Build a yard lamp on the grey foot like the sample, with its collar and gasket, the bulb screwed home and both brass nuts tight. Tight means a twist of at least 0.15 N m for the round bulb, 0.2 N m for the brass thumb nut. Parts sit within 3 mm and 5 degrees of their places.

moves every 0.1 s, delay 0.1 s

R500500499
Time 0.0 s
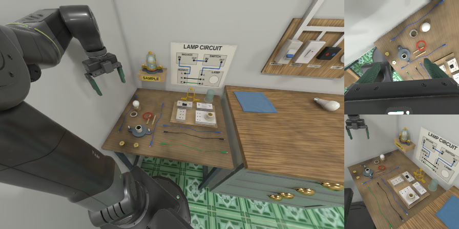C547 R432576361500600501559499581110e450507271 E446548

B500500498
B499499491
B498497482
B497495473
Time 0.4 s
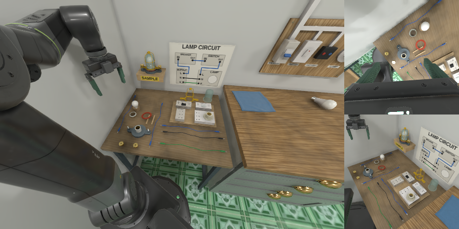C547 R432576361500600501559499581110e451507271 E446548

B496494464
B494493456
B493492449
B493491442
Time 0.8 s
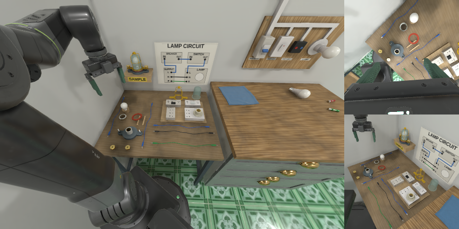C547 R432576361500600500559500581110e450507271 E446548

B492491436
B491490430
R500499499 B491489426
B491488423
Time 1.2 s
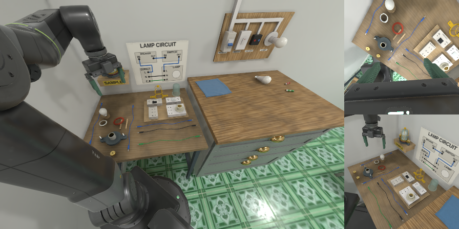C547 R432576361500600500559500581110e450507271 E446548

B490488420
B489488418
B489488418
B490488419
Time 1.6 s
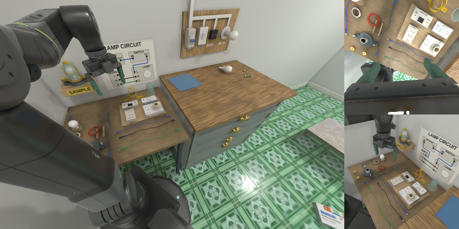C547 R432576361500600500559500581110e450507271 E446548

B490488421
B490488423
B491489427
B492490431
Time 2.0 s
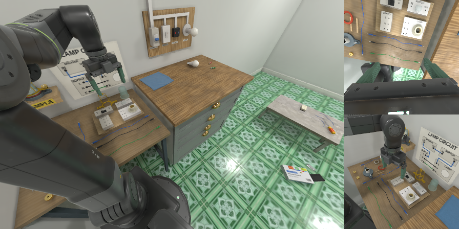C547 R432576361500600500559500581110e450507271 E446548

B492491437
B493491443
B494492450
B495493458
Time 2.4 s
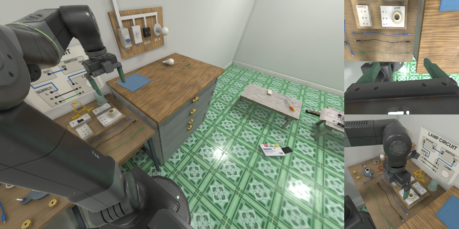C547 R432576361500600500559500581110e450507271 E446548

B496495466
B497496474
B498498483
hold
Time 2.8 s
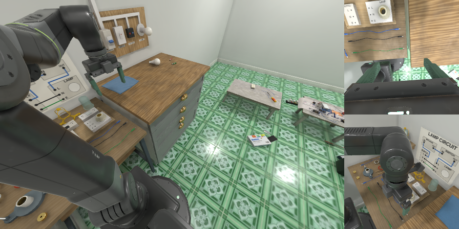C547 R432576361500600500559500581110e450507271 E446548

hold
hold
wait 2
E504500
E522498
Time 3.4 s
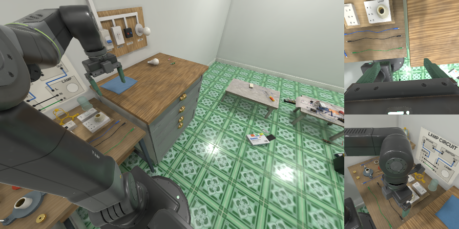C547 R432576361500600500559500581110e450507271 E446548

E550495
E583491
E613488
E635486
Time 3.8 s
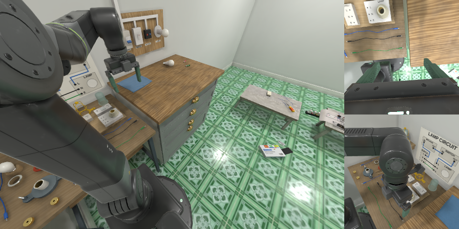C546 R463576373500600500576500565110e461508281 E459546

E647485
E649485
E639486
E619488
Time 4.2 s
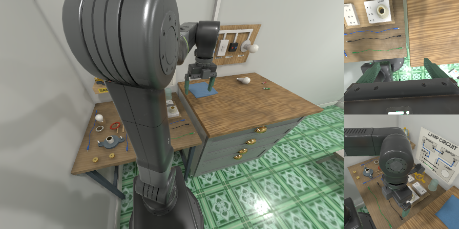C542 R553578366500600500600500508110e497509293 E495542

E589490
E554494
hold
hold
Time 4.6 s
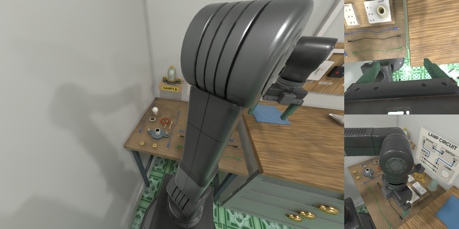C540 R599578337500600500596500471110e520510289 E517540

hold
hold
hold
hold
R492503504500499500460
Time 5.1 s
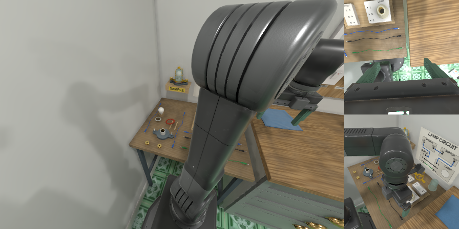C540 R601578335500600500595500469110e521510289 E518540

R484507509500498500460
R473511516500497500460
R463515523500496500500
R455519527500495500500
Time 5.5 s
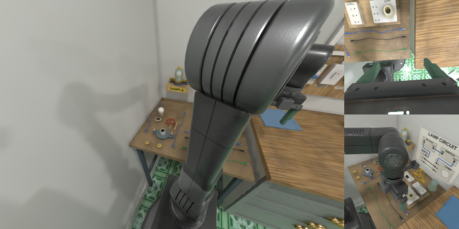C540 R591583341501600499596499473091e518509286 E518540

R452521528501494500474
R451521529501493500500
R451521530500492501500
R451522530500492501500
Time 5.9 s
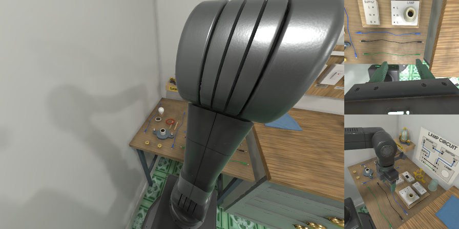C540 R570592354501600499599499483065e516509283 E518540

R451523530501492501500
R451523531501491501500
R451522531501491501500
R451522530501491501500
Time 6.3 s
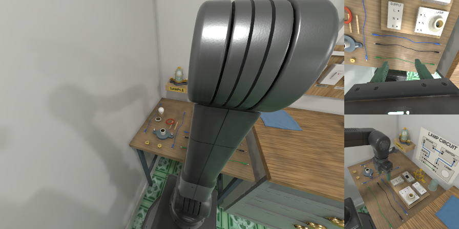C540 R549602367501600500600499496065e517509287 E518540

R451522529501491500500
R452522530500491500500
R452521530500491501500
R452521531501491501500
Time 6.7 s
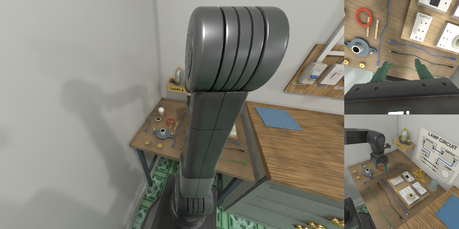C540 R528612380501600499600499510065e516510298 E518540

R452521531501491501500
R452522531500491501500
R451522531500491501500
R451521530501492501500
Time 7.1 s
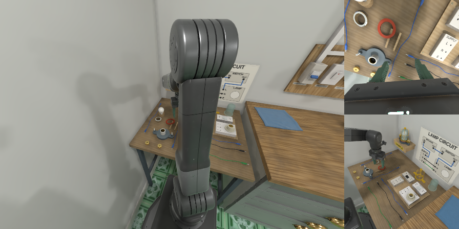C540 R507621393501600499597499523065e509514314 E518540

R451521529501492501500
R452521530501493501500
R453522530500493501500
R457521526500494501500
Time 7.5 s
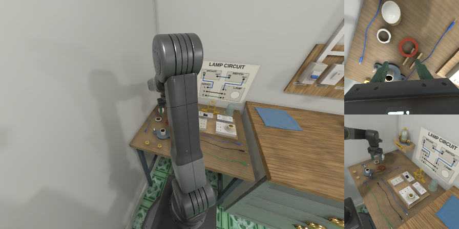C540 R486631406501600500594499533065e499521329 E518540

R462519522501496501500
R473514516501497500500
R484509510
R493504504
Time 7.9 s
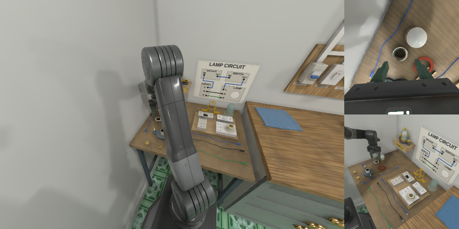C540 R473638413501600500593499538065e491527338 E518540

hold
hold
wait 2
R501499499
R502499499
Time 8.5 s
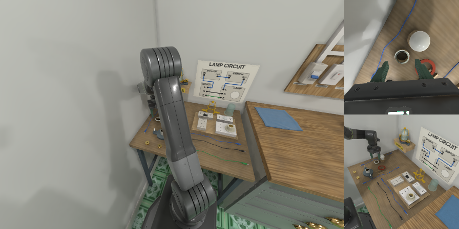C540 R473638413501600500593499538065e491528338 E518540

hold
hold
hold
R500509499
R501520500500499501500
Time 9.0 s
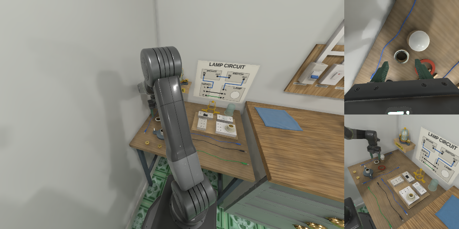C540 R473638413501600500593499538065e491528339 E518540

R501526500
R501524500
R501518499
R501510499
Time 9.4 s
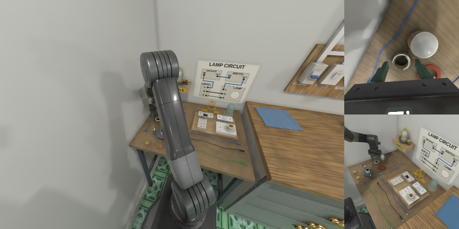C540 R473649414500600500592500539065e489532343 E518540

hold
R500500499
R500499499500500500471
hold
hold
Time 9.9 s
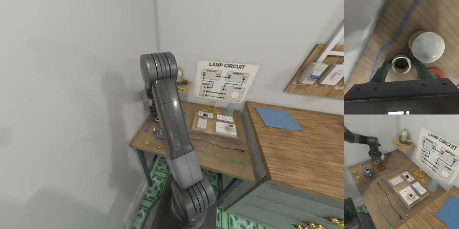C540 R473651414500600500592500539065e489532344 E518540

hold
hold
hold
hold
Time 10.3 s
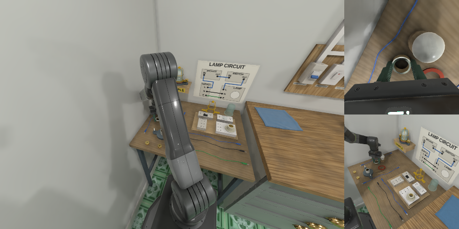C540 R473651414500600500592500539045e489532344 E518540

hold
R500491499501501500500
R501483497501502500500
R504476487500507500500
R508474476500514500500
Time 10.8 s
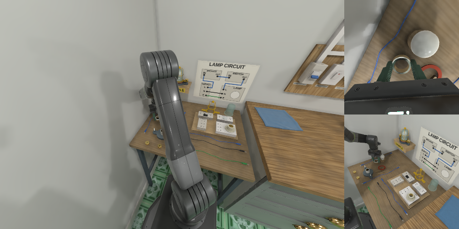C540 R474645412500600501594499534045e490529340 E518540

R512475462500522500500
R515478452500527500500
R517482447499529500500
R517487447499528500500
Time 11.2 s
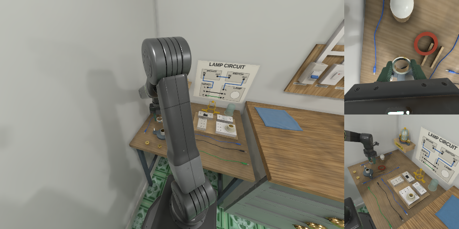C540 R480635393500600501600500497045e498518322 E518540

R514495455499523500500
R511502465500516500500
R506508480500509500500
R502510492499504500500
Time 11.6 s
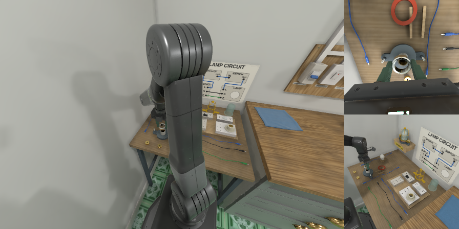C540 R484636378501600501596500471045e502514312 E518540

R501507498
hold
hold
hold
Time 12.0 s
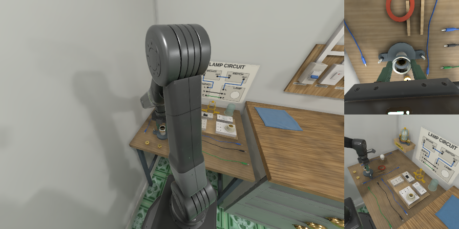C540 R484637377501600500595499470045e501514313 E518540

R500500501
hold
R501501501
R501503500
R500504500
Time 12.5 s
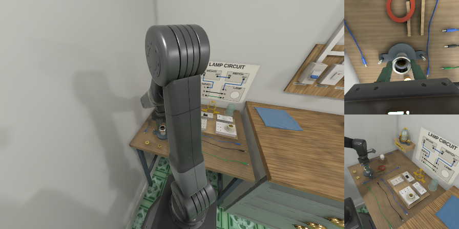C540 R484638378501600500595499470045e501515314 E518540

R500505499
R501505499
R501504499
R501499499
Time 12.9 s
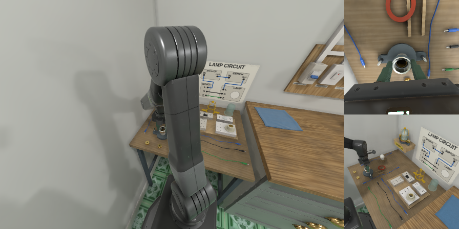C540 R484640378501600500595499470045e500515315 E518540

hold
hold
R500500500
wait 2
R501497500
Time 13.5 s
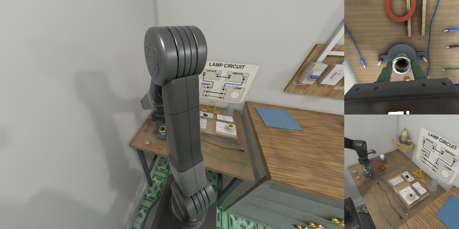C540 R484640378501600500595499470045e500515315 E518540

R501495500
R501495499
hold
hold
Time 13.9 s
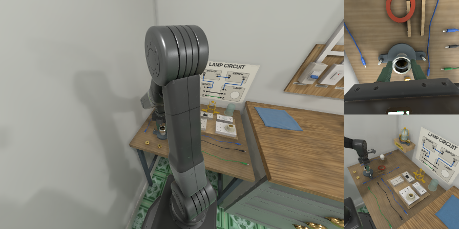C540 R484638378501600500595499470045e501515314 E518540

hold
R501500500
hold
R500500500
R500500500
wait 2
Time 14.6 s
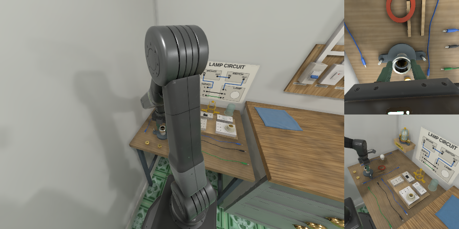C540 R484639378501600500595499470045e501515314 E518540

R501500500
R501501500
R501502500
R501504499
R501505499
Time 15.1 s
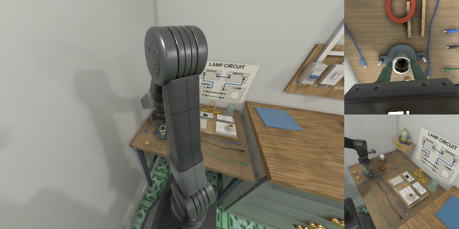C540 R485640378501600500595499470045e500515315 E518540

R500504499
R501499499
hold
hold
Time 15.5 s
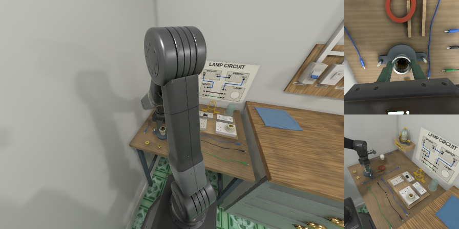C540 R485640378501600500595499470045e500515315 E518540

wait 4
R500500499
R500500499502500500500
R500501499504500500500
R500501500505500500500
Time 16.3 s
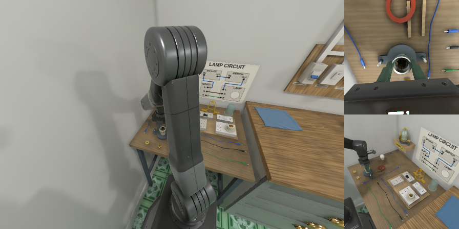C540 R484640378501600502595500470045e500515314 E518540

R501502500505500500500
R501503500504500500500
R501504500
R501506499
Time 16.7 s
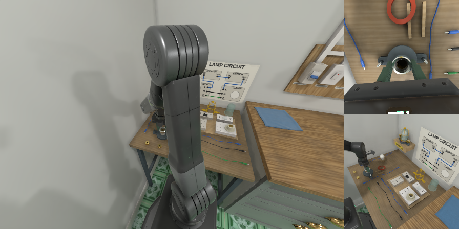C540 R485642379501600508595501470045e500515313 E518540

R501506499
R500505500
R500505500
R500505500
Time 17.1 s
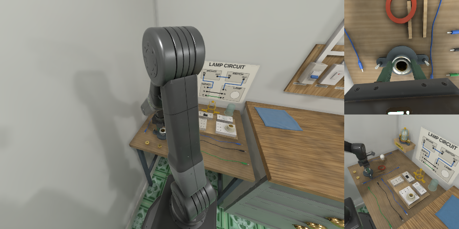C540 R485644378501600508595501470045e499516315 E518540

R500505499
R500505499
R501505500
R501503500
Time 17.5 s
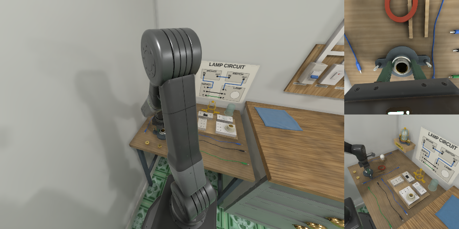C540 R484647378501600508595501470045e498516317 E518540

hold
hold
R500501499500500500514
R500501499500500500512
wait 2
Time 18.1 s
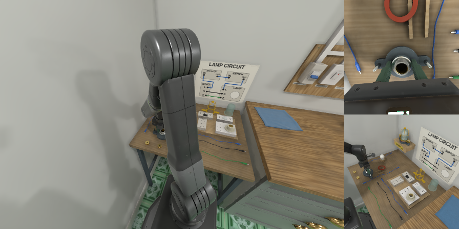C540 R484647378501600508595501470059e498516317 E518540

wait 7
R500499499
hold
hold
hold
R501492500
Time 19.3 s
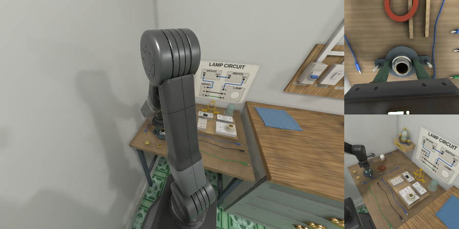C540 R484647378501600508595501470057e498516317 E518540

R501483500
R501476502500497500500
R503474506498493500528
R508479517496486500500
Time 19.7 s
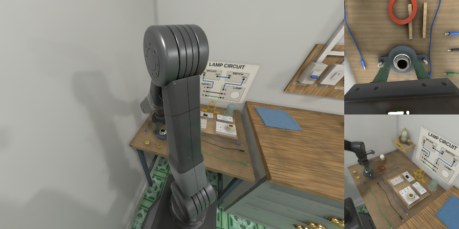C540 R485638380501600506597501475057e502514312 E518540

R513487530493478500500
R516495540491470500500
R517500544490466499500
R517503542491467497500
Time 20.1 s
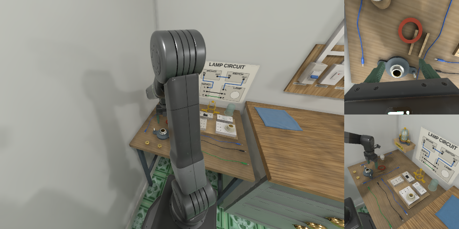C540 R491635395501600494599500516085e501519326 E518540

R515504537493472497500
R511504527496481498500
R507503516498490498500
R504501507499496499500
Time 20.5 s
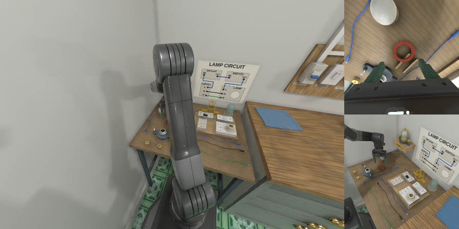C540 R495637408507599487589499545085e499526339 E518540

hold
R501500499501500500500
hold
hold
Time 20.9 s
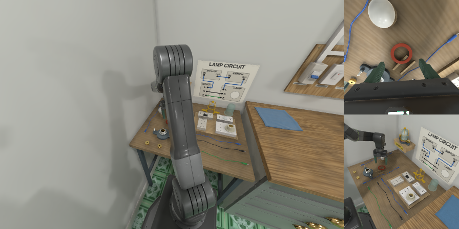C540 R496637408507599487589499546085e499526339 E518540

hold
R500499499
hold
R500498499
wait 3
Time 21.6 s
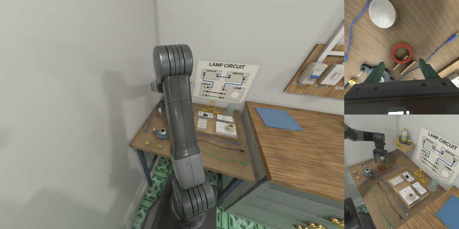C540 R496637408507599488589499546085e499526339 E518540

R500510498499500499500
R500521498498500499500
R500526500
R501524500499500500500
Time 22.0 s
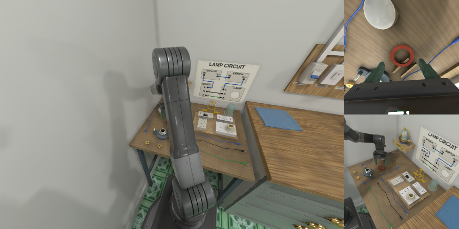C540 R495644408508599486589499546085e498529344 E518540

R501517499
R501509499
R501503499
hold
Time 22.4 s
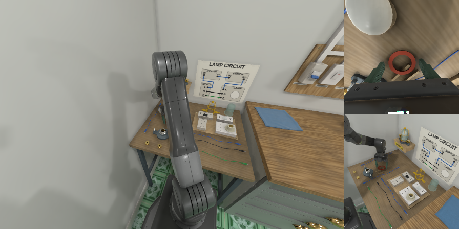C540 R496650409508599485589499546085e497532347 E518540

hold
R500499499500500500474
hold
hold
hold
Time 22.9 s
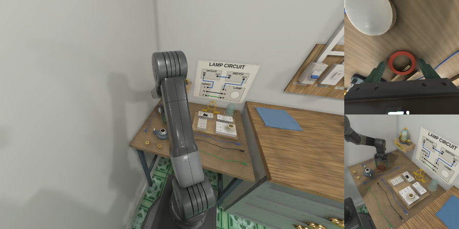C540 R495650409509598485589499546075e497532347 E518540

hold
hold
hold
R501499499500500500492
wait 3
R500492498
R499483496501502500500
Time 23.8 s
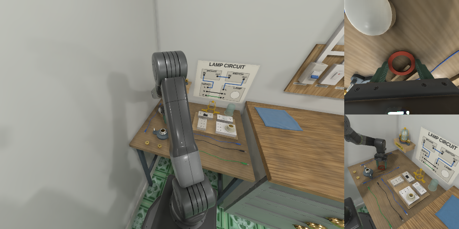C540 R496649408509598485589499546066e497531346 E518540

R496477488503510501500
R492474477504518502500
R487475463506527502500
R483480453507534501500
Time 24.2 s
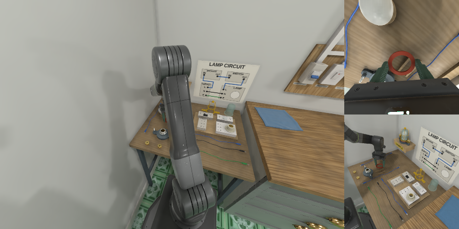C540 R493640402504599488596499528066e499523332 E518540

R482487450507535501500
R483493454507531500500
R488503466505523500500
R492511478503515500500
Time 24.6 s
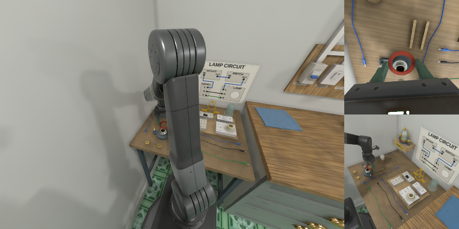C540 R485635382501600499598499480066e501515314 E518540

R497515490501508500500
R500513497
R501507500
hold
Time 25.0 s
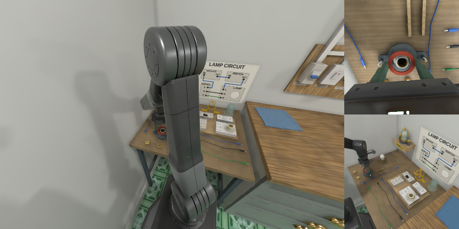C540 R484641378501600500595499470066e500515315 E518540

hold
hold
hold
R501500500
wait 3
R501501500
R501502500
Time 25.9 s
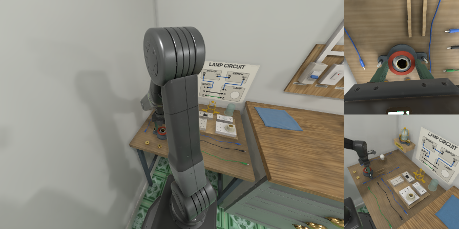C540 R484641378501600500595499470066e500516316 E518540

R501504500
R501505499
R501505499
R500504499
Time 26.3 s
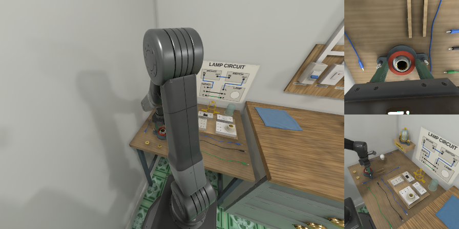C540 R485643378501600500595499470066e499516317 E518540

R500503500
R500504500
R501505499
R501505499
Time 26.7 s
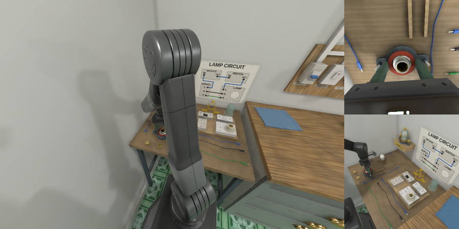C540 R484645379501600500595499470066e498517319 E518540

R501504500
R501504500
hold
R501501499
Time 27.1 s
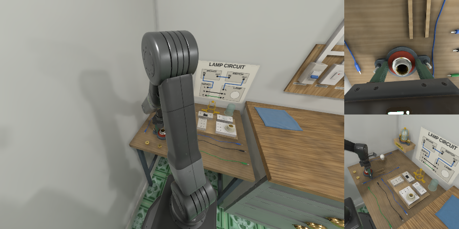C540 R484647379501600500595499470067e498517320 E518540

hold
hold
R501500499
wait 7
R501499500500500500514
R500499500500500500511
R500500500
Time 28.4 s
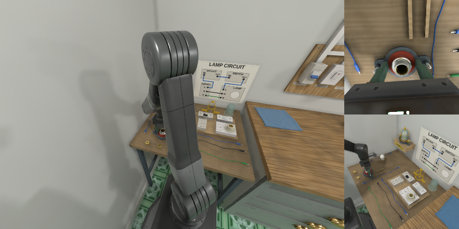C540 R485647379501600500595499470080e498517320 E518540

hold
hold
R501499499
hold
hold
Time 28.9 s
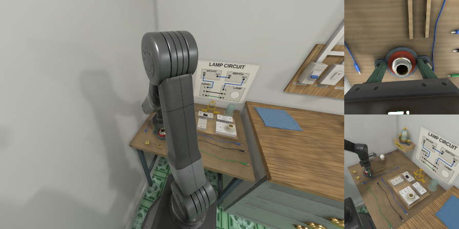C540 R485647379501600500595499470077e498517320 E518540

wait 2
R500492499
R500483499
R500475503500496500500
R500472510500490500484
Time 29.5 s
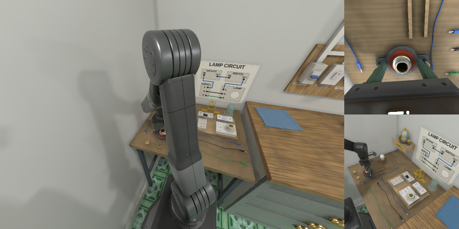C540 R484642379501600500596499471077e500516316 E518540

R498475523500479500500
R496480535500469500500
R495485541500464500500
R495488542500461500500
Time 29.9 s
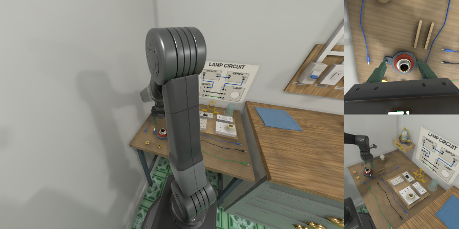C540 R483632390501600500600499506064e500517320 E518540

R496491541500460500500
R496492540500460500500
R495493540501460500500
R495493542501460501500
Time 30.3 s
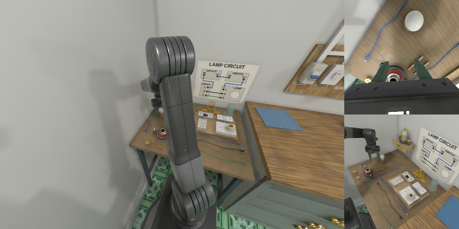C540 R480628408501600500579499562061e497523332 E518540

R495493542500463500500
R496493540500468500500
R497496530501478500500
R499499519501487500500
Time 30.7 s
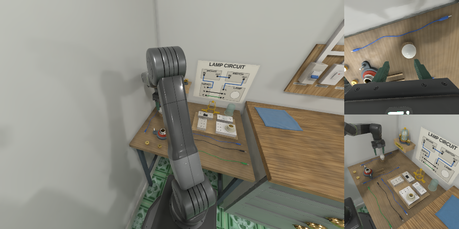C540 R478626426500600500538500593061e494530343 E518540

R499499508501494500500
R500499502
hold
hold
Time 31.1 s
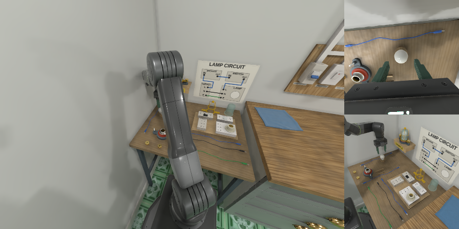C540 R478626429500600501530499595061e493531345 E518540

hold
hold
hold
R500499498
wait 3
R501507499
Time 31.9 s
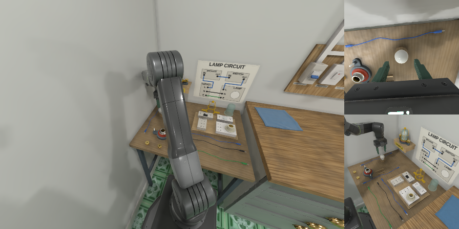C540 R477626429500600501530499595061e493531345 E518540

R501515498
R501523498
R501525498
R501523498
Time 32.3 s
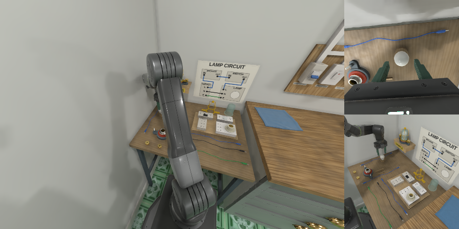C540 R478634429500600501530499595061e492534347 E518540

R501517499
R501511499
R500506499
R500502499
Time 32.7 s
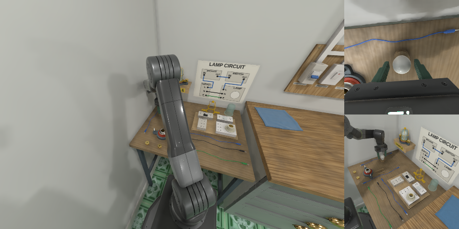C540 R478641429500600501530499595061e492535349 E518540

hold
hold
R501499499500500500474
hold
hold
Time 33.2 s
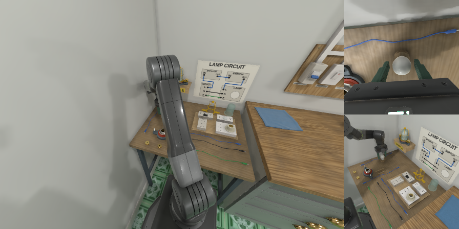C540 R478641429500600501530499595052e492535350 E518540

hold
hold
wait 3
R500492499
R500486499
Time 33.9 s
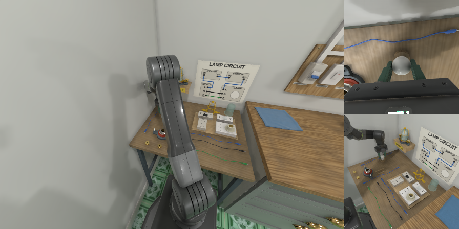C540 R478640429500600501530499595043e492535349 E518540

R500481499500498500500
R500479496500495500500
R502478486500485500500
R504478474500474500500
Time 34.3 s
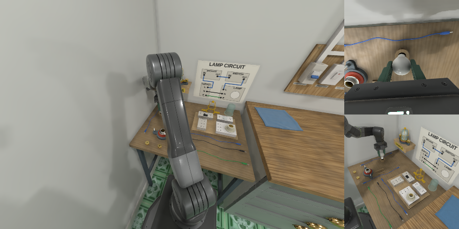C540 R478632426500600501520499598043e493531344 E518540

R504482467500466500500
R504487464499461500500
R505491464499459500500
R505493466500459500500
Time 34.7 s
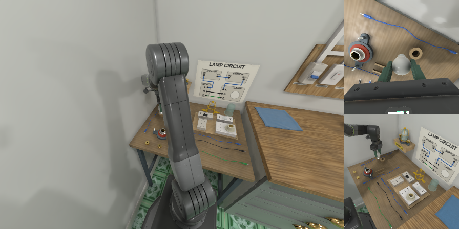C540 R479626412500600500464500593043e497523332 E518540

R504494467500459500500
R505494467500459500500
R505495467500459500500
R505496466499459500500
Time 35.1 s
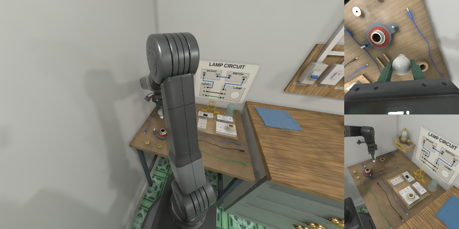C540 R481624397500600501417499555043e500517320 E518540

R505497465499459500500
R505499464500460500500
R504503464500463500500
R504507468500469500500
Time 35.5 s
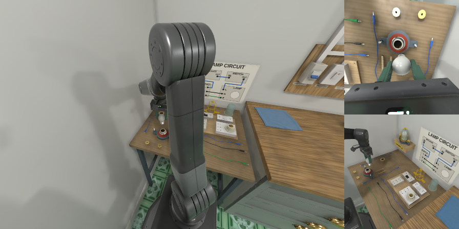C540 R483624382500600500400500499043e504513309 E518540

R503510480499480500500
R502510491499490500500
R501507497500496500500
hold
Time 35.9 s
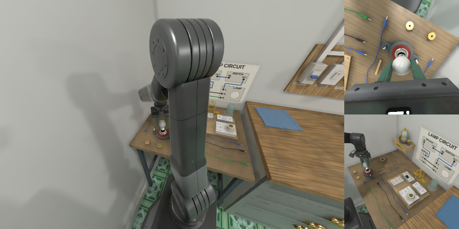C540 R484628377500600500402500478043e505513307 E518540

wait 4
R501500500
hold
R500500500
hold
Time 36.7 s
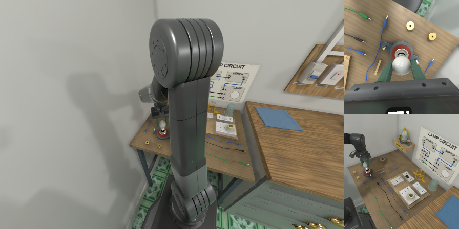C540 R484628377500600500402500478043e504513307 E518540

hold
hold
R501501500
R500502500
R500504499
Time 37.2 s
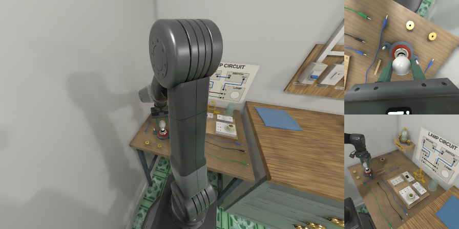C540 R484629377500600500402500479043e504513308 E518540

R500505499
R501505500
R501504500
R501504499
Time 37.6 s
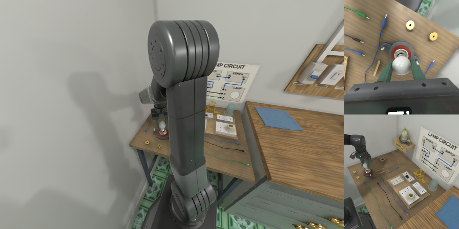C540 R484631377500600500402500478043e503513309 E518540

R501505499
R501505499
R500505500
R500503500
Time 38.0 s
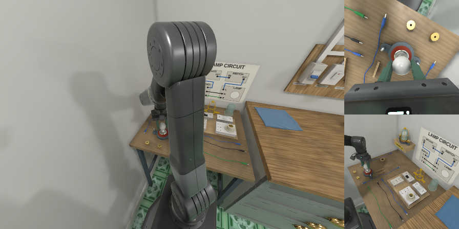C540 R484633377500600500402500479043e503514310 E518540

R500502500
R500499499
hold
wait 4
R499499499500524501500
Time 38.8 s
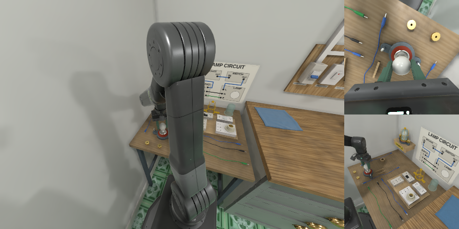C540 R484634377500600500402500479043e502514310 E518540

R500499499500549501500
R500499500500559501500
R500499500500559501500
R500500499500559501500
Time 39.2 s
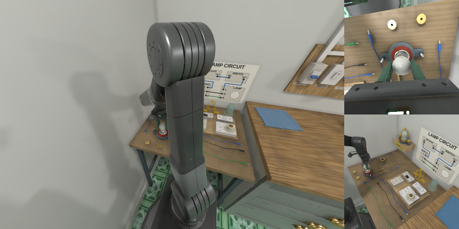C540 R484634377500600500416500555043e503514311 E518540

R500500499500559501500
R500500499500559501500
R500499499501559500500
R500499499501559500500
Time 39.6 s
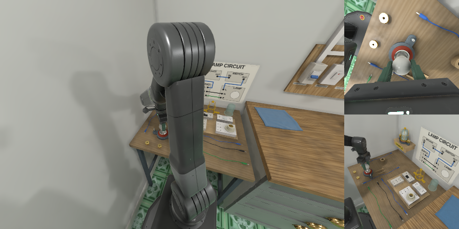C540 R484634377500600500490500600043e503514311 E518540

R500499499500559500500
R500499499500559500500
R500499499501559500500
R500499499501559500500
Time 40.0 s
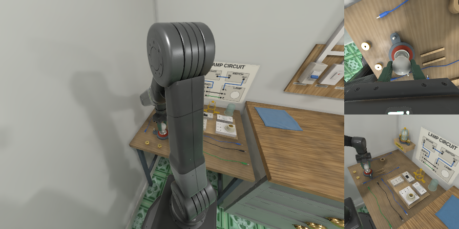C540 R484634378500600500571500570043e503514311 E518540

R500499499500558500500
R500499499500558500500
R500499499500559500500
R500499500500559500500
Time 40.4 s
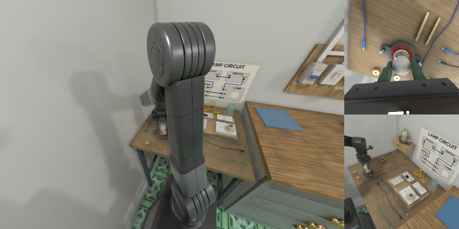C540 R484634378500600500599500490043e503514311 E518540

R500499500500559500500
R500499500500559500500
R500499500500559500500
R500499500500559500500
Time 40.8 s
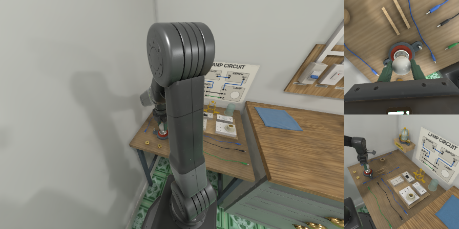C540 R485634378500600500555500417043e502514311 E518540

R500499500500559500500
R500499500500559500500
R500499500500559500500
R500499500500559500500
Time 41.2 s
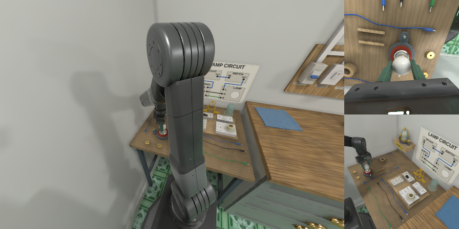C540 R485634377500600500470500405043e502514311 E518540

R500499500500555500514
R500499500500536501511
R500499500500512501500
R500499499500482500500
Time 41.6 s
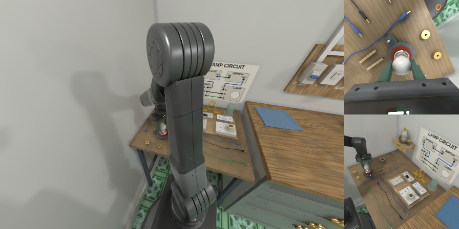C540 R485635377500600500426500433048e502514311 E518540

R500499499500458500500
R500500499500447500500
R500500499500446500500
R501500499500446500500
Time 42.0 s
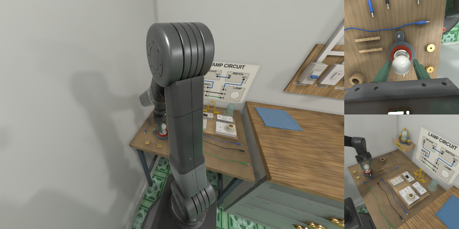C540 R484635377500600500487500401057e502514311 E518540

R501499499500446500507
R501499499500446500500
R500500499500446500500
R501500499500446500500
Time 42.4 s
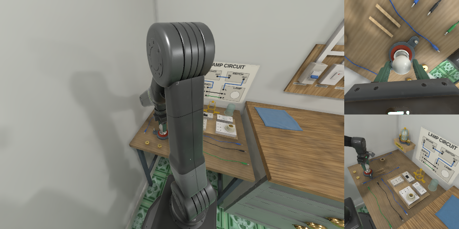C540 R484634378500600500563500423054e502514311 E518540

R501500499500446500500
R501499500500446500500
R501499500500446500500
R501499500500446500500
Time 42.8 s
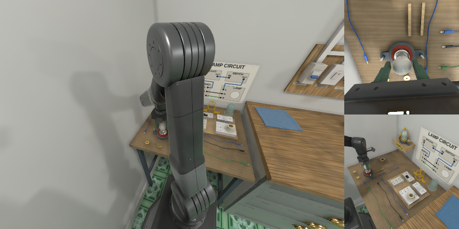C540 R484634378500600500600500493054e503514311 E518540

R501500499500446500500
R501500499500446499500
R501500500500446499500
R500499500500446500500
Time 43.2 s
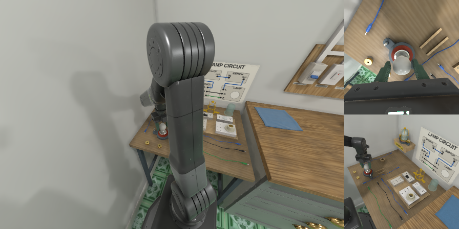C540 R484634378501600500573499568054e502514311 E518540

R500499500500450500481
R501499499500467500500
R501500499500486500500
R501500499500496500500
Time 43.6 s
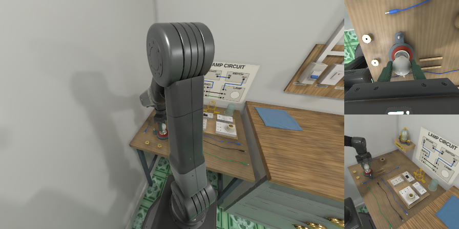C540 R484634378500600501531499595043e502514311 E518540

hold
hold
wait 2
R500500499500523500500
R500500499500545500500
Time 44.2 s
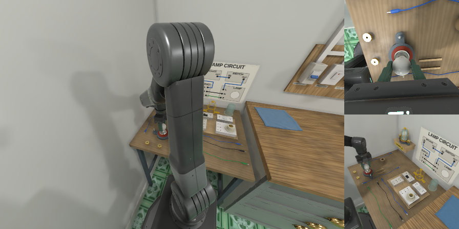C540 R484634378500600501543499590043e502514311 E518540

R500500499500553500500
R500500499500554500500
R500500498500555500500
R500500498500555500500
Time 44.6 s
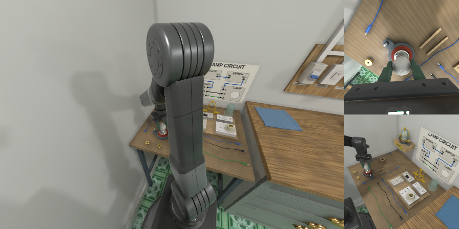C540 R484634378501600500595499532043e502514311 E518540

R500500498500554500500
R500500498500554500500
R500500498500554500500
R499500498500555500500
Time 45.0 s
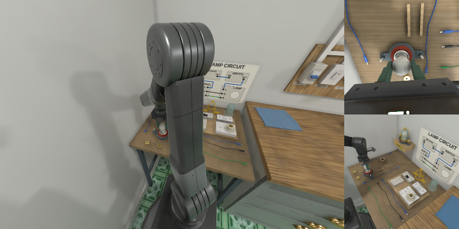C540 R485635378501600500588499453043e502514311 E518540

R499500498500555500500
R499500499500554500500
R499500499500554500500
R499500499500554501500
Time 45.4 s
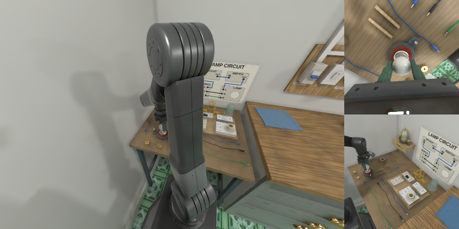C540 R485635378501600500526499404043e502514311 E518540

R498500499500554501500
R498500499500555500500
R498500500500555500500
R498500500500551501515
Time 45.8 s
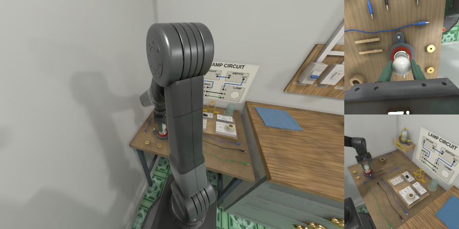C540 R485635377501600499448500415043e502514311 E518540

R498500500500533501511
R498500500500511501500
R498500500500482501500
R500499500500458500500
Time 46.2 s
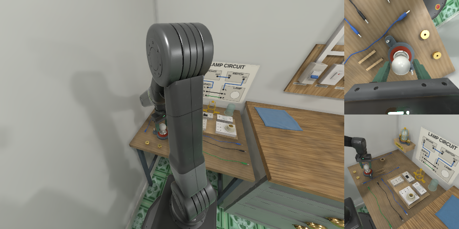C540 R484635377500600499434499425058e502514311 E518540

R501499500501448500500
R501500499500446500500
R501500499500446500506
R500500500500446500500
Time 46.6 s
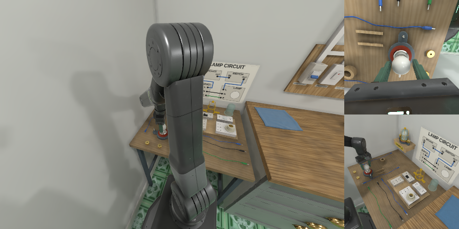C540 R485635377501600499507499400054e502514311 E518540

R501499499500446500500
R501499499500446500500
R501499499500446500500
R501500500500446500500
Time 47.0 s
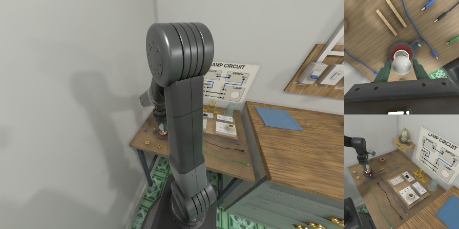C540 R484635378501600500578499437054e502514311 E518540

R501500500500446500500
R501500499500446500500
R501499499500446500500
R501499500500446500500
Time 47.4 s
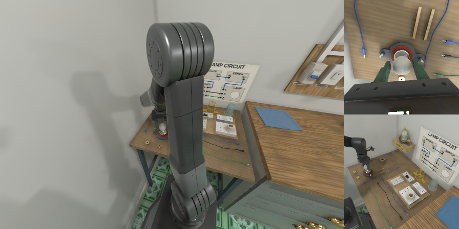C540 R484635378500600501599499514054e502514311 E518540

R500499500500447500500
R500500499500447500500
R501500499500446500500
R501500500500449500481
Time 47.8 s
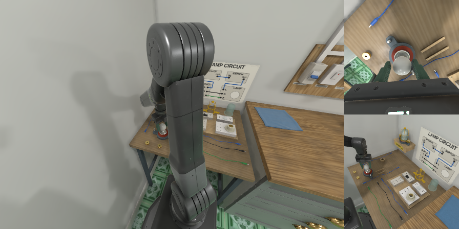C540 R484635378500600501559500581054e502514311 E518540

R501499500500466500500
R500499500500485500500
hold
hold
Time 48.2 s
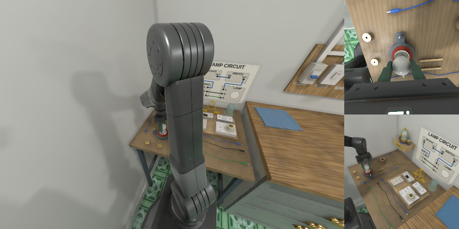C540 R484635378500600500530500595043e502514311 E518540

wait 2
R500500499500524500500
R500501499500549500500
R500501499500558500500
R500501499500558500500
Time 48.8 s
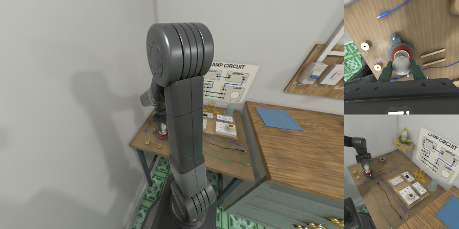C540 R484635378500600500570500572043e502514311 E518540

R500501499500558500500
R500501499500558500500
R499501499500558500500
R499500499500556500500
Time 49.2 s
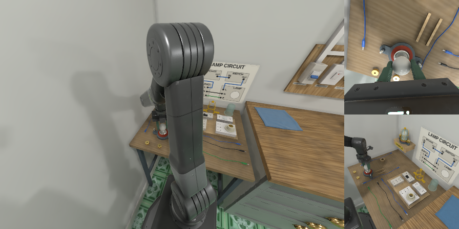C540 R484635378500600500600500493043e502514311 E518540

R499500499500545500500
R499500499500533500500
R499500499500527500500
R499500499500526500500
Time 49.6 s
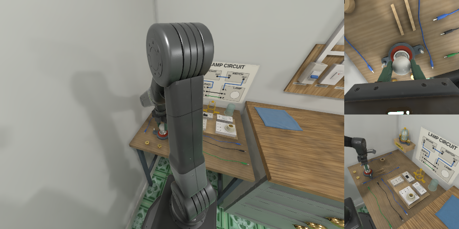C540 R484635378501600500578500437043e502514311 E518540

R499500499500526500500
R499500499500526500500
R499500499499525501500
R499500499499525501500
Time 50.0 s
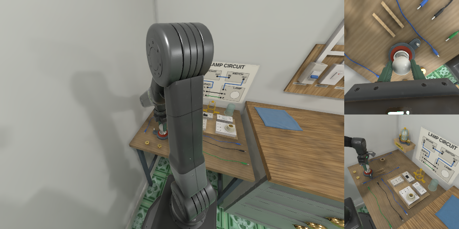C540 R485635378501600500548500412043e502514311 E518540

R499500499500526500500
R499500499500526500500
R499500499500526500500
R499500499500526500500
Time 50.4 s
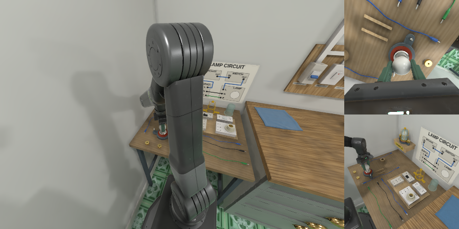C540 R485635377500600500512500401043e502514311 E518540

R499500499500526501500
R499500500500526501500
R499500500500526500500
R499500500500525500500
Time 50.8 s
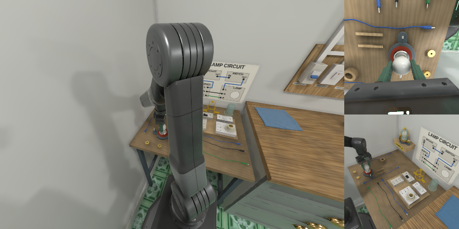C540 R485635377500600500474500403043e502514312 E518540

R499500500500519501500
R501500499500497500500
hold
R501500499500496499504
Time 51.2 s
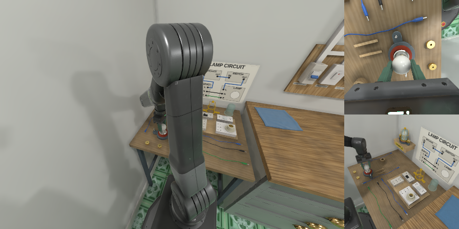C540 R484635377500600500463500407042e502514312 E518540

hold
R501500499500499500500
hold
R502500499500505500500
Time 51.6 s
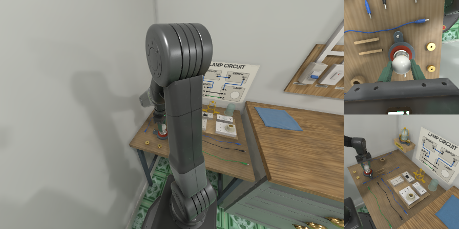C540 R484635377500600500463500407042e502514312 E518540

R502500499500511500514
R501500499500510500512
hold
hold
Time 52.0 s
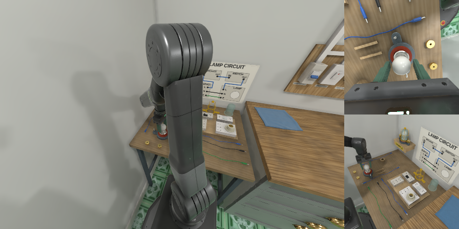C540 R485635377500600499453500412056e502514312 E518540

hold
hold
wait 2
R501489500
R502479500
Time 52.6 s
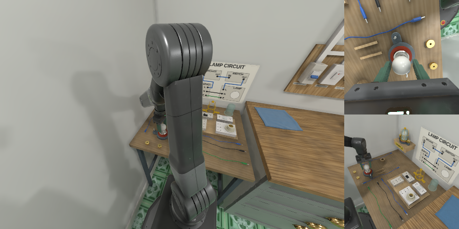C540 R485635377501600499453500412054e502514311 E518540

R505473501500498500500
R511473503500496500523
R526478510500492500500
R541486517500488500500
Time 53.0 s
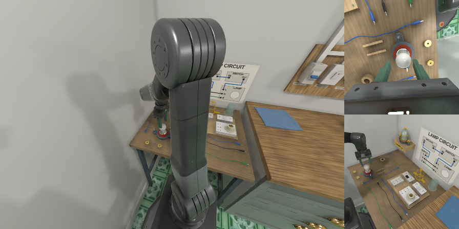C540 R488624379500600500457500410056e507512305 E518540

R552492523500484500500
R558495525500481500500
R561497525500478500500
R561499524500476499500
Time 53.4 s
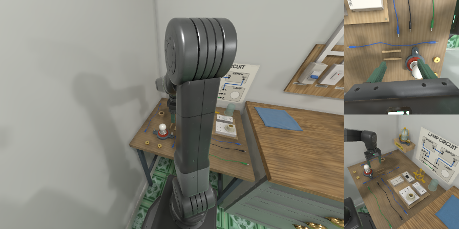C540 R511620389500600500481500402077e512513311 E518540

R561500524500475499500
R561500524500474499500
R562501525500474500500
R561501525501473500500
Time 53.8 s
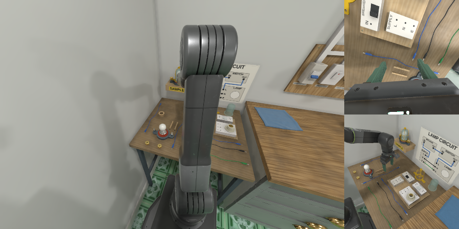C540 R537620400500600499519499402077e519517323 E518540

R561500525501473499500
R561499525500473499500
R561500525500473499500
R560500525500473499500
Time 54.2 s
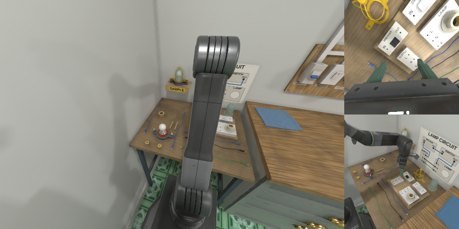C540 R564620411499600499556500417077e530524336 E518540

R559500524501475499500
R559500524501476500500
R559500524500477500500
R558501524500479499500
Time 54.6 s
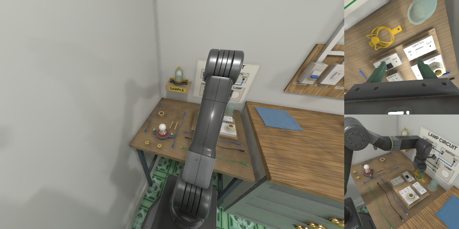C540 R589620422499600500583500444077e544535349 E518540

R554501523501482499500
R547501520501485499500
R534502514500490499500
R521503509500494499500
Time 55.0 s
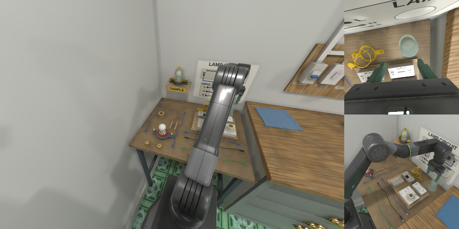C540 R611621431500600500594500467077e556551359 E518540

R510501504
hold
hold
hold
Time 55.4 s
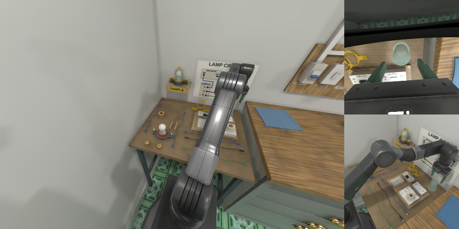C540 R616622433500600500595499470077e558553361 E518540

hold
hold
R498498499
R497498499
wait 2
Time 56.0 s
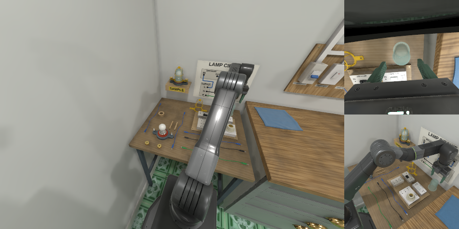C540 R615622433501600500595499470077e557553360 E518540

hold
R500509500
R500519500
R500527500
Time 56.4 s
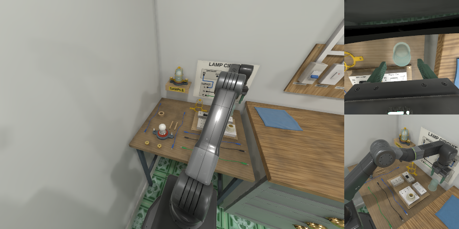C540 R615626433501600500595499470077e558554361 E518540

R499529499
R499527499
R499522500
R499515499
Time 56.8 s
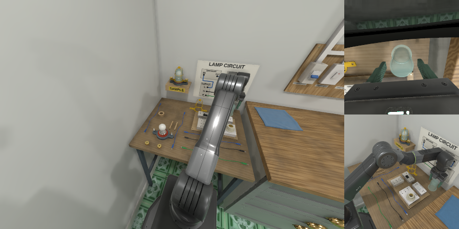C540 R615638433501600500595499470077e559557363 E518540

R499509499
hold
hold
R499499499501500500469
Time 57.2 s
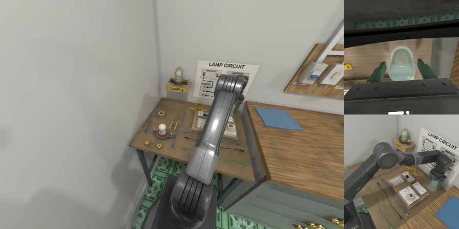C540 R615640433501600500595499470077e559557363 E518540

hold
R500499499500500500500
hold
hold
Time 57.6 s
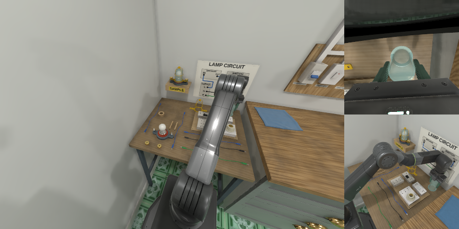C540 R615640433500600500595500470056e559557363 E518540

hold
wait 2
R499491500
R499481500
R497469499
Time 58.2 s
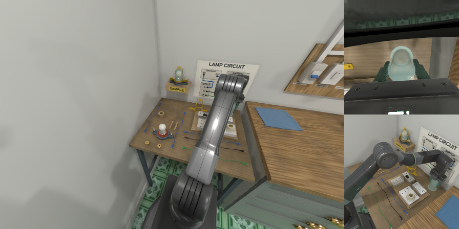C540 R615637433500600500595500470056e559556362 E518540

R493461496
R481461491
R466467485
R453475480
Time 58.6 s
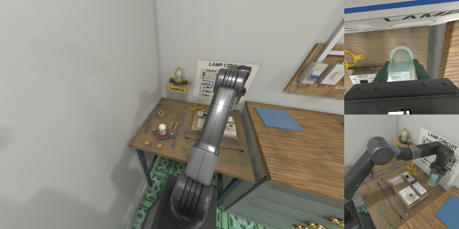C540 R607622430501600500595500470056e552545356 E518540

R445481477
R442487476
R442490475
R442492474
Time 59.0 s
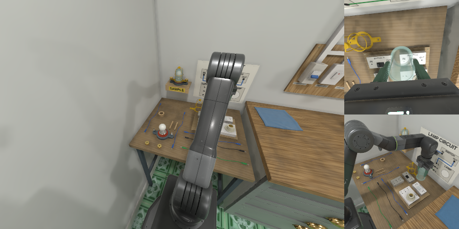C540 R583616420501600500595499470056e538529343 E518540

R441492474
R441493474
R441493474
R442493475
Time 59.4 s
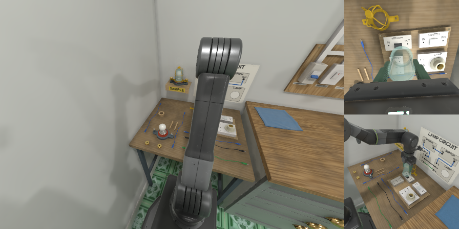C540 R558613409501600500595499470056e525519329 E518540

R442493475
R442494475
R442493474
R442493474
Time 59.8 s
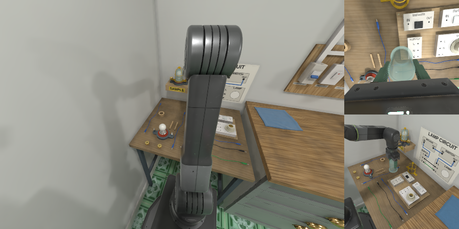C540 R532611398501600500595499470056e517514315 E518540

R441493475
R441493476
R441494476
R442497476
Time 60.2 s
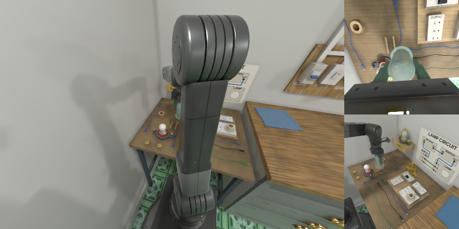C540 R507608388501600500595499470056e512511303 E518540

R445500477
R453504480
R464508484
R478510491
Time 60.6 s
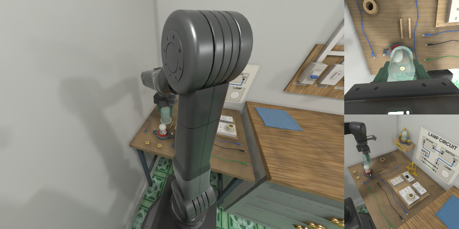C540 R487610379501600500595499470056e510511299 E518540

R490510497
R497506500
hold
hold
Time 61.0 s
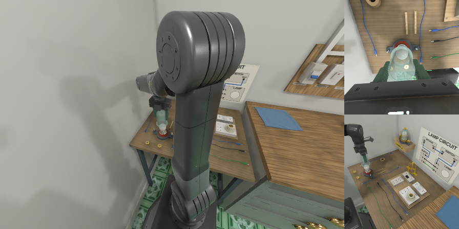C540 R484613378501600500595500470056e509511300 E518540

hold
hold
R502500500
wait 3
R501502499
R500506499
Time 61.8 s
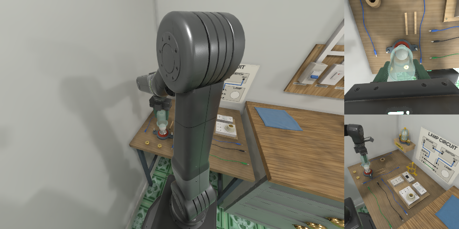C540 R484614378501600500595500470056e509511300 E518540

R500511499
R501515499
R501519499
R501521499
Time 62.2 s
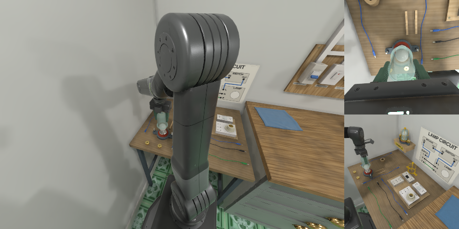C540 R484619378501600500595499470056e507512303 E518540

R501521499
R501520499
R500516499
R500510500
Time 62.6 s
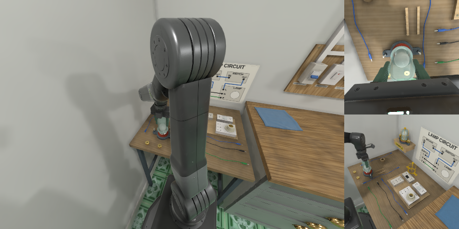C540 R484629378501600500595499470056e504513308 E518540

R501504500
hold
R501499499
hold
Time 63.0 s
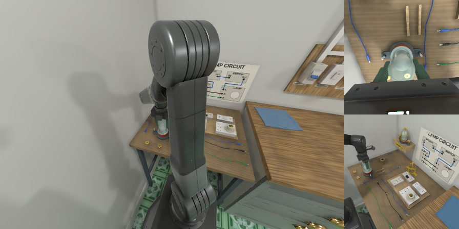C540 R484631378501600500595500470056e504513309 E518540

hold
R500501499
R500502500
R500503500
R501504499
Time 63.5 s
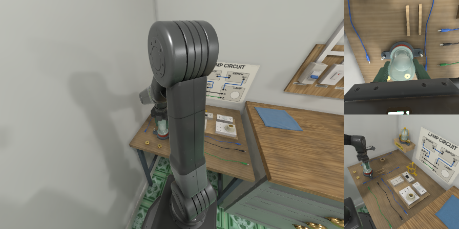C540 R484632378501600500595499470056e503513309 E518540

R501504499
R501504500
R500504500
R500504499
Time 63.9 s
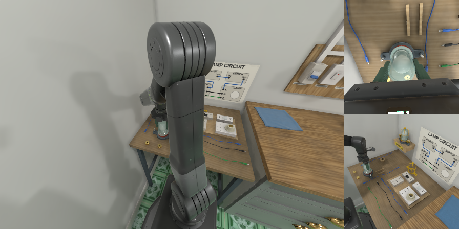C540 R484634378501600500595500470056e503514311 E518540

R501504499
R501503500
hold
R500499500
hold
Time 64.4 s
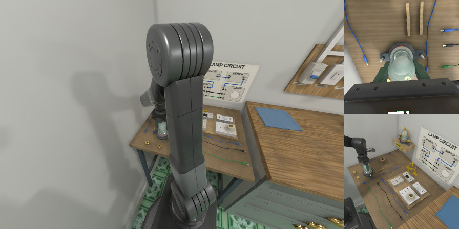C540 R484635378501600500595499470056e502514312 E518540

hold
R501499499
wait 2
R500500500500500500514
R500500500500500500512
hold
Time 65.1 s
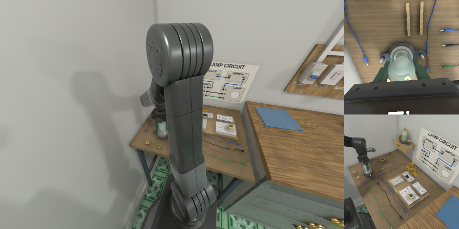C540 R484635378501600500595499470064e502514312 E518540

hold
R501499499
hold
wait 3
R501491500
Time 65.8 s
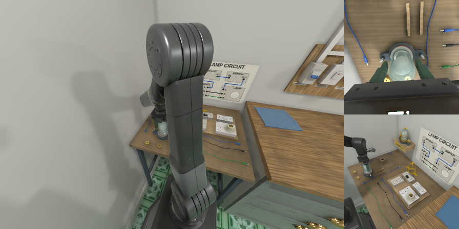C540 R484635378501600500595499470068e502514312 E518540

R501480500
R501470499
R503466500
R510471508
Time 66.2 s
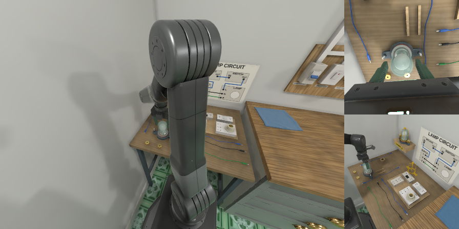C540 R484626378501600500595500470068e506512305 E518540

R519481517500500500467
R530488528
R538492537
R543496541
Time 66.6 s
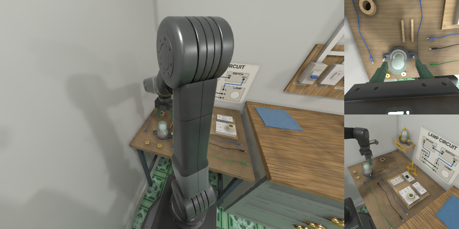C540 R494618387500600500595500470059e508513310 E518540

R545498542
R545499541
R544500541
R545500541
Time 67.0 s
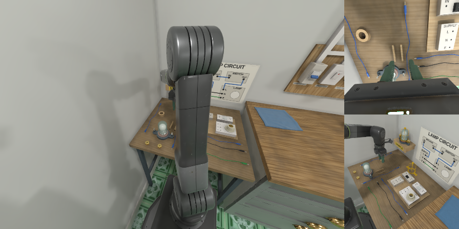C540 R513617405500600500595500470035e511517324 E518540

R545500542
R544500542
R543500542
R544500542
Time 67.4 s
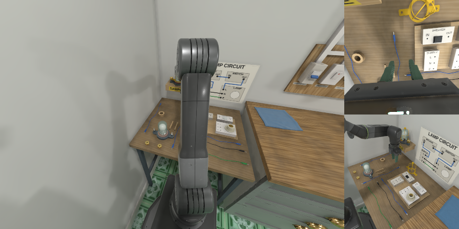C540 R532617424500600500595500470035e518526341 E518540

R543501541
R539502536
R534502531
R525502522
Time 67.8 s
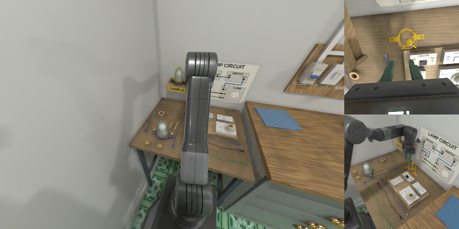C540 R550618441500600500595500470035e525537356 E518540

R516502513
R507500506
hold
hold
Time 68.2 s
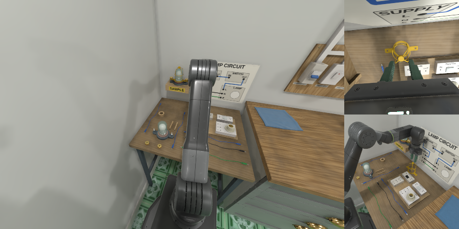C540 R556619447500600500595500470035e527541360 E518540

hold
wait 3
R499499498
hold
hold
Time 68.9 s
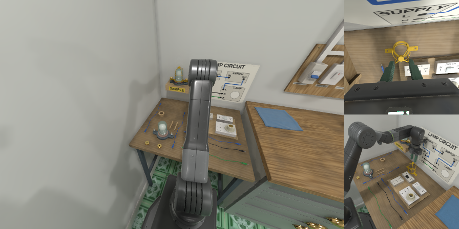C540 R556619446501600500595500470035e527541359 E518540

hold
R500507500
R500515501
R500517501
R500514499
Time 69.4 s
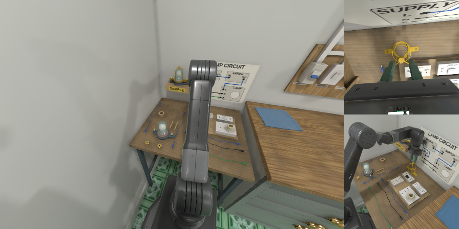C540 R556623447500600500595500470035e527542361 E518540

R500510498
R500507499
hold
hold
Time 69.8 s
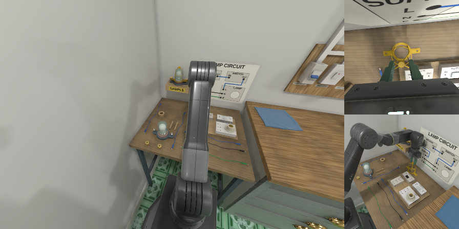C540 R556627447501600500595500470035e528543362 E518540

R500499499500500500473
hold
hold
hold
hold
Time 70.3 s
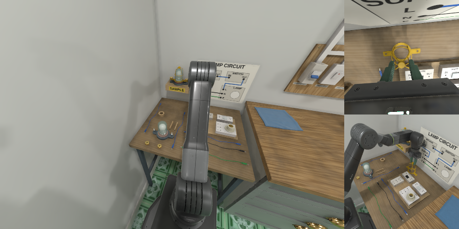C540 R556627447500600500595500470017e528543362 E518540

hold
hold
hold
R499490499
R497480497
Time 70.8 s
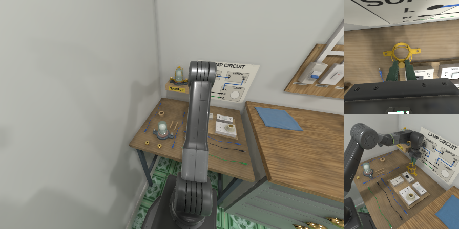C540 R556626447501600500595499470017e527543361 E518540

R490470489
R481464481
R470464470
R461469461
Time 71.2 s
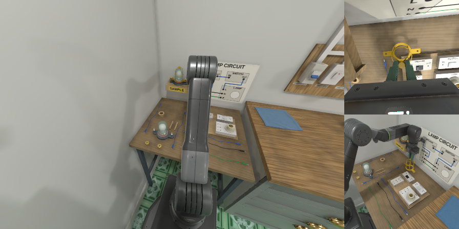C540 R548613439501600500595499470017e523533351 E518540

R456475456
R454480455
R454483455
R453484455
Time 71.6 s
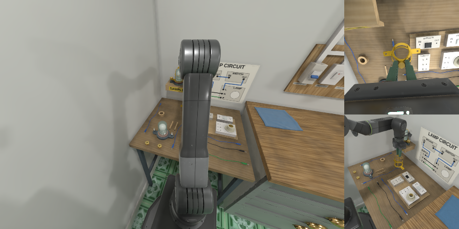C540 R528603421501600501595499470017e515520331 E518540

R454485455
R455486455
R455486455
R454486454
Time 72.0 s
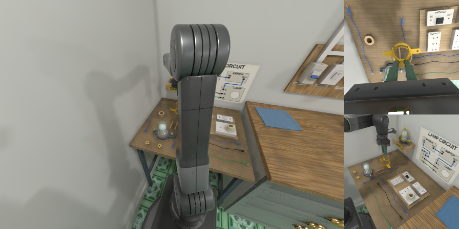C540 R508597401501600500595499470017e511513312 E518540

R454487454
R455489456
R460495462
R468502469
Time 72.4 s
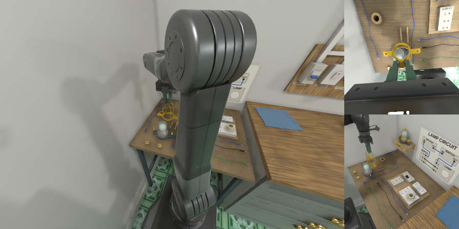C540 R490593383501600501595499470017e512510296 E518540

R481508481
R492510491
R498507497
hold
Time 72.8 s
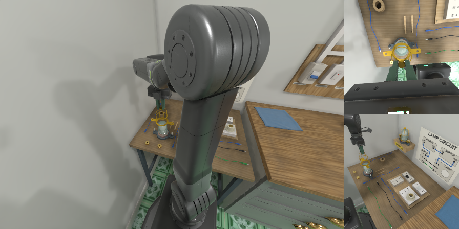C540 R484597378501600500595499470017e512510293 E518540

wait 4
R501500500
hold
hold
R501499500
hold
hold
R501503500
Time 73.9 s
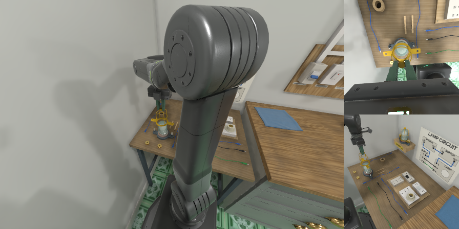C540 R484597378501600500595499470017e512510294 E518540

R501507500
R501511500
R501515500
R501518500
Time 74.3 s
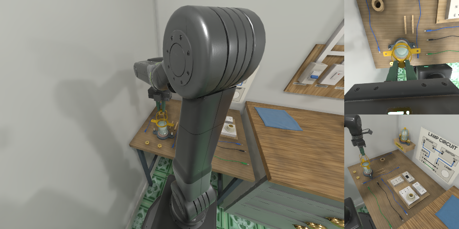C540 R485601378501600500595499470017e511510295 E518540

R501521500500501500500
R500522499
R500520499
R500515499
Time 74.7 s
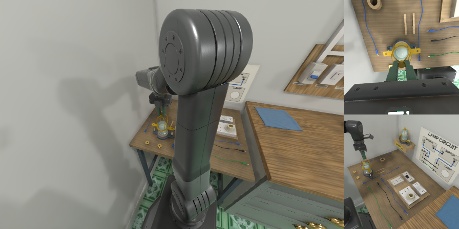C540 R484610378501600500595499469017e509511299 E518540

R501511500
R501505500
hold
hold
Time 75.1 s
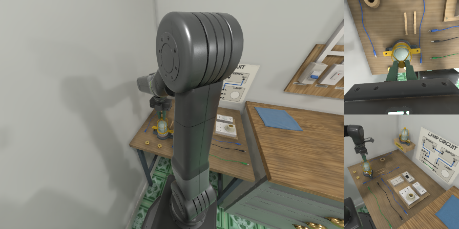C540 R485615378501600500595499469017e508511300 E518540

R500500499
R500501499
R501502499500499500500
R501504500
R501505500
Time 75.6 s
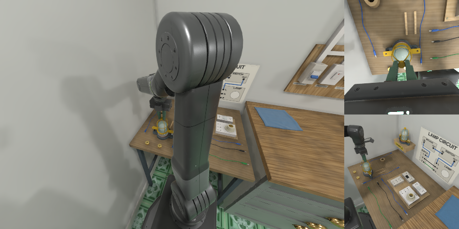C540 R485615378501600500595499470017e508511301 E518540

R501504499
R501503499
R501504499
R500505500
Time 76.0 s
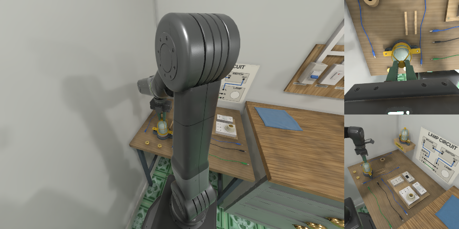C540 R485617378501600500595499470017e508511302 E518540

R500505500
R500504499
R501504499
R501505499
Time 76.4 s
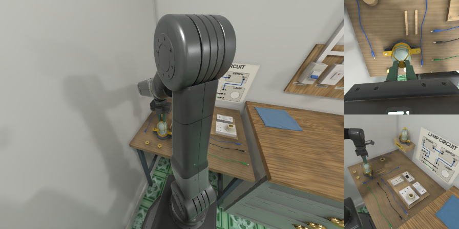C540 R484620378501600500595499470017e507512303 E518540

R501504499
hold
R500501500
hold
R501499500
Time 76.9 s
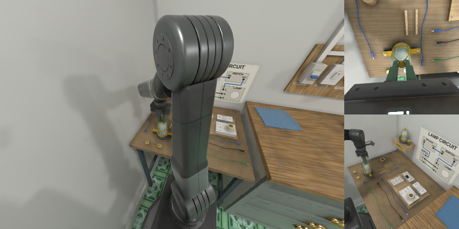C540 R485621378501600500595499470017e507512304 E518540

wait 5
R500500499500500500514
R500500499500500500513
hold
hold
hold
hold
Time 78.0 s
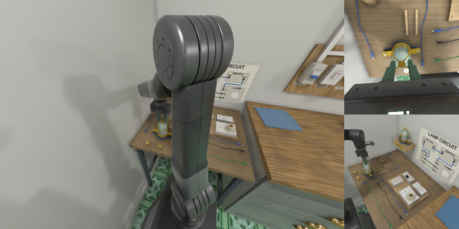C540 R485621378501600500595499470030e507512303 E518540

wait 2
R501491498
R500483495500498500500
R498487484500495500500
R496499472500492500512
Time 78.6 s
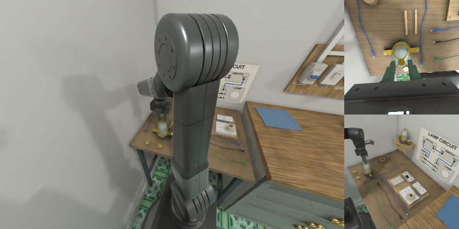C540 R484617377501600500596499472030e509511299 E518540

R494513460500488500500
R493526454500484500500
R494536460500484500500
R496540471500486501500
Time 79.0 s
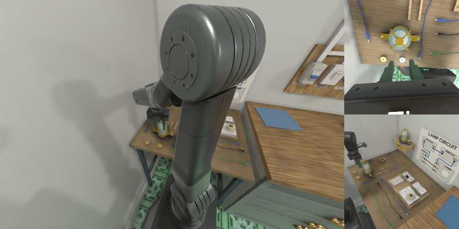C540 R481625360501600501600499491042e511510292 E518540

R498534484499490501500
R499522494500494500500
R500511499500498500500
hold
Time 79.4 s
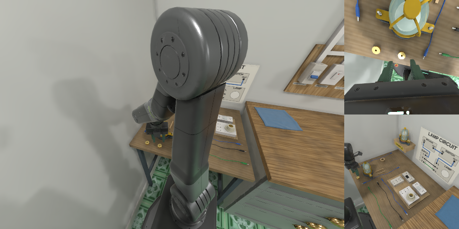C540 R480637354501600501600499504042e507511296 E518540

hold
hold
R501509500
R502520500
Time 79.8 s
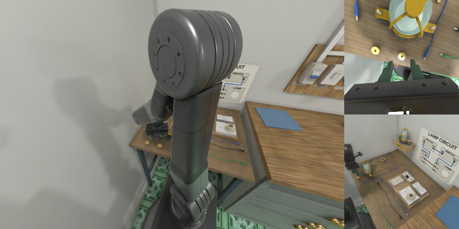C540 R480639354501600500600499504042e506511298 E518540

R502524500
R501522500
R500516499
R500509499
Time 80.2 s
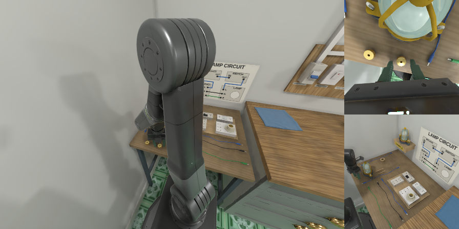C540 R481649353501600500600499504042e500513305 E518540

R501504500
R501501500
hold
R500499499500500500472
hold
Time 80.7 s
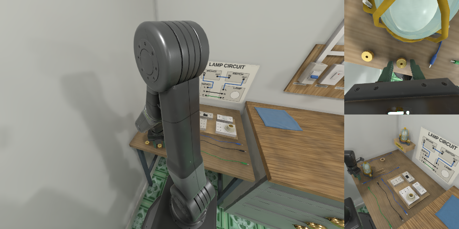C540 R481650353501600500600499504042e499513306 E518540

R501500500
hold
hold
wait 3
R501491500500498500500
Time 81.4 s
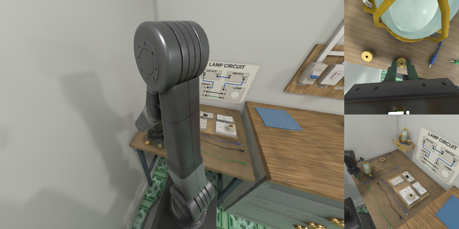C540 R481650354501600500600499504023e499513306 E518540

R501480499500494500500
R501466499500483500500
R501456500500470500500
R504453504500461500500
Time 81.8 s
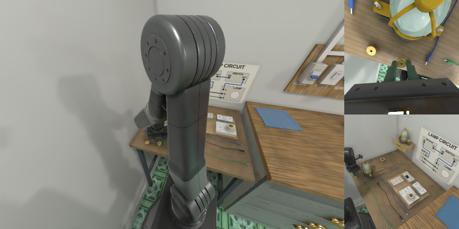C540 R481639353501600500597499523023e508510295 E518540

R509457510500457500500
R516466517500456500500
R523475524500456500500
R527485529500456499500
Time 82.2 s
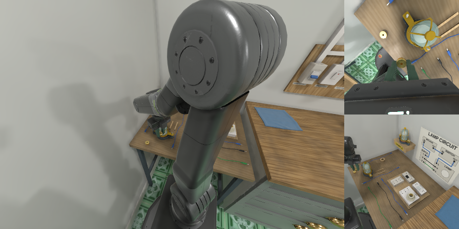C540 R485622359499600501564500577023e515510289 E518540

R528494530500455499500
R525508528501457499500
R522521524501460500500
R514532515501464500500
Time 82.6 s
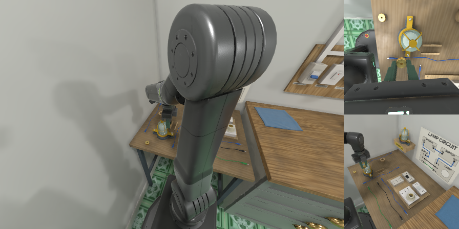C540 R496622370499600500505500600023e512510298 E518540

R506537506501470499500
R502530501501480499500
R501519500500489500500
R501509499
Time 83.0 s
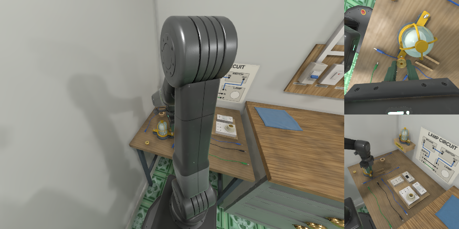C540 R499635373500600500467499594023e508512308 E518540

hold
R500500499
hold
hold
R501501500
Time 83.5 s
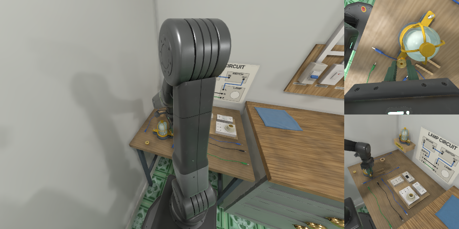C540 R499637373499600500465500594023e508513308 E518540

R501502500
R501504500
R501505499
R500504499
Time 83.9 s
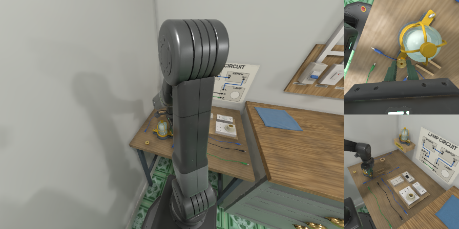C540 R499638373499600500465500594023e507513310 E518540

R500503499
R501504500
R501505500
R500505499
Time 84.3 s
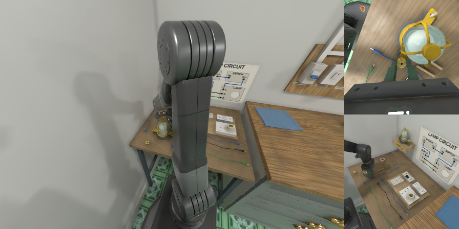C540 R499640373499600500465500594023e507513311 E518540

R500505499
hold
R501501500
R500499500
hold
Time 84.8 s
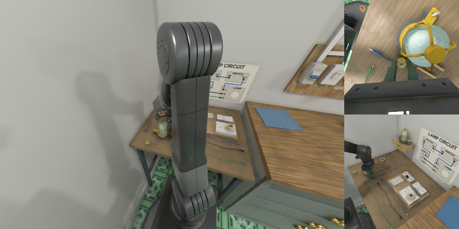C540 R499642373500600500465500594023e506514312 E518540

hold
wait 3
R501499499500520500500
R501499499500541500500
R501499499500548500500
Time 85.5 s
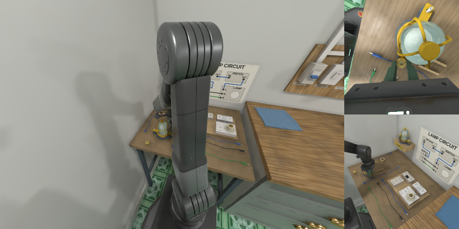C540 R499642373500600500495500600023e506514312 E518540

R500499499500549500500
R500499499500549500500
R500499499500549500500
R500499499500549500500
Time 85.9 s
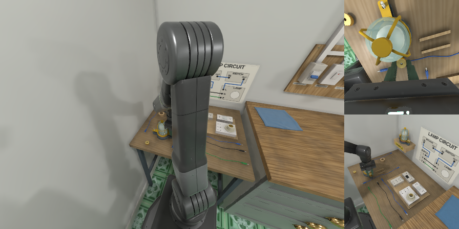C540 R499642373500600500563500578023e506513312 E518540

R500499500500546500515
R500499500500530500509
R501499500500510500500
R501499500500481500500
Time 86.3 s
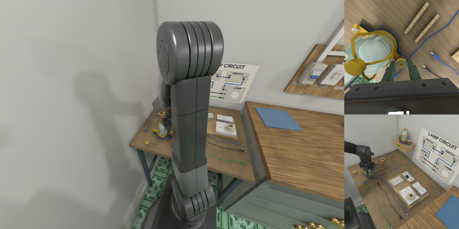C540 R499642373500600500590500543038e506513311 E518540

R501500500500457500500
R501500500500446500500
R501500500500444500500
R501500501500444500500
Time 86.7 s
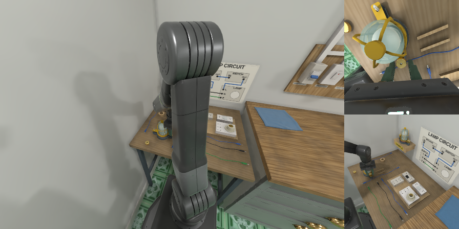C540 R499642373500600500539500592032e506514312 E518540

R501501501501444500500
R501501501501445500500
R500500501500448500483
R500499501500466500500
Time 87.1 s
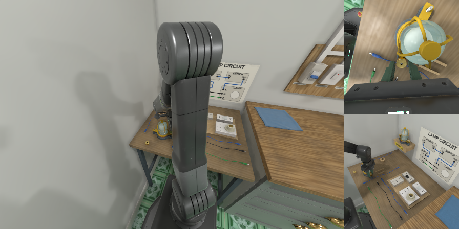C540 R499642373499600500459499591032e506514313 E518540

R500500500500489500500
R501500498500519500500
R500500498500543500500
R500500498500554500500
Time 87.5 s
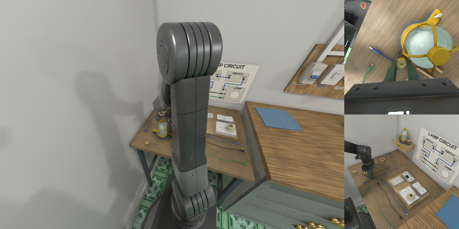C540 R499642373500600501479499598023e506514312 E518540

R500500498500556500491
R500500499500556500500
R499500499500555500500
R499500499500555500500
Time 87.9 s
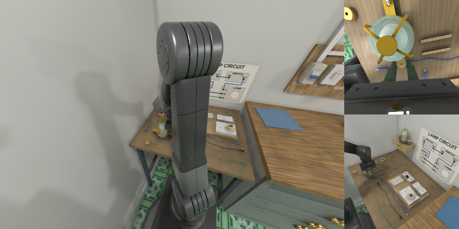C540 R499642373500600501558499581023e506514312 E518540

R499500500500552500515
R499500500500535500508
R500500501500511500500
R501500501500481500500
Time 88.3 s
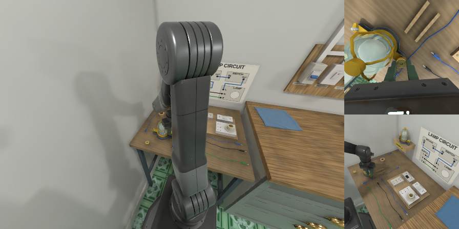C540 R499642373501600500590499543023e506514312 E518540

R501500502500457500500
R501500501500446500500
R501500500500444501500
R501499500500444500500
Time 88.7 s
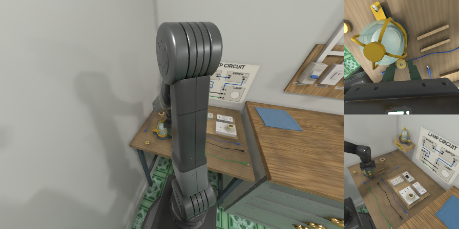C540 R499642373500600500539500592031e506514312 E518540

R501499501501444500500
R501500501501444500500
R501500501500448500484
R500500501500466500500
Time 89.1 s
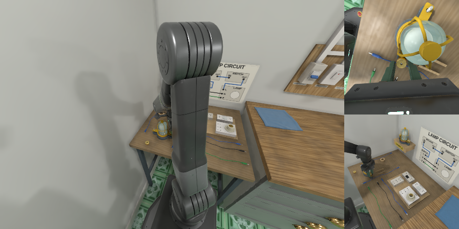C540 R499642373500600501459499591031e506514313 E518540

R500500500500489500500
R500499499500519500500
R500499498500543500500
R500499498500554500500
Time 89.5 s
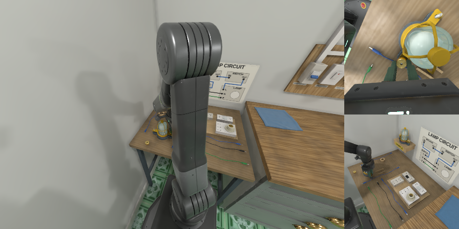C540 R499642373500600501478499598023e506514312 E518540

R500499498500556500500
R500499499500556500491
R499499499500556500500
R499499499500556500500
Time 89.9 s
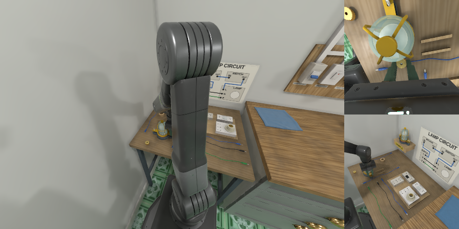C540 R499642373500600500559499581023e506514312 E518540

R499499500500552500514
R500499500500534500508
R500499501501511500500
R501499501501481500500
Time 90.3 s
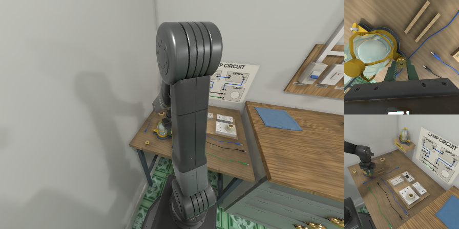C540 R499642373501600501590499543031e506514312 E518540

R501499500500456500500
R501500500500446500500
R501500500500445500500
R501500500500445500500
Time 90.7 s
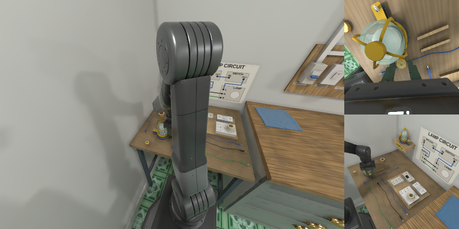C540 R499642373500600501539499592031e506514312 E518540

R501500501500444500500
R501500501500444500500
R500499501500448500484
R500499501500466500500
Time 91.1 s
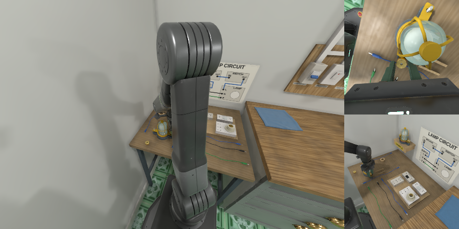C540 R499642373499600500459499591031e506514312 E518540

R500500500500485500500
hold
hold
hold
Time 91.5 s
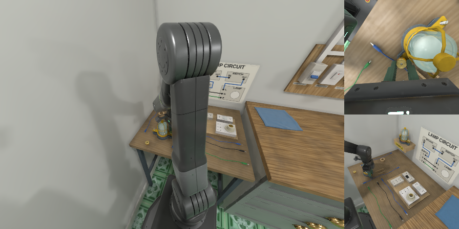C540 R499642373499600500448500585024e506514313 E518540

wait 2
R501498499500523500500
R501498499500546500500
R501498499500555500500
R500498499500555500500
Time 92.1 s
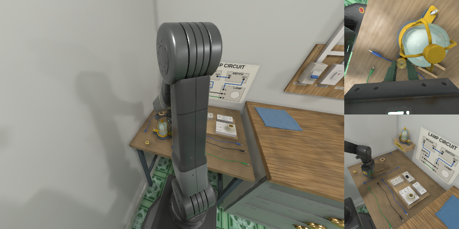C540 R499642373500600500489500599023e506514312 E518540

R500498499500555500500
R500498499500556500500
R499498499500556500500
R499498499500552500515
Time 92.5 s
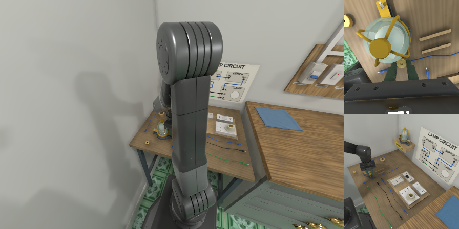C540 R499642373500600500567500574023e506514312 E518540

R500498499500534500508
R500498500500511500500
R501498500500481500500
R502498501500457500500
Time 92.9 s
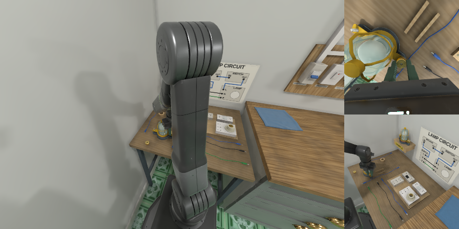C540 R499642373500600500589500546031e506513312 E518540

R502499500500446500500
R501500500500444500500
R500500501500444500500
R500500501501445500500
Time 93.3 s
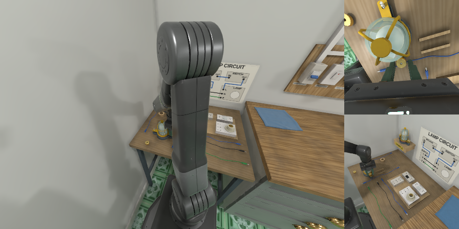C540 R499642373500600500529500596031e506514312 E518540

R501500501501445500500
R501499501500448500484
R500499501500465500500
R500500500500489500500
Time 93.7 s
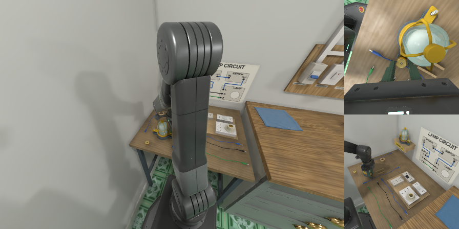C540 R499642373499600500454499589031e506514312 E518540

R501500498500519500500
R500500499500543500500
R500500499500554500500
R500500499500556500491
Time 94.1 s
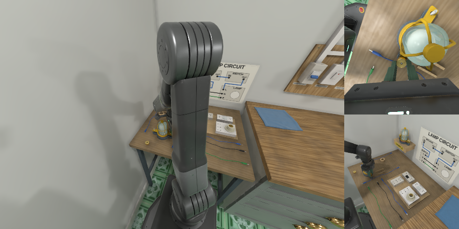C540 R499642373500600501488499599023e506514312 E518540

R500500499500556500500
R499500499500556500500
R499500499500556500500
R499500500500552500515
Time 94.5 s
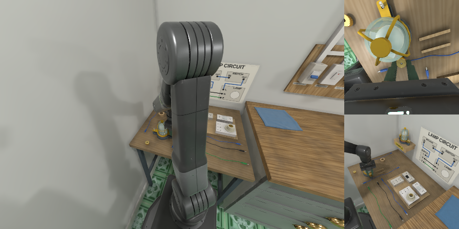C540 R499642373500600501566499575023e506513312 E518540

R500500500500535500509
R500500501500512500500
R501500501500481500500
R502500501500456500500
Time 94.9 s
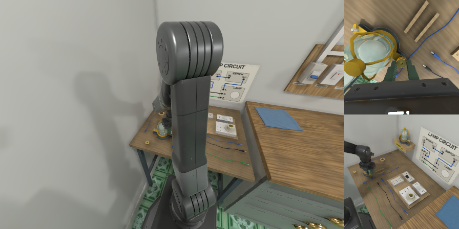C540 R499642373501600500589499546032e506514312 E518540

R502500500500446500500
R501500500500445500500
R500499501500445500500
R500499501500444500500
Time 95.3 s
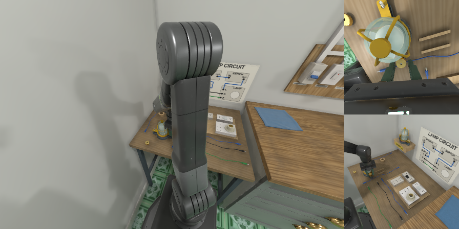C540 R499642373500600500529500596032e506514312 E518540

R500500501500444500500
R500500501500448500483
R500499500501466501500
R501499499501489501500
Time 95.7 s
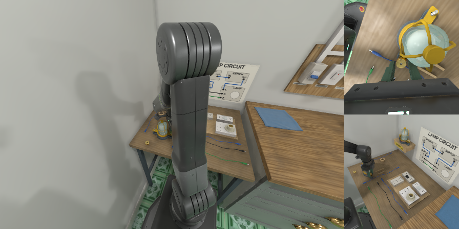C540 R499642373500600500453500588032e506514312 E518540

R501500499500519500500
R501500499500543500500
R501500499500554500500
R500500499500556500491
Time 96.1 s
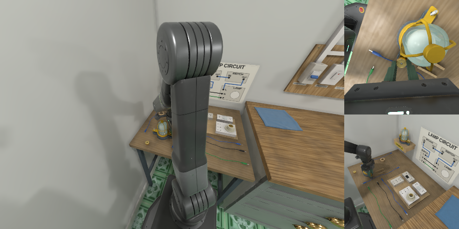C540 R499642373499600501488499599023e506514312 E518540

R500500499500556500500
R500500499500556500500
R499500499500556500500
R499500499500552500515
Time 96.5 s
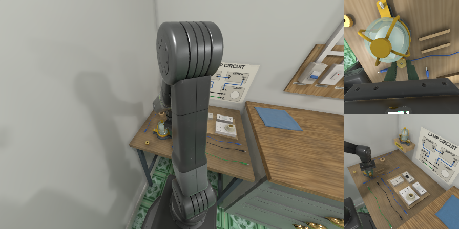C540 R499642373500600501567499575023e506513312 E518540

R500500500500534500509
R500500500500511500500
R501500501500481500500
R502500501500457500500
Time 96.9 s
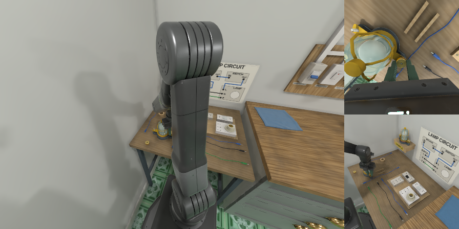C540 R499642373501600501589499546038e506514312 E518540

R502499500500446500500
R501499500500444500500
R501500501500445500500
R500500501500445500500
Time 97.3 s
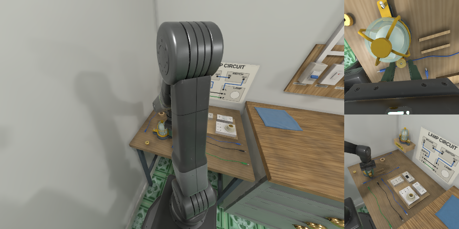C540 R499642373500600501529499596032e506514312 E518540

R500499501500444500500
R500499501500448500483
R500500500500466500500
R500500500500485500500
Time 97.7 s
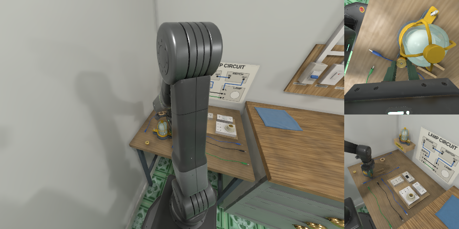C540 R499642373500600500454500589023e506514312 E518540

hold
R500500500500499500491
hold
hold
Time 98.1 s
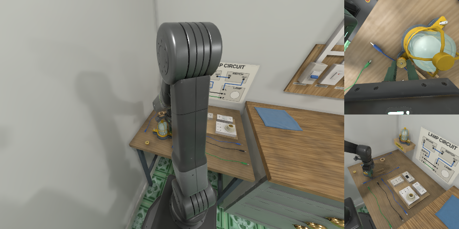C540 R499642373500600500447500585023e506514313 E518540

R501501499500523500500
R501501499500547500500
R501501498500556500500
R500501499500556500500
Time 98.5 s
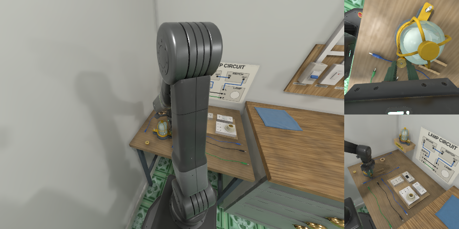C540 R499642373500600500499500600023e506514312 E518540

R500501499500556500500
R500501499500556500500
R499501499500557500500
R499501499500553500515
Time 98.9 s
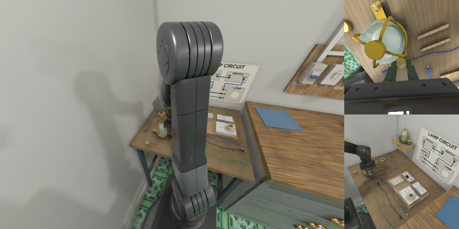C540 R499642373500600500574500568023e506514312 E518540

R500501500500535500509
R500501500500512500500
R501501500500482500500
R501500500500457500500
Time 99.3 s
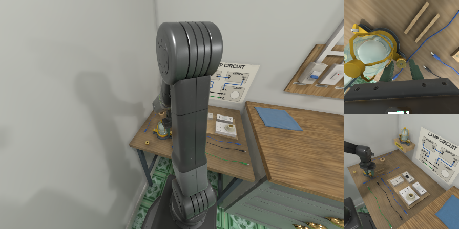C540 R499642373500600500585500553032e506514312 E518540

R501499501501447500500
R501499501501445500500
R501500500500444500500
R501500501500444500500
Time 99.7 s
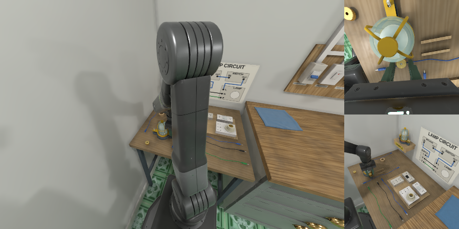C540 R499642373500600501519499598032e506514312 E518540

R501500501500445500500
R501500501500448500483
R500500500500465500500
R500499500500489500500
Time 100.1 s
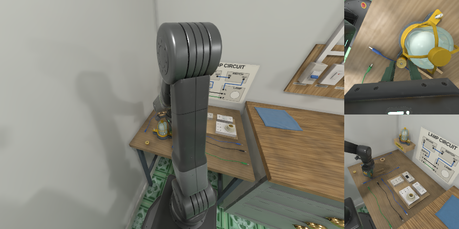C540 R499642373499600500450500587032e506514313 E518540

R500499499501519500500
R501499499501543500500
R500499498500554500500
R500499498500556500491
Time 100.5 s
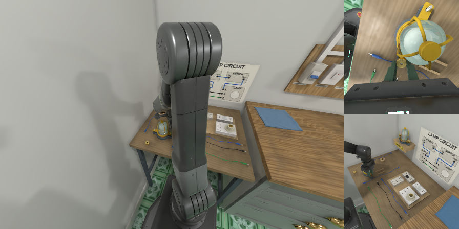C540 R499642373500600501499499600023e506514312 E518540

R500499499500556500500
R500499499500555500500
R499499499500555501500
R499499499500552501515
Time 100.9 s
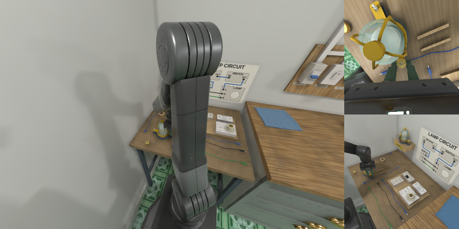C540 R499642373500600501574499568023e506514312 E518540

R500499500500535500508
R500499500500511500500
R501499501500481500500
R502500500500457500500
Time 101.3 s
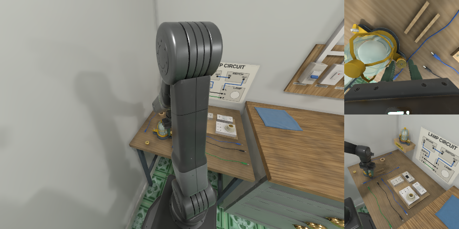C540 R499642373501600501585499553031e506514312 E518540

R502500500500446500500
R501500500500444500500
R500500501500445500500
R500499501500445500500
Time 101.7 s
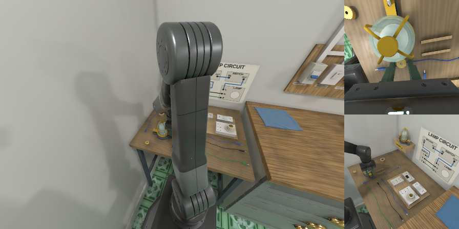C540 R499642373500600501519499598031e506514312 E518540

R500499501500444500500
R500499501500448500484
R500500500500466500500
R501500500500489500500
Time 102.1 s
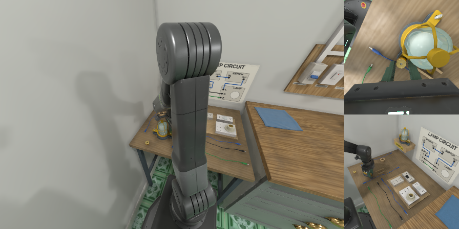C540 R499642373500600500451500587024e506514313 E518540

R501500500501519500500
R501500499501543500500
R501500499500554500500
R500500499500556500500
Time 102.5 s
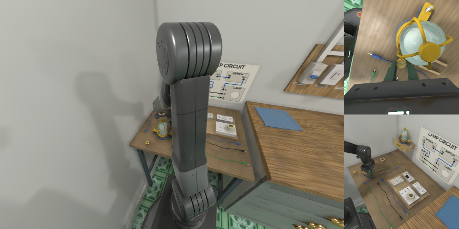C540 R499642373500600501499499600023e506514313 E518540

R500500499500556500500
R500500499500556501500
R500500499500555501500
R500500499500552500514
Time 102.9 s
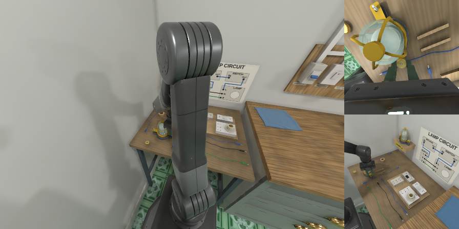C540 R499642373500600501574500567023e506514312 E518540

R500500500500534500508
R500500500500511500500
R501500500500481500500
R501500500500457500500
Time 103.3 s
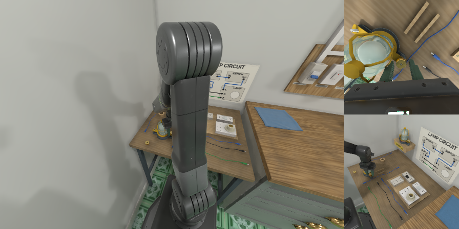C540 R499642373500600501585499553036e506514312 E518540

R502500500500447500500
R501500501500444500500
R501500501500444500500
R501499501500445500500
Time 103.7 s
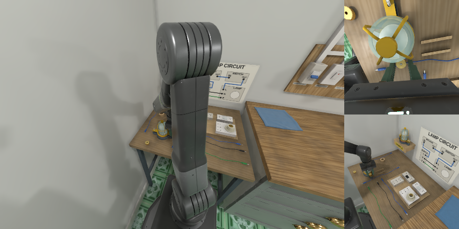C540 R499643373500600500519500598031e506514313 E518540

R500499501501445500500
R500500501501448500484
R500500500500465500500
R500499500500485500500
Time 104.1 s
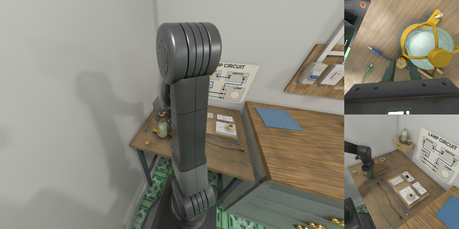C540 R499643373500600500451499587024e506514313 E518540

R500499500500496500500
hold
hold
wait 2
R500499499500523500500
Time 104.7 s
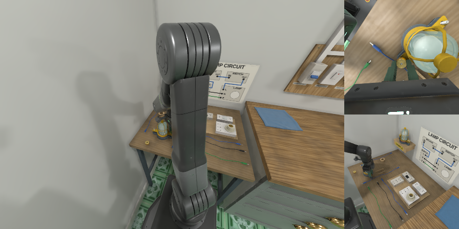C540 R499643373500600500447500585023e506514313 E518540

R501499498500547500500
R500499498500556500500
R500498498500556500500
R500498499500555500500
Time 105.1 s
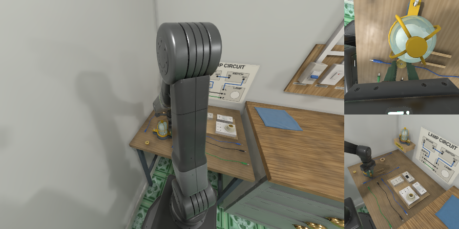C540 R499643373500600500521500598023e506514313 E518540

R499498499500555500500
R499498499500556500500
R499498500500552500515
R499498500501534500508
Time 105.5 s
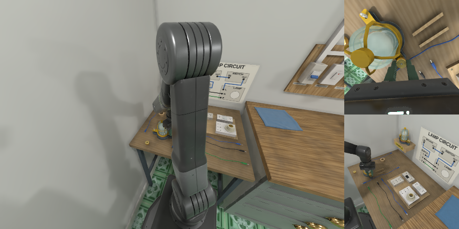C540 R499643373500600500585500552023e506514312 E518540

R500498500501511500500
R501498501500481500500
R501498501500457500500
R501500500500446500500
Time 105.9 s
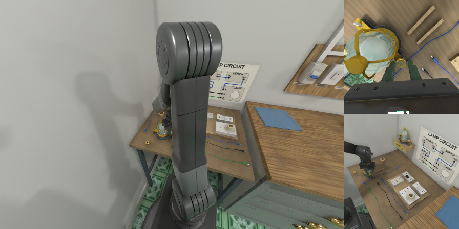C540 R499642373500600501573499568031e506514312 E518540

R501500500500444500500
R501500501500445500500
R501500501500445500500
R501500501500444500500
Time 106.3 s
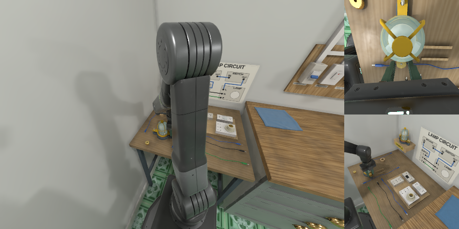C540 R499642373500600501498499600031e506514313 E518540

R500499501500448500484
R500499500500466500500
R500500500500489500500
R500500499500519500500
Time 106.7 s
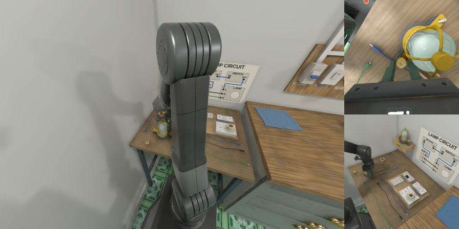C540 R499642373500600500450500587028e506514313 E518540

R501500499500543500500
R500499499501554500500
R500499499501556500500
R499499499500556501491
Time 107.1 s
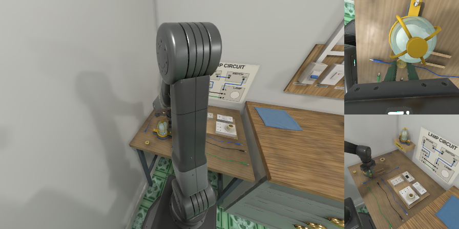C540 R499642373500600501520499598023e506514313 E518540

R499500499500556501500
R499500499500557500500
R499500500500553500514
R499499500500535500508
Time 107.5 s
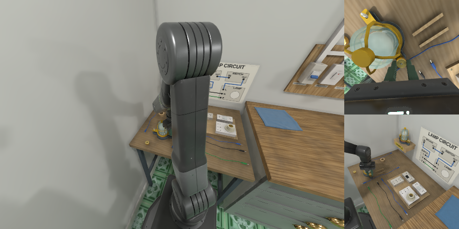C540 R499642373501600500585499553023e506514312 E518540

R500499501501512500500
R501499501501482500500
R501500499500457500500
R501500500500446500500
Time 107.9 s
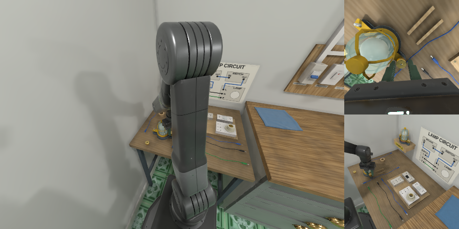C540 R499642373500600501573499568031e506514312 E518540

R501500501500445500500
R501500501500445500500
R501499501500444500500
R501499501500444500500
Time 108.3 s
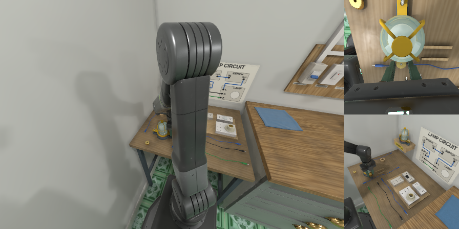C540 R499642373500600501498499600031e506514312 E518540

R500500501500448500484
R500500500500466500500
R500499500500489500500
R501499499500519500500
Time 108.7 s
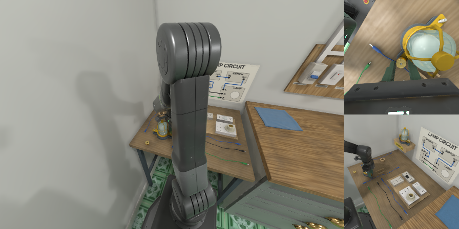C540 R499642373499600500450500587023e506514313 E518540

R500499499501543500500
R500499499501554500500
R500499499500556500491
R500499499500556500500
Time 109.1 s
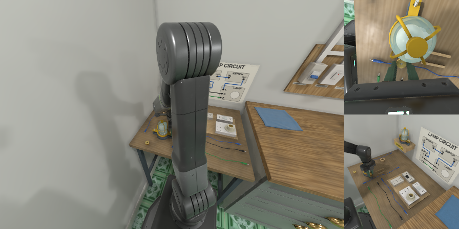C540 R499642373500600501520499598023e506514313 E518540

R499499499500556501500
R499499499500556501500
R499499499500552500514
R499499500500534500508
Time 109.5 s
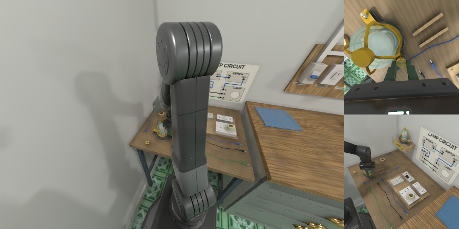C540 R499642373501600500585499552023e506514312 E518540

R500499500500511500500
R501499501500481501500
R501499501500457501500
R501500500501447500500
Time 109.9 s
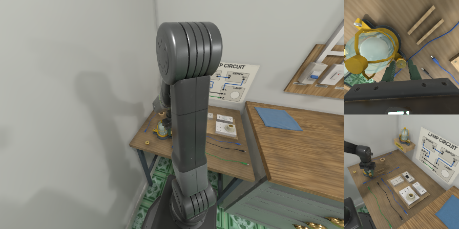C540 R499642373500600500573500568031e506514312 E518540

R501500500501444500500
R501500501500444500500
R501500501500444500500
R500500501500444500500
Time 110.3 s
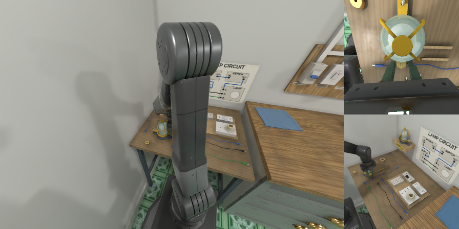C540 R499642373499600500498500600031e506514313 E518540

R500499501501448500484
R500499501501466500500
R501500500500485500500
hold
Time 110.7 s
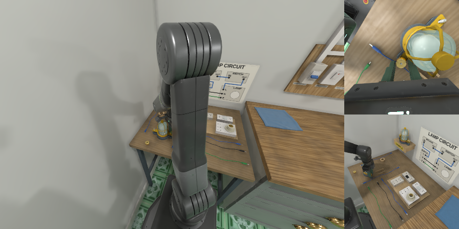C540 R499642373499600500448499585024e506514313 E518540

hold
hold
R500500500500500500491
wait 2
R500499499500524500500
R501499498500547500500
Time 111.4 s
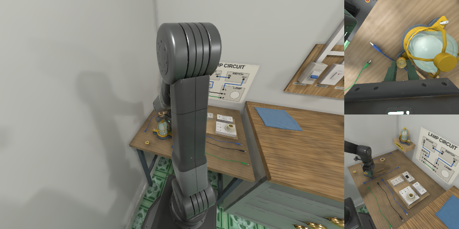C540 R499642373499600500459499591023e506514313 E518540

R500499498500555500500
R500499498500555500500
R500499499500555500500
R500499499500556500500
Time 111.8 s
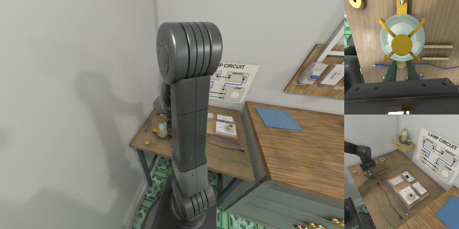C540 R499642373500600501540499592023e506514312 E518540

R499499499500556500500
R499499499500552500514
R500499500500534500508
R500499500500511500500
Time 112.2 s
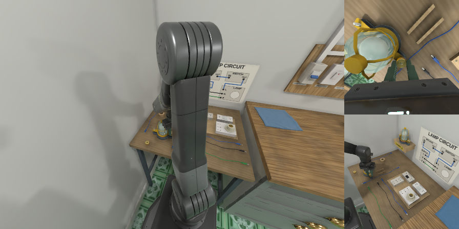C540 R499642373500600501590500544023e506514312 E518540

R501499501500481500500
R502500500500457500500
R502500500500446500500
R501500500500444500500
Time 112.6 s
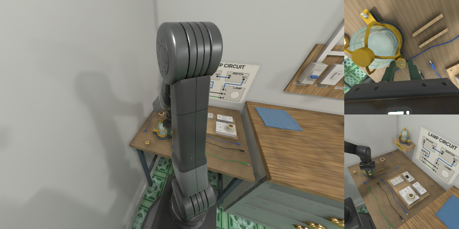C540 R499642373500600501557500582031e506514312 E518540

R500500501500445500500
R500500501500445500500
R501499501501444500500
R501499501501448500484
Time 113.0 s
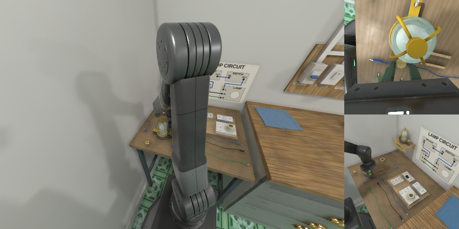C540 R499642373499600501477499597031e506514313 E518540

R500500500500466500500
R500500500500489500500
R500499499500519500500
R501499498500543500500
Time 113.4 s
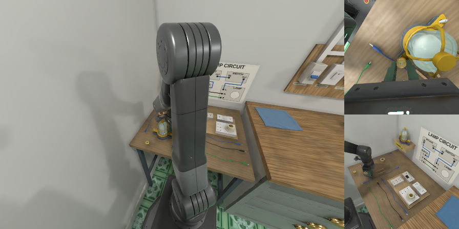C540 R499643373500600500460500592023e506514313 E518540

R500499498500554500500
R500499498500556500491
R500499498500555500500
R499499499500555500500
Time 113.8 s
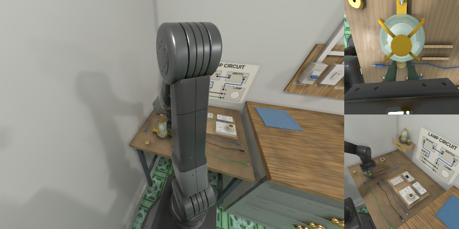C540 R499643373500600501540499592023e506514312 E518540

R499499499500556500500
R499499499500552500515
R499499500500534500508
R500499500500511500500
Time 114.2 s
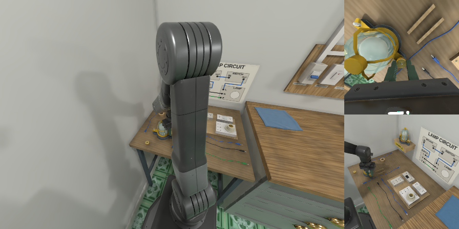C540 R499643373501600500590499544023e506514312 E518540

R501499501501481500500
R501499501500457500500
R502500500500446500500
R502500501500444500500
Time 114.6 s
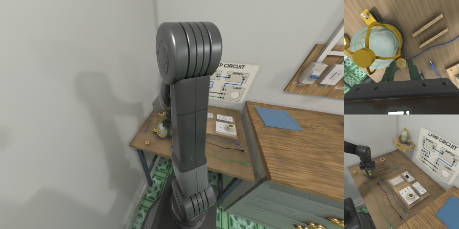C540 R499642373500600501557499582031e506514312 E518540

R501500501500445500500
R500500501500445500500
R500499501500444500500
R500499500500448500484
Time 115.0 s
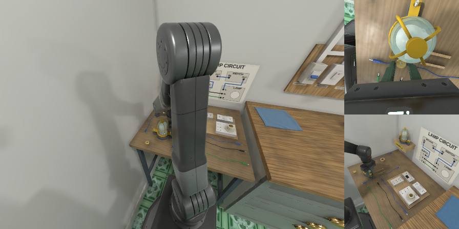C540 R499642373500600500477500597031e506514313 E518540

R500500500500466500500
R500500500500489500500
R501499499501519500500
R501499499501543500500
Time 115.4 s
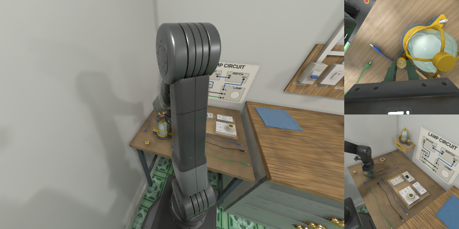C540 R499643373500600500461499592023e506514313 E518540

R500499499500553500500
R500499499500555500500
R500499499500556500500
R499499499500556501500
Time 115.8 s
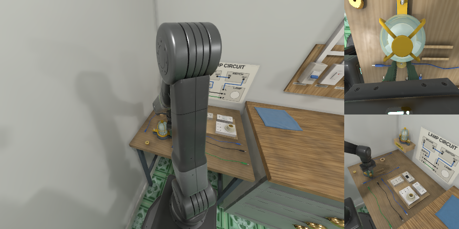C540 R499643373500600500540499592023e506514313 E518540

R499499499500556500500
R499499499500552500515
R500499500501534500508
R500499500501511500500
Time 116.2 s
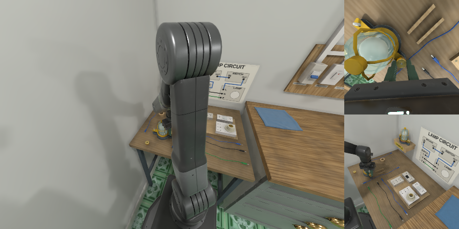C540 R499643373501600501590499544028e506514312 E518540

R501500500500482500500
R501500500500457500500
R501500500500446500500
R501499500500444500500
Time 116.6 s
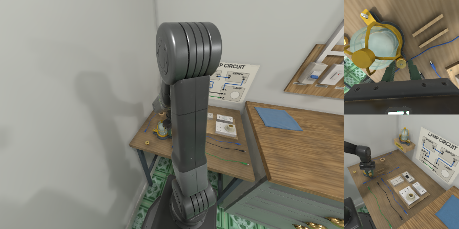C540 R499643373500600501557499582031e506514312 E518540

R501500501500444500500
R501500501500445500500
R501500501500445500500
R500499501500448500484
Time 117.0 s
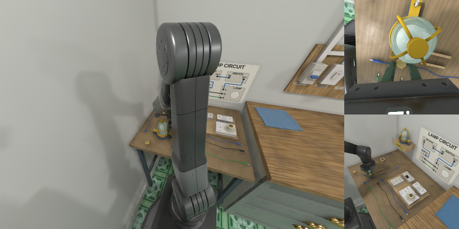C540 R499643373500600501478499597031e506514313 E518540

R500499500500465500500
R500499500500485500500
R501500500500496500500
hold
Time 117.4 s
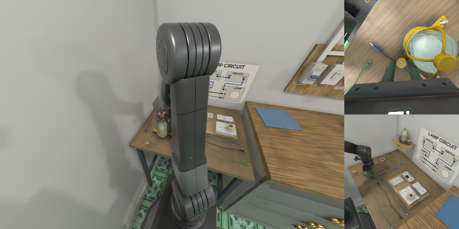C540 R499642373500600500447500585023e506514313 E518540

hold
hold
R500500500501500500491
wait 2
R500500499500523500500
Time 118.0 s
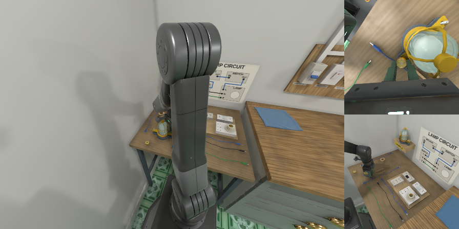C540 R499642373500600501447499585023e506514313 E518540

R500500498500547500500
R500500498500555500500
R500500498500556500500
R500500499500556500500
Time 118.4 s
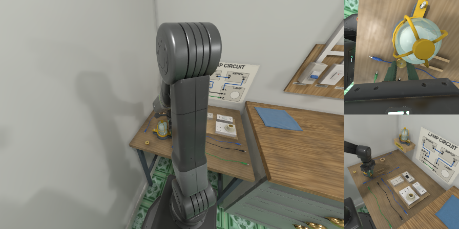C540 R499643373500600501510499600023e506514313 E518540

R499500499500556500500
R499500499500556500500
R499500500501552500515
R499500500501534500508
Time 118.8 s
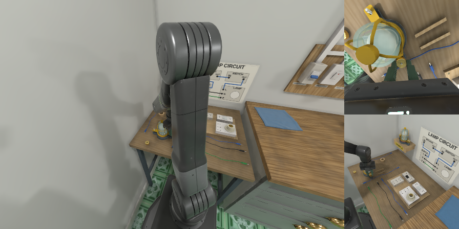C540 R499643373501600500580499559023e506514312 E518540

R500500500500511501500
R500500501500481501500
R501500501500456500500
R502500500500446500500
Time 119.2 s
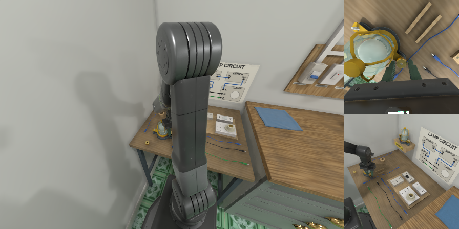C540 R499643373500600500580500561031e506514312 E518540

R502499500500445500500
R501499501501445500500
R500500501501444500500
R500500501500444500500
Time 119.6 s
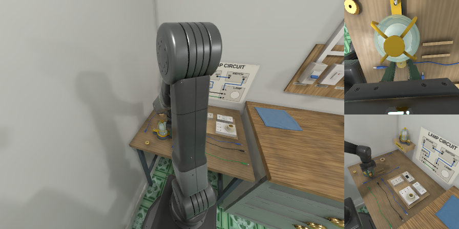C540 R499643373500600501509499600031e506514313 E518540

R500499501500448500484
R500499500500466500500
R500500500500489500500
R501500499500519500500
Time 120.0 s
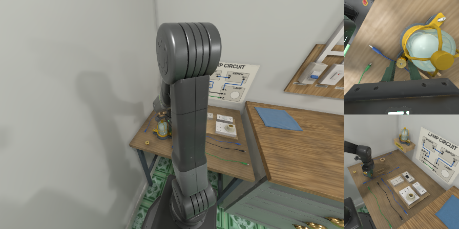C540 R499643373499600500450500586031e506514313 E518540

R501500499500543500500
R501499499500554500500
R500499498500556500500
R500499498500556500500
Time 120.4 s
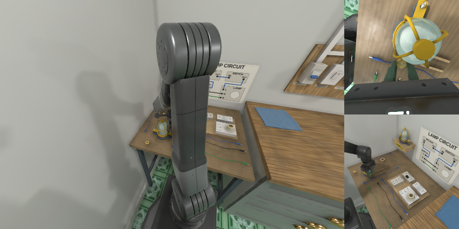C540 R499643373500600501510499600024e506514313 E518540

R501500500500488500500
hold
hold
hold
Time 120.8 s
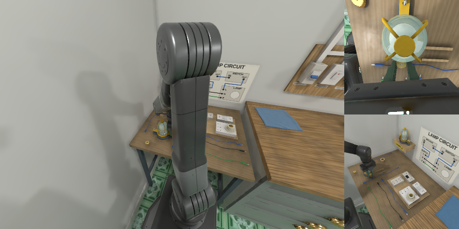C540 R499643373499600500510500600023e506514313 E518540

hold
R501500500500513500500
R501500499501526500500
R500500499501531500500
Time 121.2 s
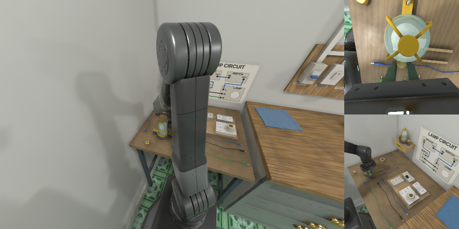C540 R500643373500600500521500598024e506514313 E518540

R500499499500531500500
R500499500500531500500
R500500500500530500500
R500500500500530500500
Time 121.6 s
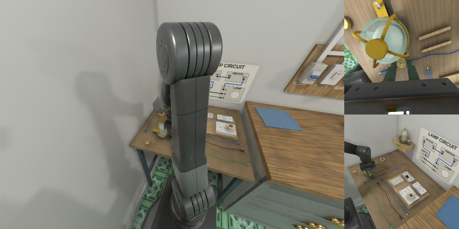C540 R499643373500600501563499578025e506514312 E518540

R500500500500528500515
R500500500500517500508
hold
R501500500500502500500
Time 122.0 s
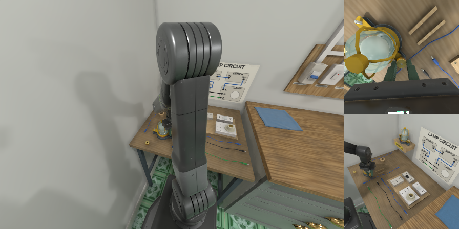C540 R499643373500600500584499554039e506514313 E518540

hold
hold
R500499499
hold
hold
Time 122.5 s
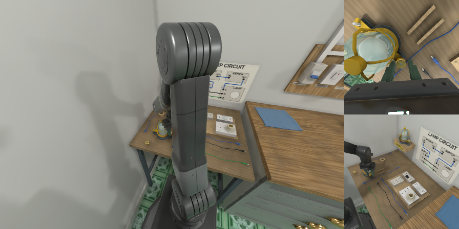C540 R499643373500600500585499553032e506514312 E518540

hold
R501490499
R501478499
R501463499
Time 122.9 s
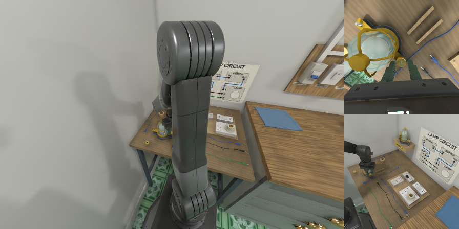C540 R499638373500600501585499553032e507513308 E518540

R499453499500499500500
R494452498500496500500
R486459495500492500510
R471472490500487500500
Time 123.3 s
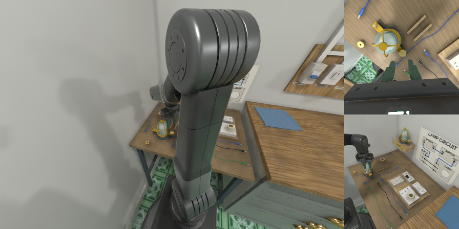C540 R496619372500600501581499558032e512510295 E518540

R457486486500483500500
R447499483500480500500
R443509481499477500500
R446520481499476500500
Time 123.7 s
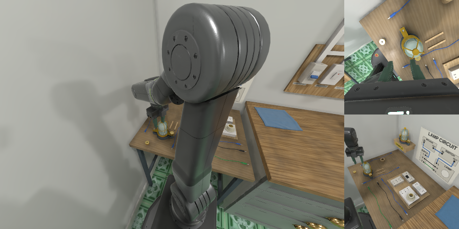C540 R475617365501600501561499580042e510510293 E518540

R452529484500477500500
R467537489500481501500
R483540494500485501500
R495534498500490501500
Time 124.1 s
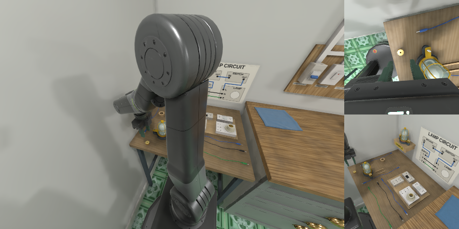C540 R460631360501600501535498594042e499512301 E518540

R500524499500494501500
R501512500
R501503500
hold
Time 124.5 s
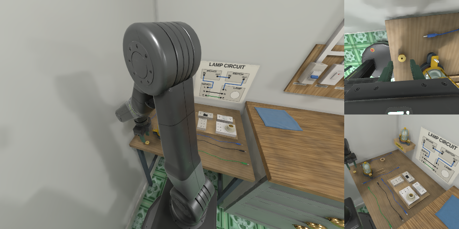C540 R459638359500600501530499595042e496514304 E518540

hold
R501510500
R501520500
R501524500499499500500
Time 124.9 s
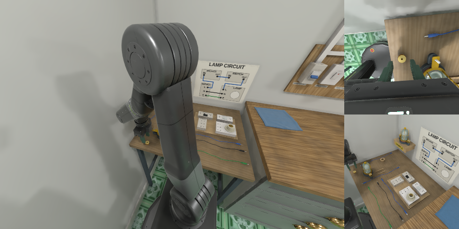C540 R460642360500600501530499595042e493515307 E518540

R501522500
R500516500
R500509500
R501504500
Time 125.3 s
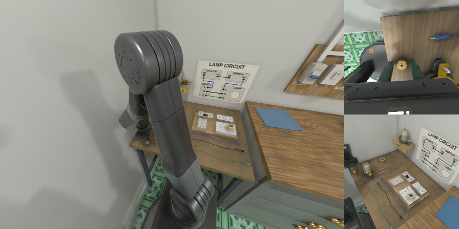C540 R459650360500600500529500596042e488517311 E518540

hold
hold
R501499499500500500472
hold
hold
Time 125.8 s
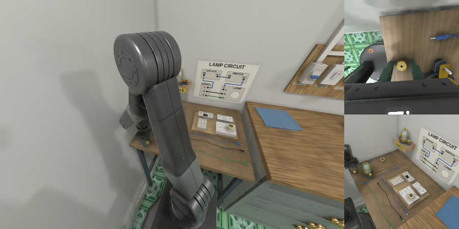C540 R460650360500600500529500596034e488517312 E518540

hold
hold
hold
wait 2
R501491500
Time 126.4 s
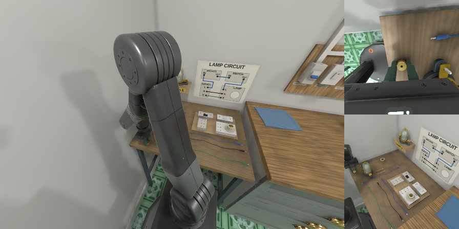C540 R460650360500600500529500596023e488517312 E518540

R502482502500497500500
R505474511500488500500
R509469523500478500500
R514470535500469500500
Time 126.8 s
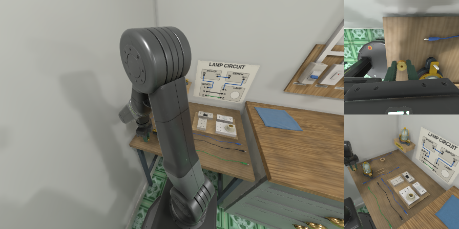C540 R461640365500600500512500599023e494515309 E518540

R517476542501466500500
R516488538501471500500
R512499529500479500500
R507507516500488499500
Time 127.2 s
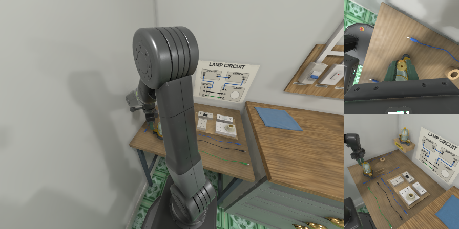C540 R468634380499600500470500595023e496516315 E518540

R503511505501494499500
R501507500
R501502499
hold
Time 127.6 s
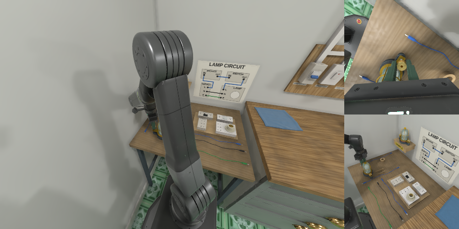C540 R468637382500600501465499594023e494517317 E518540

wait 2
R501501499
R501502499
R500504499
R500504500
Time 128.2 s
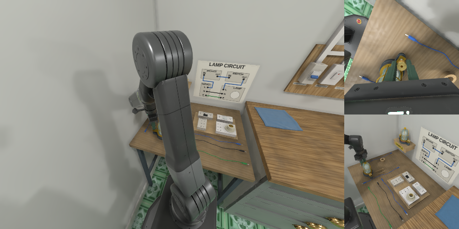C540 R468638381500600501465499594023e494517318 E518540

R501504500
R501504499
R501504499
R500504499
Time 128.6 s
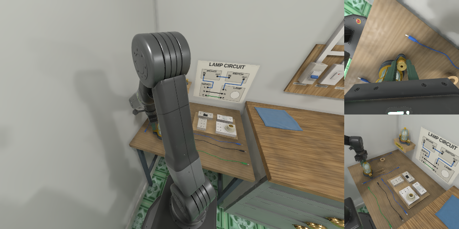C540 R468640381500600501465499594023e493518319 E518540

R501505499
R501505499
hold
R501499499
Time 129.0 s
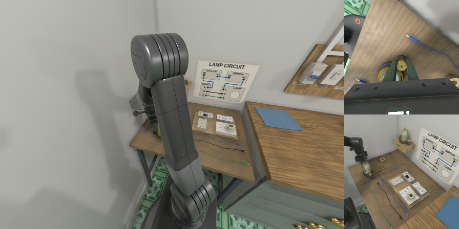C540 R468642381500600501465499594023e492518320 E518540

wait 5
R500499500500520501500
R500499501500541501500
R500499501500549501500
R501499501500549501500
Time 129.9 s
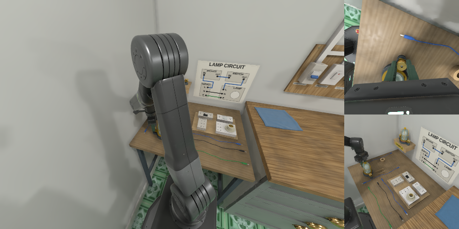C540 R468642382500600501504499600023e492519320 E518540

R501499501500549501500
R501499500500549500500
R501499500500549500500
R501499500500546500515
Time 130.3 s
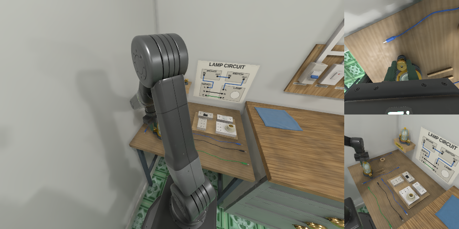C540 R469642383500600501570499571023e492519320 E518540

R501499499500530500508
R500499499500509501500
R500499499500481501500
R500499498500457500500
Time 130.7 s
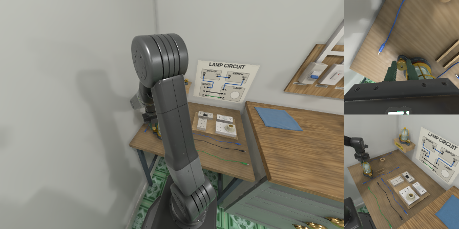C540 R469642383500600501589500546038e492519320 E518540

R500499498500446500500
R500499498500444500500
R500499499500445500500
R500499498500445500500
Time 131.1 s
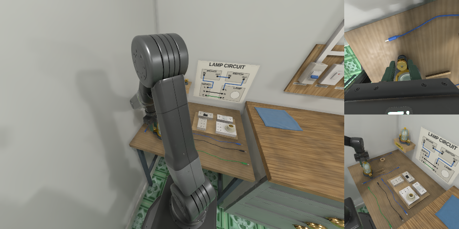C540 R468642382500600500529500596031e492519320 E518540

R501499498500444500500
R502499498501448500484
R501499499501466500500
R501499499500489500500
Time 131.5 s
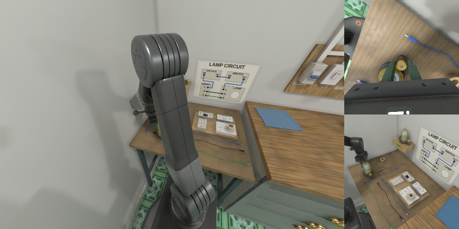C540 R468642381499600501454499589031e493518319 E518540

R501500500500519500500
R500500501500543500500
R500500501500554500500
R501500501500556500491
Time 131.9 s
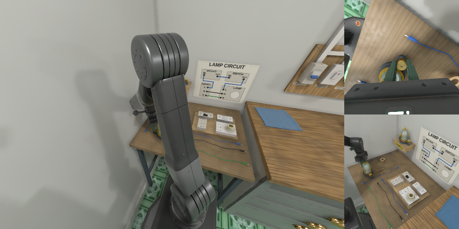C540 R468642382500600501489499599023e492518320 E518540

R501500501500556500500
R501500501500556500500
R502500500500555500500
R502500500500552500515
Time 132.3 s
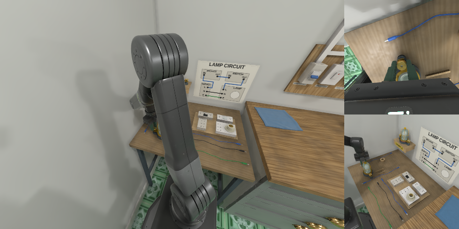C540 R468642383500600500567499575023e492519320 E518540

R501500500500534500509
R501500499500511500500
R500500499500481500500
R499500499500457501500
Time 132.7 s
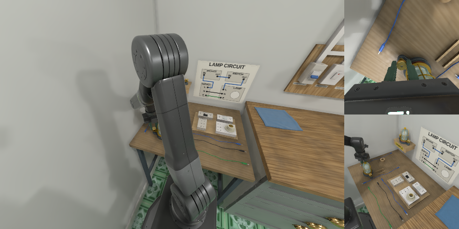C540 R469642383501600500589499546032e492519320 E518540

R499499498500446501500
R500499498501445500500
R501499498501445500500
R501499498500444500500
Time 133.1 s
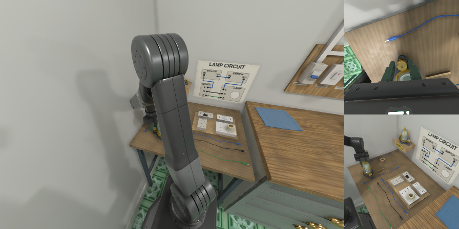C540 R468642382500600501529499596032e492518320 E518540

R501500498500444500500
R501500498500448500483
R501499498500466500500
R501499499500489500500
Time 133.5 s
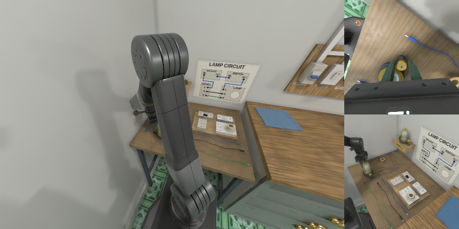C540 R468642381499600500454500589032e493518320 E518540

R501500500500519500500
R500500501500543500500
R501500501500554500500
R501500501500556500500
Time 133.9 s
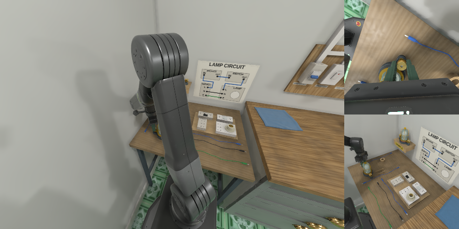C540 R468642382500600500489500599023e492518320 E518540

R501500501500556500500
R502500501500555500500
R502500500500555500500
R502500500500552500514
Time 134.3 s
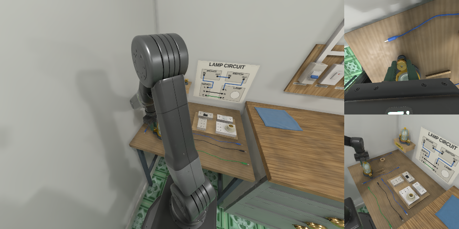C540 R468642383500600501566500575023e493519320 E518540

R501500499500535500508
R501500499500511500500
R500499499500481500500
R500499499500457500500
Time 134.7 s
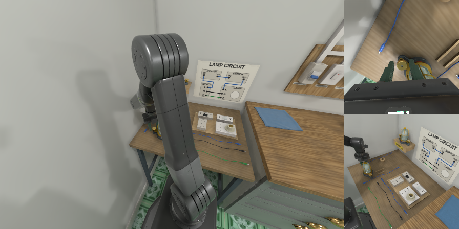C540 R469642383500600501589499546031e492519320 E518540

R500499499500446500500
R500499499500444500500
R500499498500444500500
R500500497500445500500
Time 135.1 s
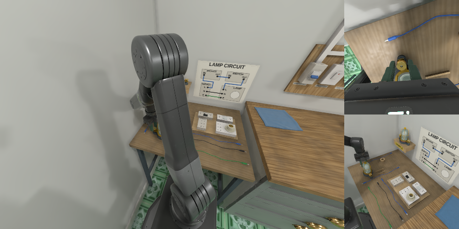C540 R468642383500600500529500596031e492519320 E518540

R501500498500445500500
R501499498500448500484
R501499498500465500500
R501499499501485500500
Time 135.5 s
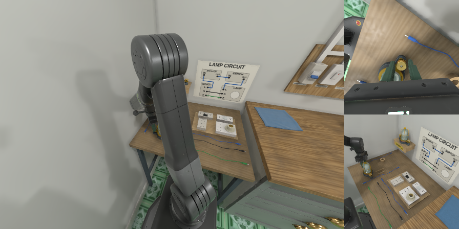C540 R468642381500600500454500589031e492518320 E518540

hold
R500500500500499501500
R500500500
hold
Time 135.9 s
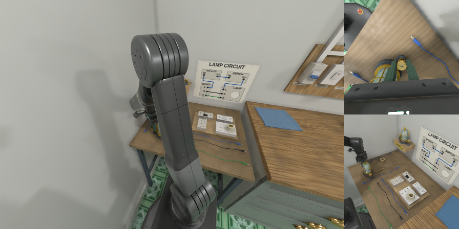C540 R468642381499600500447500585023e492518320 E518540

R500500500500501500491
hold
hold
R500500500500523500500
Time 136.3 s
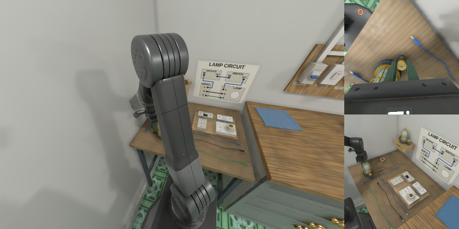C540 R468642381500600500447500585023e492518320 E518540

R500500501500547500500
R501500501500555500500
R501500501500555500500
R501500501500556500500
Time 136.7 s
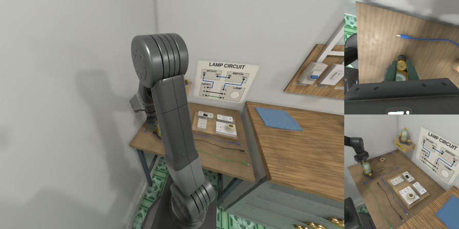C540 R468642382500600500520500598023e492519320 E518540

R501500500500556500500
R501500500500555500500
R502500500500552500515
R501500499500535500509
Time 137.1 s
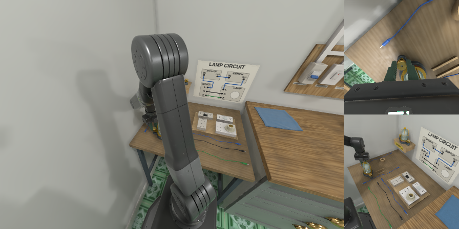C540 R469642383500600500585499552023e492519320 E518540

R501500499500511500500
R500499499500481500500
R500499499500457500500
R500499498500446500500
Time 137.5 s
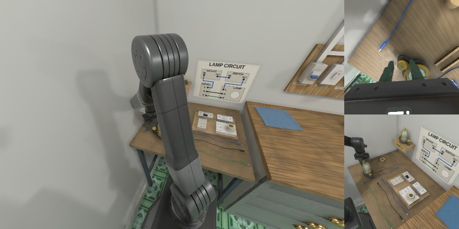C540 R469642383500600500573499568032e492519320 E518540

R501499498500444500500
R500499498500444500500
R500500498500444500500
R501500498500445500500
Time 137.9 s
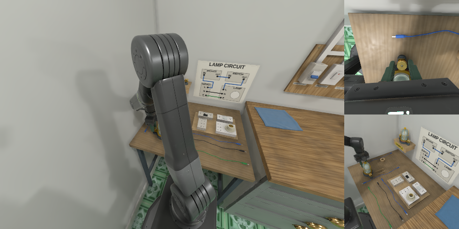C540 R468642382500600500498500600032e492519320 E518540

R501500498500448501483
R501499499500466501500
R501499499501489500500
R501500500501519500500
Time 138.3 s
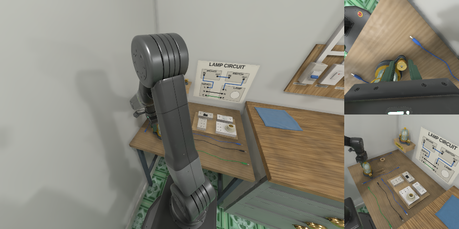C540 R468642381499600501450499587032e493518319 E518540

R501500500500543500500
R501500501499554500500
R501500501500556500500
R501500501500555500491
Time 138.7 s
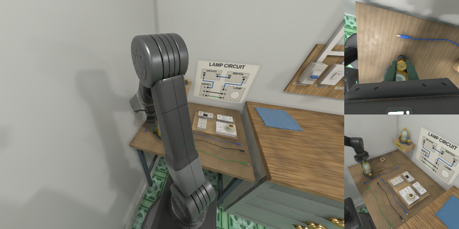C540 R468642382500600501521499598023e492519320 E518540

R502500500500555500500
R502500500500556500500
R502500500500552500515
R502499499500534500508
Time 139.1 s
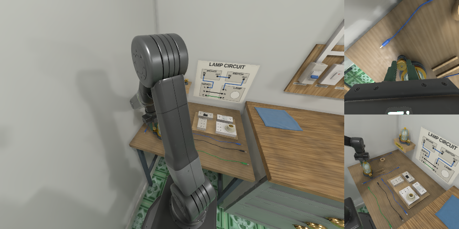C540 R469642383501600501585499552023e492519320 E518540

R501499499500511500500
R501499498500481500500
R500499498500457500500
R499499499500446500500
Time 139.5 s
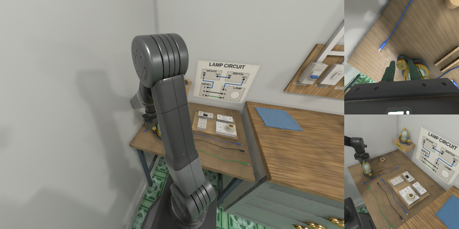C540 R469642383500600501573499568031e492519320 E518540

R499500499500444500500
R500500498500445500500
R501499498500445500500
R501499498500444500500
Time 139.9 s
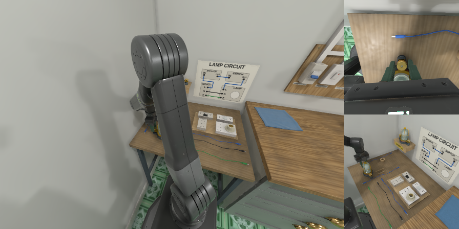C540 R468642382500600501498499600031e492519320 E518540

R501499498500448500484
R501500498500466500500
R501500499500489500500
R501500500500519500500
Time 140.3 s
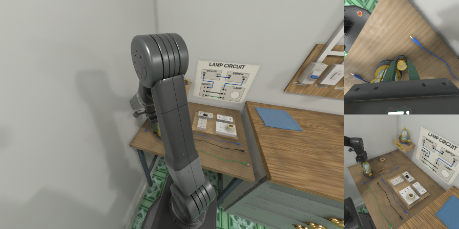C540 R468642381500600500450500587023e492518320 E518540

R500500501500543500500
R501500501500554500500
R501500501500556500491
R501500501500556500500
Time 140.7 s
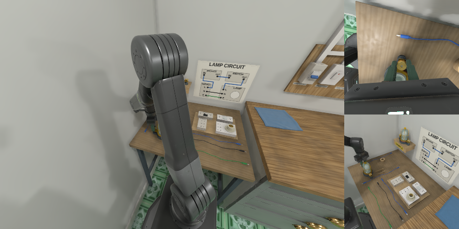C540 R468642382500600500521500598023e492519320 E518540

R501500500500555500500
R502500500500555500500
R502500500500552500514
R501500499500535500508
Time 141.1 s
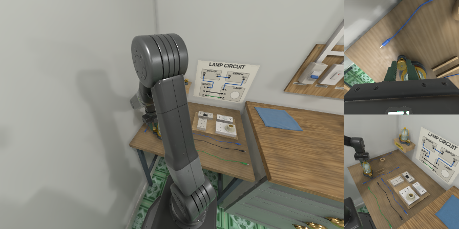C540 R469642383500600500585499552023e492519320 E518540

R501500499500511500500
R500500499500481500500
R500499499500457500500
R500499498500446500500
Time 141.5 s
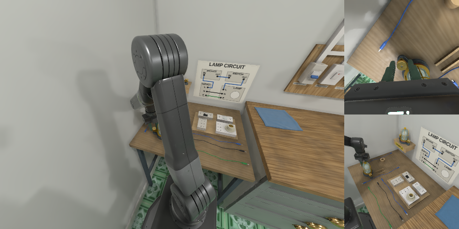C540 R469642383501600500573500568031e492519320 E518540

R500499498500444500500
R500499498500444501500
R500499498500445501500
R501499498501445500500
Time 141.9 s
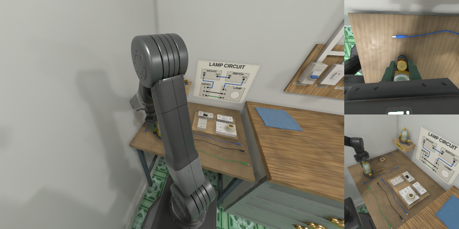C540 R468642382499600500498500600031e492519320 E518540

R501500498501448500484
R501500498500466500500
R501500499500485500500
hold
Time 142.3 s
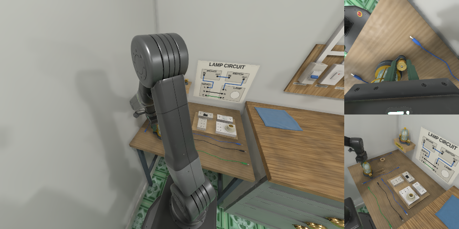C540 R468642381499600500448499586023e492518320 E518540

R501499500500499500500
R501499500500500500491
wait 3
R501499500500523500500
R501499501500547500500
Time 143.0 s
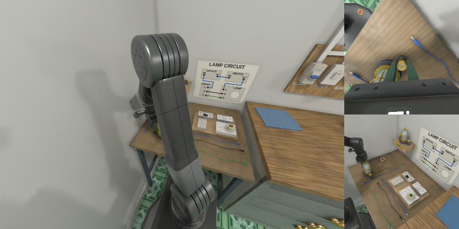C540 R468642381499600500451499587023e492518320 E518540

R501499501500555500500
R502499501500555500500
R502499500500556500500
R502499500500556500500
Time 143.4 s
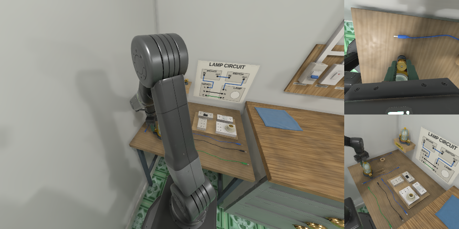C540 R468642382500600501530499595023e493519320 E518540

R502499500500556500500
R503499499500552500514
R502499499500534500508
R501499499500511500500
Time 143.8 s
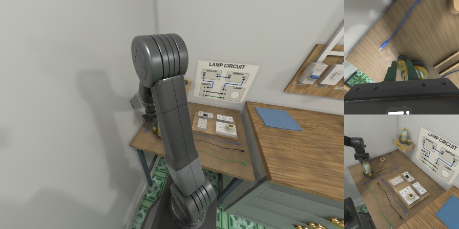C540 R469642383500600501589499546023e493519320 E518540

R501499498500481500500
R500499498500457500500
R499500498500446500500
R499500498500444500500
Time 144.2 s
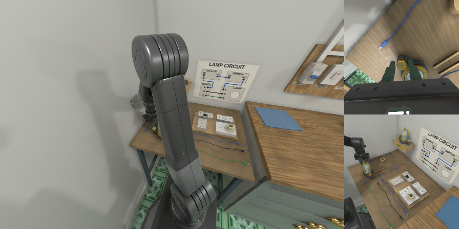C540 R469642383500600501566499575031e492519320 E518540

R500499498500444500500
R501499498500445500500
R501499498500445500500
R501499498500448500484
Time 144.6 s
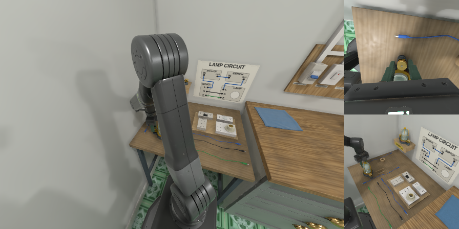C540 R468642382500600500488500599031e492519320 E518540

R501500499501465500500
R501500499501489500500
R501499499500519500500
R500499500500543500500
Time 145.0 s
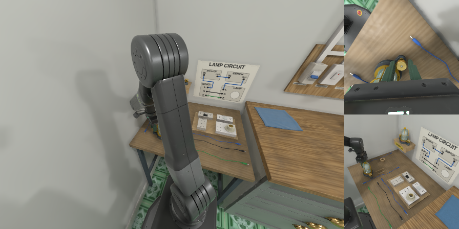C540 R468642381500600501454499589023e492518320 E518540

R501499501500554500500
R501499501500556500500
R501499501500556500500
R502499500500555501500
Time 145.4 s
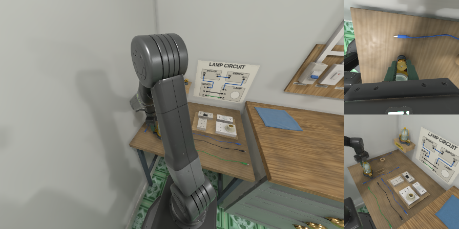C540 R468642382500600501531499595023e492519320 E518540

R502499500500555501500
R502499500500552500514
R501499499500535500508
R501499499500511500500
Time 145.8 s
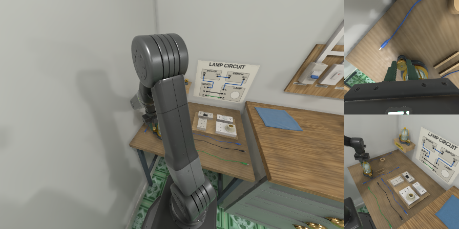C540 R469642383500600501588499547023e492519320 E518540

R500499499500481500500
R500500499500457500500
R500500499500446500500
R500499498500444500500
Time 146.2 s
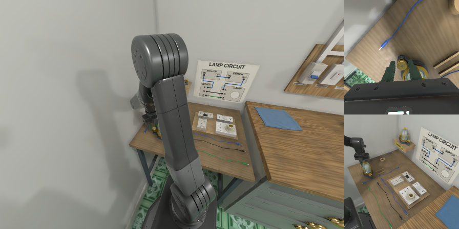C540 R469642383500600501566499575031e492519320 E518540

R500499498500445500500
R500499498500445500500
R501500498500444500500
R501500498500448500484
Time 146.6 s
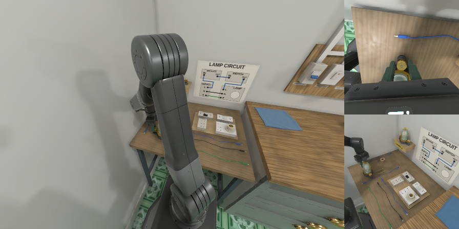C540 R468642382500600500488500599031e492519320 E518540

R501499498500466500500
R501499499500489500500
R501499500501519500500
R501500501501543500500
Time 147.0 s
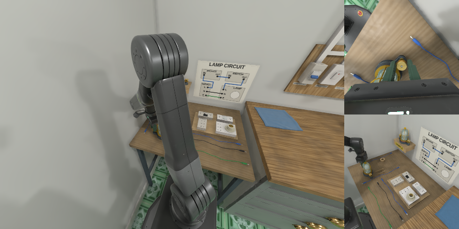C540 R468642381500600500454500589023e492519320 E518540

R501500501500554500500
R501500501500556500500
R501500501500555500500
R502500501500555500500
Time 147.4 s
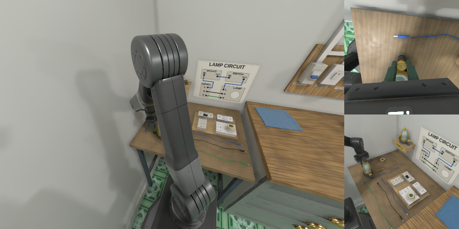C540 R468642382500600501531499595023e492519320 E518540

R502500500500556500500
R502500500500552500515
R501500499500534500508
R501500499500511500500
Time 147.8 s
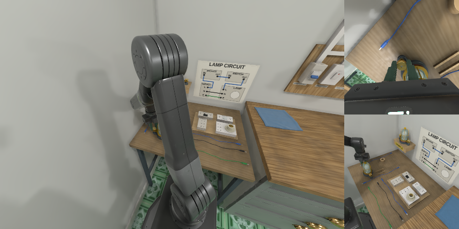C540 R469642383501600500588499547023e492519321 E518540

R500500498500481500500
R500500498500457500500
R500499499500446500500
R500499499500444500500
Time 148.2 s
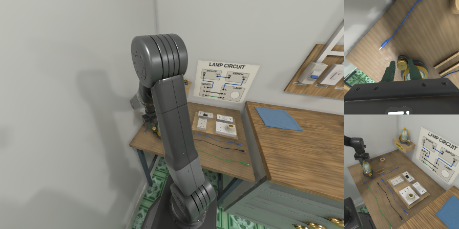C540 R469642383500600500566499575031e492519321 E518540

R500499498500445501500
R500499498500445501500
R501499498501444500500
R501500498501448500484
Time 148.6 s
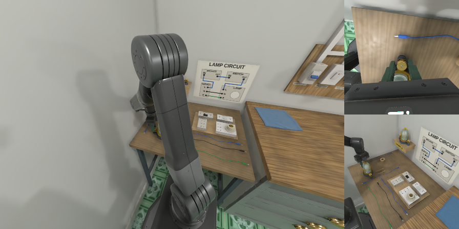C540 R468642382499600500488500599031e492519320 E518540

R501500498500466500500
R501499499500485500500
R501499499
R501499499500499500500
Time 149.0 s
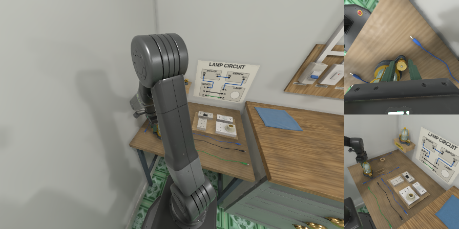C540 R468642381499600500448499585023e492518320 E518540

hold
hold
R501499500500500500491
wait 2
R500500500500524500500
R500500501500547500500
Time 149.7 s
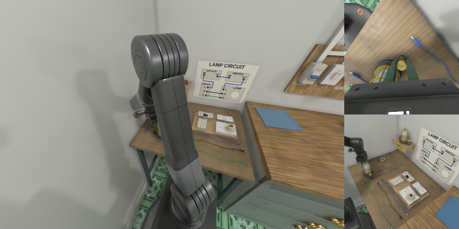C540 R468642381500600500460499592023e492519320 E518540

R501500501500555500500
R501500500500555500500
R501500500500555500500
R502500500500556500500
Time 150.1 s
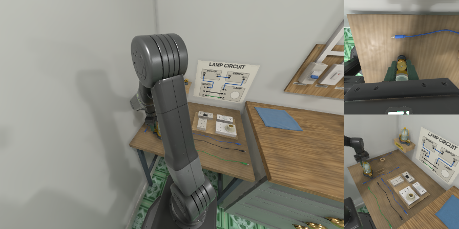C540 R468642382500600501540499592023e492519320 E518540

R502500500500556500500
R502500500500552500514
R502500499500534500509
R501500499500511500500
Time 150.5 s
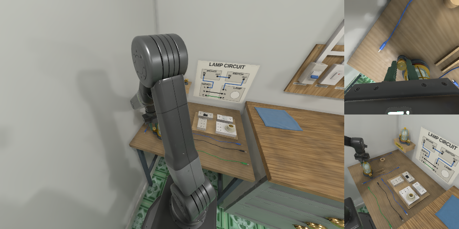C540 R469642383500600500590499544028e492519321 E518540

R500500499500481500500
R500499499500457500500
R500499498500446500500
R500499498500444500500
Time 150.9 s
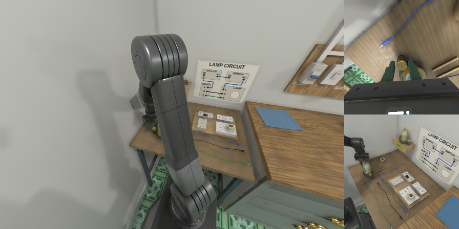C540 R469642383500600500557500582032e492519320 E518540

R500499498500444500500
R500499498500445500500
R501499498500445501500
R501499499500448501483
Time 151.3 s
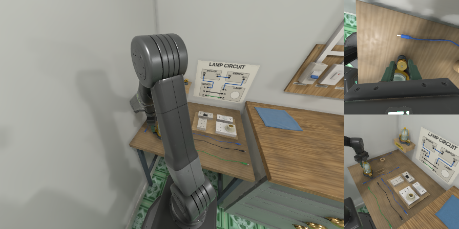C540 R468642382500600500478500597032e492519320 E518540

R501499499501466500500
R501500499501489500500
R501500499500519500500
R501500500500543500500
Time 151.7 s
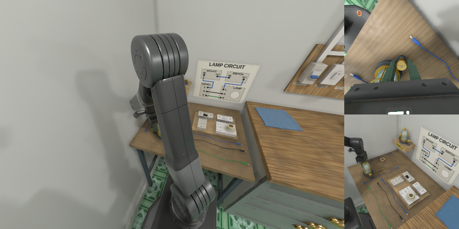C540 R468642381499600501461499592023e492519320 E518540

R501500501500553500500
R501500501500555500500
R501500500500556500491
R502499500500556500500
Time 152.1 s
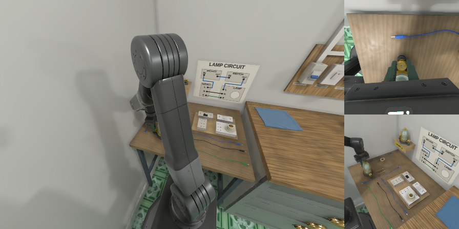C540 R468642382500600501540499592023e492519320 E518540

R502499500500556501500
R502499500500552501514
R502499499500534500508
R501499499499511500500
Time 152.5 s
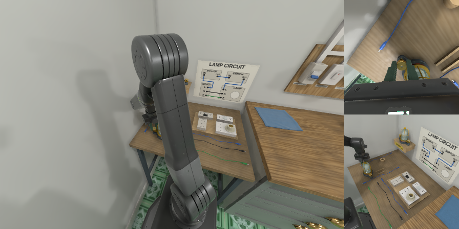C540 R469642383500600501590499544023e492519320 E518540

R500499499499481500500
R500500498500457500500
R499500498500446500500
R499499498500444500500
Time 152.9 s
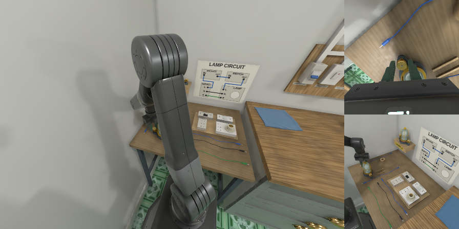C540 R468643383500600500557499582031e492519321 E518540

R500499498500445500500
R501499498500445500500
R501499498500444500500
R501499498500448501484
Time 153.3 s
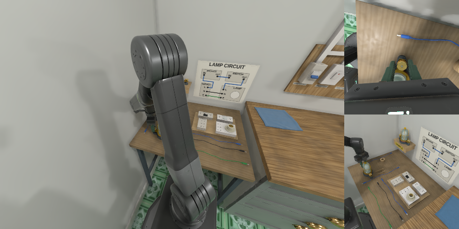C540 R468642382500600500477500597031e492519320 E518540

R501500499500466501500
R501500499501489500500
R501499500501519500500
R501499500500543500500
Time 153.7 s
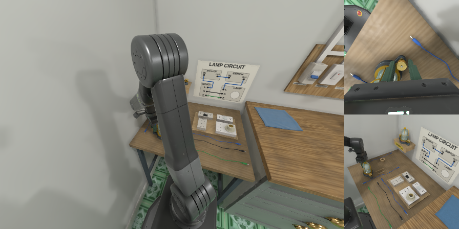C540 R468642381499600501461499592023e492518320 E518540

R501500501499554500500
R501500501499556500500
R502500501500555500491
R502500500500555500500
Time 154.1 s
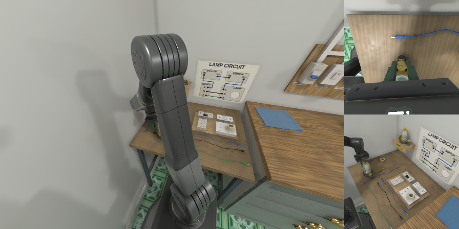C540 R468642383500600501540499592023e492519320 E518540

R502500500500556500500
R502500500500552500515
R502499499500534500508
R501499499500511500500
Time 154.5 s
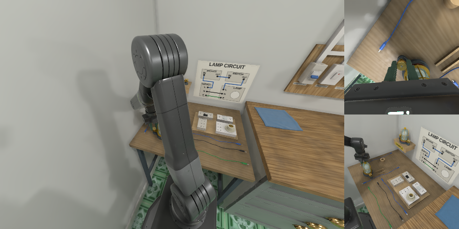C540 R469642383500600501590499544023e492519320 E518540

R500499498500481500500
R500499498500457500500
R499500499500446500500
R499500499500444500500
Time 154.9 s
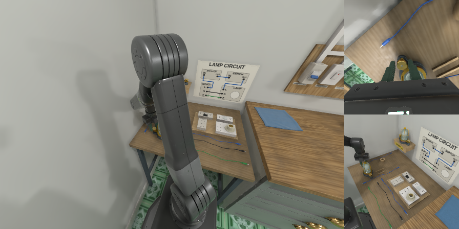C540 R468643383500600501557499582031e492519321 E518540

R500499498500445500500
R501499498500445500500
R501499498500444500500
R501500498500448500484
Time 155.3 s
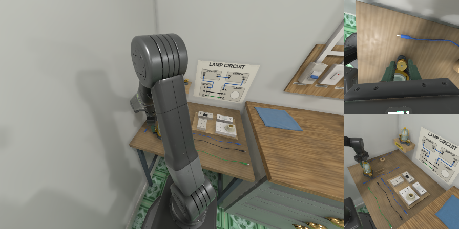C540 R468642382500600500477500597031e492519320 E518540

R501499498500466500500
R501499499500485500500
hold
hold
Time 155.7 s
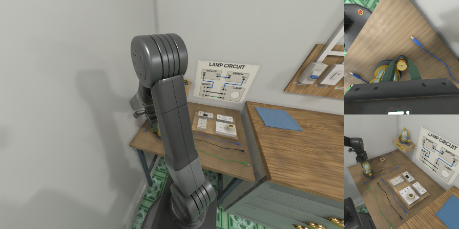C540 R468642381500600500448500585031e492519320 E518540

hold
hold
hold
R501500500501523501500
R501500501501546501500
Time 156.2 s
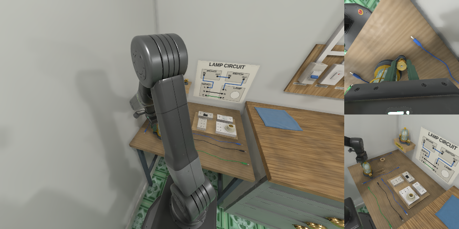C540 R468642381500600500452500587023e492519320 E518540

R501500501500554500500
R501500501500555500500
R501500501500556500500
R501500501500556500500
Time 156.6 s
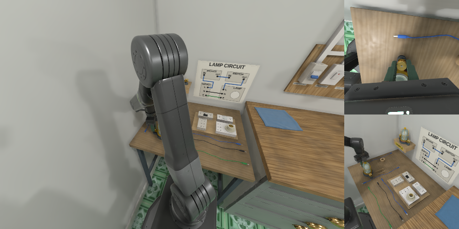C540 R468642382500600501530499595023e492519320 E518540

R502500500500555500500
R502499500500552500515
R502499500500535501508
R501499499500511501500
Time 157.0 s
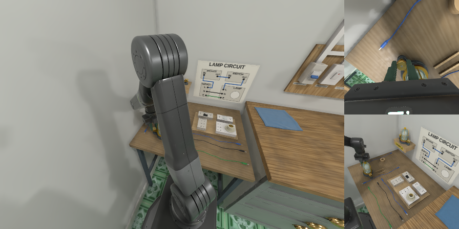C540 R469642383501600501589499546023e492519320 E518540

R500500498500481500500
R499500498500457500500
R500499498500446500500
R500499498500444500500
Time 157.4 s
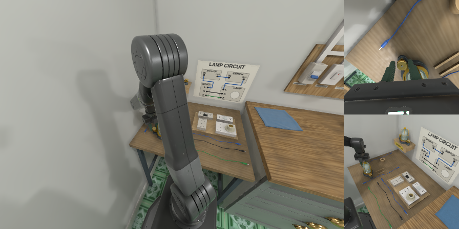C540 R468643383500600501566500575031e492519320 E518540

R500499498500444500500
R501499498500444500500
R501499499501445500500
R501500499501448500484
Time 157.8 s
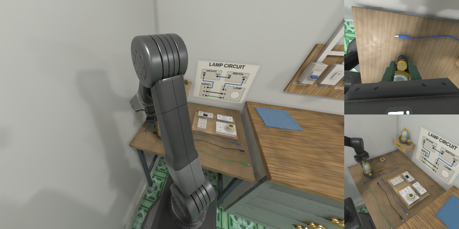C540 R468642382499600500487500599031e492519320 E518540

R501500499500466500500
R501500499500489500500
R501499500500519500500
R500499501500543500500
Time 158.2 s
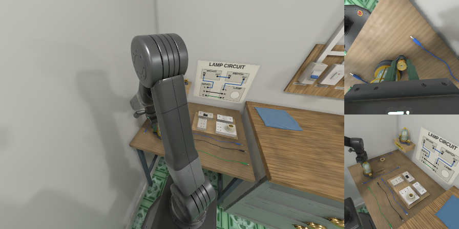C540 R468643381499600500453499588023e492519320 E518540

R501499501500554500500
R501499501500556500491
R501499501500556500500
R501499501500555500500
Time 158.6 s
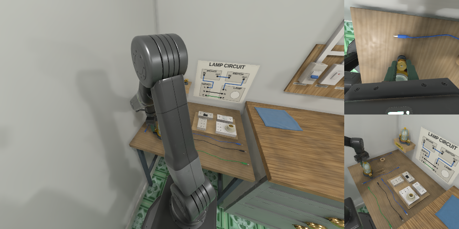C540 R468643382500600501531499595023e492519320 E518540

R502499500500555500500
R502499500500552500515
R501499500500535500509
R501499499500511500500
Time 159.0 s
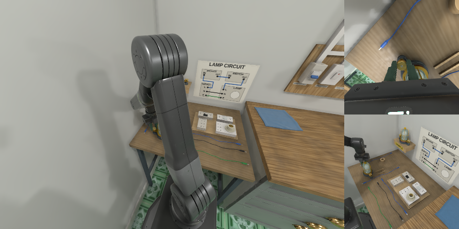C540 R469643383500600501588499547023e492519321 E518540

R500499499500481500500
R500499498500457500500
R500499498500446500500
R500500498500444500500
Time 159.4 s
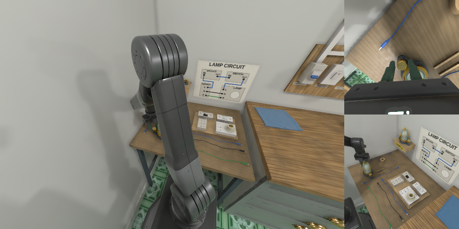C540 R469642383500600501566499576032e492519320 E518540

R500500498500445500500
R500500498500445500500
R501499498500444500500
R501499498500448500483
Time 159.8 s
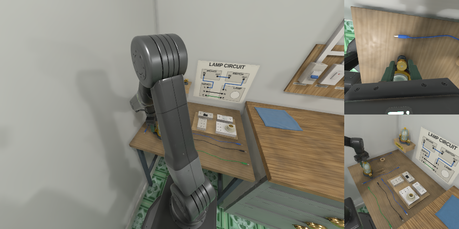C540 R468643382500600500488500599032e492519320 E518540

R501499499501466500500
R501500499501489501500
R501500500500519501500
R501500501499543500500
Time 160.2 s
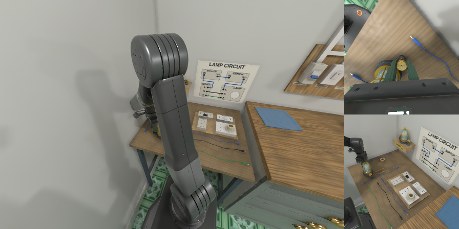C540 R468643381499600501453499588023e492519320 E518540

R501500501500554500500
R501500501500556500500
R501500501500556500500
R502500500500556500500
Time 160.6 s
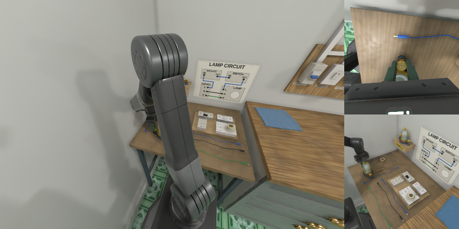C540 R468643382500600501530499595023e492519320 E518540

R502500500500555500500
R502500500500552500514
R502500499500534500508
R501500499500511500500
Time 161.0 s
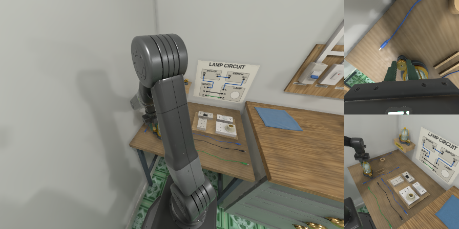C540 R469643383501600501589499547023e492519321 E518540

R500499499500481500500
R500499499500457500500
R500499498500446500500
R500499498500444500500
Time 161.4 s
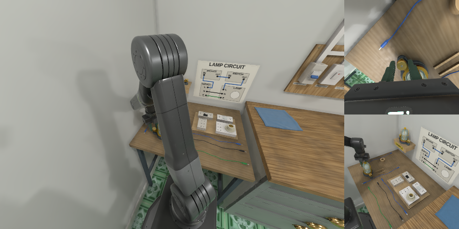C540 R469643383500600501566499576031e492519320 E518540

R500499498500445500500
R500499498500445500500
R501500498500444500500
R501500498500448500484
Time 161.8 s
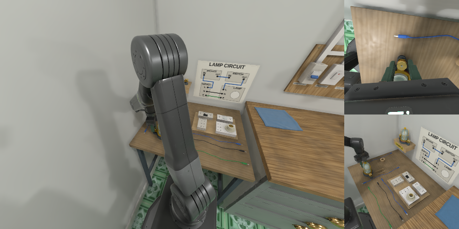C540 R468643382500600501488499599031e492519320 E518540

R501499499500466500500
R501499499500485500500
hold
hold
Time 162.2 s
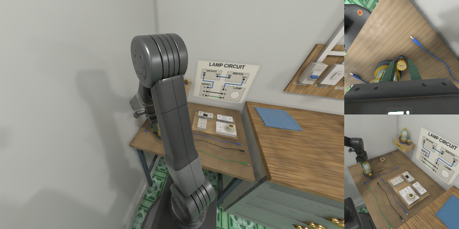C540 R468643381500600500448500585024e492519320 E518540

hold
hold
R501500500500500500491
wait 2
R501500500500523500500
R500500501500546500500
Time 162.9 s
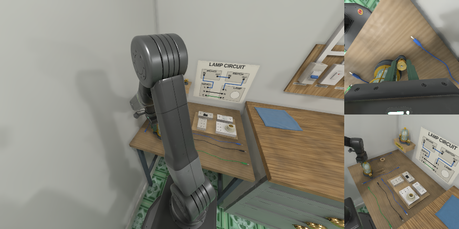C540 R468643381500600500459500591023e492519320 E518540

R501500501500555500500
R501500501500555500500
R501500501500556500500
R501500501500556500500
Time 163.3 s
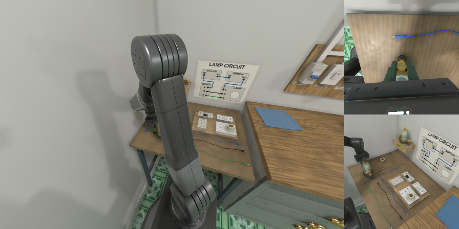C540 R468643383500600500540500592023e492519321 E518540

R502500500500555500500
R502500500500552500514
R502500500500535500509
R501500499500511500500
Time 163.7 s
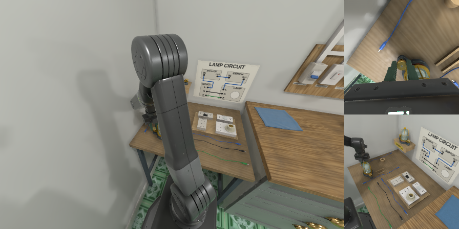C540 R469643383500600500590500543023e492519321 E518540

R500500499500481500500
R500500499501457500500
R500499499501446500500
R500499498500444500500
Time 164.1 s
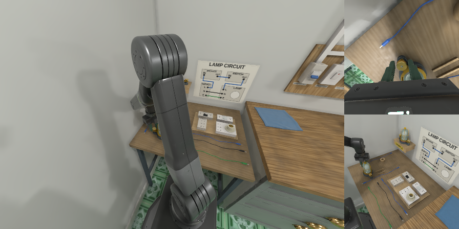C540 R469643383500600501557499582032e492519321 E518540

R500499498500444500500
R500499498500445500500
R501499498500445500500
R502499498500448500483
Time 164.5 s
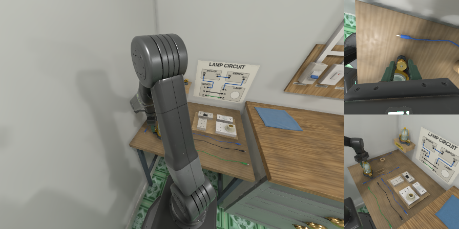C540 R468643382499600500477499597032e492519320 E518540

R502499498500466500500
R501499499500489500500
R500500500500519500500
R500500500500543500500
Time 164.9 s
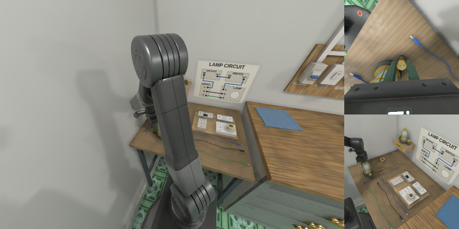C540 R468643381500600500461500592023e492519320 E518540

R500500501500553500500
R500500501500556500500
R501500501500556500500
R501499499500485500500
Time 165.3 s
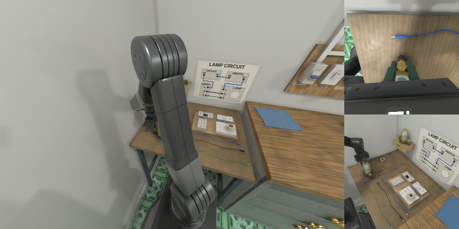C540 R468643382500600500540500592025e492519321 E518540

hold
hold
hold
hold
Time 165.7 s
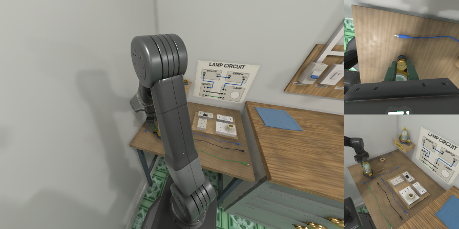C540 R468643382500600500506500600023e492519320 E518540

R500499499500513500500
R500499499500526500500
R501500498500531500500
R501500498500531500500
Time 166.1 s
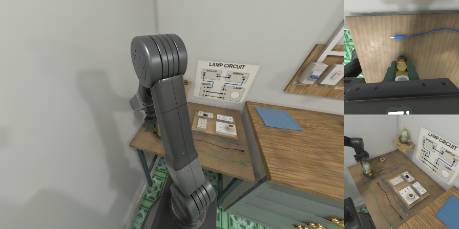C540 R468643382500600501535499594025e492519320 E518540

R501500498500531500500
R501499498499531501500
R501499498499531501500
R501499498500529500515
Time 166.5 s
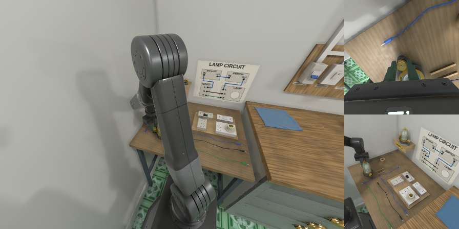C540 R468643383500600501573500568024e492519320 E518540

R500499498500518500508
hold
hold
hold
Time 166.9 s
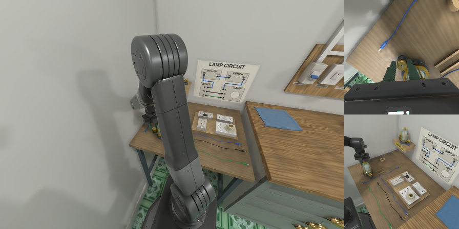C540 R468643383500600501583499556034e492519320 E518540

hold
hold
hold
R502489499
R502477499
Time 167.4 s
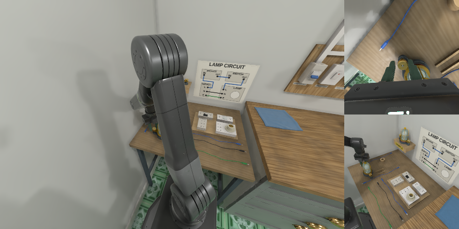C540 R469641383500600500583500556032e493518319 E518540

R502462499
R502452499500502500500
R506452491500508500500
R512458480499516500540
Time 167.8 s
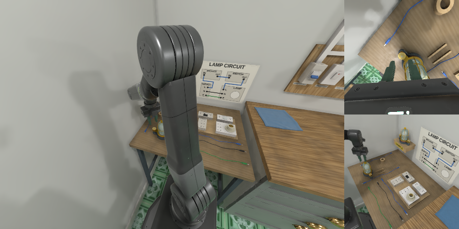C540 R470623381500600501586500552032e500514309 E518540

R522464466499527500540
R530468456500535500540
R531472453500535500540
R528477457499530499540
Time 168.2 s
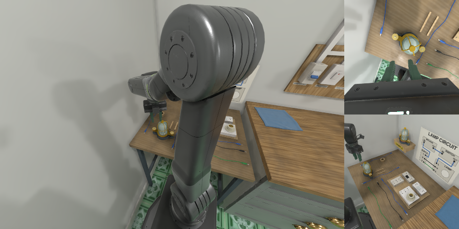C540 R481608365500600501600500508052e515510287 E518540

R522485469499521499540
R514493480499512500538
R507498490499505500500
hold
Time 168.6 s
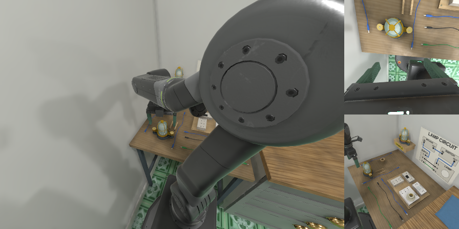C540 R488604355500600500599500487110e523510276 E518540

hold
R500500501500500500500
hold
hold
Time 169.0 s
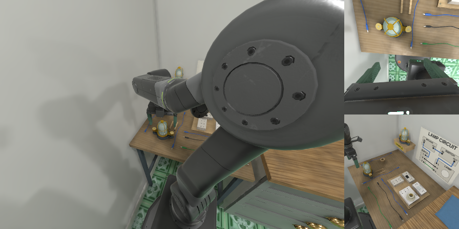C540 R488604355500600500599500487110e523510276 E518540

hold
hold
hold
hold
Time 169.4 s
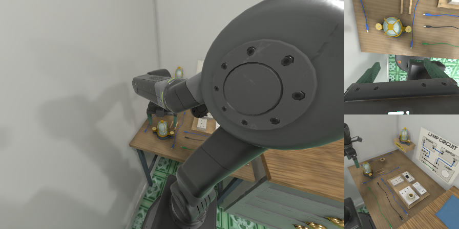C540 R488604355500600500599500487110e523510277 E518540

hold
hold
hold
hold
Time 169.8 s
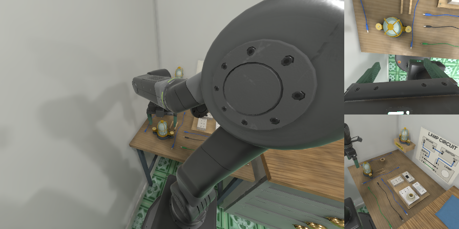C540 R488604355500600500599500487110e523510277 E518540

done
